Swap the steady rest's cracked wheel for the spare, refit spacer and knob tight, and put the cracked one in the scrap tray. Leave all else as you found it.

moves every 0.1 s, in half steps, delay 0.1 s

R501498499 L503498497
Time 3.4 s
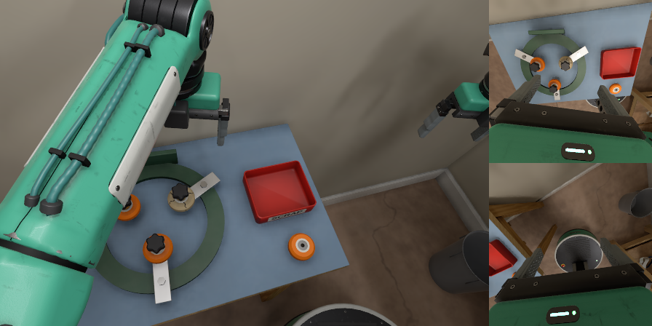C559 R623627346500600500600500498110e713583323 L488610325500600500600500499110e467564234

B499503500
B497513500
B494526500
L493500496 B491538500
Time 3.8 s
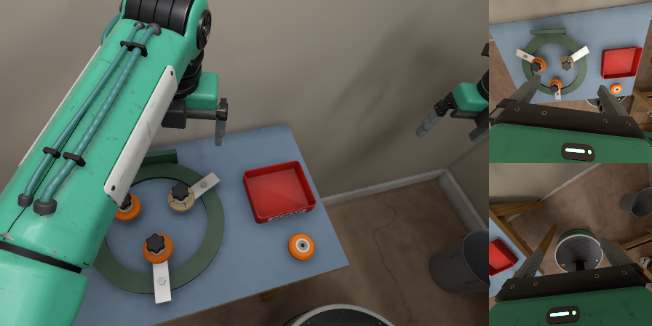C559 R622627346500600500600500498110e710583322 L487610325500600500600500498110e465564234

B489548501
B487556501
B486562500
B485565500
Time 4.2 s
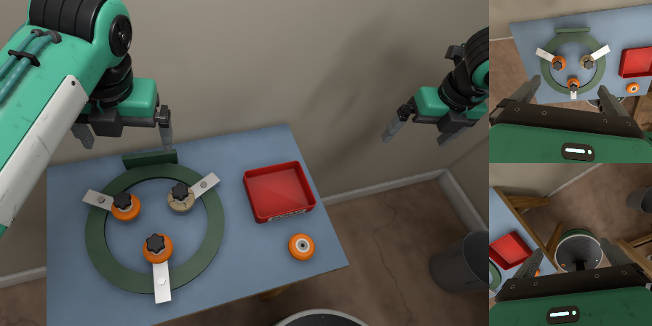C559 R599626341500600500600500499110e691583318 L463610319500600500600500499110e446564229

B485565501
B486561501
B488555501
B489547500
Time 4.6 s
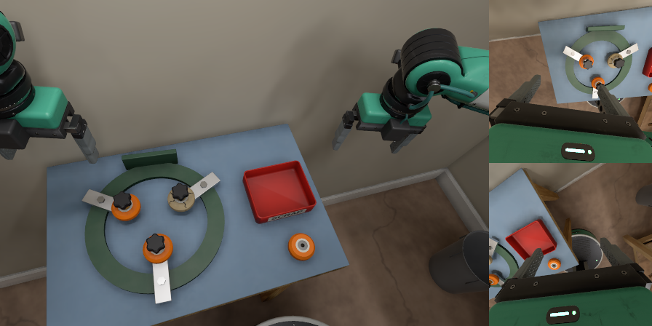C559 R575626336500600500600500499110e665583313 L439610314500600500600500499110e420564224

R507500498 B491536500
B494524500
B498511501
hold
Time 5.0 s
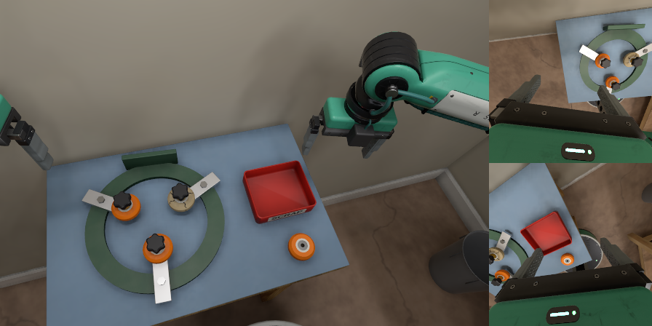C559 R559626332500600500600500499110e649583309 L423610310500600500600500499110e404564220

hold
hold
hold
hold
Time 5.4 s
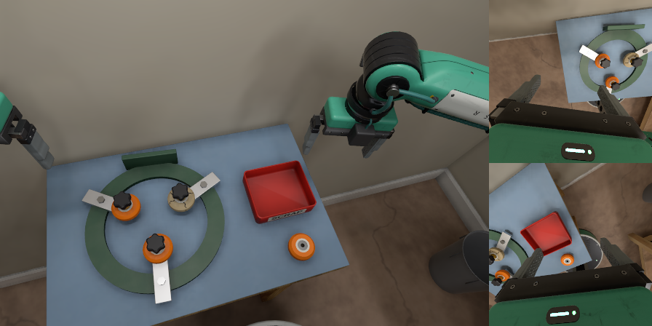C559 R559627333500600500600500499110e649583309 L424610311500600500600500499110e403564220

hold
hold
L513504498500514500460
L525512499500532500460
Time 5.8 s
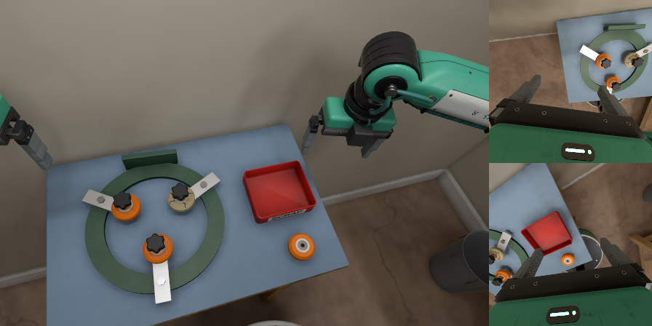C559 R559627333500600500600500499110e648583309 L423610311500600500600500499110e403564220

L544524503500560500460
L562532507500584500472
L577542510500598500500
L581544511500604500500
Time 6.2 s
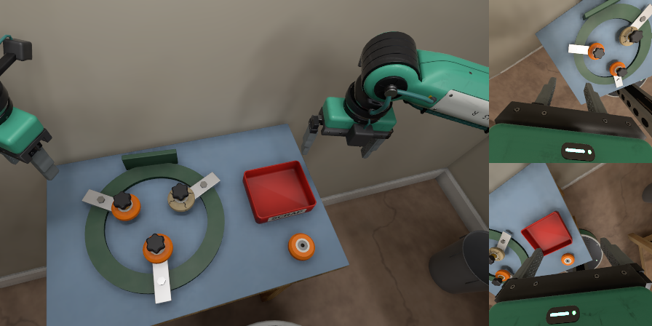C559 R559627333500600500600500499110e648583309 L433616312500600500588500452054e403566224

L578542511501608499500
L578542511501608499500
L579544510501608499500
L581544511501608499500
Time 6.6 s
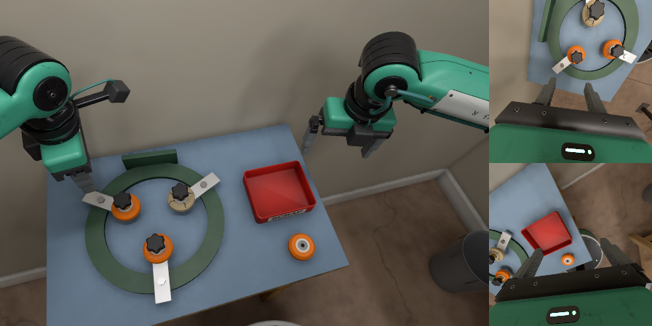C559 R559627333500600500600500499110e648583309 L449626315500600499530500405054e405564232

L581544511501608499500
L582546510501608499500
L581546508501610499500
L579544510501608499500
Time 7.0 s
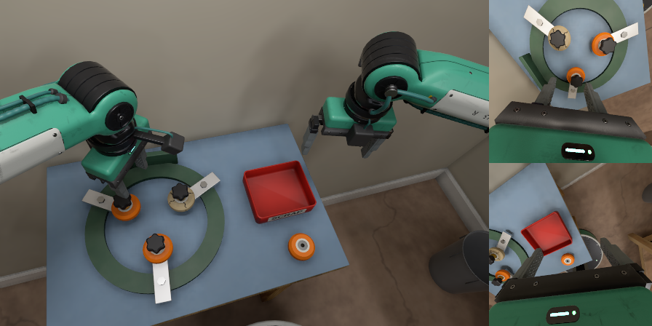C559 R559627333500600500600500499110e648583309 L466636318500600499454499411054e409560245

L579542510501604499500
L575538508501596499500
L555528506501572499500
L535516504501546499500
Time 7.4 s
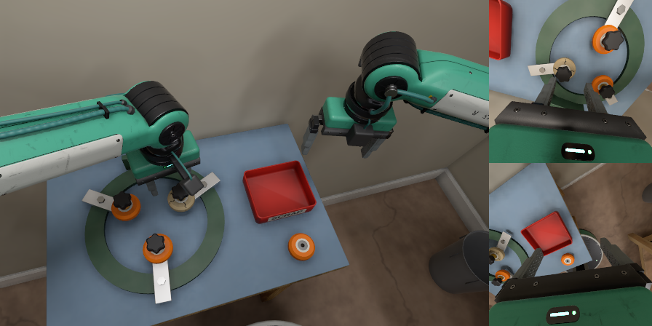C559 R559627333500600500600500499110e648583309 L481644320500600499407500463054e416558259

L517506500501524499500
hold
hold
hold
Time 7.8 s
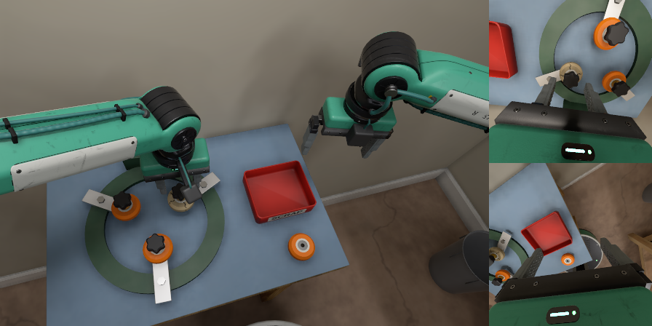C559 R559627333500600500600500499110e648583309 L484646320500600500402500478054e418559263

hold
hold
L503496497
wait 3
L501504499
L501512499501502501500
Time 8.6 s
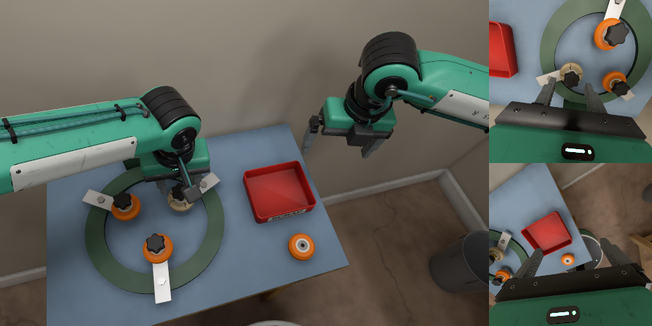C559 R559627333500600500600500499110e648583309 L484646320501600500403501478054e418559262

L500524500501504501500
L500530500500504500500
L499528499
L500518497500500500460
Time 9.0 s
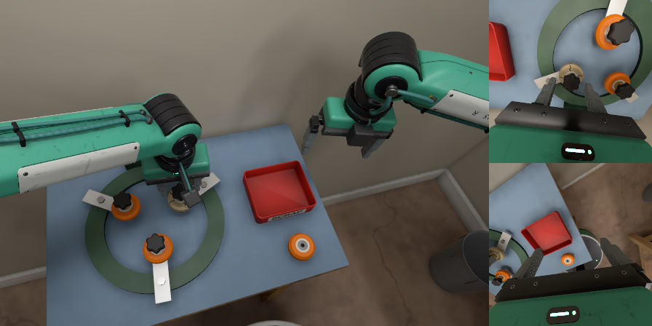C559 R559627333500600500600500499110e648583309 L484650320500600500402500480054e418560264

L501508496500500500460
L501502499500500500460
L501500499500500500490
L501500499500492500490
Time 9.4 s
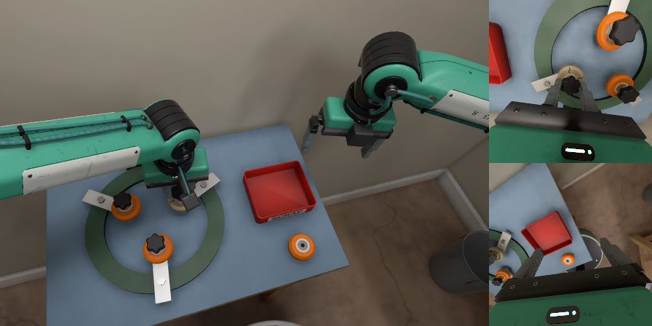C559 R559627333500600500600500499110e648583309 L484653320500600500402500480034e418561265

L501500499500452500490
L501500499500406500500e511488505
L501500499500380500500e514482505
L501500499500374500500e517478505
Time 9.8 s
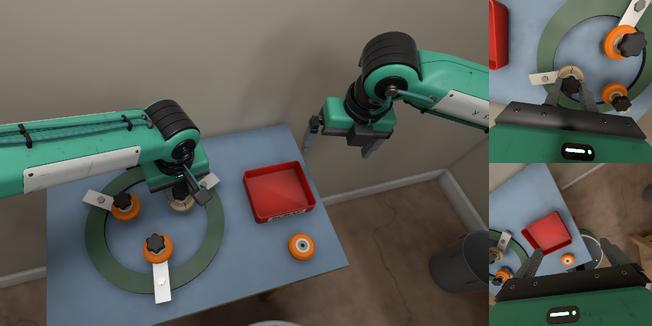C559 R559627333500600500600500499110e648583309 L483653320500600500413500450034e419559265

L501500499499374501500e520474508
L501500499500376500500
L503500500500376500500
L503500500500376500500
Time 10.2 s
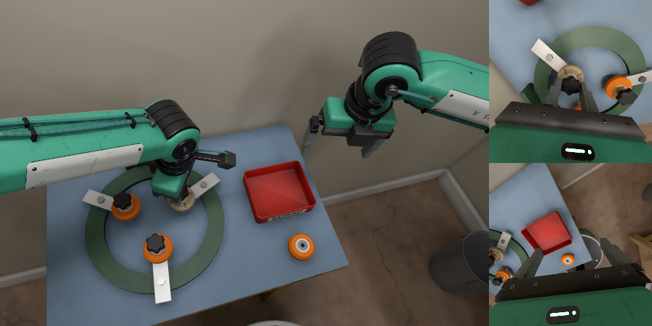C559 R559627333500600500600500499110e648583309 L483653320500600500484500401034e422554265

L503500497500376500500e514486505
L503500497500376500500e509494505
L503500497500376500500e499506504
L504500498500376500500e503502506
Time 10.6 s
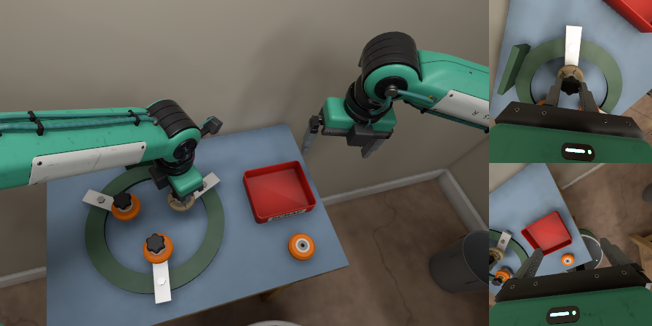C559 R559627333500600500600500499110e648583309 L484653320500600500566500425034e425550265

L503500500500378500500e499508504
L503500500500378500500e503502506
L503500500500376500500e503500506
L501500499500376500500e503500506
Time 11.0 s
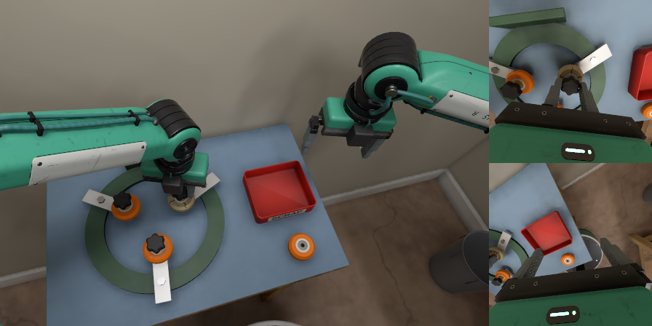C559 R559627333500600500600500499110e648583309 L484653320500600500600500503034e425551265

L501500499500376500500e500502503
L501500499500376500500e500504503
L501500499500376500500e500504506
L503500497500376500500e500504506
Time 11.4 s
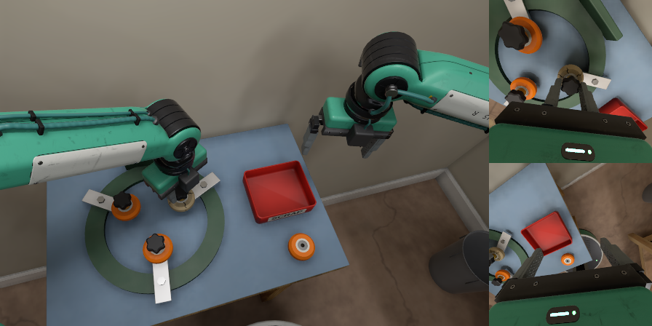C559 R559627333500600500600500499110e648583309 L484653320500600500561500580034e425550265

L503500497500378500500e511490505
L503500497500386500500e520478505
L503500497500426500500
L503500497500470500500
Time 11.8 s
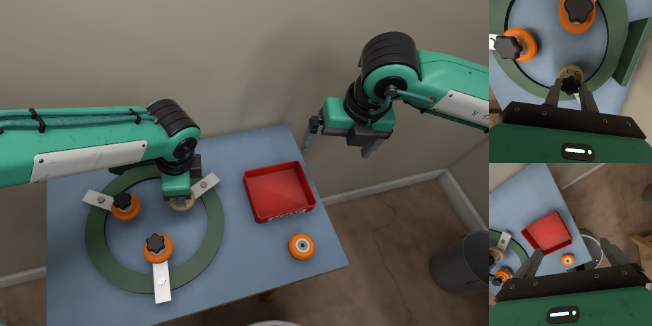C559 R559627333500600500600500499110e648583309 L484653320500600500479500598034e427548265

hold
hold
L503500497500500500514
L503500497500500500511
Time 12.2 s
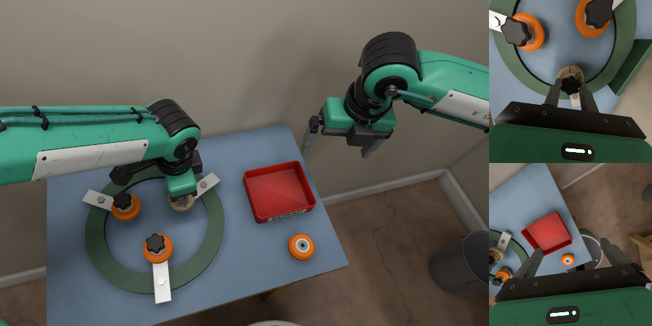C559 R559627333500600500600500499110e648583309 L484653320500600500466500594034e428547265

hold
hold
L501496499500510500500
L501498499500550500500
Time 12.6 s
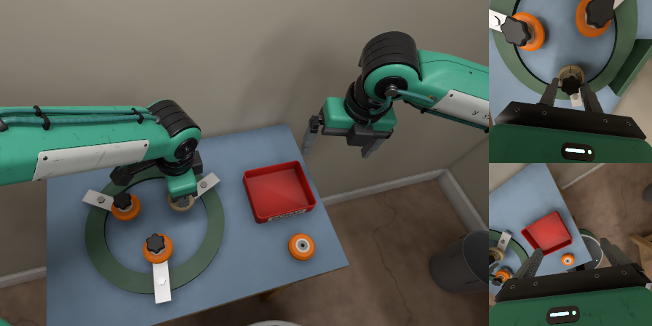C559 R559627333500600500600500499110e648583309 L484653320500600500466500594045e428547265

L503498500500594500500
L503498500500618500500
L503498500501624499500
L503498497500624500500
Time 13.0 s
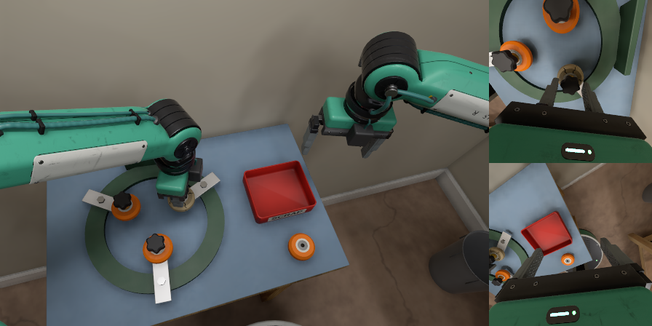C559 R559627333500600500600500499110e648583309 L484653321500600500521500598045e425551266

L501498496500624500500
L501498499500624500500e482532502
L501498499500622500500e483532503
L501498499500622500500e487528505
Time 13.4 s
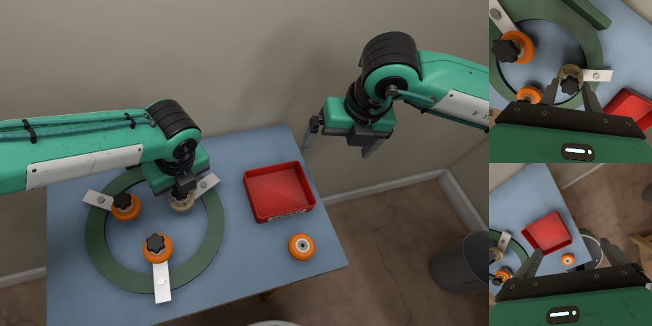C559 R559627333500600500600500499110e648583309 L484653320500600500589500545045e420558265

L503498497500624500500e490522504
L503500497500624500500e490522504
L503498497500624500500e493520504
L501498499500624500500e493518504
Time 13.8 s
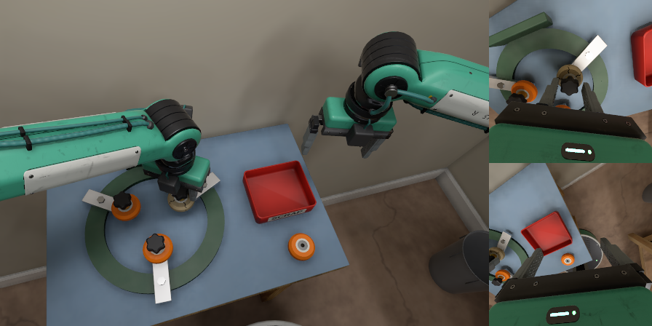C559 R559627333500600500600500499110e648583309 L484653320500600500591500459045e418563265

L501498499500624500500e493518504
L500498497500622500500e493516504
L501498496500622500500e494516503
L501498499501624499500e494514503
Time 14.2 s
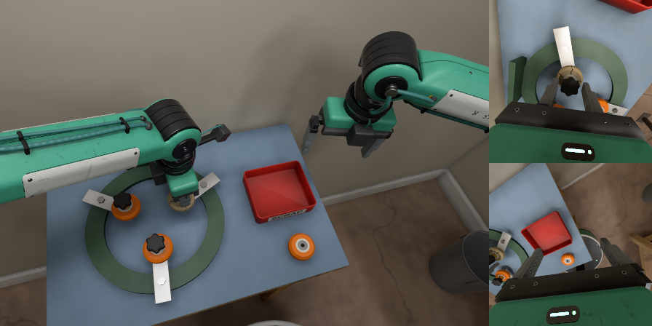C559 R559627333500600500600500499110e648583309 L484653320500600499526499404045e416567265

L501498499501624499500e504496504
L501498499501624501500e507488504
L504498498501624501500e504500504
L503498497500624500500e497514503
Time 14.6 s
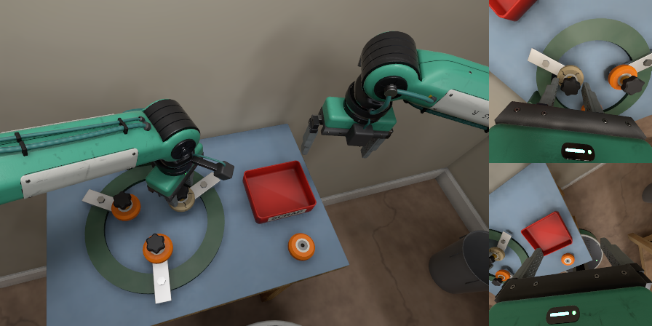C559 R559627333500600500600500499110e648583309 L484653320500600500451500413045e416567265

L501498499500622500500e500500503
L501498499500622500500e506490503
L501496499500616500460e504494504
L501496499500576500460
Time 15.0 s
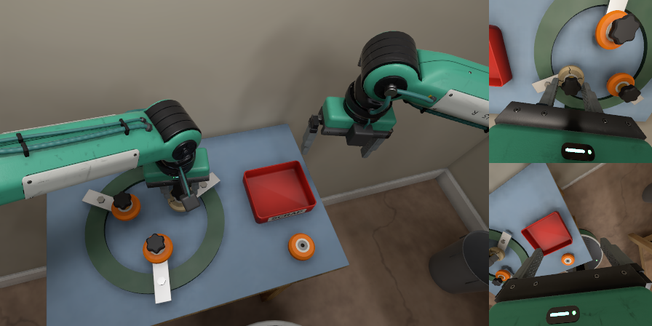C559 R559627333500600500600500499110e648583309 L484653320500600500400500493045e416567265

L501498499501530499460
L504498498501504499490
L504498498500492500490
L504498498500450500490
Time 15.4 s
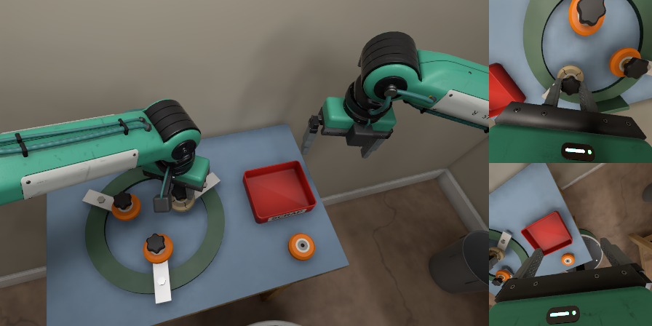C559 R559627333500600500600500499110e648583309 L484653320500600500404500527034e415567265

L504498498501404499500
L503498497500380500500
L503498497500374500500e509488503
L504498498500374500500
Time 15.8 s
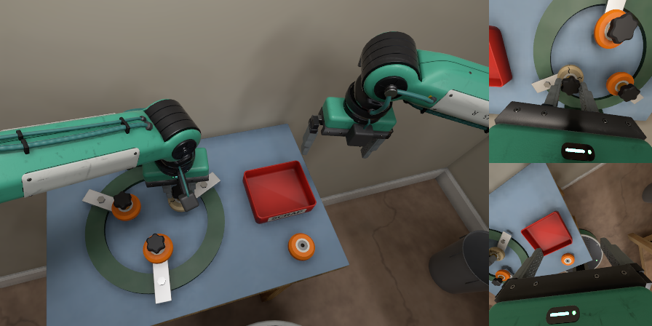C559 R559627333500600500600500499110e648583309 L484653320500600500404500473034e417564265

L504498498500374500500
L504498498500374500500
L504498498500374500500
L504498498500374500500e513480504
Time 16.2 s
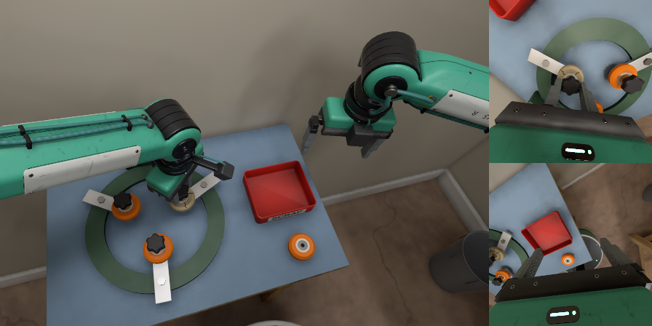C559 R559627333500600500600500499110e648583309 L484653320500600500461500408034e419561265

L503498497500374500500e513480504
L504498498500376500500e517476505
L504498498500376500500e521472504
L506498497500376500500e523472505
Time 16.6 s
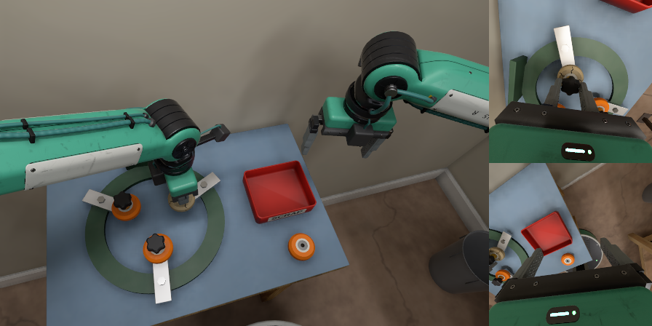C559 R559627333500600500600500499110e648583309 L484653320500600500537500407034e421556265

L504498498500374500500
L504498498500374500500e514488505
L504498498500376500500e509496505
L504498498500376500500e506498506
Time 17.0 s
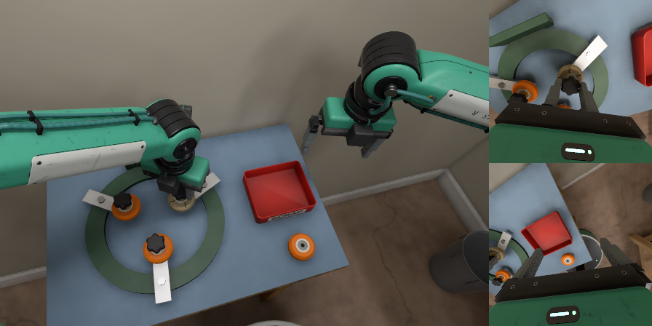C559 R559627333500600500600500499110e648583309 L484653320500600500598500481034e425550265

L504498498500376500500e503500506
L504498498500376500500e502504504
L504498498500376500500e502502504
L504498498500374500500e503502506
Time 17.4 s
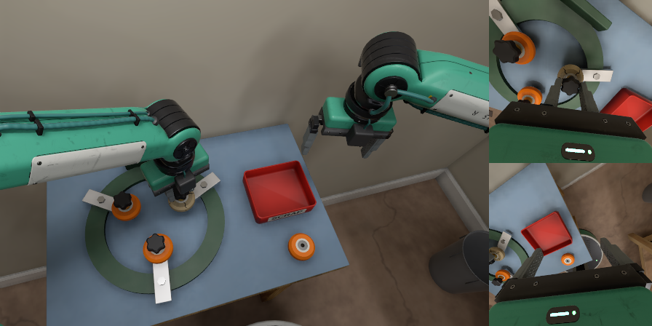C559 R559627333500600500600500499110e648583309 L484653320500600500577500563034e425550265

L504498498500374500500e500502506
L504498498500376500500e510492507
L504498498500384500500
L504498498500424500500
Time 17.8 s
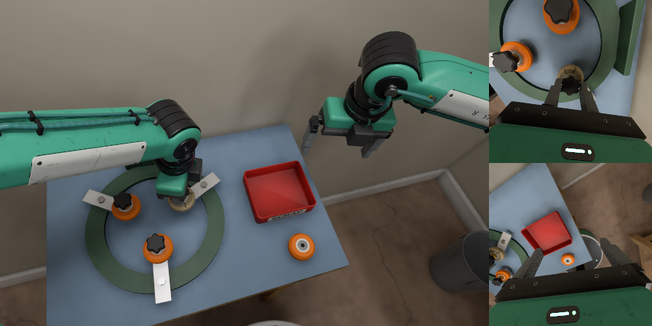C559 R559626333500600500600500499110e648583309 L484653320500600500499500600034e426549265

hold
hold
hold
L504498498500500500514
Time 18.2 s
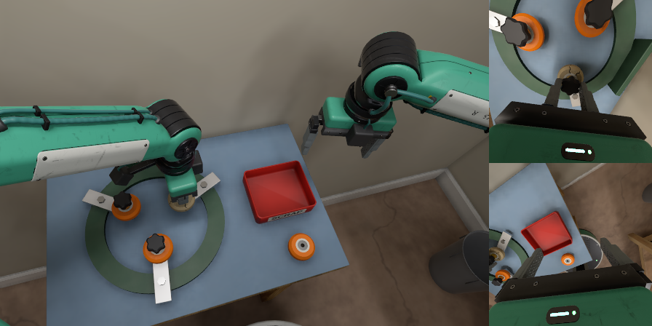C559 R559627333500600500600500499110e648583309 L484653320500600500467500594034e428547265

L504498498500500500511
hold
hold
L500498497500526500500
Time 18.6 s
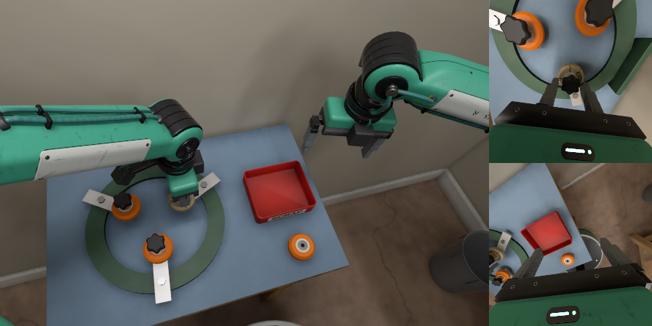C559 R559627333500600500600500499110e648583309 L484653321500600500466500594045e429546266

L500498497500574500500
L501498499500610500500
L501498499500622500500
L503498500500622500500
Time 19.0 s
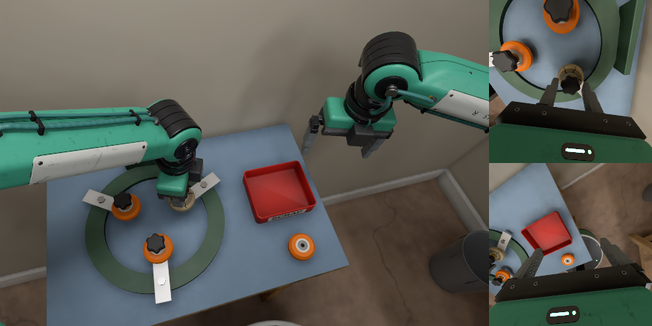C559 R559627333500600500600500499110e648583309 L484653321500600500521500598045e425550265

L503498497500622500500
L501498499500622500500e480534503
L501498499500624500500e482534505
L501498499500624500500e487528505
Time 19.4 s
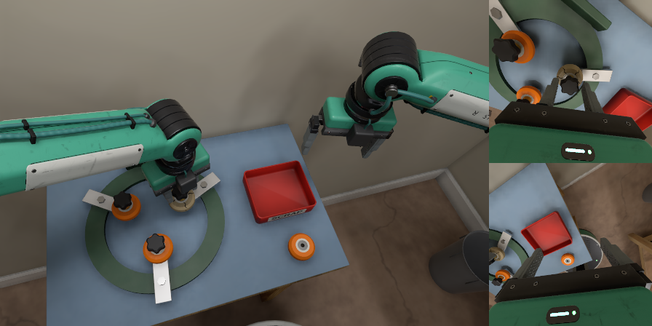C559 R559627333500600500600500499110e648583309 L484653321500600500589500546045e421557265

L501498499500622500500e490522504
L503498497500622500500e492522506
L503496497500622500500e492522506
L503496497501624501500e493520504
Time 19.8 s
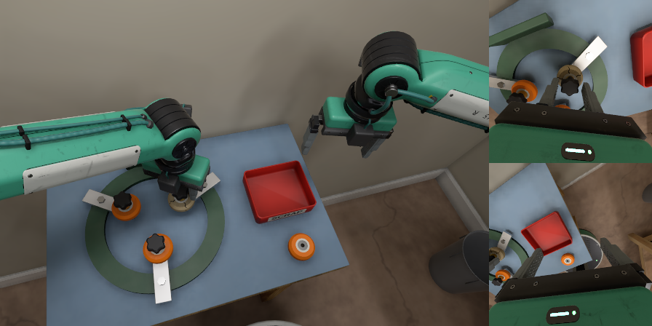C559 R559627333500600500600500499110e648583309 L484653320500600500592500461045e418562265

L501498499501624501500e494520506
L501498499500622500500e496518504
L501498499500622500500e496516504
L501498499500624500500e496516504
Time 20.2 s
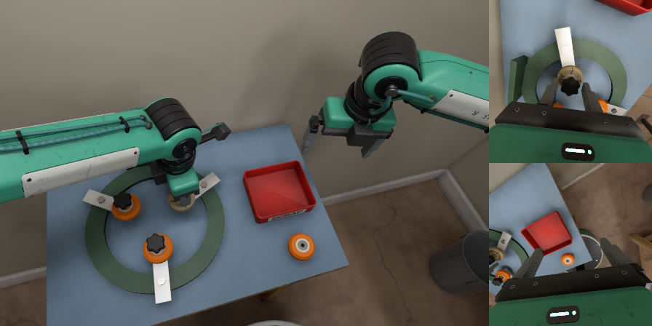C559 R559627333500600500600500499110e648583309 L484653320500600500538500408045e416566265

L503498497500624500500e500506506
L500500497500622500500e507492504
L501498499501622501500
L501498499501624501500
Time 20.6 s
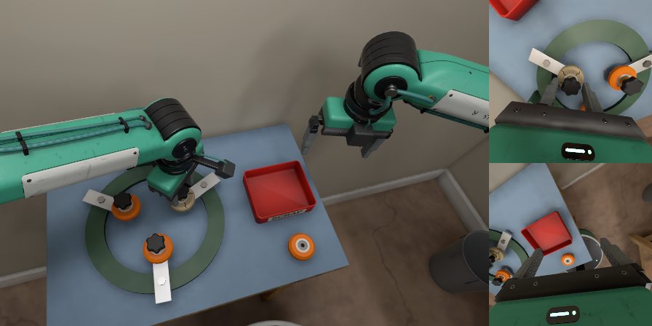C559 R559627333500600500600500499110e648583309 L484653320500600499444500417045e416567265

L503498497500624500500
L501498499500622500500e503496503
L501498499500622500500e503494503
L503498497500598500460
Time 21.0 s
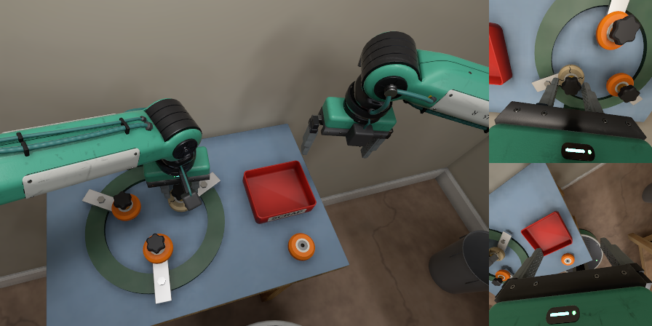C559 R559627333500600500600500499110e648583309 L484653321500600500400500491045e416567265

L503498497500550500460
L500498497500514500460
L503498497500500500490
L503498497501472499490
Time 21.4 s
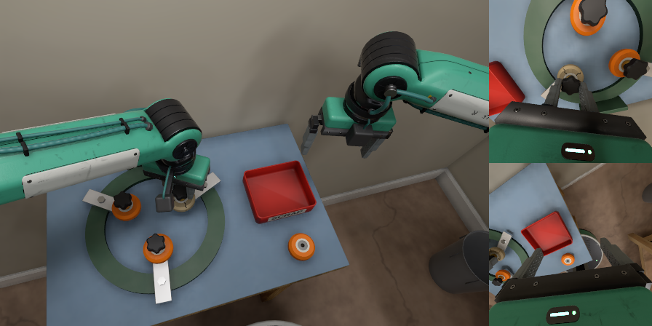C559 R559627333500600500600500499110e648583309 L484653321499600500403499525034e416567265

L503498497501426499490
L503498497500390500500
L504498498499378499500
L504498498501376499500e509488503
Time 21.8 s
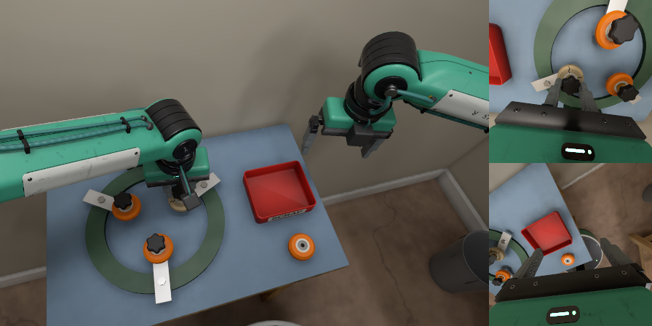C559 R559627333500600500600500499110e648583309 L484653320499600500404499470034e417565265

L504496498501376499500e509488503
L504496498501374499500e510484504
L504496498501374499500e513480504
L504496498501376499500e514478503
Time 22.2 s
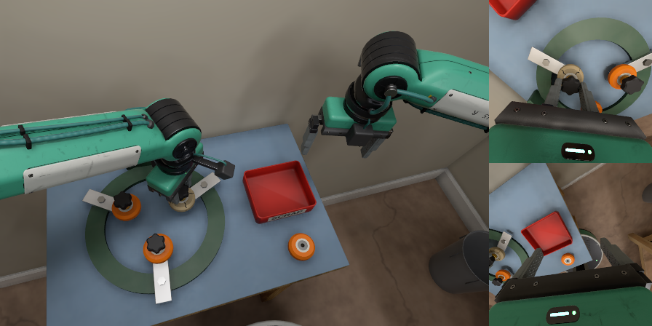C559 R559626333500600500600500499110e648583309 L484653320500600500462500407034e418561265

L504496498501376499500e516478501
L504496498501374499500e517476502
L504496498501374501500e518474504
L504496498501376501500e521472504
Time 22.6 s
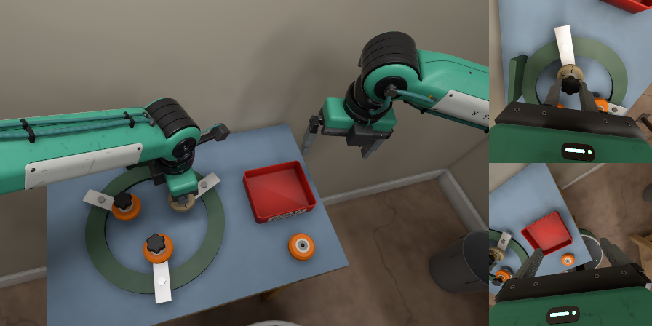C559 R559627333500600500600500499110e648583309 L484653320500600499548499412034e421557265

L504496498501376501500e524470504
L504496498501374501500e527466504
L503496500501374501500e513486504
L503498500501376501500e509492505
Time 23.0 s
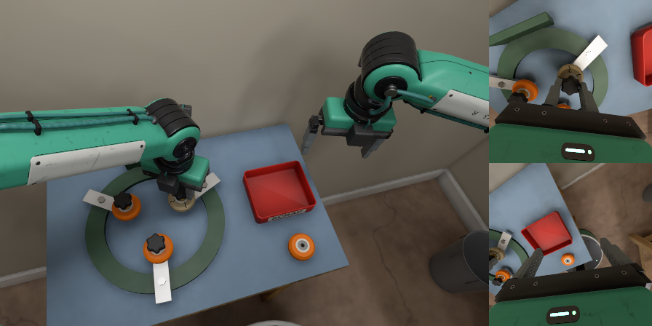C559 R559627333500600500600500499110e648583309 L484653320500600500598499481034e425551265

L503498500501376501500e502502507
L503498500501376501500e507496507
L503498500499376501500e503504506
L503498500499376501500e507498507
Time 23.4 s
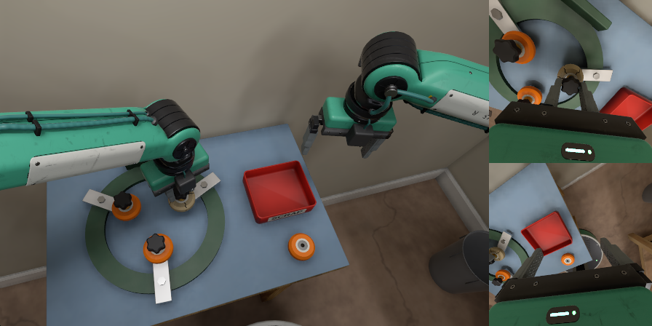C559 R559627333500600500600500499110e648583309 L484653320500600500577499564034e425550265

L503498500499376501500e502506507
L503498500499376501500e507496507
L503498500500376500500e519482507
L503498500500402500500e523476508
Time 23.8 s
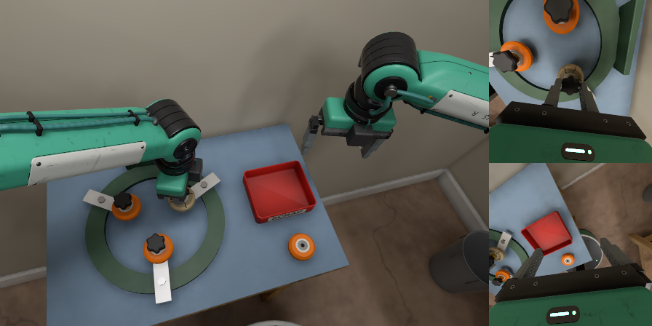C559 R559627333500600500600500499110e648583309 L484652320500600500499500600034e425550265

L503498500499450501500
hold
L503498500499498499500
hold
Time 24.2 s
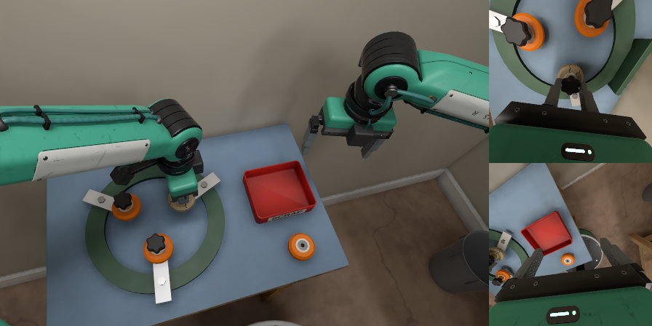C559 R559627333500600500600500499110e648583309 L484652320499600500467500594034e428547266

hold
L503498500500502500514
L503498500500502500511
L503498497
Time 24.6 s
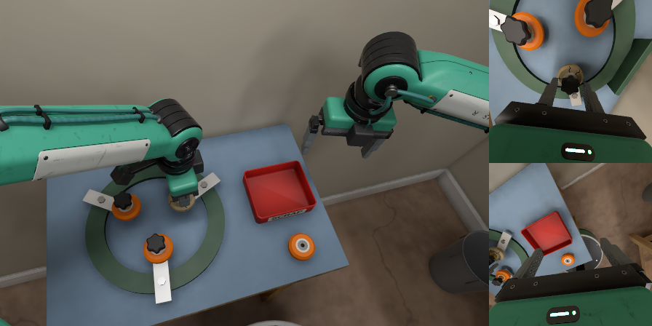C559 R559627333500600500600500499110e648583309 L484652321499600500466499594048e428546266

hold
L501498496499526499500
L501498499500572500500
L501498499500608500500
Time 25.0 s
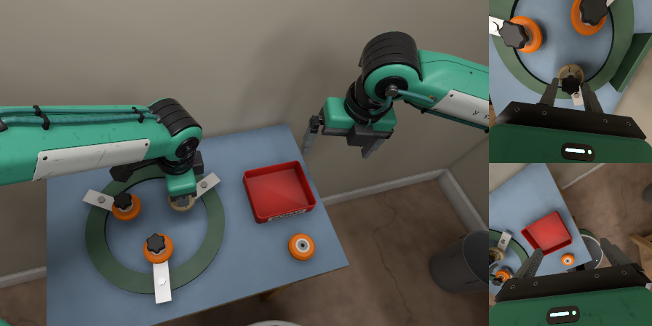C559 R559627333500600500600500499110e648583309 L484652320500600500479500598045e428547265

L501498499500620500500
L501498499500620500500
L501498499500620500500
L501498499500622500500e482534505
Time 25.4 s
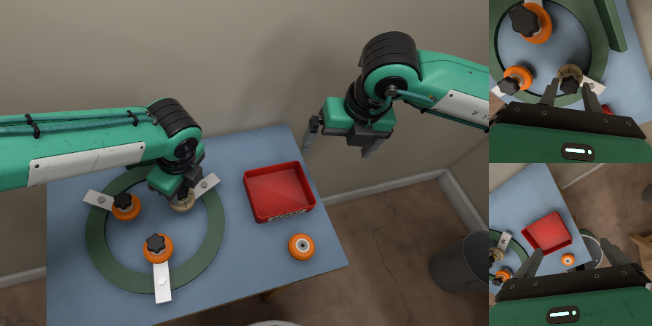C559 R559627333500600500600500499110e648583309 L484652321500600500559500581045e423553265

L501498499500622500500e482534505
L501498499500620500500e486528503
L501498499500620500500e490524504
L503498497500622500500e490522504
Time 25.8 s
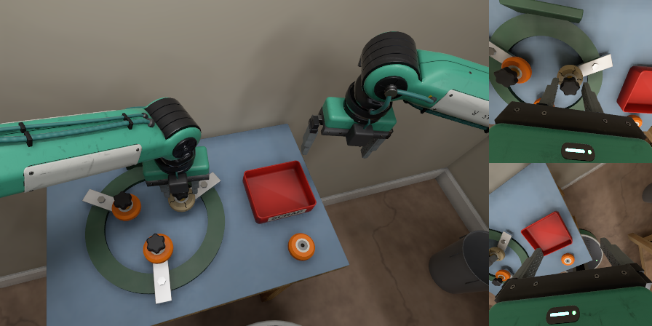C559 R559627333500600500600500499110e648583309 L484652321500600500600500507045e419560265

L503498497500622500500e492520506
L503498497500622500500e493520504
L501498499500620500500e494520503
L501498499500620500500e494518503
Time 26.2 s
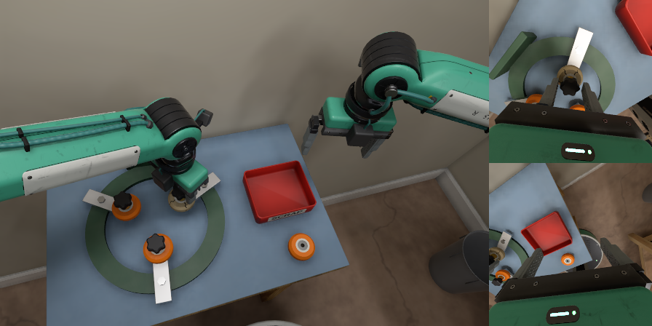C559 R559627333500600500600500499110e648583309 L484653320500600500569500428045e417564265

L501498499501622501500e494516506
L501498496501622501500e494514506
L503498497500620500500
L501500499500620500500e507492504
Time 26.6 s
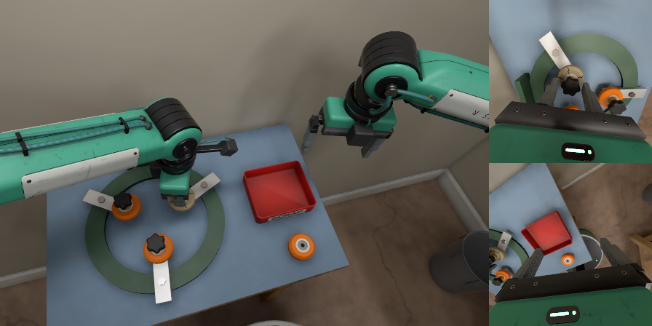C559 R559627333500600500600500499110e648583309 L484652320500600500489500401045e415568265

L503498500500620500500
L503496497500622500500
L503496497500622500500
L500498497501622499500e501498501
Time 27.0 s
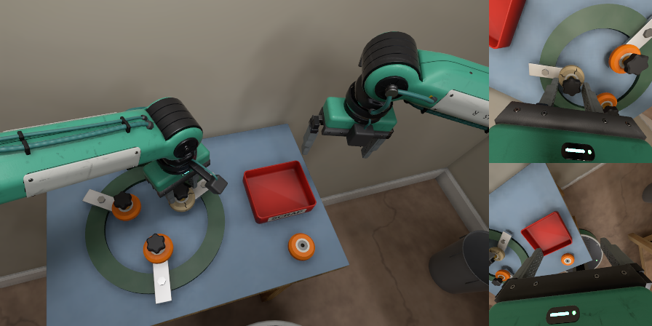C559 R559627333500600500600500499110e648583309 L484652320500600499417500444045e416567266

L501498499501620499500e504492501
L501498499500594500460e503498503
L501498499500548500460
L501498499500514500460
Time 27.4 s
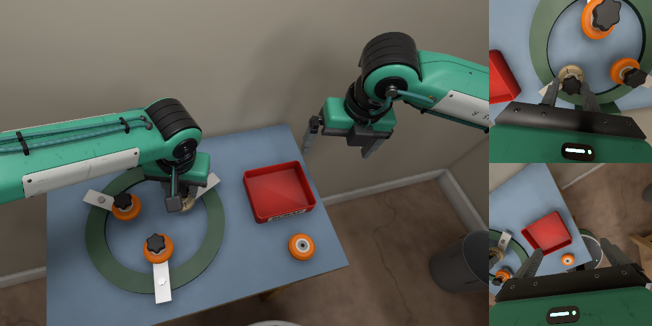C559 R559627333500600500600500499110e648583309 L484653321500600499401500514034e416567265

hold
L504498498501474499500
L504498498501428499500
L504498498500392500500
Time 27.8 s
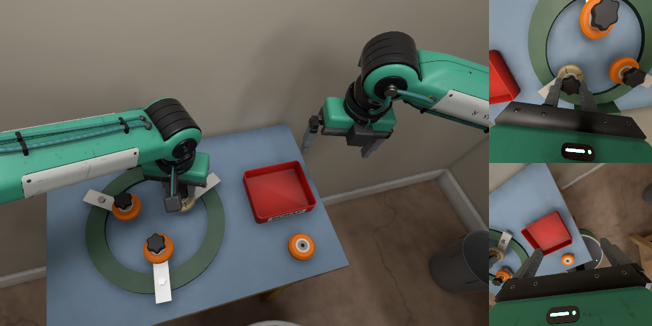C559 R559627333500600500600500499110e648583309 L484653321500600500400500504034e416567265

L504498498500378500500
L504498498500376500500e509486503
L504498498500376500500e510486504
L504498498500376500500e511482505
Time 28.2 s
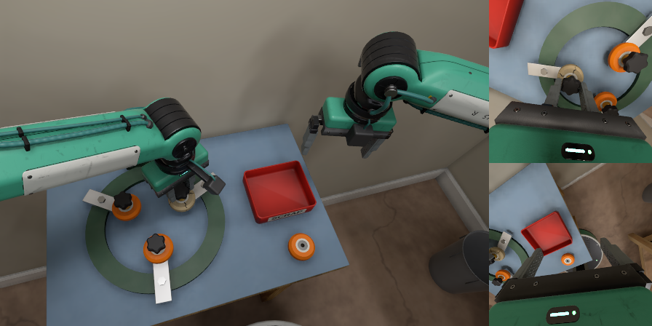C559 R559627333500600500600500499110e648583309 L484653320500600500431500428034e417563265

L504498498500376500500e514478505
L506498500500376500500e516478504
L506496500500376500500e517476505
L506496500500378500500e520474505
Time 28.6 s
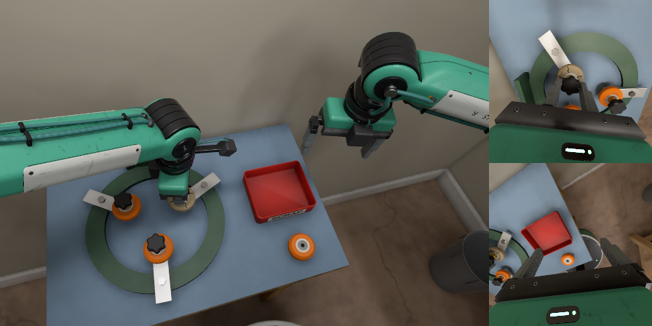C559 R559627333500600500600500499110e648583309 L484652320500600500511500401034e420559265

L506498500500378500500e521472507
L506496500500376500500e523472505
L506496500500376500500
L506496500500376500500e523474505
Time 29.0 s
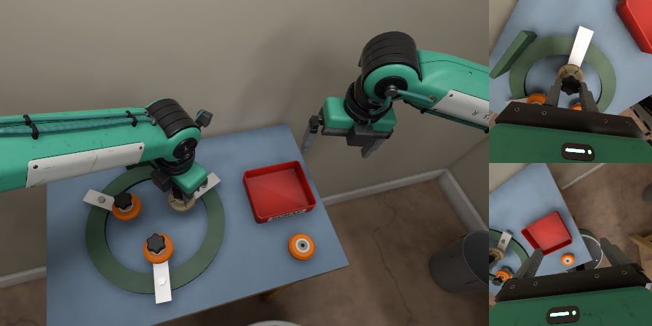C559 R559627333500600500600500499110e648583309 L484652320500600500583500444034e423553265

L506496500500376500500e509492505
L506496500500376500500e504498504
L504496501500376500500e499506504
L504496501500376500500e507496504
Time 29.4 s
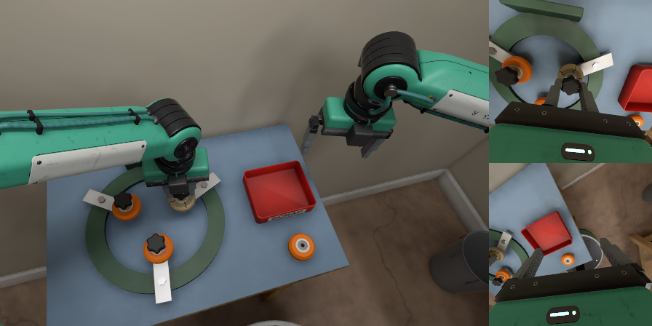C559 R559627333500600500600500499110e648583309 L484652320500600500596500527034e425550265

L504498501500376500500e502502504
L504498501501376501500e506498506
L503498500500376500500e497506506
L503498500500376500500e506498506
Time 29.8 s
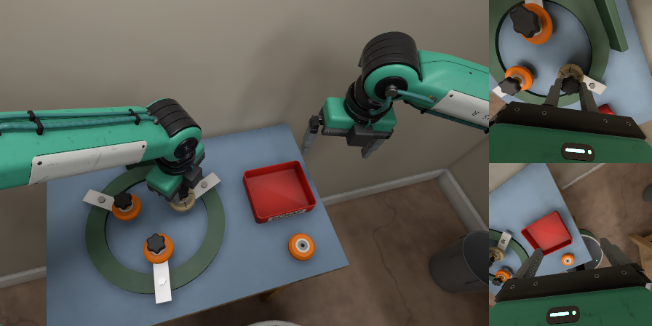C559 R559627333500600500600500499110e648583309 L484652320500600500551500586034e425550265

L503496500500376500500e517482505
L503496500500402500500e523478505
L503496500500450500500
hold
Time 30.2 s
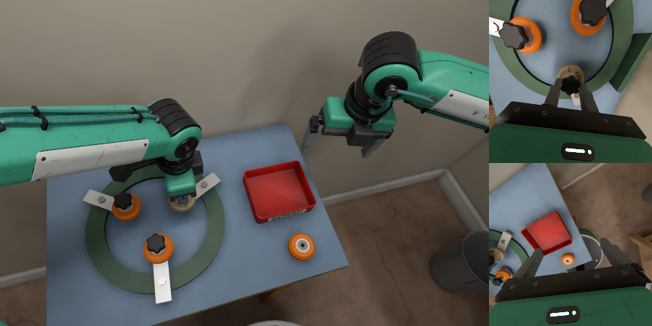C559 R559627333500600500600500499110e648583309 L484652320500600500469500595034e428547265

hold
L503496500500498500514
L503496500500498500511
hold
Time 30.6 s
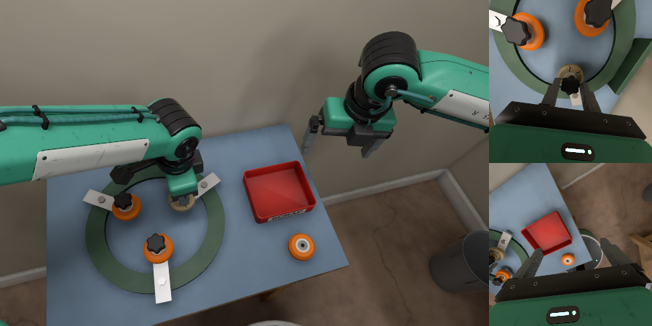C559 R559627333500600500600500499110e648583309 L484652321500600500466500594048e428547265

hold
L500498497500508500500
L501498499500550500500
L501498499500594500500
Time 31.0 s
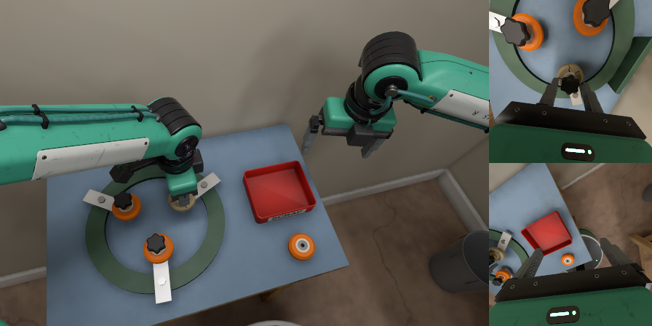C559 R559627333500600500600500499110e648583309 L484652321500600500468500595045e428547265

L501500499500618500500
L501498499500622500500
L503498497500622500500
L503498497500624500500
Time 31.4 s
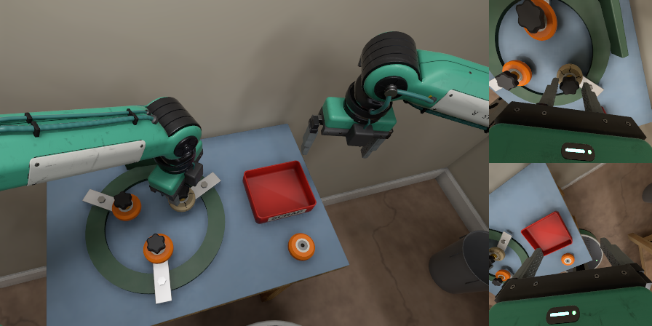C559 R559627333500600500600500499110e648583309 L484652321500600500552500586045e423553265

L503498497500624500500e482532505
L503498497500622500500e485532505
L503498497500622500500e487528505
L503498500500624500500e490524504
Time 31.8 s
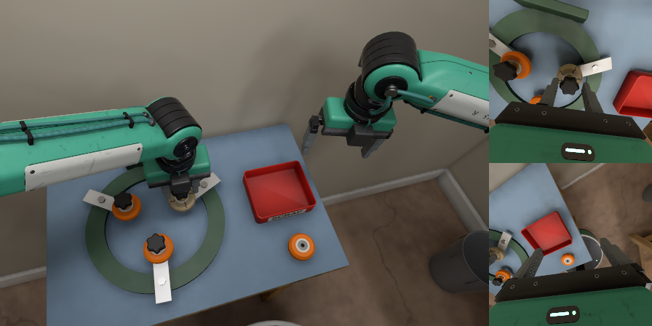C559 R559627333500600500600500499110e648583309 L484652320500600500599500515045e420559265

L501498499500624500500e492520506
L503498497500622500500e492520506
L501498496500622500500
L500498497500624500500
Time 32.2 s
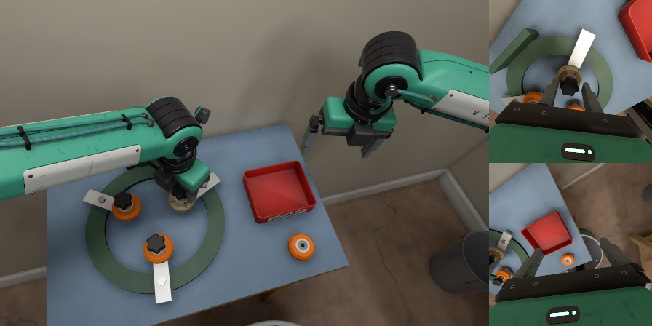C559 R559627333500600500600500499110e648583309 L485652320500600499574500433045e417564265

L501498499500624500500
L501498499501622499500e494520503
L501498499501622499500e493520502
L500498497501624501500e503498503
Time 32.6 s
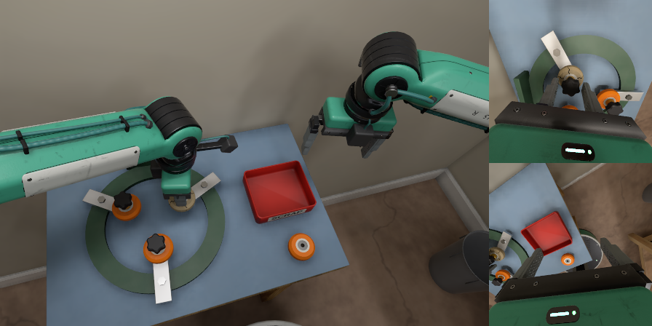C559 R559627333500600500600500499110e648583309 L484652321500600500506499400045e416567265

L501498499501624501500e507490504
L504496498500622500500
L501498499500622500500
L500498497500624500500e500500503
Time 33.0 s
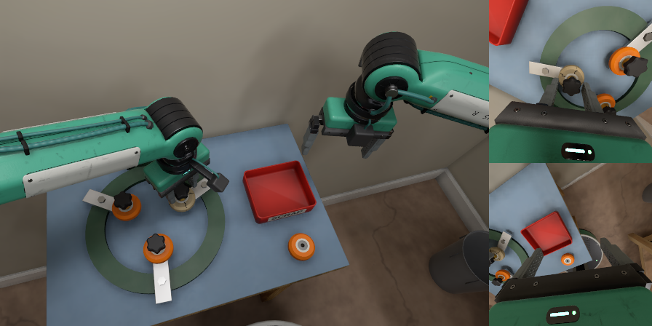C559 R559627333500600500600500499110e648583309 L484652321500600500420500441045e416567265

L500500497500624500500e504492504
L503498497500614500460
L503498497500574500460
L501498499501530499460
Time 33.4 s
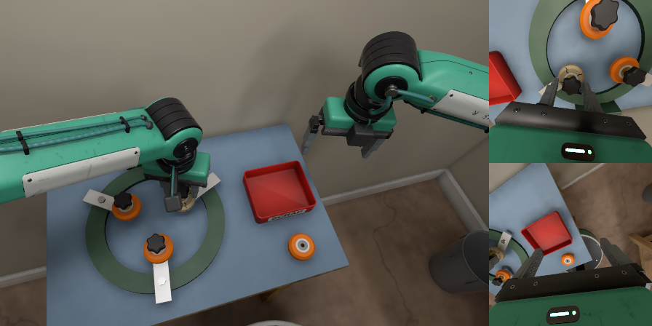C559 R559627333500600500600500499110e648583309 L484652320500600500402500519036e416567265

L504498498501504499490
L504498498500490500490
L504498498500450500490
L504498498501404499500
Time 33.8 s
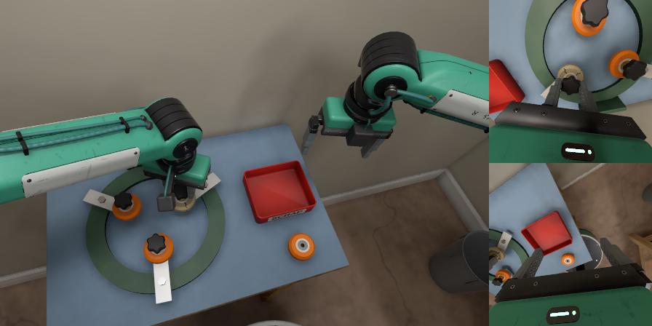C559 R559627333500600500600500499110e648583309 L484652321499600500403500523034e416567266

L504498498501380499500e509488503
L504496498500374500500e509488503
L504498498500374500500
L504498498500374500500
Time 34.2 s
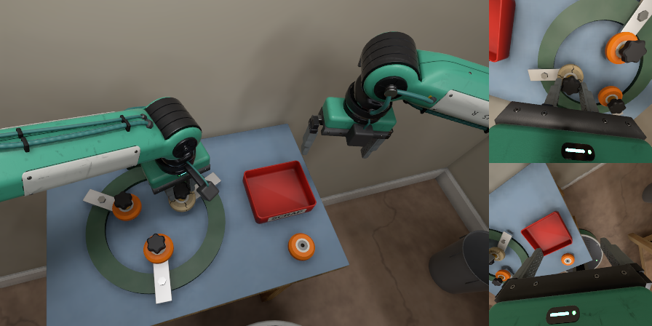C559 R559627333500600500600500499110e648583309 L484652320500600500420500441034e417564265

L506498497500372500500
L506498497500372500500
L506498497500374500500e514478505
L504498498500374500500e514480505
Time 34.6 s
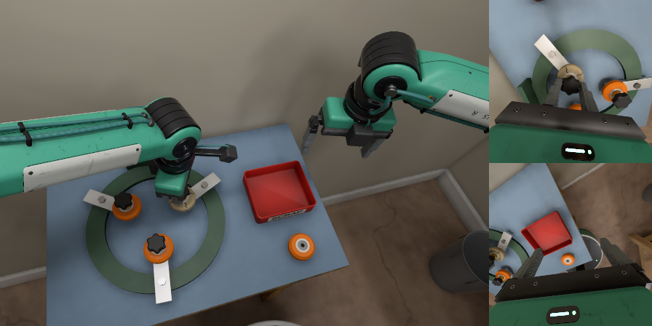C559 R559627333500600500600500499110e648583309 L484652320500600500496500400034e419559265

L506498500500372500500e519476507
L506498500500372500500
L506496500500374500500
L506496500500374500500
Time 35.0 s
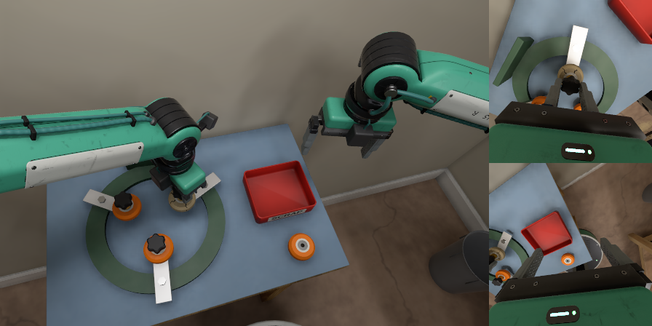C559 R559627333500600500600500499110e648583309 L484652320500600500576500434034e422554265

L506496500500372500500e514486505
L506496500500372500500e509494505
L506494500500374500500e502504504
L506492500500374500500e504498504
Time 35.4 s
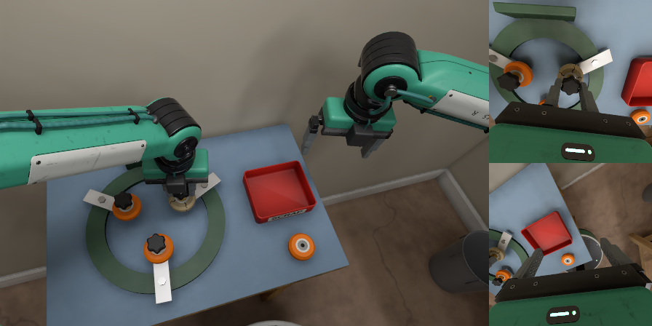C559 R559627333500600500600500499110e648583309 L484652320500600500598500518034e425550265

L506490500500372500500e506496503
L504490501501372501500e506494503
L503488500500374500500e501498501
L503488500500382500500e500500503
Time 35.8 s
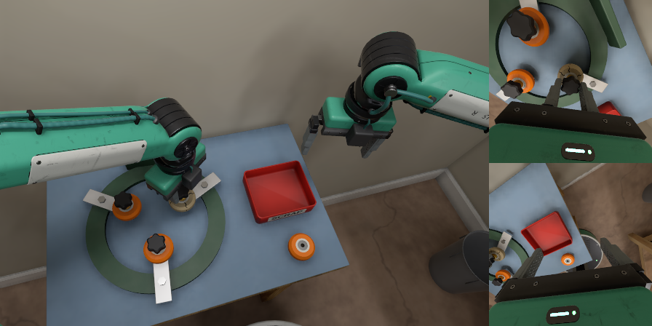C559 R559627333500600500600500499110e648583309 L484652320500600500548500588034e425550265

L503488500500422500500e503500503
Le503502503
hold
L501498499
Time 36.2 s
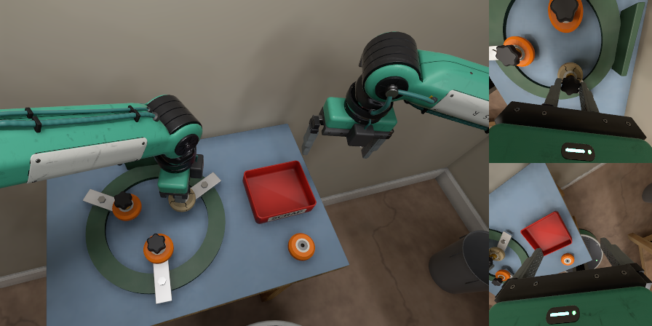C559 R559627333500600500600500499110e648583309 L484651321500600500504500600034e425549265

hold
L500492497
L500486497
L498480496
R498500496500500500460 L494478492500498500500
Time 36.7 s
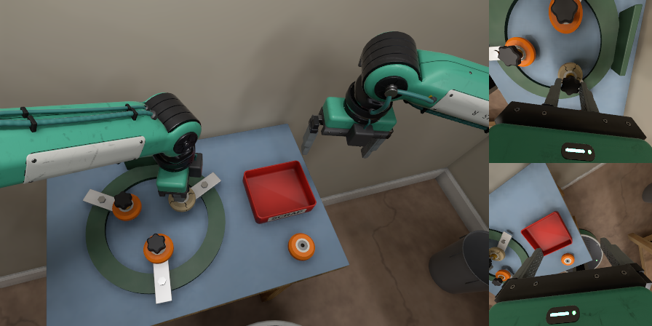C559 R559627333500600500600500499110e648583309 L484649320500600500505500600034e425549264

R486504495500498500460 L475476474500492500500
R466510492500496500460 L455478451500486503500
R435518487500492500460 L436486433501482501500
R412526485500490500476 L426494427500480500500e432544404
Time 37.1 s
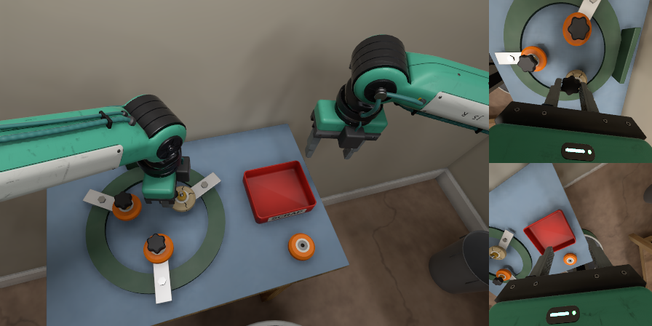C559 R554628332500600500600500501055e645583310 L478645314500600500498500600034e420549255

R396530484500488500500 L421498424499478501500e429564395
R398530485501488501500 L424498427499480501500
R415526485501488501500 L439496436499484501500e442592408
R435520487501490501500 L454496450499486501500e459582430
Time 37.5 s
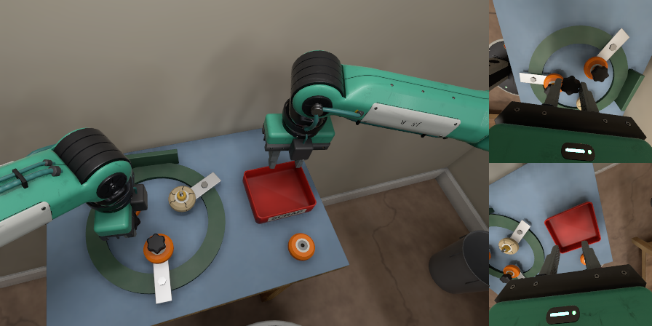C559 R533635329500600500600500509042e627586314 L462645299501600501484499599034e405562232

R443518490501494501500 L460496458497488503500e483536440
R438520490501494501500 L455496454497488503500e507472432
R419522486500490500500 L444492443500484503500e525428410
R402524484500488500500 L441492438501482501500e532426406
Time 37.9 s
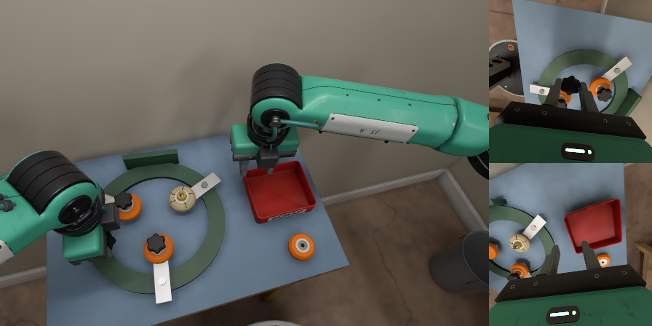C559 R519639327500600500599500515042e614588314 L453644290500600500475500597034e401571217

R394528481501488501500 L451494450500486500500e528452427
R395530482501486501500 L470496468
R399530481501486501500 L488498486499498501500
R410526481501488501500 L498498496
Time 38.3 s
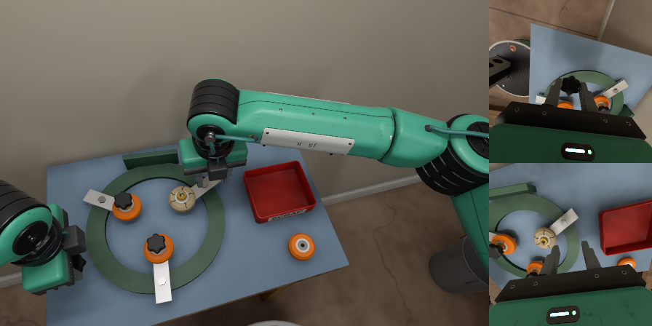C559 R497645323501600499597499524042e592592311 L444644281500600500467500594034e407559201

R435520484501492501500
R464512491
hold
hold
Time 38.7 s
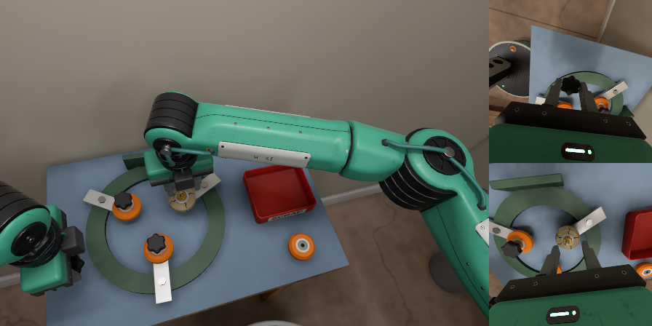C559 R485649321501600500596499529042e578594305 L443644281500600500467500594034e407558201

hold
hold
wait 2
R503496497
R504496496
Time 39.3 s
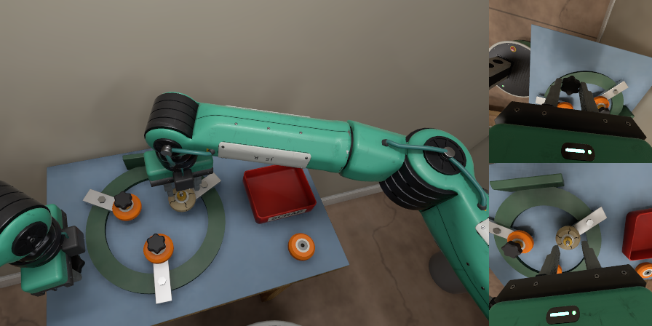C559 R485649321500600500596500529042e578594305 L444644281500600500467500594034e407558201

hold
hold
hold
L503498500
R506498500 L504498501 B500500502
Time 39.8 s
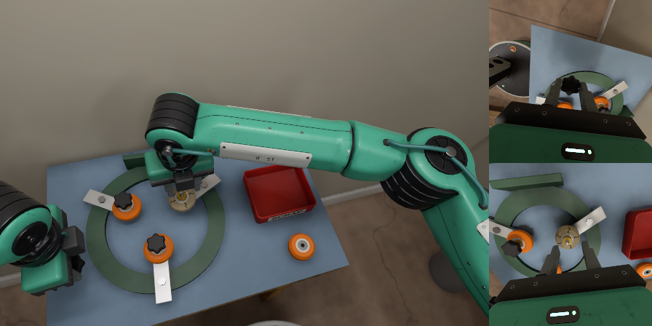C559 R486649320500600500596500529042e578594305 L444644281500600500467500594034e407558201

R509498503 L507498504 B500500504
R513498504500502500500 L510498507500502500500 B500500506
R516498507500504500500 L511498511500504500500 B500500508
R520498508500504500500 L511498514500504500500 B500500510
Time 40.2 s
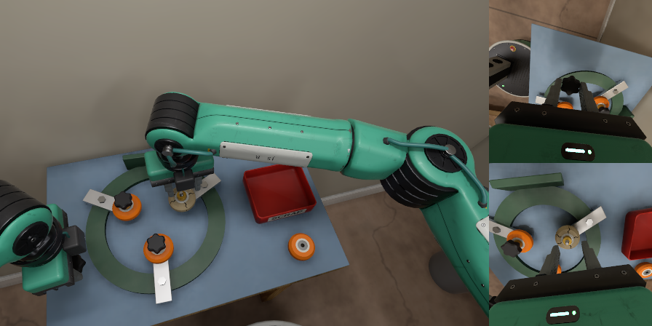C559 R486649320500600500596500529042e578594306 L444644281500600500467500594034e406559201

R523498508500504500500 L514498517500504500500 B500500512
R524498510500506500500 L518498518501506499500 B500500513
R527498513500506500500 L520496520500506500500 B500500514
R529498513500506500500 L522496523500506500500 B500500516
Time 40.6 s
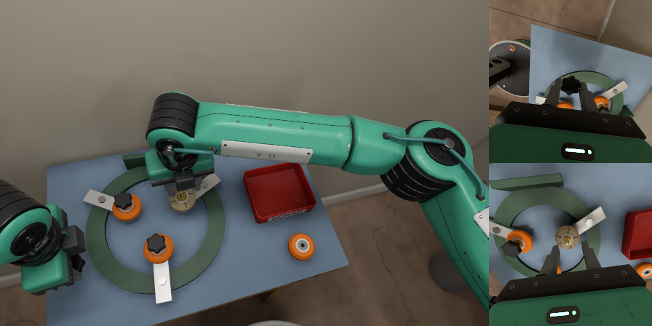C559 R486649321500600500596500529042e578594309 L444644281500600500467500594034e404563201

R532498514500506500500 L523498525500506500500 B500500517
R532498514500508500500 L523500525500508500500 B500500518
R532498515500508500500 L523498525501508501500 B500500518
R533498516500508500500 L522498526503506500500 B500500518
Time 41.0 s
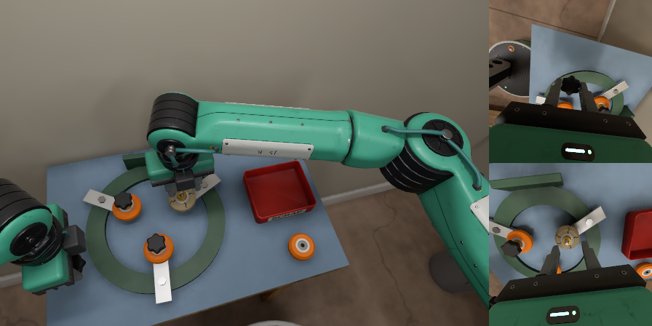C559 R486649320500600500596500529042e579594312 L444644281500600499467501594034e400569201

R534496516500506500500 L522498526502506499500 B500500518
R533496515500506500500 L522498526500508500500 B500500517
R531498513500506500500 L522498524500508500500 B500500516
R528498513500506500500 L522496521500506500500 B500500516
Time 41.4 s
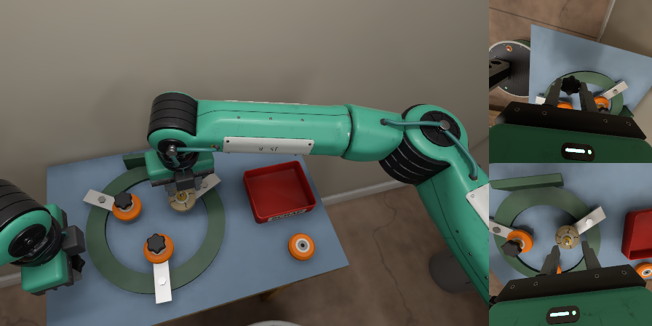C559 R486649320500600500596500529042e579594316 L444644281500600500467500594034e399570202

R527498512500506500500 L519496521502504499500 B500500515
R524498509500506500500 L517498520502504499500 B500500513
R521498509 L516498515500506500500 B500500511
R517498507500504500500 L514498512 B500500510
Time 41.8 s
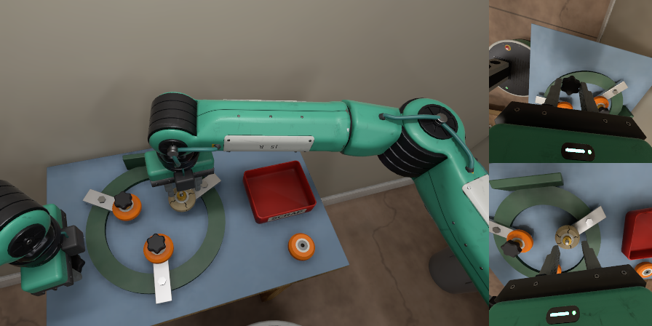C559 R486649320500600500596500529042e579594319 L444644281500600500466500594034e401564202

R513498505 L510496510 B500500508
R511498505500502500500 L506498505502502499500 B500500505
R508498502 L505498504 B500500503
hold
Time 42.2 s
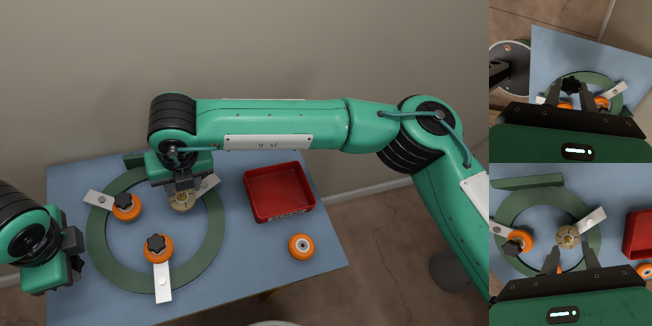C559 R486649320500600500596500529042e579594320 L444644281500600500466500594034e402561202

hold
R502504499
R499514498
R496526498
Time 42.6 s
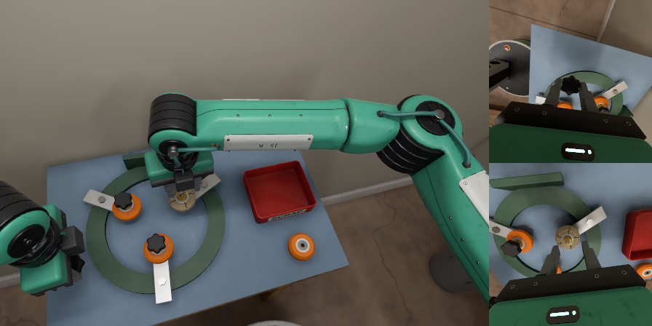C559 R486650320500600500596500529042e579594321 L444644281500600500466500594034e402561202

R494534499
R496530501
R499520498
R502508499
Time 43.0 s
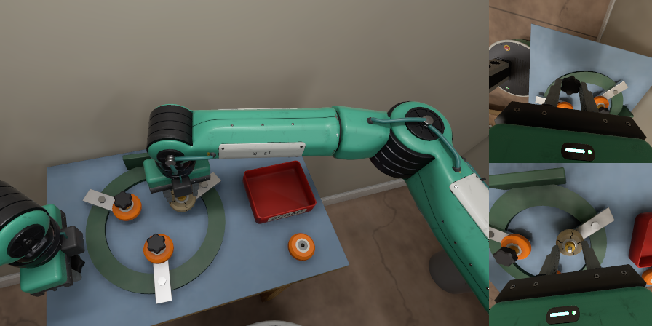C559 R484656321500600500596500529042e577597320 L443644281500600500466500594034e402561202

hold
hold
R502498499500500500460
R502498499500500500460
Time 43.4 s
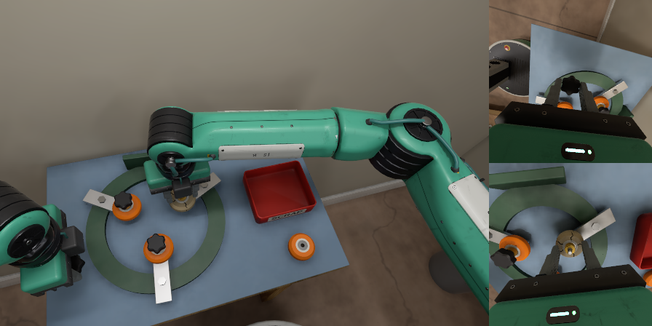C559 R484657320500600500596500529042e577598320 L444644281500600500466500594034e402561202

R503498498500500500468
R503498498
R503494498
R503472498
R502450496
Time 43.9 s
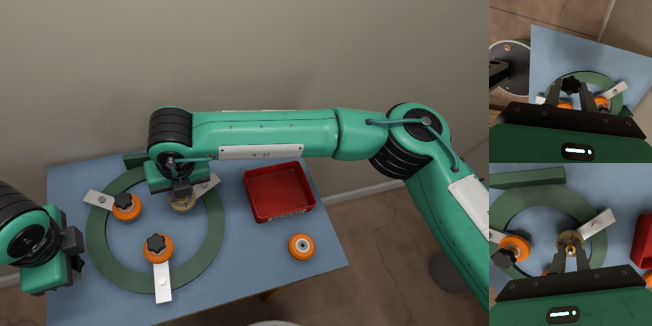C559 R484657320500600500596500529018e577598320 L443644281500600500466500594034e402561202

R507444493
R517458489
R540482477
R560508464
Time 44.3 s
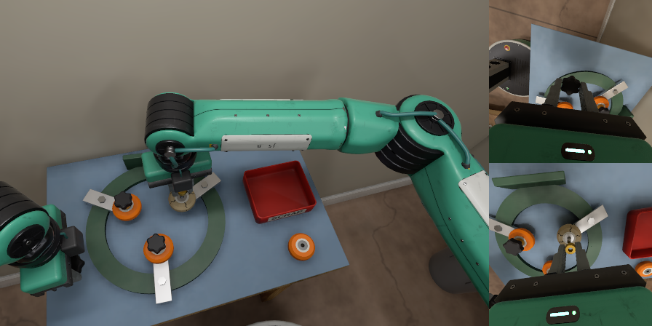C559 R485648319500600500596500529018e579593320 L443644281500600500466500594034e402561202

R576526456
R586534452
R588540448
R585542447
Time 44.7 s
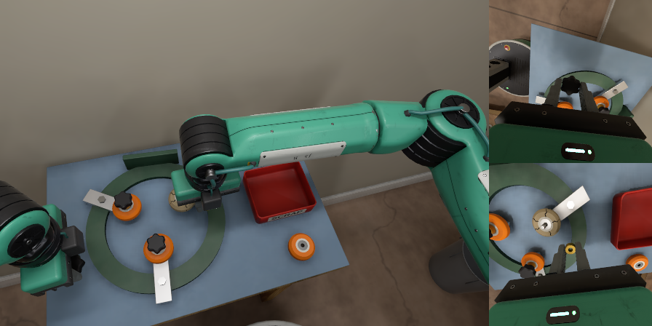C559 R500652311500600500596500529018e592594325 L444644281501600500466500594034e402561202

R583542448
R578536452
R562526463
R542518476
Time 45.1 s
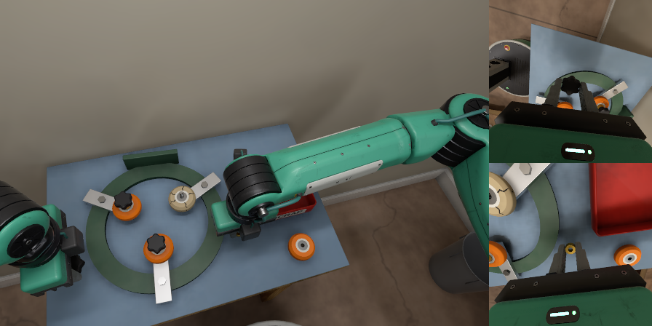C559 R517660301500600500596500529018e605598327 L444644281501600500466500594034e402562202

R521510488
R508502494
hold
hold
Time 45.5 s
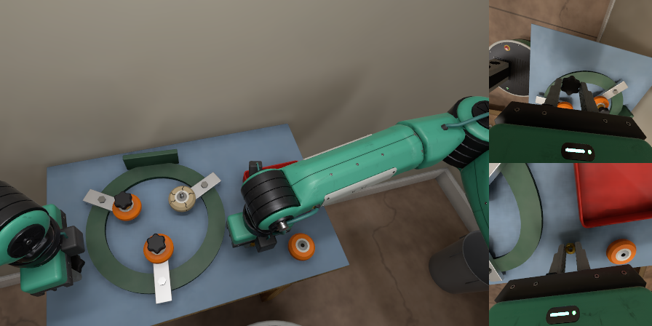C559 R522663298500600500596500529018e610600328 L443644281500600500466500594034e402562202

R502506499
R502516499
R502522499
R503522501
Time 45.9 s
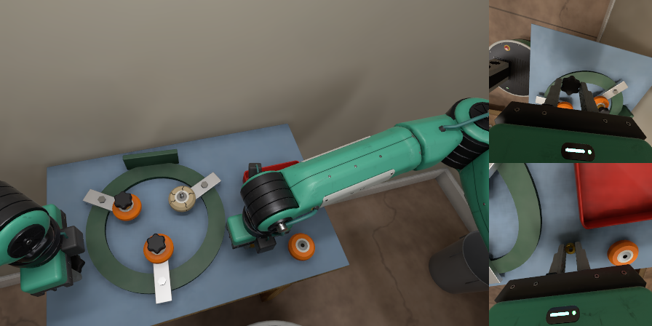C559 R522665298501600499596500529018e610601328 L444644281500600500466500594034e402562202

R503516501
R503510501500500500520
hold
hold
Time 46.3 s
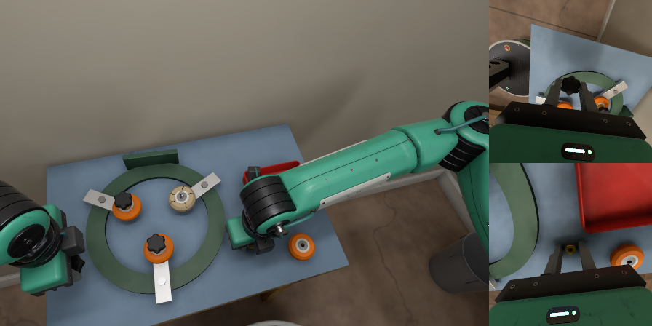C559 R522669299501600500596500529038e610603328 L444644281500600500466500594034e402561202

hold
R502496499
R503482498
R501466497
R493444500
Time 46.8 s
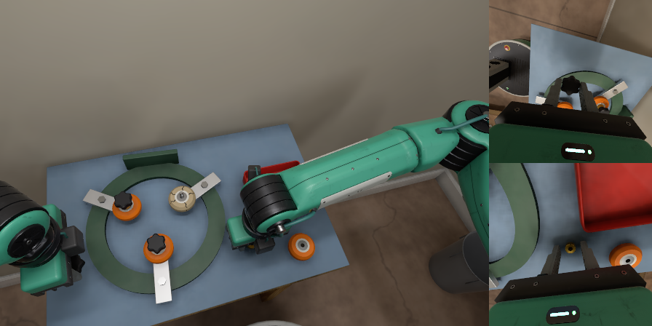C559 R522666299500600500596500529038e610602328 L444644281500600500466500594034e402562202

R480430509501500502540
R456438525501500502540
R435456539500500500529
R421474547
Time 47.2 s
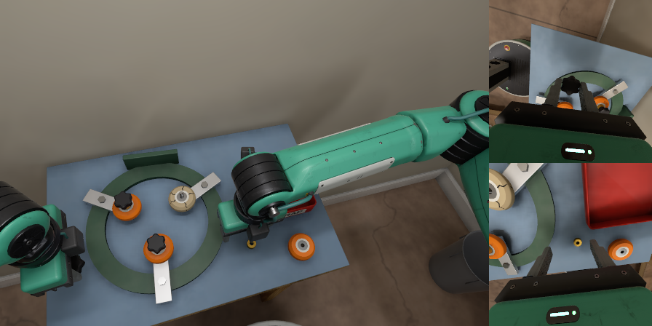C559 R516654302500600500596500529080e606596327 L444644281500600500466500594034e402561202

R416480550
R416482550
R420480549
R425484546
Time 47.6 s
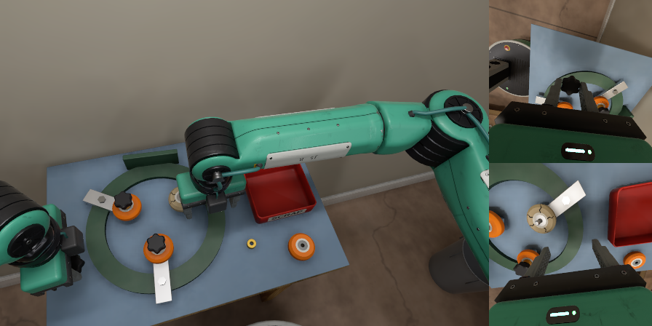C559 R498650312501600499596500529080e592595325 L443644281500600500466500594034e402561202

R432488542
R451498528
R474506515
R492506506
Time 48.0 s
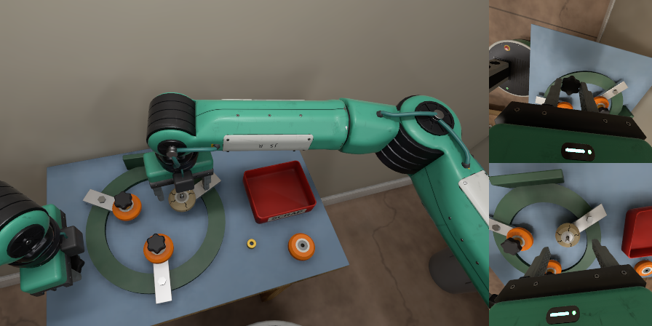C559 R485649320501600499596500529080e579594321 L443644281500600500466500594034e402561202

hold
hold
hold
R502504499
R502512499
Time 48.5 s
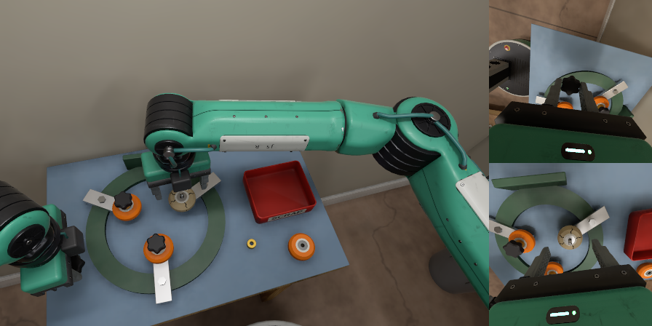C559 R484650320500600500596500529080e578595320 L444644281500600500466500594034e402561202

R502526499
R502536499
R502542499
R500540500
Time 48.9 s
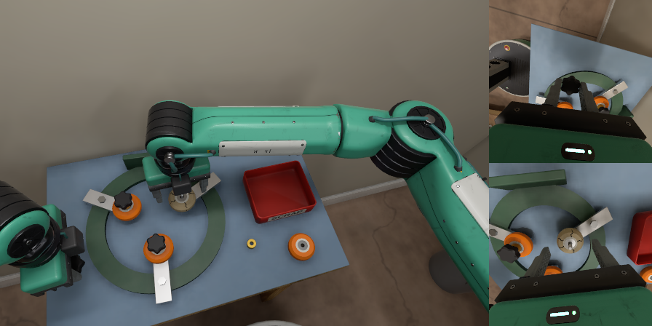C559 R484655320500600500596500529080e577597320 L444644281500600500466500594034e402561202

R503530501
R503520501
hold
R503502498
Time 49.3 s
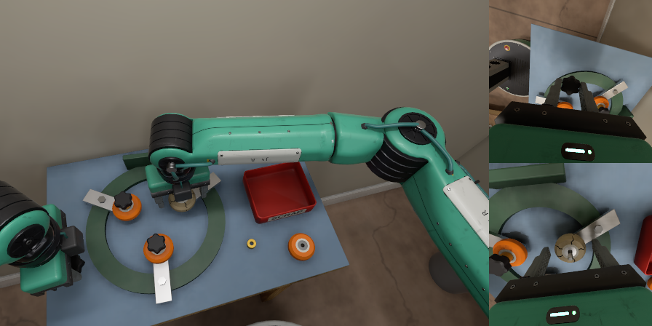C559 R484662321500600500596500529080e577601320 L443644281500600500466500594034e402561202

hold
R502498499500500500460
R502498499500500500460
R502498499500500500460
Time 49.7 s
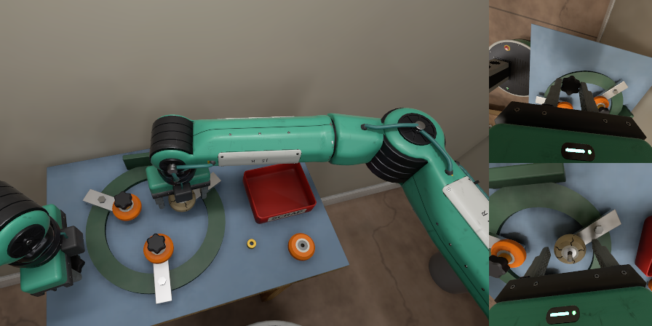C559 R484662321500600500596500529080e577601320 L444644281500600500466500594034e402561202

hold
hold
R503498498500500500460
R503498498500500500490
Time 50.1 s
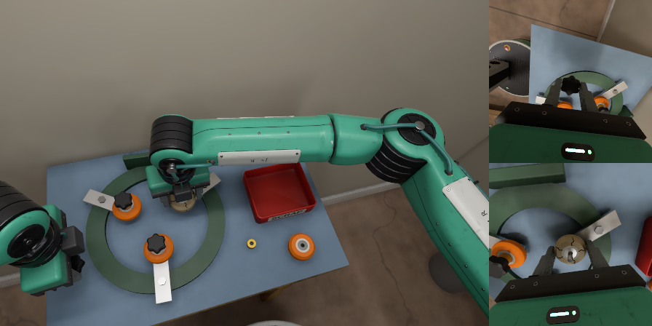C559 R484662321500600500596500529057e577601320 L444644281500600500466500594034e402561202

R503498498500500500490
R502488499500500500490
R502470499
R502450496
R504436495
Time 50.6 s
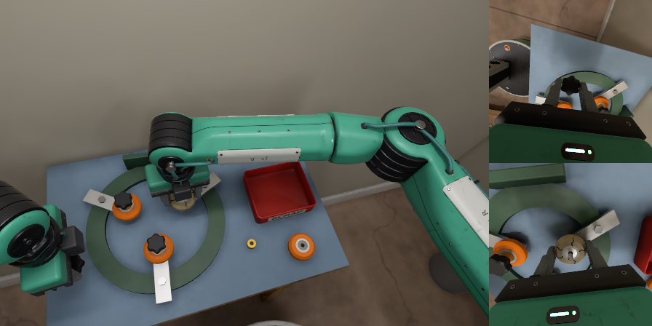C559 R484660321501600499596500529056e577600320 L443644281500600500466500594034e402561202

R513432498
R530436501
R559460508
R587492514
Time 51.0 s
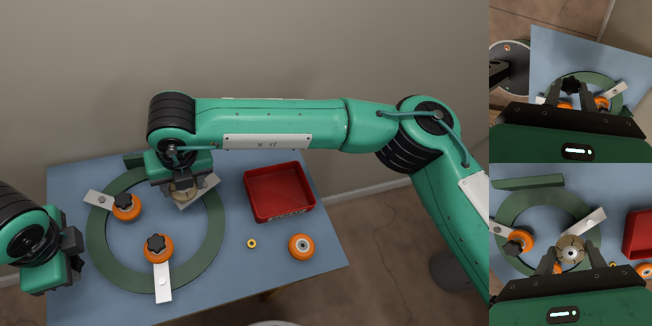C559 R486647321500600500596500529056e580593321 L443644281501600500466500594034e402561202

R604514519
R608520516
R607520515e602506515
R609520515
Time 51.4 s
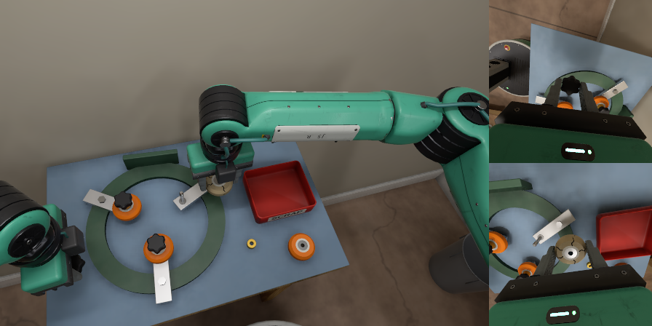C559 R506648324500600500596500529056e599594326 L444644281500600500466500594034e402561202

R612518516
R609520515
R596518513
R572512509
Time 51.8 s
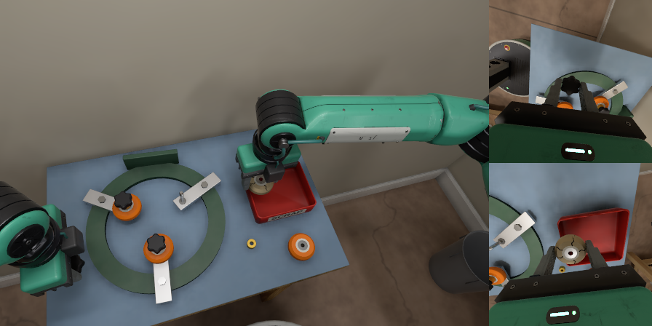C559 R528653328500600500596500529056e621595328 L444644281501600500466500594034e402562201

R542506505
R518502502
hold
hold
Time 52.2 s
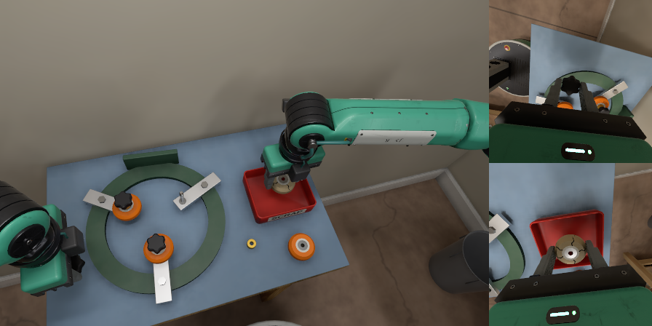C559 R538655330500600500596500529056e631597327 L444644281500600500466500594034e402562201

hold
R503508498
R503520498
R503538498
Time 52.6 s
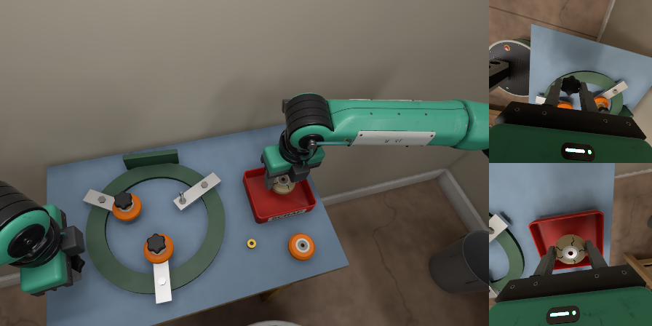C559 R538656330501600499596500529056e631597327 L444644281500600500466500594034e402562202

R503548498
R502544496
R501532497
R502516499
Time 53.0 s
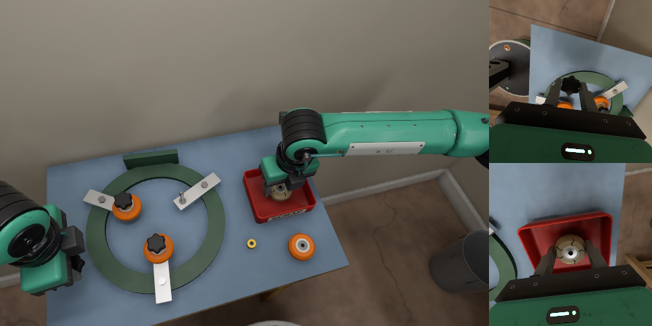C559 R538665329501600499596500529056e631602327 L444644281500600500466500594034e402562202

R502508499501500502519
hold
hold
hold
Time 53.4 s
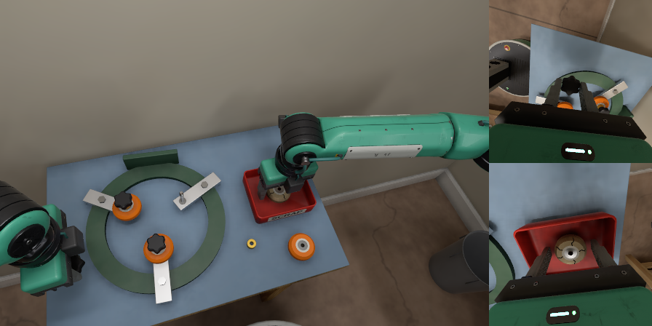C559 R538667329500600500596500529075e631604327 L444644281500600500466500594034e402562201

R502496499
R502484499
R501466497
R501438494
R505424487500500500507e503456498
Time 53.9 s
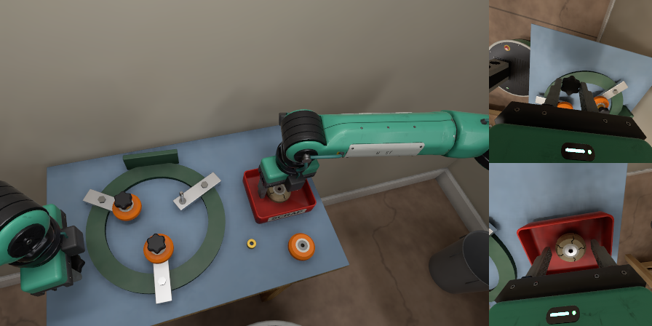C559 R538664329500600500596500529075e631602327 L444644281500600500466500594034e402562202

R514440464
R523472438
R530500417
R534514407
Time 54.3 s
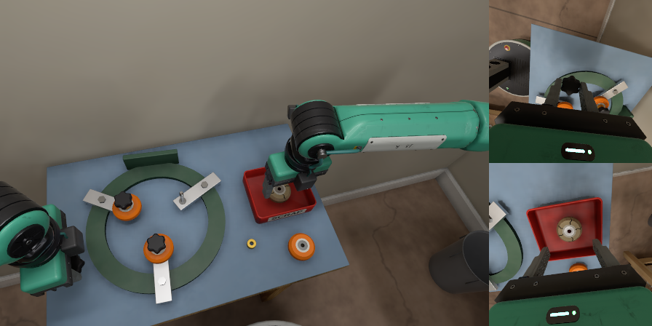C559 R540653322500600500596500529082e634595326 L443644281500600500466500594034e402562202

R534522404
R533524410
R525520430
R518512452
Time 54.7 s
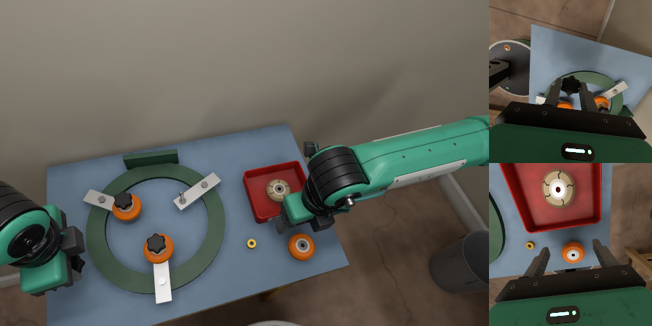C559 R547657304500600500596500529082e637597325 L444644281500600500466500594034e402562202

R508504476
R503500491e500494500
hold
hold
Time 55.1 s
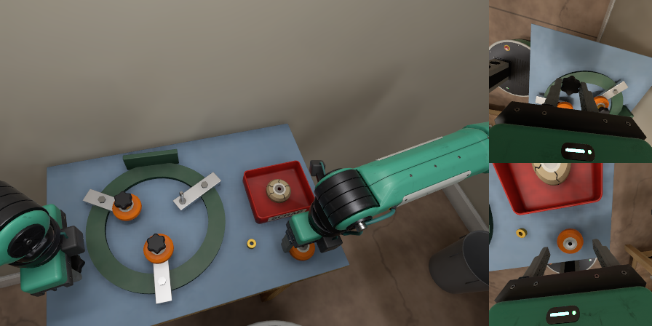C559 R549658298500600500596500529082e638598325 L444644281500600500466500594034e402562202

R502506499
R502516499
R502530496
R504540495
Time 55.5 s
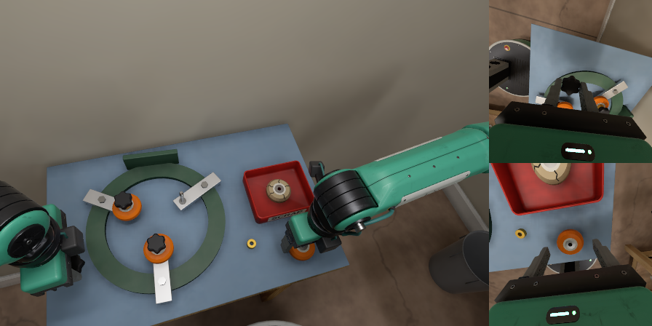C559 R549660298500600500596500529082e637598326 L444644281500600500466500594034e402562202

R504536495
R503524498
R502510499
hold
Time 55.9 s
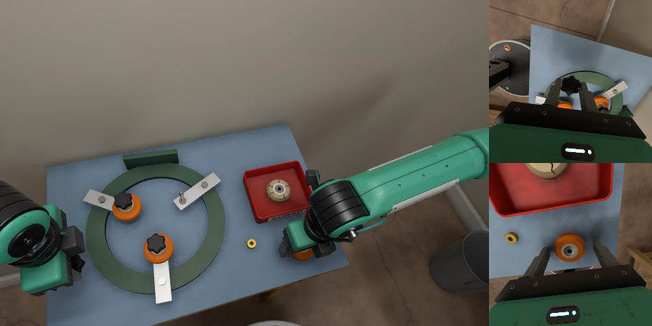C559 R549667297500600500596500529082e637603326 L444644281500600500466500594034e402562202

hold
R502498499500500500460
R502498499500500500460
R502498499500500500460
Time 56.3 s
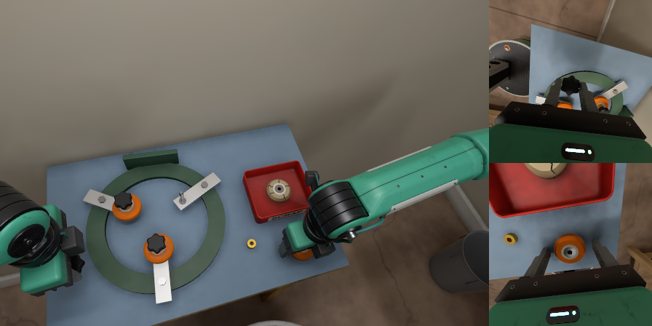C559 R549668297500600500596500529070e637603326 L444644281500600500466500594034e402562202

R502500499500500500460
R502496499500500500490
R502484499500500500490
R499466498500500500490
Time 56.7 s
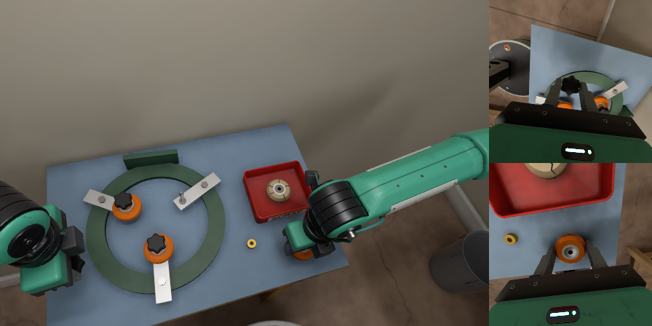C559 R549667297500600500596500529057e637603326 L444644281500600500466500594034e402562202

R482446502
R463436510
R437450521
R415470528
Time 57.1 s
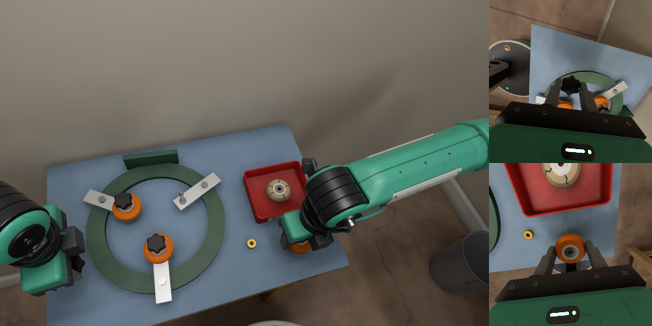C559 R544656299500600500596500529057e634598326 L444644281500600500466500594034e402562202

R404482534
R403482535e411486505
R404480536
R404480536
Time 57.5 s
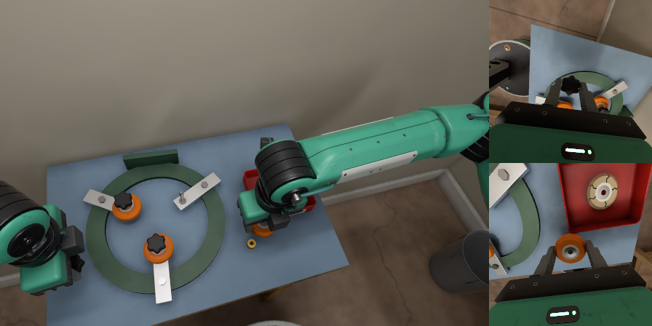C559 R524652306501600499596499529057e616595328 L443644281500600500466500594034e402562202

R401484536
R399482537
R401482536
R407484537
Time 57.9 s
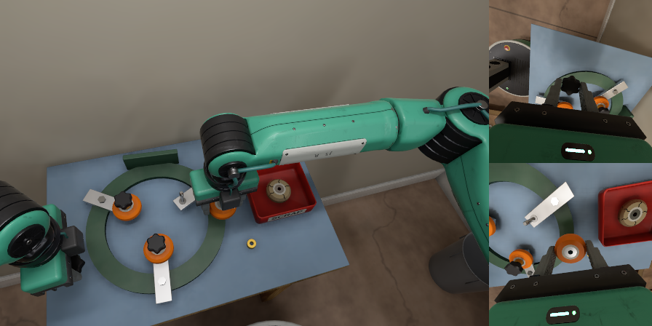C559 R503649313501600499596499529057e597594326 L443644281500600500466500594034e402561202

R416486533
R428490529
R455504519
R480518509
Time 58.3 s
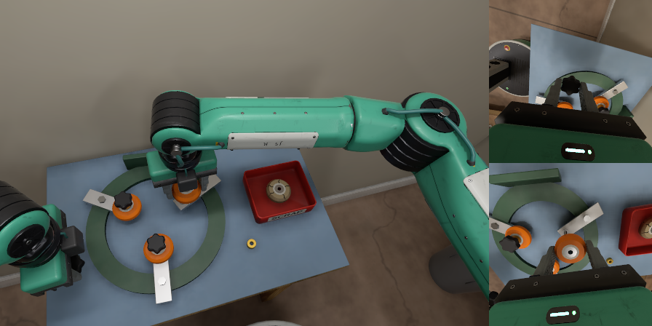C559 R486647320501600499596500529057e580593321 L443644281500600500466500594034e402561202

R497516502
hold
hold
hold
R501500502
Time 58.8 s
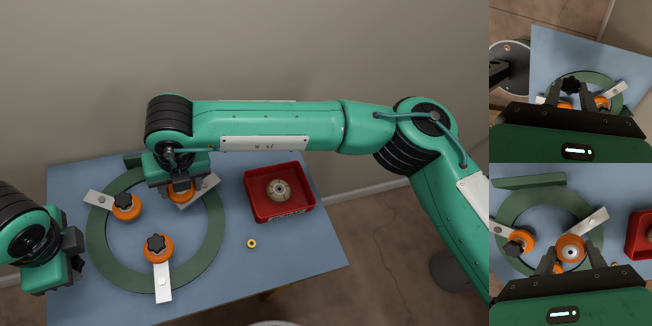C559 R484650320500600499596500529057e578594320 L444644281500600500466500594034e402561202

R501502502
R500506500
R502508499
R502510499
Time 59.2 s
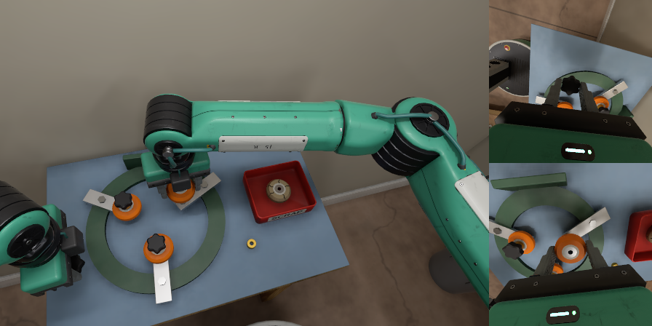C559 R484651321500600500596500529057e577595320 L444644281500600500466500594034e402561202

R502510499
hold
hold
R502498499
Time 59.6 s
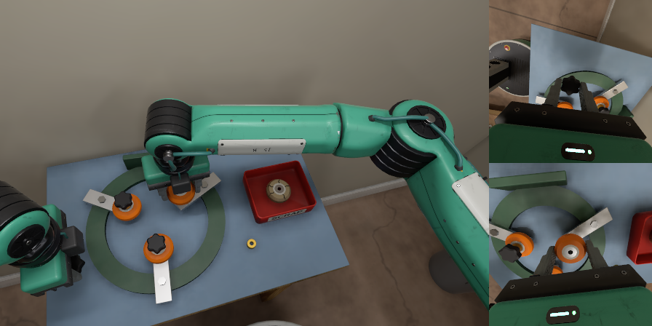C559 R484653321500600499596500529057e577596320 L444644281500600500466500594034e402561202

hold
R502500499
R502506499
R502514499
R502526499
R503536498
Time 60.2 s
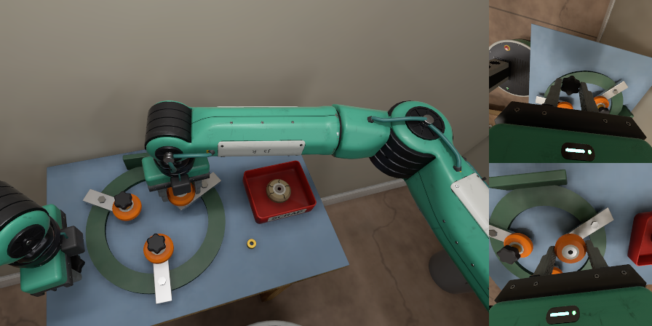C559 R484655320500600499596500529057e577597320 L444644281500600500466500594034e402561202

R503532498
R503522498
R502510499
R502508499500500500519
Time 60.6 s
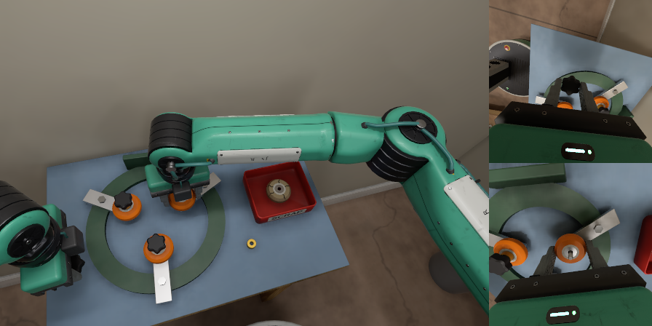C559 R484661320500600500596500529057e577601320 L443644281500600500466500594034e402561202

hold
hold
hold
R503494498
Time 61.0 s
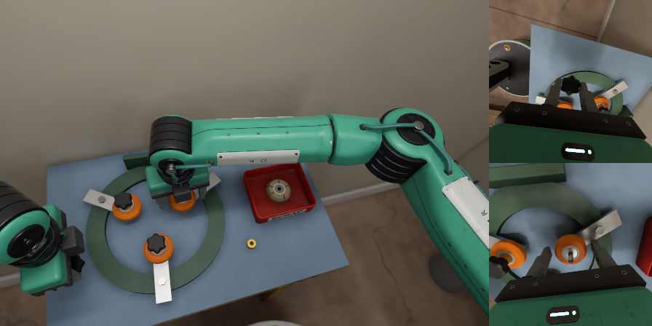C559 R484663321500600499596500529076e577601320 L443644281500600500466500594034e402561202

R503480498
R502460499
R503432498
R512416492501500502466
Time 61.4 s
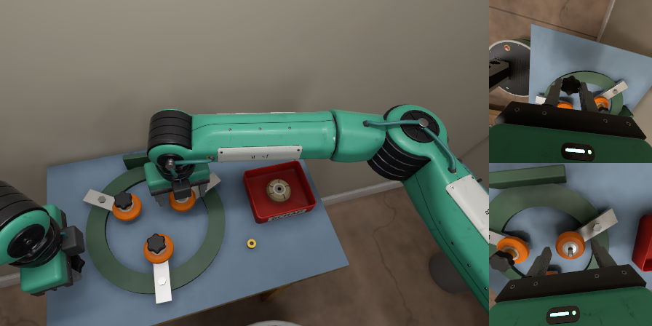C559 R484657321500600499596500529076e577599320 L444644281500600500466500594034e402561202

R536438478
R559474465
R581506455
R591522448
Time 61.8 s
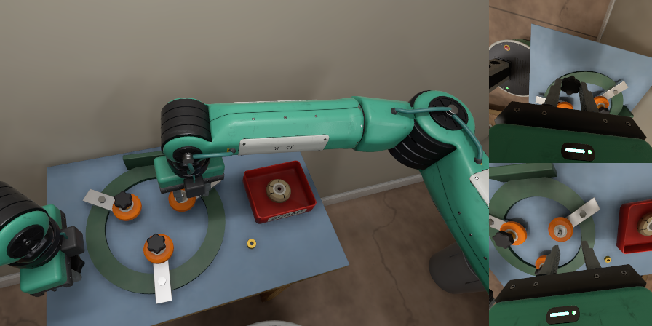C559 R492647316500600500596500529042e584593322 L444644281501600500466500594034e402561202

R597534444
R598538441
R594538443
R587536446
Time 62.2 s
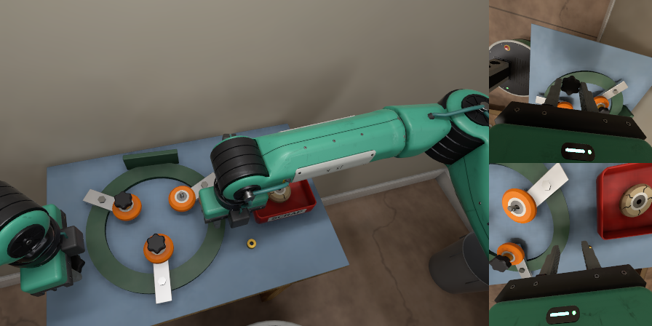C559 R512654305499600500596501529042e600595327 L444644281501600500466500594034e402561202

R561536461499500498500
R533534478
R512522492
hold
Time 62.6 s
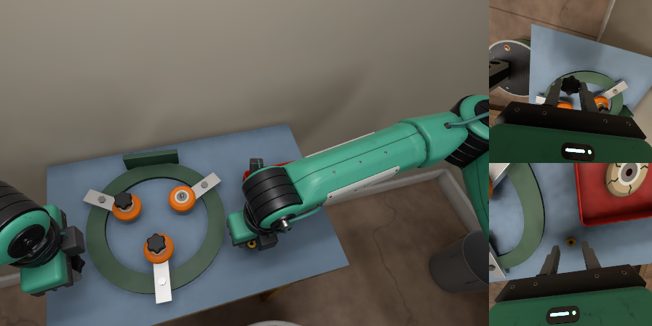C559 R522661298500600500596500529042e610599328 L444644281500600500466500594034e402561202

hold
hold
R503504498
R502512499
R502524499
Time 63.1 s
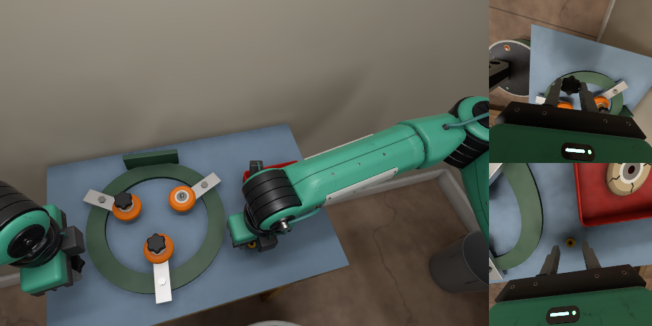C559 R522663298500600500596500529042e610600328 L444644281500600500466500594034e402561202

R502528499
R503524498
R504514499
R504506499
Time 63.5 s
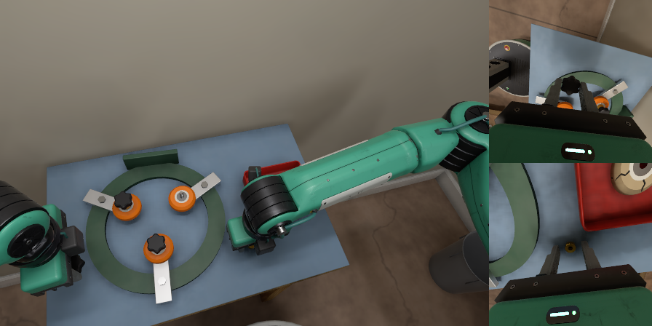C559 R522667298500600500596500529042e610603328 L444644281500600500466500594034e402561202

hold
hold
R502498499500500500460
R502498499500500500460
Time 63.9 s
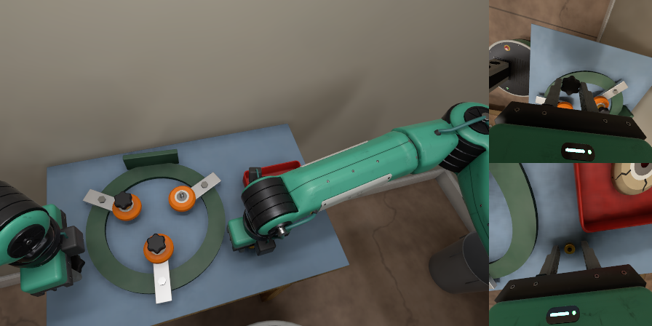C559 R523669298500600500596500529040e610604328 L444644281500600500466500594034e402561202

R502498499500500500471
hold
R502494499
R498480501
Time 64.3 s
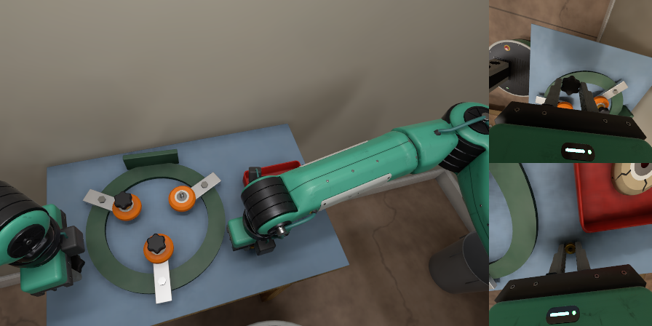C559 R523668298500600500596500529018e610604328 L444644281500600500466500594034e402561202

R491462504
R465452519
R436452534
R417456549
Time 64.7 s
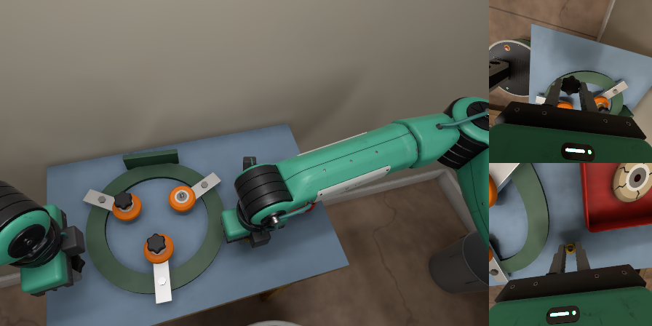C559 R517661301500600500596500529018e608600328 L444644281500600500466500594034e402561202

R410460556
R408460557
R409460555
R413464550
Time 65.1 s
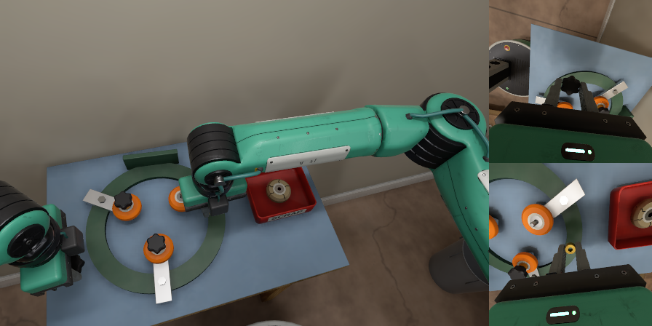C559 R501654311501600499596499529018e592597325 L443644281500600500466500594034e402561202

R425472543
R451492528
R476510514
R493514504
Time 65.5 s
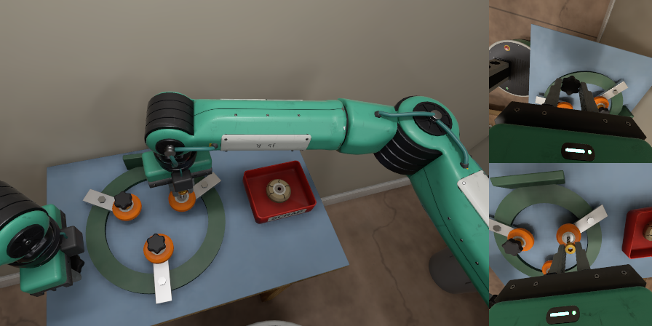C559 R484649320501600499596499529018e578594320 L443644281500600500466500594034e402561202

hold
R503500498
hold
hold
hold
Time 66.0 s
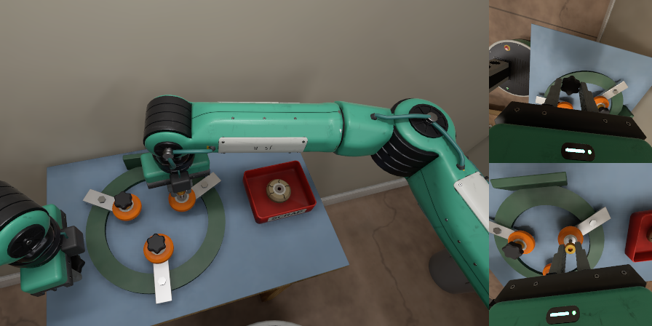C559 R484651320500600500596500529018e577595320 L444644281500600500466500594034e402561202

R503502498
R502504496
R502508496
R501508497
R502510499
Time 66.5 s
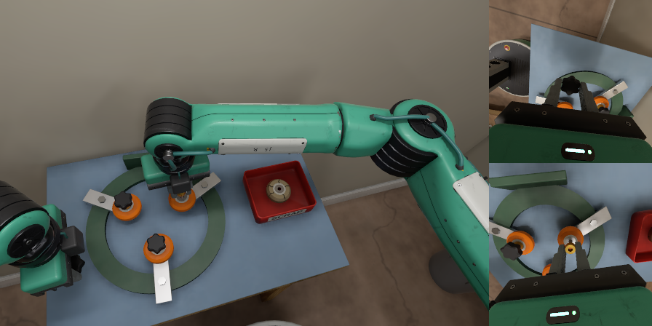C559 R484652320500600500596500529018e577596320 L444644281500600500466500594034e402561202

R502510499
hold
hold
R503498498
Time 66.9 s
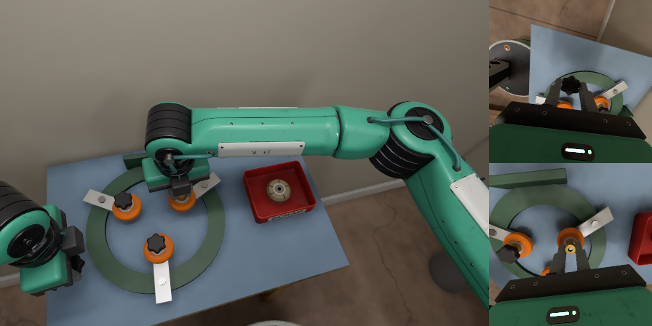C559 R484654320500600500596500529018e577597320 L444644281500600500466500594034e402561202

hold
R502500499
R502504499
R502508499
R502510499
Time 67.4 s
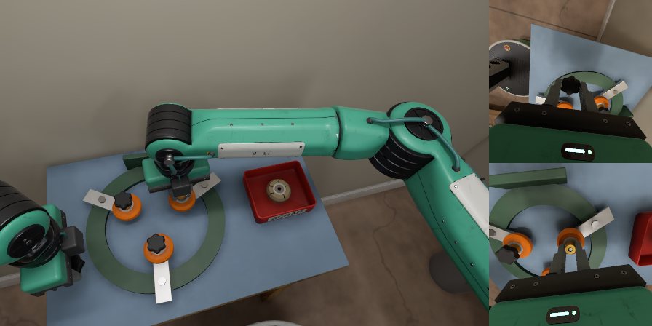C559 R484655320500600500596500529018e577598320 L444644281500600500466500594034e402561202

R502512499
R502510499
R502508499500500500519
hold
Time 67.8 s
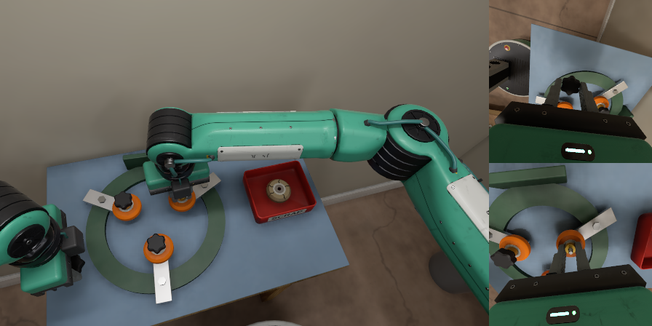C559 R484658320500600500596500529022e577599320 L444644281500600500466500594034e402561202

hold
hold
R502498499
R502484499
R504466499
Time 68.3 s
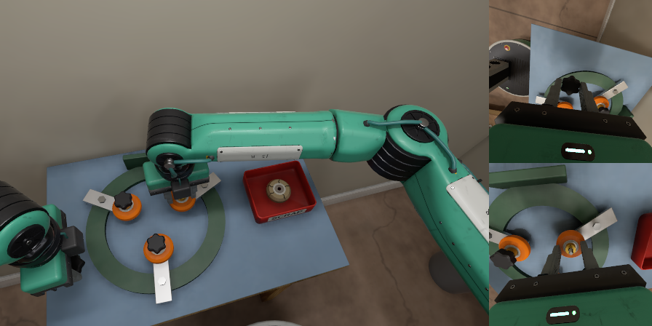C559 R484658320501600500596500529037e577599320 L444644281500600500466500594034e402561202

R512438504
R523422513
R546430529
R566452544 L504498499
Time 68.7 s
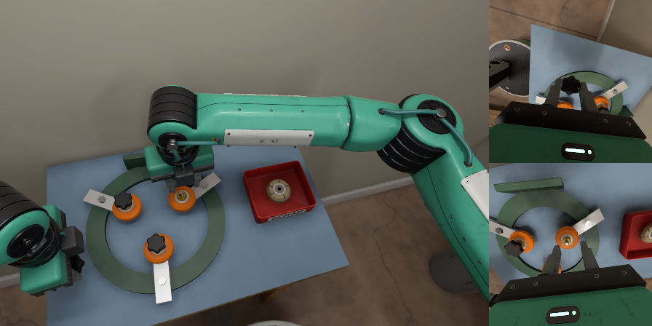C559 R487645322500600500596500529037e579593321 L443644281500600500466500594034e402561202

R583472555 L514498510
R588482559500500500540 L527500523
R589488560500500500540 L545502542500498500500
R588490559500500500540 L564502558500496500500
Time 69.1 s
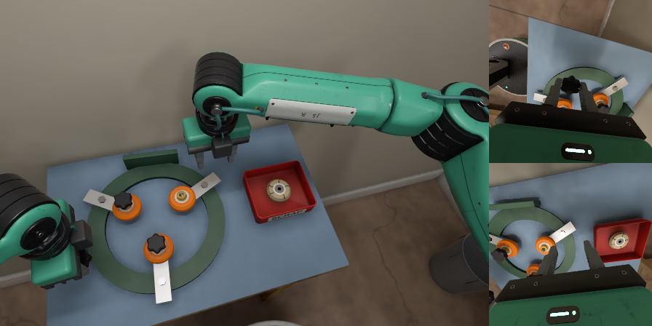C559 R503640334500600500596500529061e594590325 L447644284500600500466500594034e403558206

R587490557500500500538 L575500568500496500500
R587488557 L580500569502496499500
R583486555 L580498569502496499500e557474602
R575486550e555492499 L579498567502496499500e546496597
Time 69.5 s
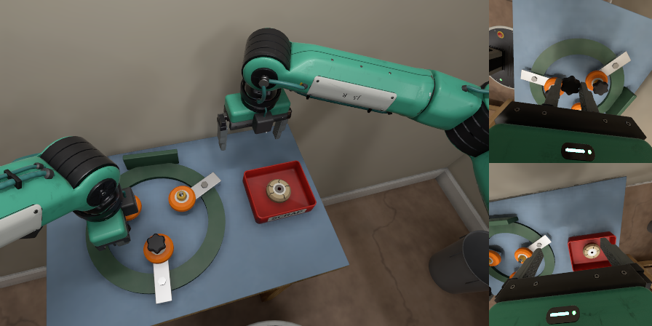C559 R521638347500600500596500529110e610590327 L462645298500600499463500593034e413547228

R557488538 L579498570502494499500e541512596
R538490527 L577502571e538520595
R521496513 L571504565502496499500e535528587
L560506556e535522573
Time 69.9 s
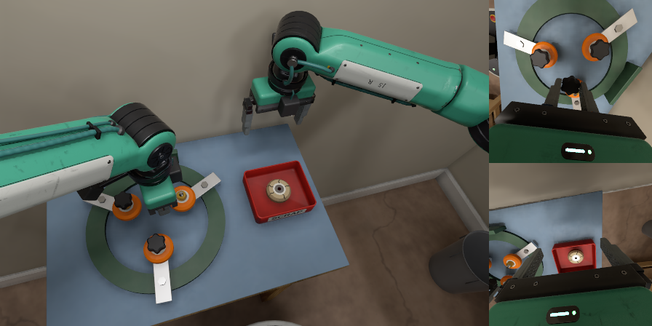C559 R531636354500600500596500529110e620589327 L478645313500600499461501592034e423547248

L536512536e528514549
L517518515e516512528
L504512502
hold
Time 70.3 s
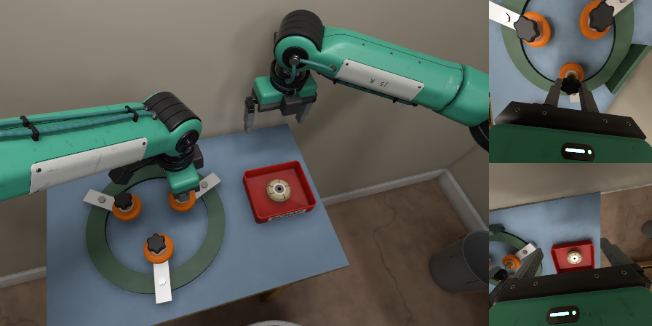C559 R532636355500600500596500529110e620589327 L484649320500600500460500592034e428550258

L502498499500498500500
L502498499
R502500499
hold
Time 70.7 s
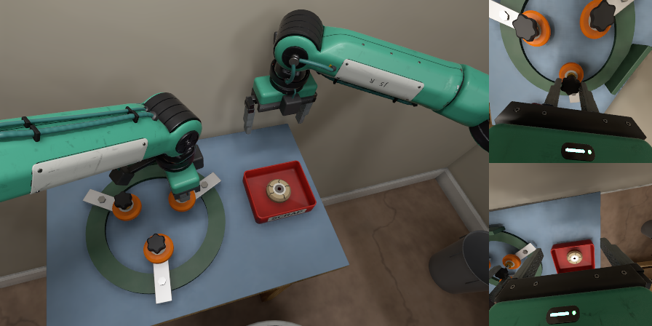C559 R532636355500600500596500529110e620589327 L484649320501600500459500591034e428551259

hold
R501498497 L501498497
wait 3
L502502499
L500504500
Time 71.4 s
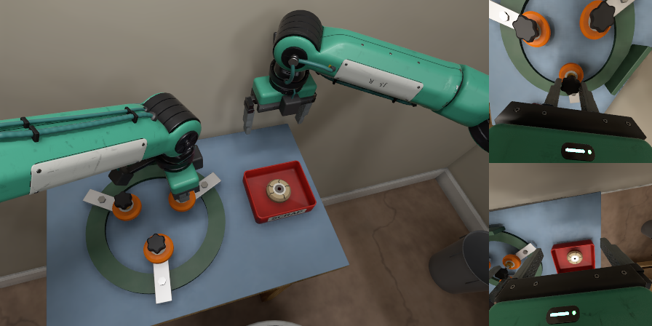C559 R531636355500600500596500529110e620589327 L484649320501600500459500591034e428551259

L502506499
L501508497
L502510496
L503512498
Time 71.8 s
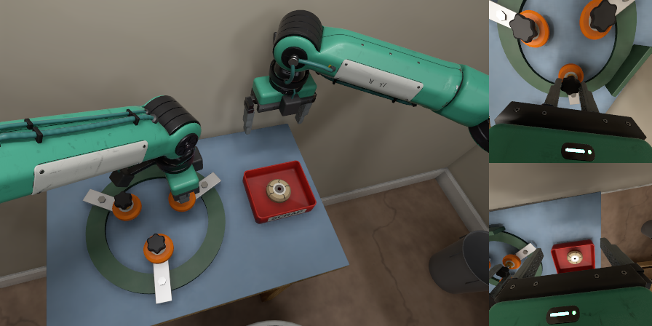C559 R531636355500600500596500529110e620589327 L484651320500600500459500591034e428551259

L502510496
L502510496500508500500
L501504494500550500500
R501498497 L501504494500596500500
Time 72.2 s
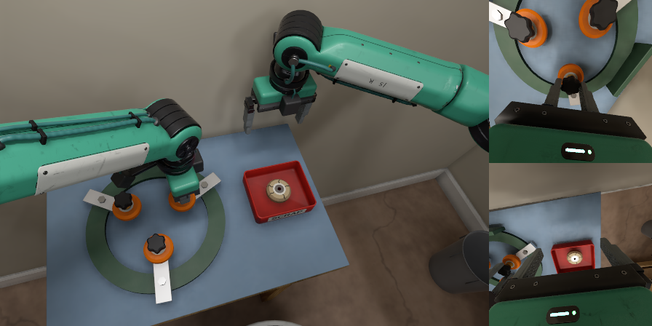C559 R531636355500600500596500529110e620589327 L484652320501600501464500593034e428552260

L501504494500620500500e476540507
L500504493500626500500e476542507
L500504493500626500500e480538506
L500504493500626500500e485536506
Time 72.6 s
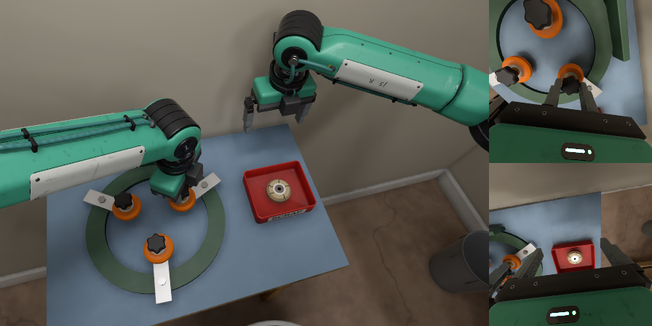C559 R531636355500600500596500529110e620589327 L484652320501600500546500589034e424558260

L500504493500626500500e485534506
L500504493500626500500e486532505
L500504493500626500500e489530505
L500504493500628500500e489530505
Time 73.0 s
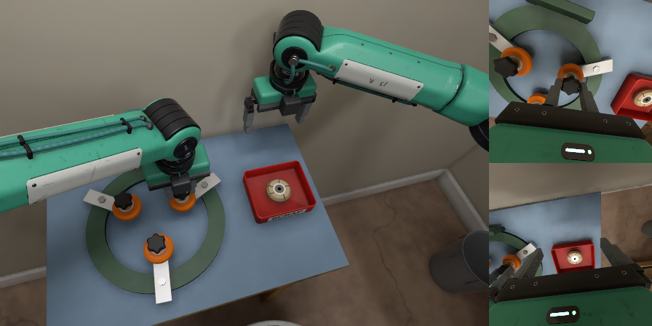C559 R531636355500600500596500529110e620589327 L484652320500600500598500521034e420563260

L500504493500628500500
L498504494500626500500e503504505
L498504494498626501500
L498504494498626501500
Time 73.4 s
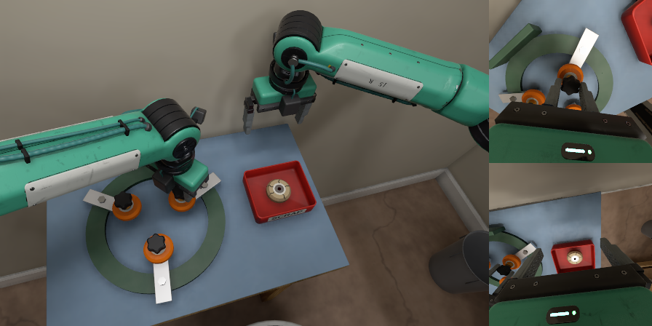C559 R531636355500600500596500529110e620589327 L484652320500600500577500436034e419566260

L499504496498626501500e502504506
L499504496499626503500e506498505
L499504496501628502500
L499504496500628500500e501502504
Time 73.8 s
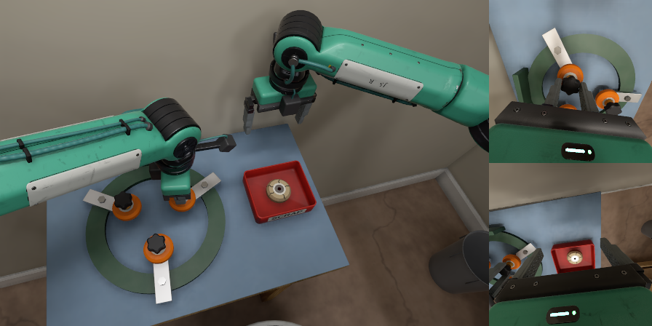C559 R531636355500600500596500529110e620589327 L484652320500600500499500400034e419566260

L499502496500626500500e503496505
L501502494501626502500e501506504
L501502494500626500500e497516502
L501502494500626500500e502500503
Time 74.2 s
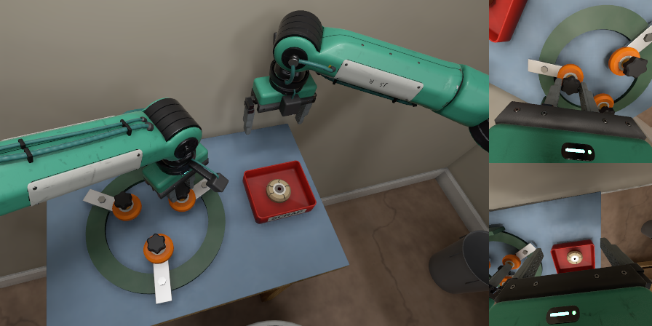C559 R531636355500600500596500529110e620589327 L484652320500600500428500430034e419566260

L501502494500626500500e503498505
L501502494500618500500e498510504
L501502494500578500500e495516503
hold
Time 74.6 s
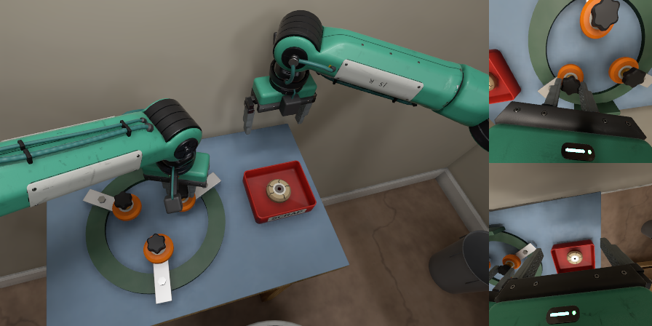C559 R531636355500600500596500529110e620589327 L484652321500600501402500518034e419567260

hold
hold
L501502494500502500514
L501502494500502500511
L499502496
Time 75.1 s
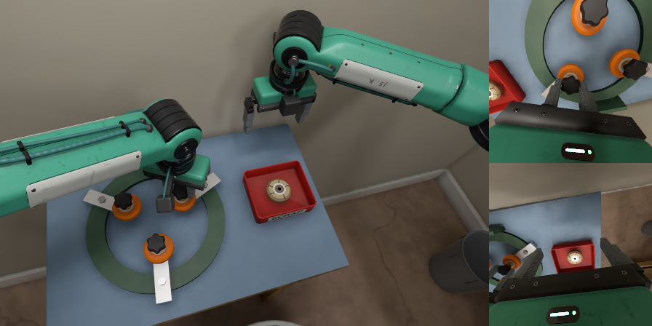C559 R531636355500600500596500529110e620589327 L484652320500600501403500524038e419568260

hold
L502498499500492500500
L502498499500450500500
L502496499500406500500
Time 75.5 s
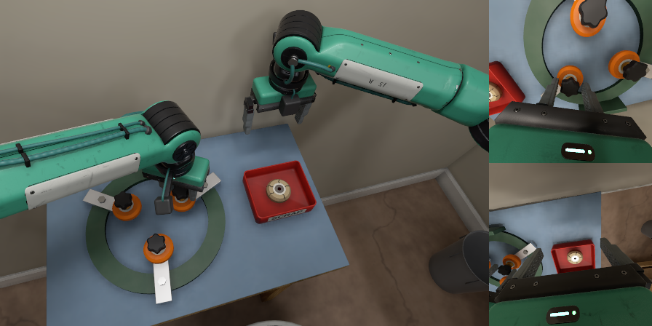C559 R531636355500600500596500529110e620589327 L484653320500600501403500523045e418568260

L502496499500382500500e515482504
L503496498500378500500e515482504
L502498499500378500500e515480504
L501496497498378501500e516476506
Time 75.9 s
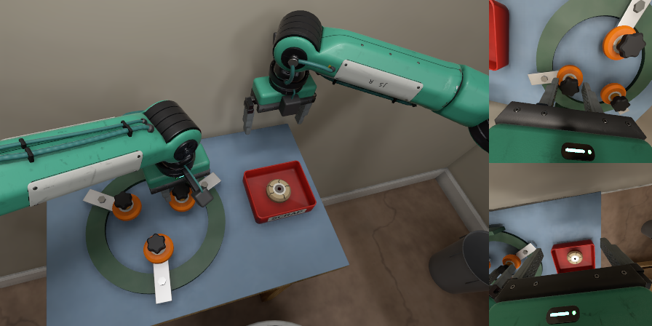C559 R531636355500600500596500529110e620589327 L484653320500600501414500450045e421564260

L501498497498378501500e518476505
L502498499500376500500e519476504
L502498499500376500500e519476504
L502498499500378500500e516480506
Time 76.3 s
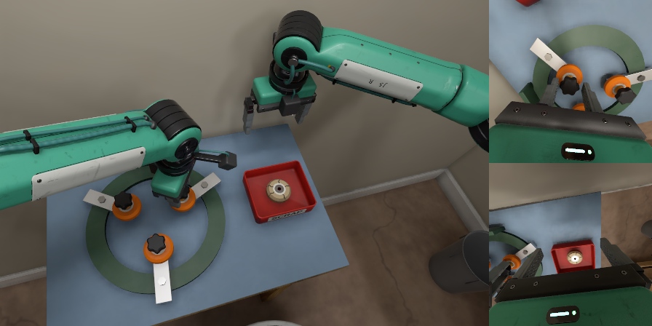C559 R531636355500600500596500529110e620589327 L484653320500600500484500401045e424558260

L501498497500378500500e505498504
L502500496500378500500e505500504
L502500496500378500500e499508506
L502496499500378500500e503500505
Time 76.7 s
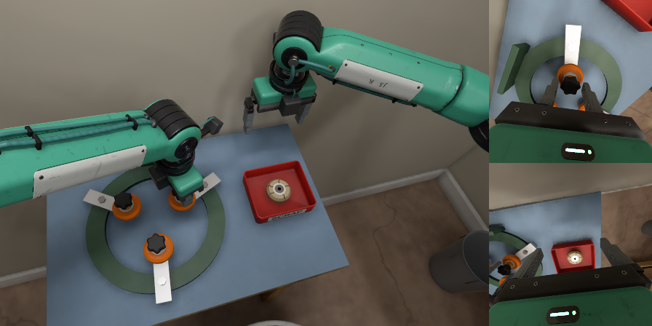C559 R531636355500600500596500529110e620589327 L484653320500600500566500425045e426556260

L502498499500376500500e499508506
L502498499500376500500e502504503
L502498499500378500500e502504503
L501498497500378500500e502502503
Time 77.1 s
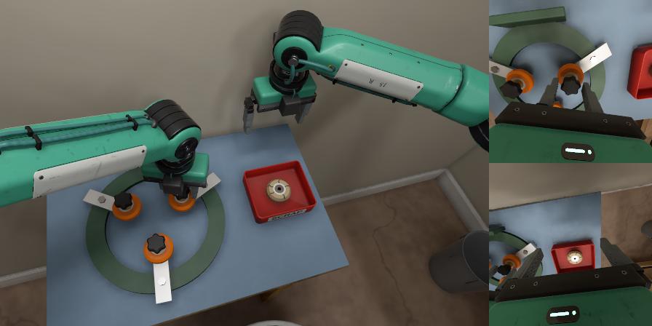C559 R531636355500600500596500529110e620589327 L484653320500600500600500503045e425556260

L501498497500378500500e498506504
L501498497500376500500e498508504
L502498499500376500500e504500502
L502498499500378500500e499504503
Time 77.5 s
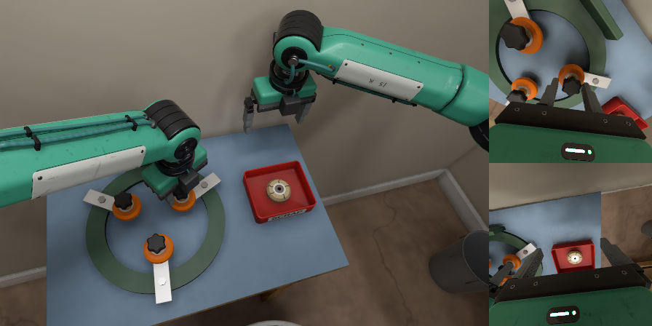C559 R531636355500600500596500529110e620589327 L484653320500600500561500579045e425556260

L502498499500378500500e505496504
L501498497500386500460e512486504
L502498499500426500460
L502498499500470500462
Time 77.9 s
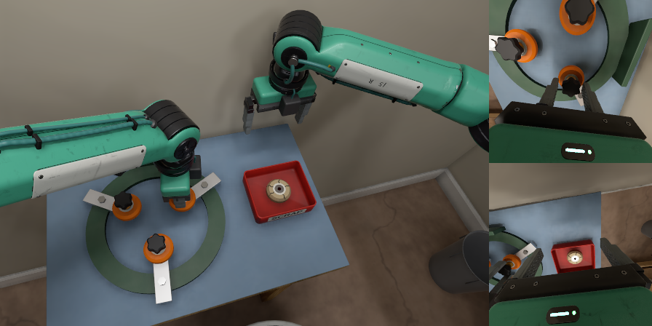C559 R531636355500600500596500529110e620589327 L484653320500600500480500598039e426554260

hold
L503498498500508500500
L503498498500550500500
L502498496500596500500
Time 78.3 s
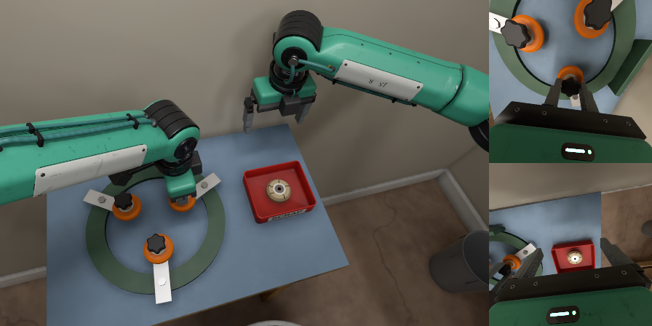C559 R531636355500600500596500529110e620589327 L484653320500600500469500595034e427553260

L504498495500620500500
L504498495500626500500e479538505
L504498495500626500500e479538505
L504498495500626500500e482536505
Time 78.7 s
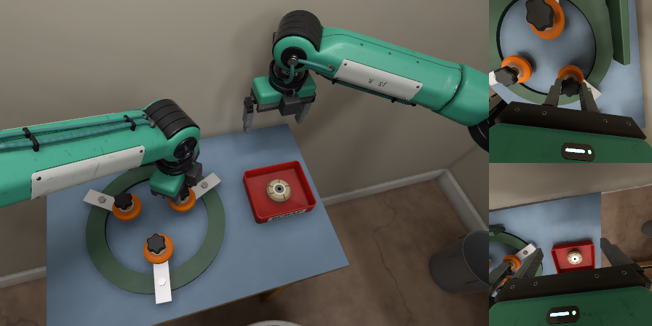C559 R531636355500600500596500529110e620589327 L484653320500600500542500591034e423558260

L503498493500626500500e486530505
L503498493500626500500e488530503
L503498493499626498500e488528503
L502498492499626498500e488526503
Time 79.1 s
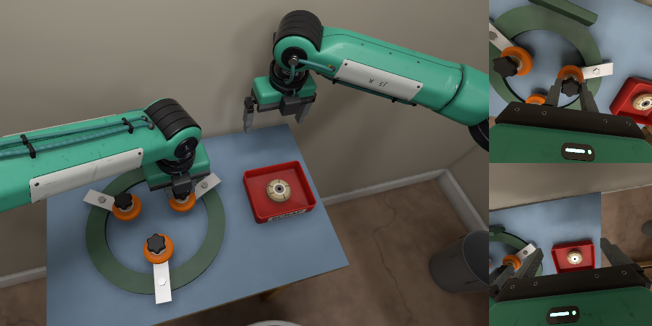C559 R531636355500600500596500529110e620589327 L484653321500600500597500524034e420564261

L500498493499626498500e499506503
L500498493499626498500e504500502
L498498494500626500500e499510503
L498498494498626501500e495512503
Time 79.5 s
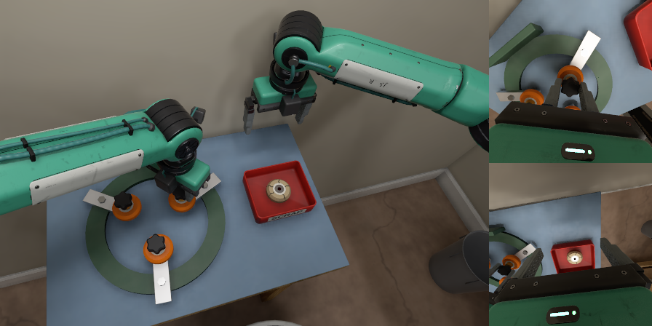C559 R532636355500600500596500529110e620589327 L484653320500600500580500440034e420566261

L498498494498626501500e503498505
L497498495498626501500
L498498497498626501500
L496498498498626501500e502502503
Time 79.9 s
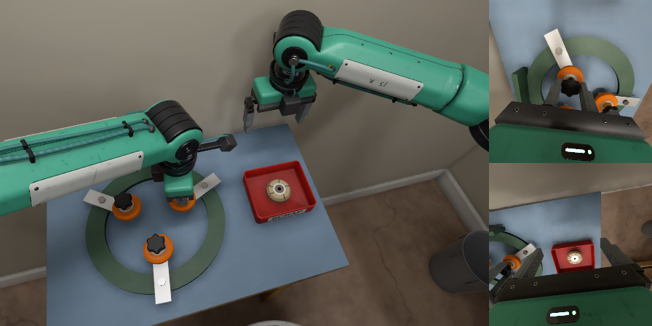C559 R531636355500600500596500529110e620589327 L484653320500600500503500400034e419566261

L496498498498626501500e505498504
L496498498499626503500
L497498499499626503500e502498503
L497498499501626502500e505494504
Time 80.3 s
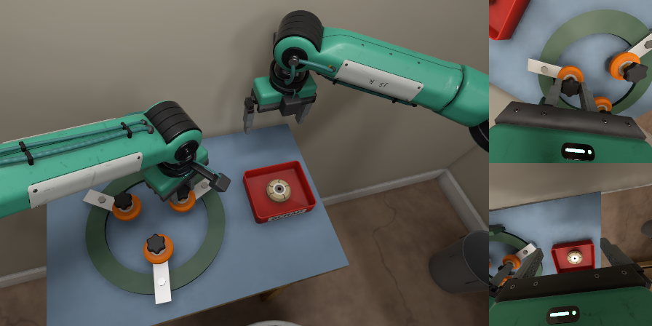C559 R531636354500600500596500529110e620589327 L484653320500600500424500435034e419567260

L498498501501626502500e501504504
L498498501501618502500e495516503
L500498500501576502500e497514502
L500498500501530502500
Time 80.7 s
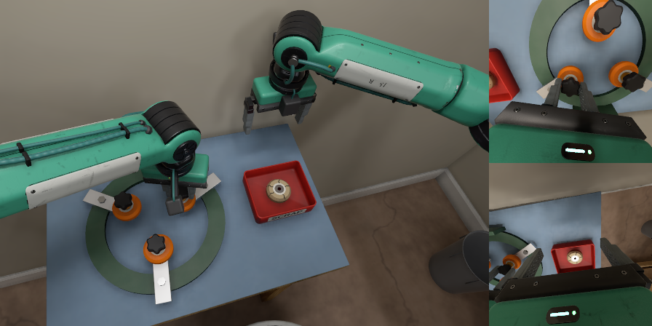C559 R531636354500600500596500529110e620589327 L484653320501600500401501516034e418568260

hold
hold
L500498500501500502514
L501498502501500502511
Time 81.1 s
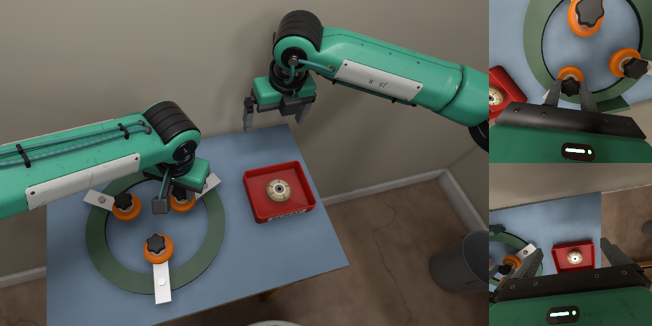C559 R531636355500600500596500529110e620589327 L484653320500600500404501529034e418569260

L502498499
hold
L502498496500492500500
L502498499500452500500
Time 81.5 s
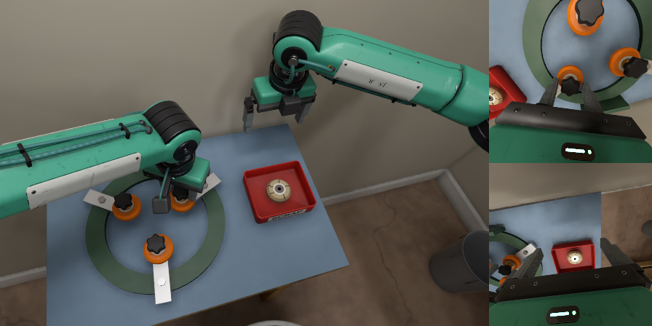C559 R531636355500600500596500529110e620589327 L484653320500600500404500529045e418568260

L502498499500406500500
L502496499501380502500e512482504
L502496499500376500500
L502498499500376500500
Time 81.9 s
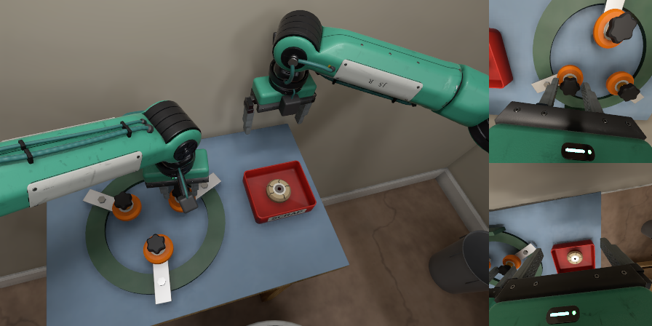C559 R531636355500600500596500529110e620589327 L484653320500600500403500474045e420565260

L502498499500374500500
L502498499500374500500
L502498499500376500500e516478506
L501498497500376500500e516478506
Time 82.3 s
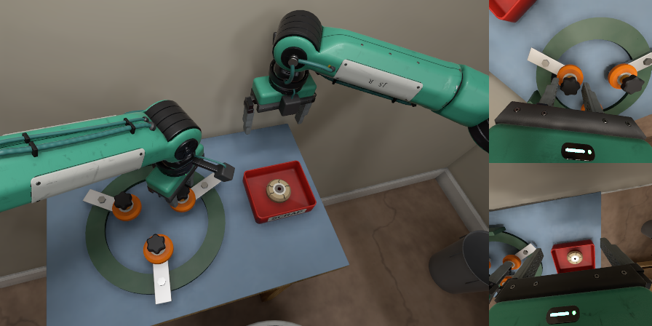C559 R531636355500600500596500529110e620589327 L484653320500600500450500413045e423560260

L502498496498376501500e521478505
L503498498498376501500e508496504
L502498499500374500500e505500504
L499498498500374500500e498506504
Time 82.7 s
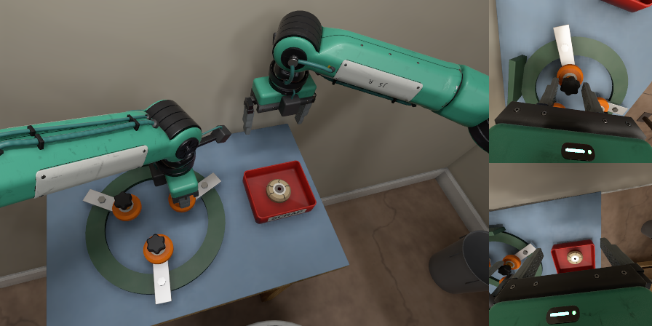C559 R531636354500600500596500529110e620589327 L484653320500600499546499411045e426556261

L501498497500376500500e501502504
L503498498500376500500e501504504
L503498498500374500500e502504503
L502498499500374500500e505498504
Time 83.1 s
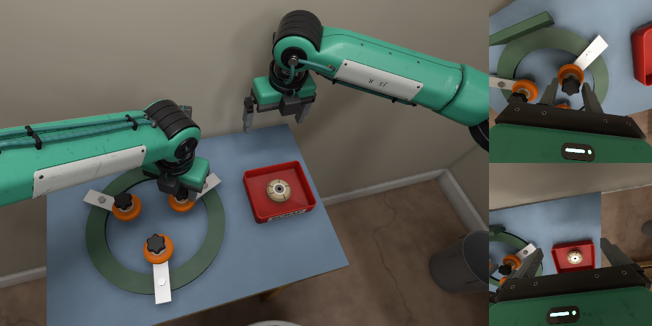C559 R531636355500600500596500529110e620589327 L484653320500600500598500481045e426556260

L499498498500376500500e499504503
L502498499500376500500e502502503
L502500499500376500500e498510504
L502498499500376500500e505500504
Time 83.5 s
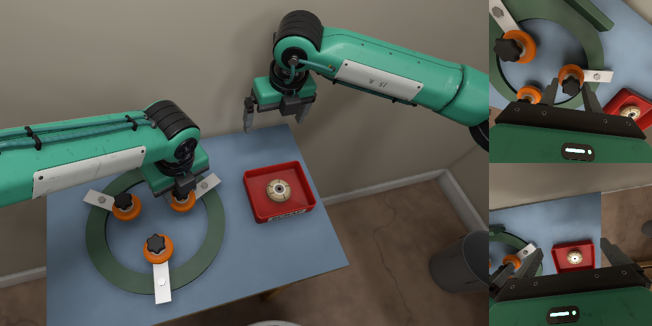C559 R531636354500600500596500529110e620589327 L484653320501600500576500565045e426555260

L502498499500376500500e498506504
L502498499500374500500e503500505
L502498499500382500460e512490507
L502498499500424500460
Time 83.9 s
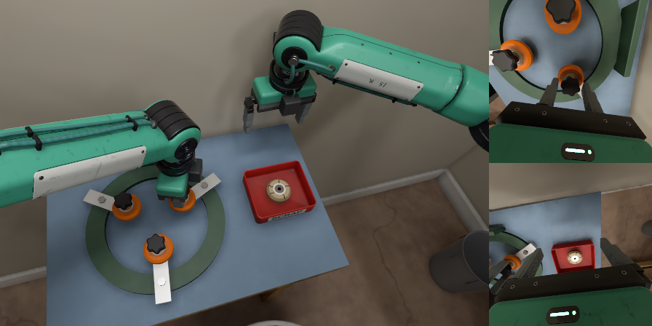C559 R531636355500600500596500529110e620589327 L484653320501600500508500600045e426556260

L503498498501470502464
hold
L502498499500510500500
L502498499500552500500
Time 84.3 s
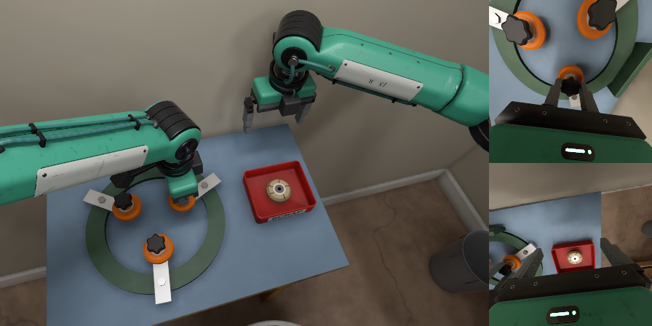C559 R531636355500600500596500529110e620589327 L484653320500600500463500593034e427553261

L502498499500596500500
L503498498500620500500e478536503
L503496498500624500500e478538503
L503496498500624500500e481536503
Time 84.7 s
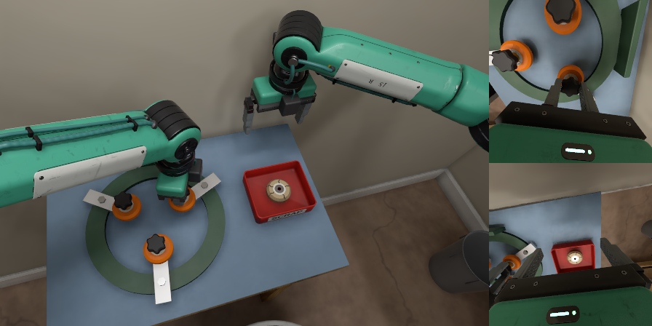C559 R531636355500600500596500529110e620589327 L484653320500600500519500598034e424557261

L502496496500624500500
L502496496500626500500
L502496496500626500500
L502496496499626498500e488530503
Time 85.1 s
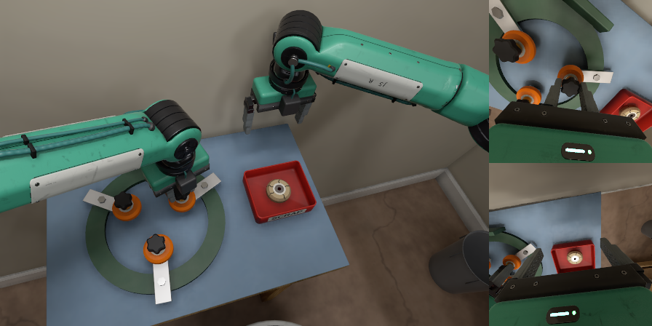C559 R531636355500600500596500529110e620589327 L484653320500600500589500546034e421563261

L501496494499624498500e488532503
L501496494500624500500e498510504
L501498494500624500500e502498503
L501498494499626498500e499506503
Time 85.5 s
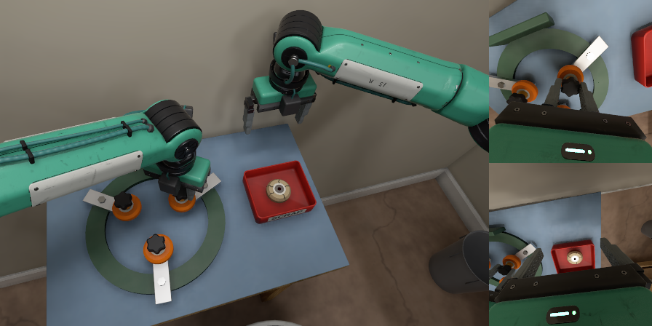C559 R531636355500600500596500529110e620589327 L484653320500600500592500460034e419567261

L501498494499626498500e502502503
L499498496500624500500e505496504
L499498496498624501500e501506504
L499498496498626501500e498514504
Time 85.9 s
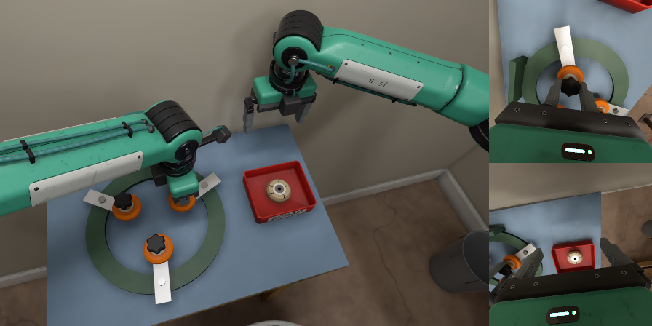C559 R531636355500600500596500529110e620589327 L484653320500600500526500403034e420566261

L499498496498626501500e504498502
L501498497498624501500e505496504
L501496497500624500500e498508504
L501496497500624500500e502500503
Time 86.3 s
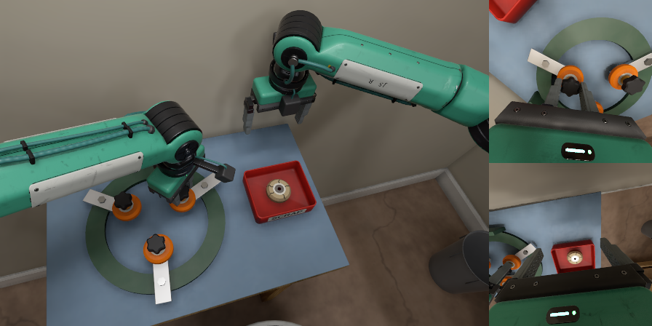C559 R531636355500600500596500529110e620589327 L484653320500600500450500414034e419567261

L501496497501626502500e505494504
L501496497501626502500e499506503
L501496497500618500500e495518503
L502496499500574500500
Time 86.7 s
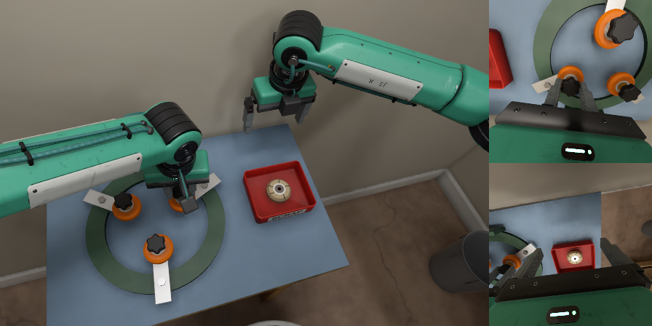C559 R531636355500600500596500529110e620589327 L484653320500600500400500496034e419567260

L502496499500530500500
hold
hold
hold
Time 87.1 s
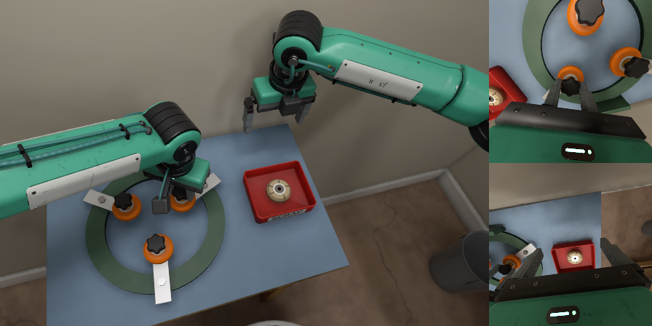C559 R531636355500600500596500529110e620589327 L484653320500600500404500530034e418569260

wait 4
L504494499501500502514
L504494499501500502511
L503496498
hold
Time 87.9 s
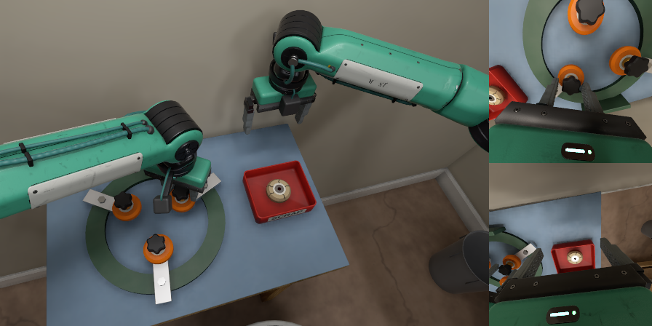C559 R531636355500600500596500529110e620589327 L484653320500600501404500530045e419568261

L501500497500472500500
L502498499500424500500
L502498499500390500500e511486505
L502496499500378500500e509484503
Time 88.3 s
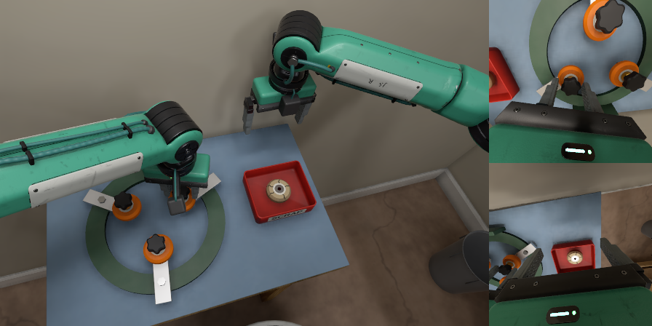C559 R531636355500600500596500529110e620589327 L484653320500600500400500506045e419567261

L501498497500376500500e512482504
L499498498500374500500e515478504
L502498499500376500500e517478503
L502498499500376500500e518476505
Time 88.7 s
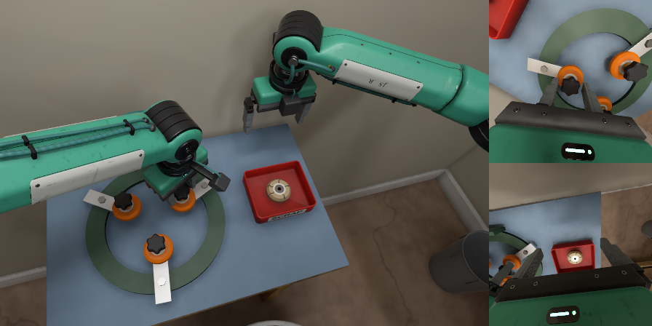C559 R531636355500600500596500529110e620589327 L484653320500600500441500419045e421563261

L503498498500376500500e521474505
L501496497500374500500e521472505
L502498496500376500500e518480505
L501498497500376500500e505498504
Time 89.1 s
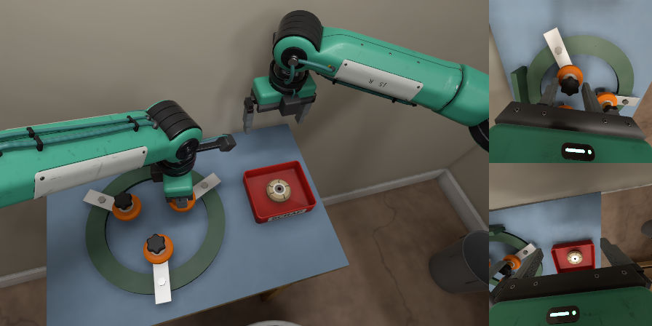C559 R531636355500600500596500529110e620589327 L484653320500600500526500403045e425557261

L501500497498376501500e506500505
L502498499500376500500e501508504
L502498499500376500500e502502503
L502498499500374500500e495510503
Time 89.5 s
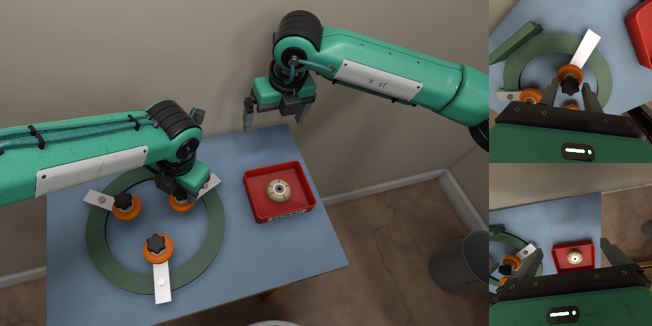C559 R531636355500600500596500529110e620589327 L484653320500600500586500449045e426556261

L502498499500374500500e502502503
L502498499500376500500e499506503
L502498499500376500500e501502502
L501498497500376500500e502500503
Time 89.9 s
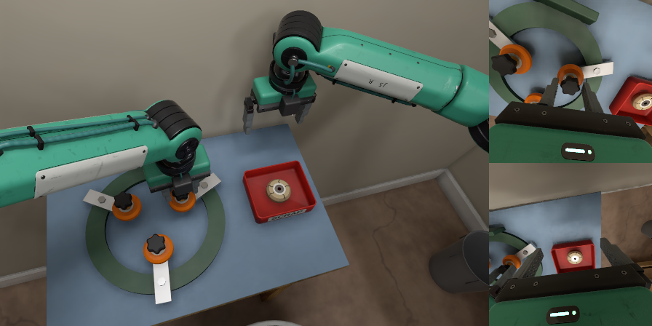C559 R531636355500600500596500529110e620589327 L484653320500600500589500546045e426556261

L501498497500376500500e501502504
L502496499500376500500e501504504
L502498499500374500500e498508504
L502500499500374500500e508496504
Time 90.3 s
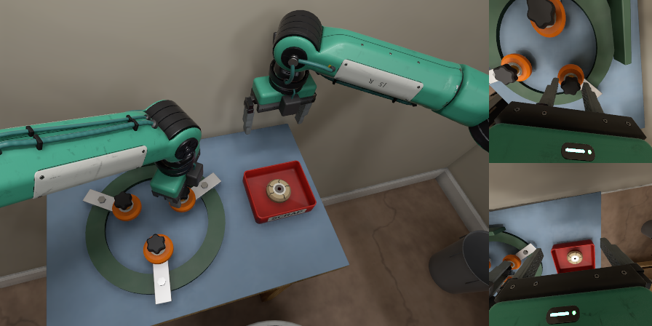C559 R531636354500600500596500529110e620589327 L484653320500600500520500598045e426556260

L502500499500402500460e513488505
L502498499501450502460
L502496499501486502464
hold
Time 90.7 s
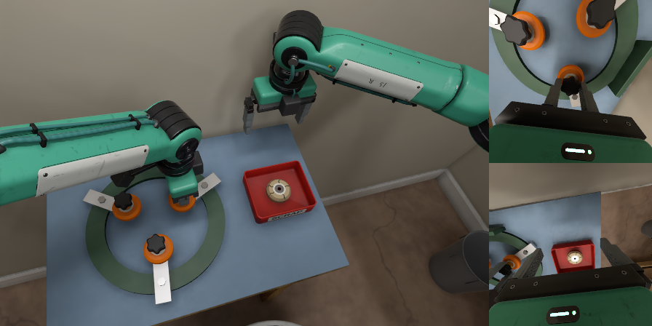C559 R531636355500600500596500529110e620589327 L484653320500600500465500594034e427554261

L502496499502528499500
L502496499502574499500
L502496499502610499500
L502496499500624500500e478536503
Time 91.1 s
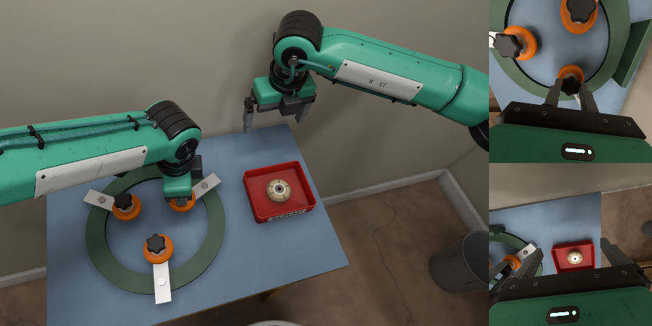C559 R531636355500600500596500529110e620589327 L484653320501600500498500600034e426555261

L502496499502626499500e478538503
L502496496502624499500e482534502
L502496496502624499500e485528503
L503496498502624499500e488528503
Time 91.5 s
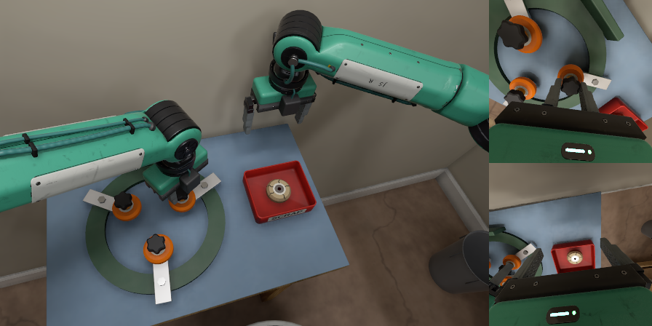C559 R531636355500600500596500529110e620589327 L484653320500600499576500564034e422562261

L503496498500624500500e489528505
L503496498500626500500e489528502
L503496498499626498500e497510502
L502496496499624498500e504496502
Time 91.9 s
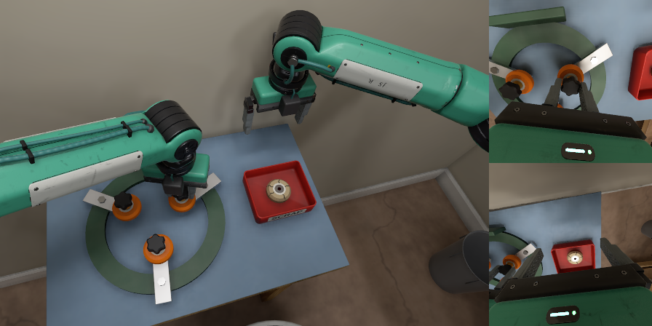C559 R531636355500600500596500529110e620589327 L484653320500600500598500480034e419567261

L502496496500624500500e499502503
L502496496500624500500
L502496496499626498500e502500503
L502496496499626498500e505496504
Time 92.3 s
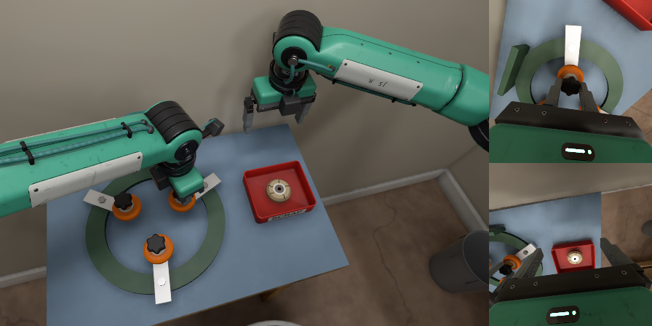C559 R531636355500600500596500529110e620589327 L484653320500600500547500412034e419568261

L502496496500624500500e501508504
L502496496500624500500e505500504
L502496496498626501500e505498504
L502496496498626501500
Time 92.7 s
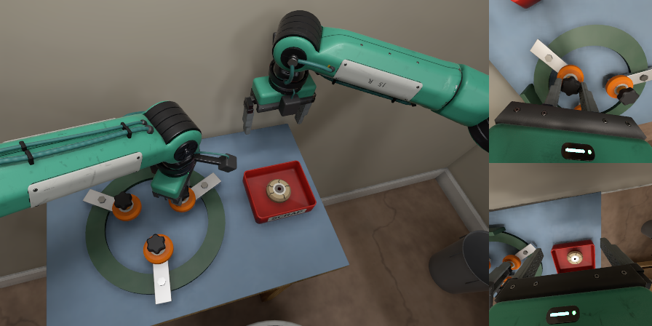C559 R531636355500600500596500529110e620589327 L484653320500600500460500408034e419567261

L502496496500624500500e501506504
L502496496500624500500e505494504
L502496496498624501500e503502505
L502496496500626500500e495516503
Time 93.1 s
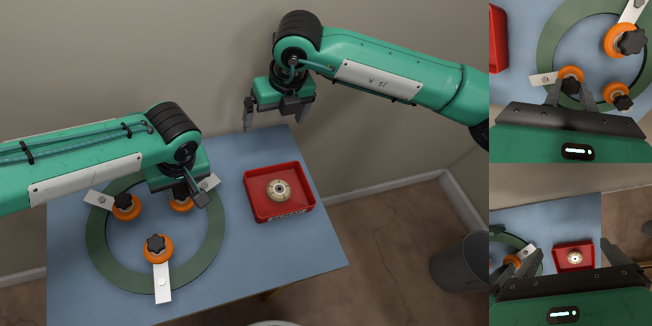C559 R531636355500600500596500529110e620589327 L484653320500600501403500474034e419567261

L501496497500598500500e495518503
L501496497500550500500e499510506
L501496497500514500500e501506504
Le503502505
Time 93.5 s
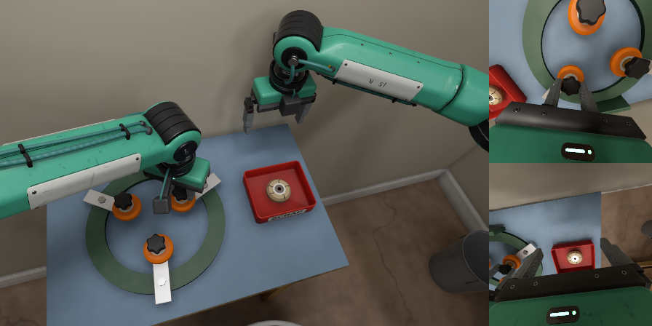C559 R531636355500600500596500529110e620589327 L484653320500600501404500529034e418569261

hold
L501496497500500500514
L501496497500500500511
hold
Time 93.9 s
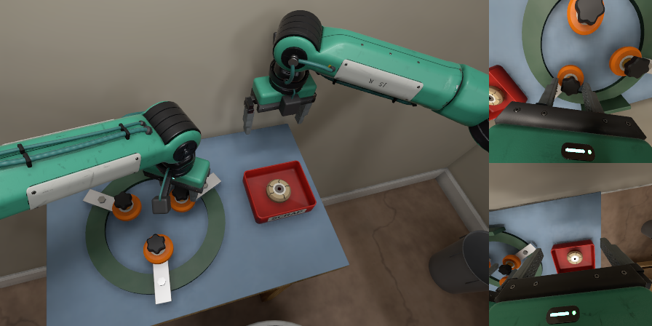C559 R531636355500600500596500529110e620589327 L484653320500600500404500529047e418569260

hold
L503500498500474500500
L503498498500430500500
L503498498498396501500e512486507
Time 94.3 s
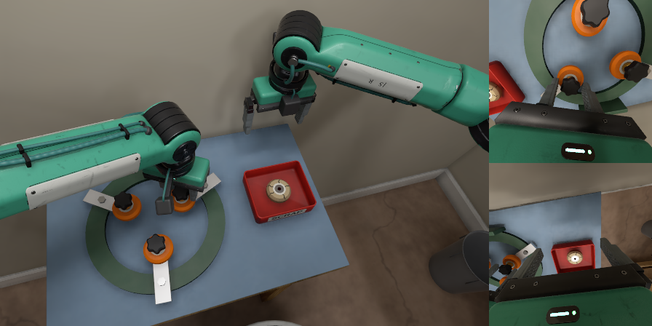C559 R531636355500600500596500529110e620589327 L484653320501600500401500517045e418568260

L502496499499384503500e513486505
L502498499501384502500
L502498499500384500500
L502496499500382500500
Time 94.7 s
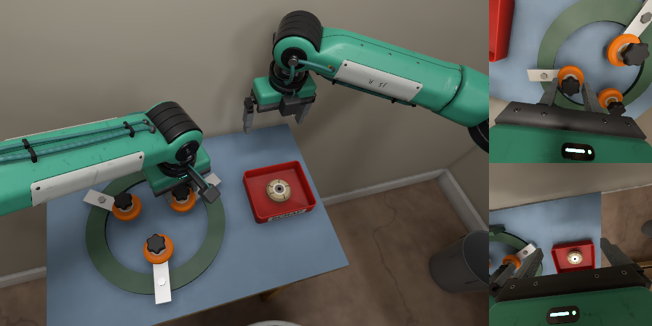C559 R531636355500600500596500529110e620589327 L484653320500600500420500440045e421565261

L501498497500382500500
L503498498500382500500e515480504
L502498499500384500500e516482506
L502498499500384500500e519478506
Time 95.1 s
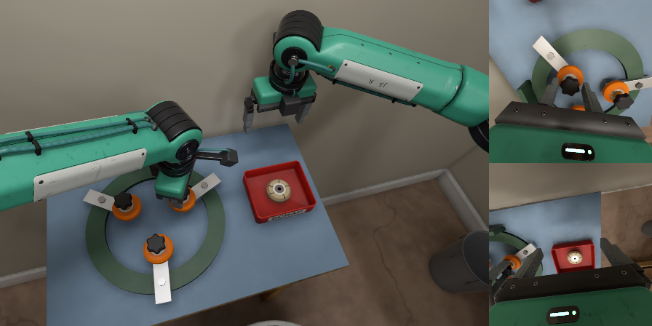C559 R531636355500600500596500529110e620589327 L484653320500600500492500400045e424559261

L502498499500384500500e513484505
L502496499500382500500e503500505
L501498497498382501500e503500505
L501500497500382500500e499510506
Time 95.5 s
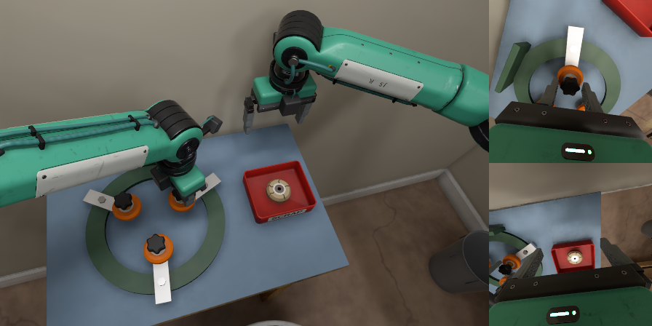C559 R531636355500600500596500529110e620589327 L484653320500600500569500428045e426556261

L502498499500384500500e502502503
L502498499500384500500e502504503
L502496499500382500500e502502503
L501498497500382500500e502500503
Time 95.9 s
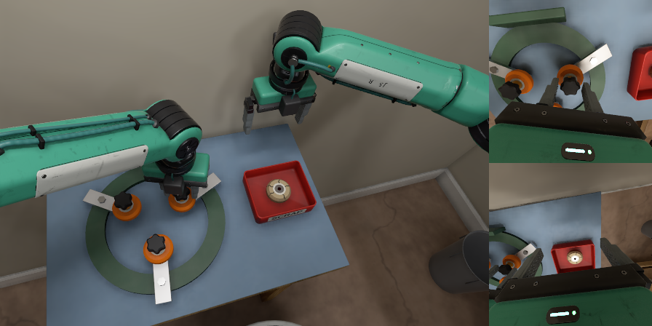C559 R531636355500600500596500529110e620589327 L484653320500600500600500503045e426556261

L501498497500384500500e498506504
L502498499500408500460e499506503
L502498499500452500460
L502498499500486500462
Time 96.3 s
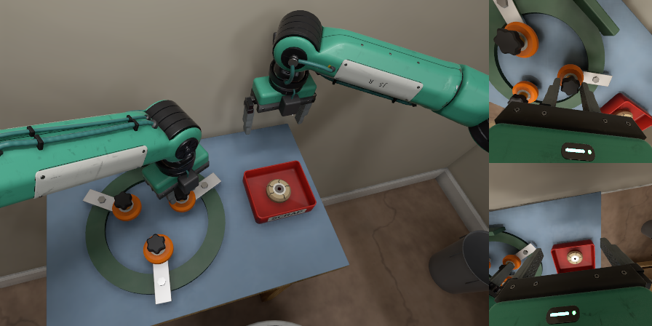C559 R531636355500600500596500529110e620589327 L484653320501600499573500568035e426556261

hold
L502498499500528500500
L503498498500572500500
L503498498500606500500
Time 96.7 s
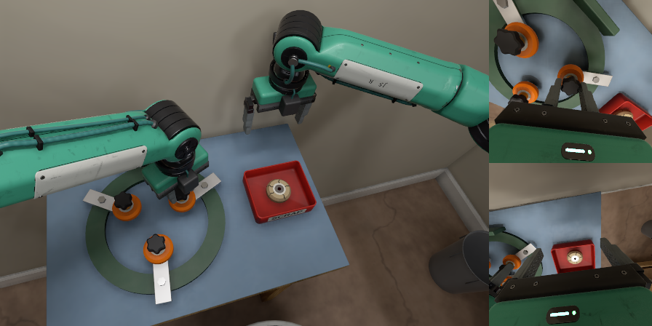C559 R531636355500600500596500529110e620589327 L484653320500600499580500560034e425556261

L503498498500618500500
L503496498500620500500e482534505
L503496498500620500500
L503496498500620500500
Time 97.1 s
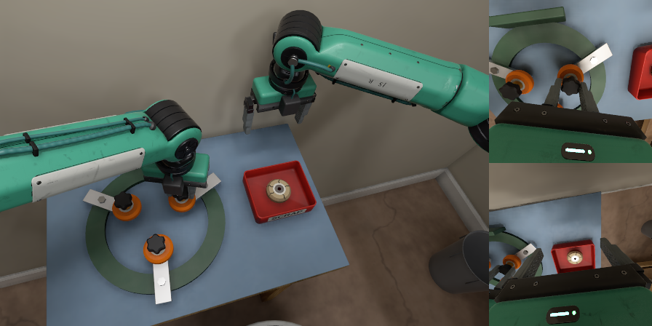C559 R531636355500600500596500529110e620589327 L484653320500600499598500481034e422561261

L503496498500620500500
L503498498500620500500e488528503
L503498498500620500500
L503498498500620500500e502502503
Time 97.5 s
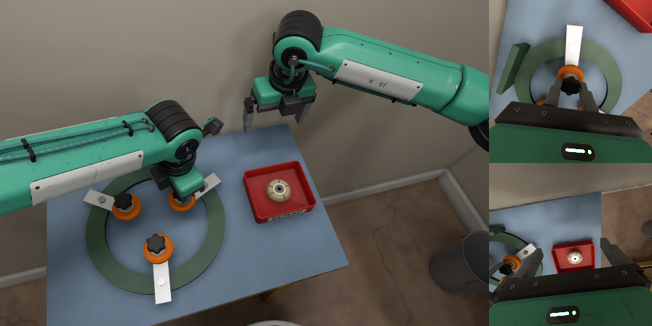C559 R531636355500600500596500529110e620589327 L484653320499600500549500413034e420566261

L503498498500620500500e504496502
L503498498500620500500e497508502
L502498496499618498500e499502503
L502498496500618500500e504494502
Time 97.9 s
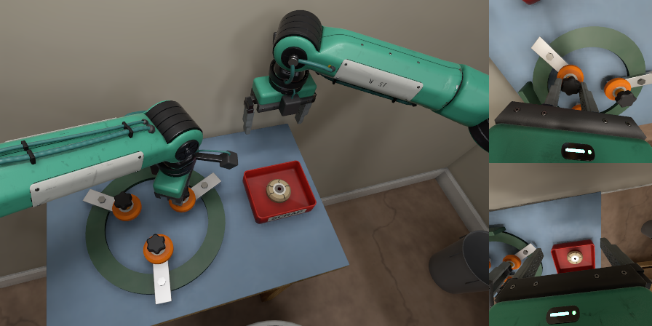C559 R531636355500600500596500529110e620589327 L484653320499600500466500406034e419567261

L502498496500620500500e501504502
L502498496500620500500e497512502
L502498496500620500500e502498503
L502498496500610500500e503498505
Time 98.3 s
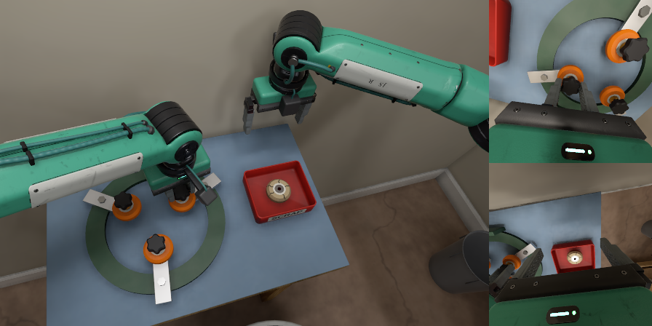C559 R531636355500600500596500529110e620589327 L484653320500600501407500463034e419567261

L503498498500592500500e501508504
L503498498500580500500e497516502
L503498498500576500500e498516504
L503498498500560500500e498514504
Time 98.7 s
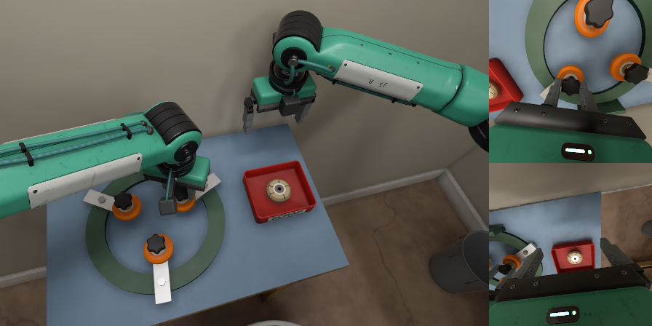C559 R531636354500600500596500529110e620589327 L484653320500600501403500526035e419567261

L503498498500532500500
hold
hold
L503498498500504500521
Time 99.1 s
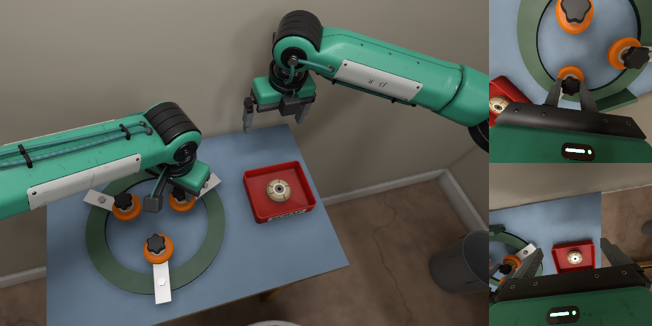C559 R531636355500600500596500529110e620589327 L484653320500600501410500544033e418569260

hold
hold
L502498499
L502496499
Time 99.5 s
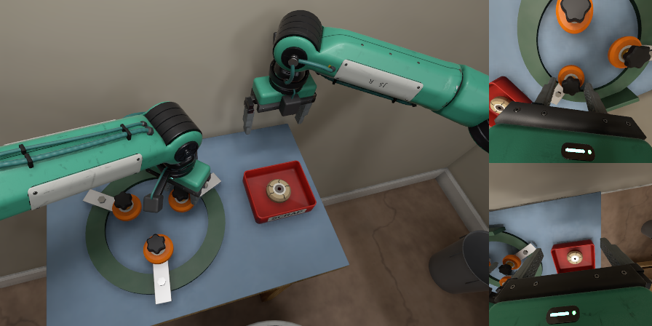C559 R531636355500600500596500529110e620589327 L484653320500600501411500545055e418569261

L502484499
L501466497
L496440493
L485422486500500500540
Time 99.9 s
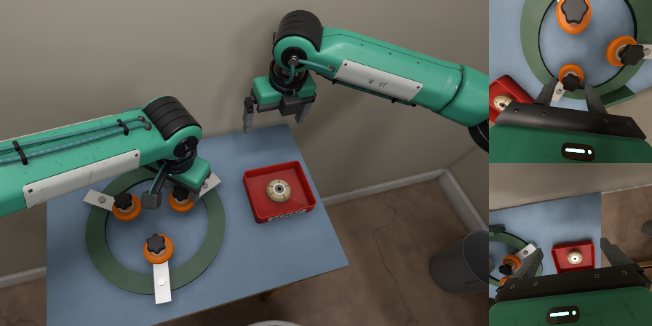C559 R531636355500600500596500529110e620589327 L484649320500600500411500545055e418568260

L466428465500500500540
L451446446500500500540
L441464434500500500528e450512423
L437472429e448522417
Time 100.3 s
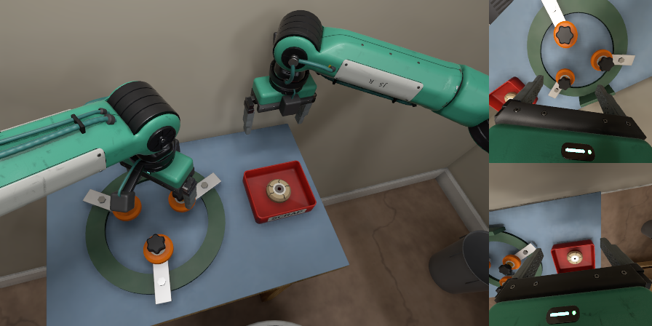C559 R531636354500600500596500529110e620589327 L476636312500600501411500545110e413563248

L435478428498500501500e452528414
L438480431
L453486445
L469490465
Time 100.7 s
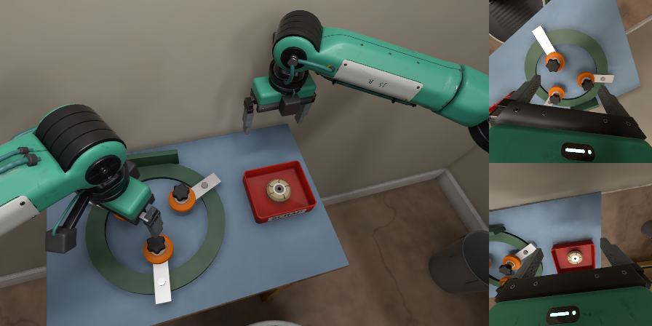C559 R531636354500600500596500529110e620589327 L463632298501600501411500545110e403569230

L486494483
hold
hold
hold
hold
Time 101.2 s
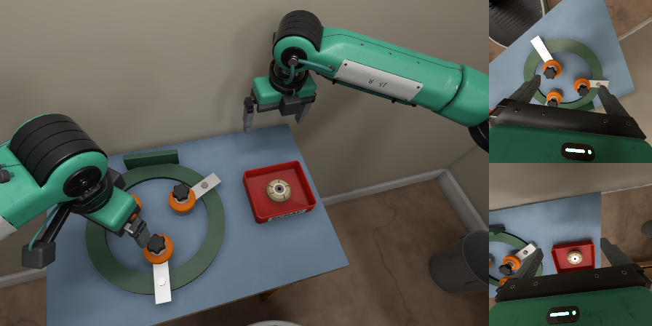C559 R531636355500600500596500529110e620589327 L460631295500600500411500545110e400571223

hold
L502500499
hold
hold
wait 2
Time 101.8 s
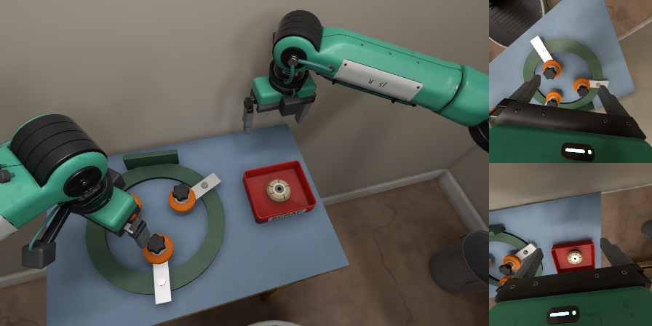C559 R531636355500600500596500529110e620589327 L460631295500600500411500545110e400571223

hold
hold
hold
hold
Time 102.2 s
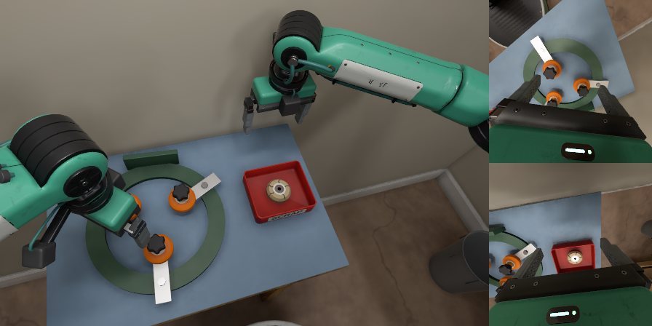C559 R531636355500600500596500529110e620589327 L460631295500600500411500545110e400571223

hold
hold
hold
hold
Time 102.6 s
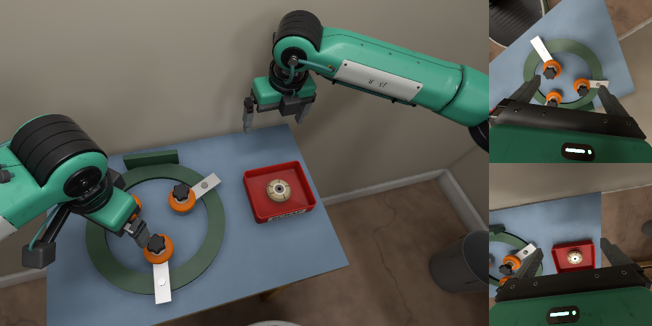C559 R531636355500600500596500529110e620589327 L460631295500600500411500545110e400571223

done
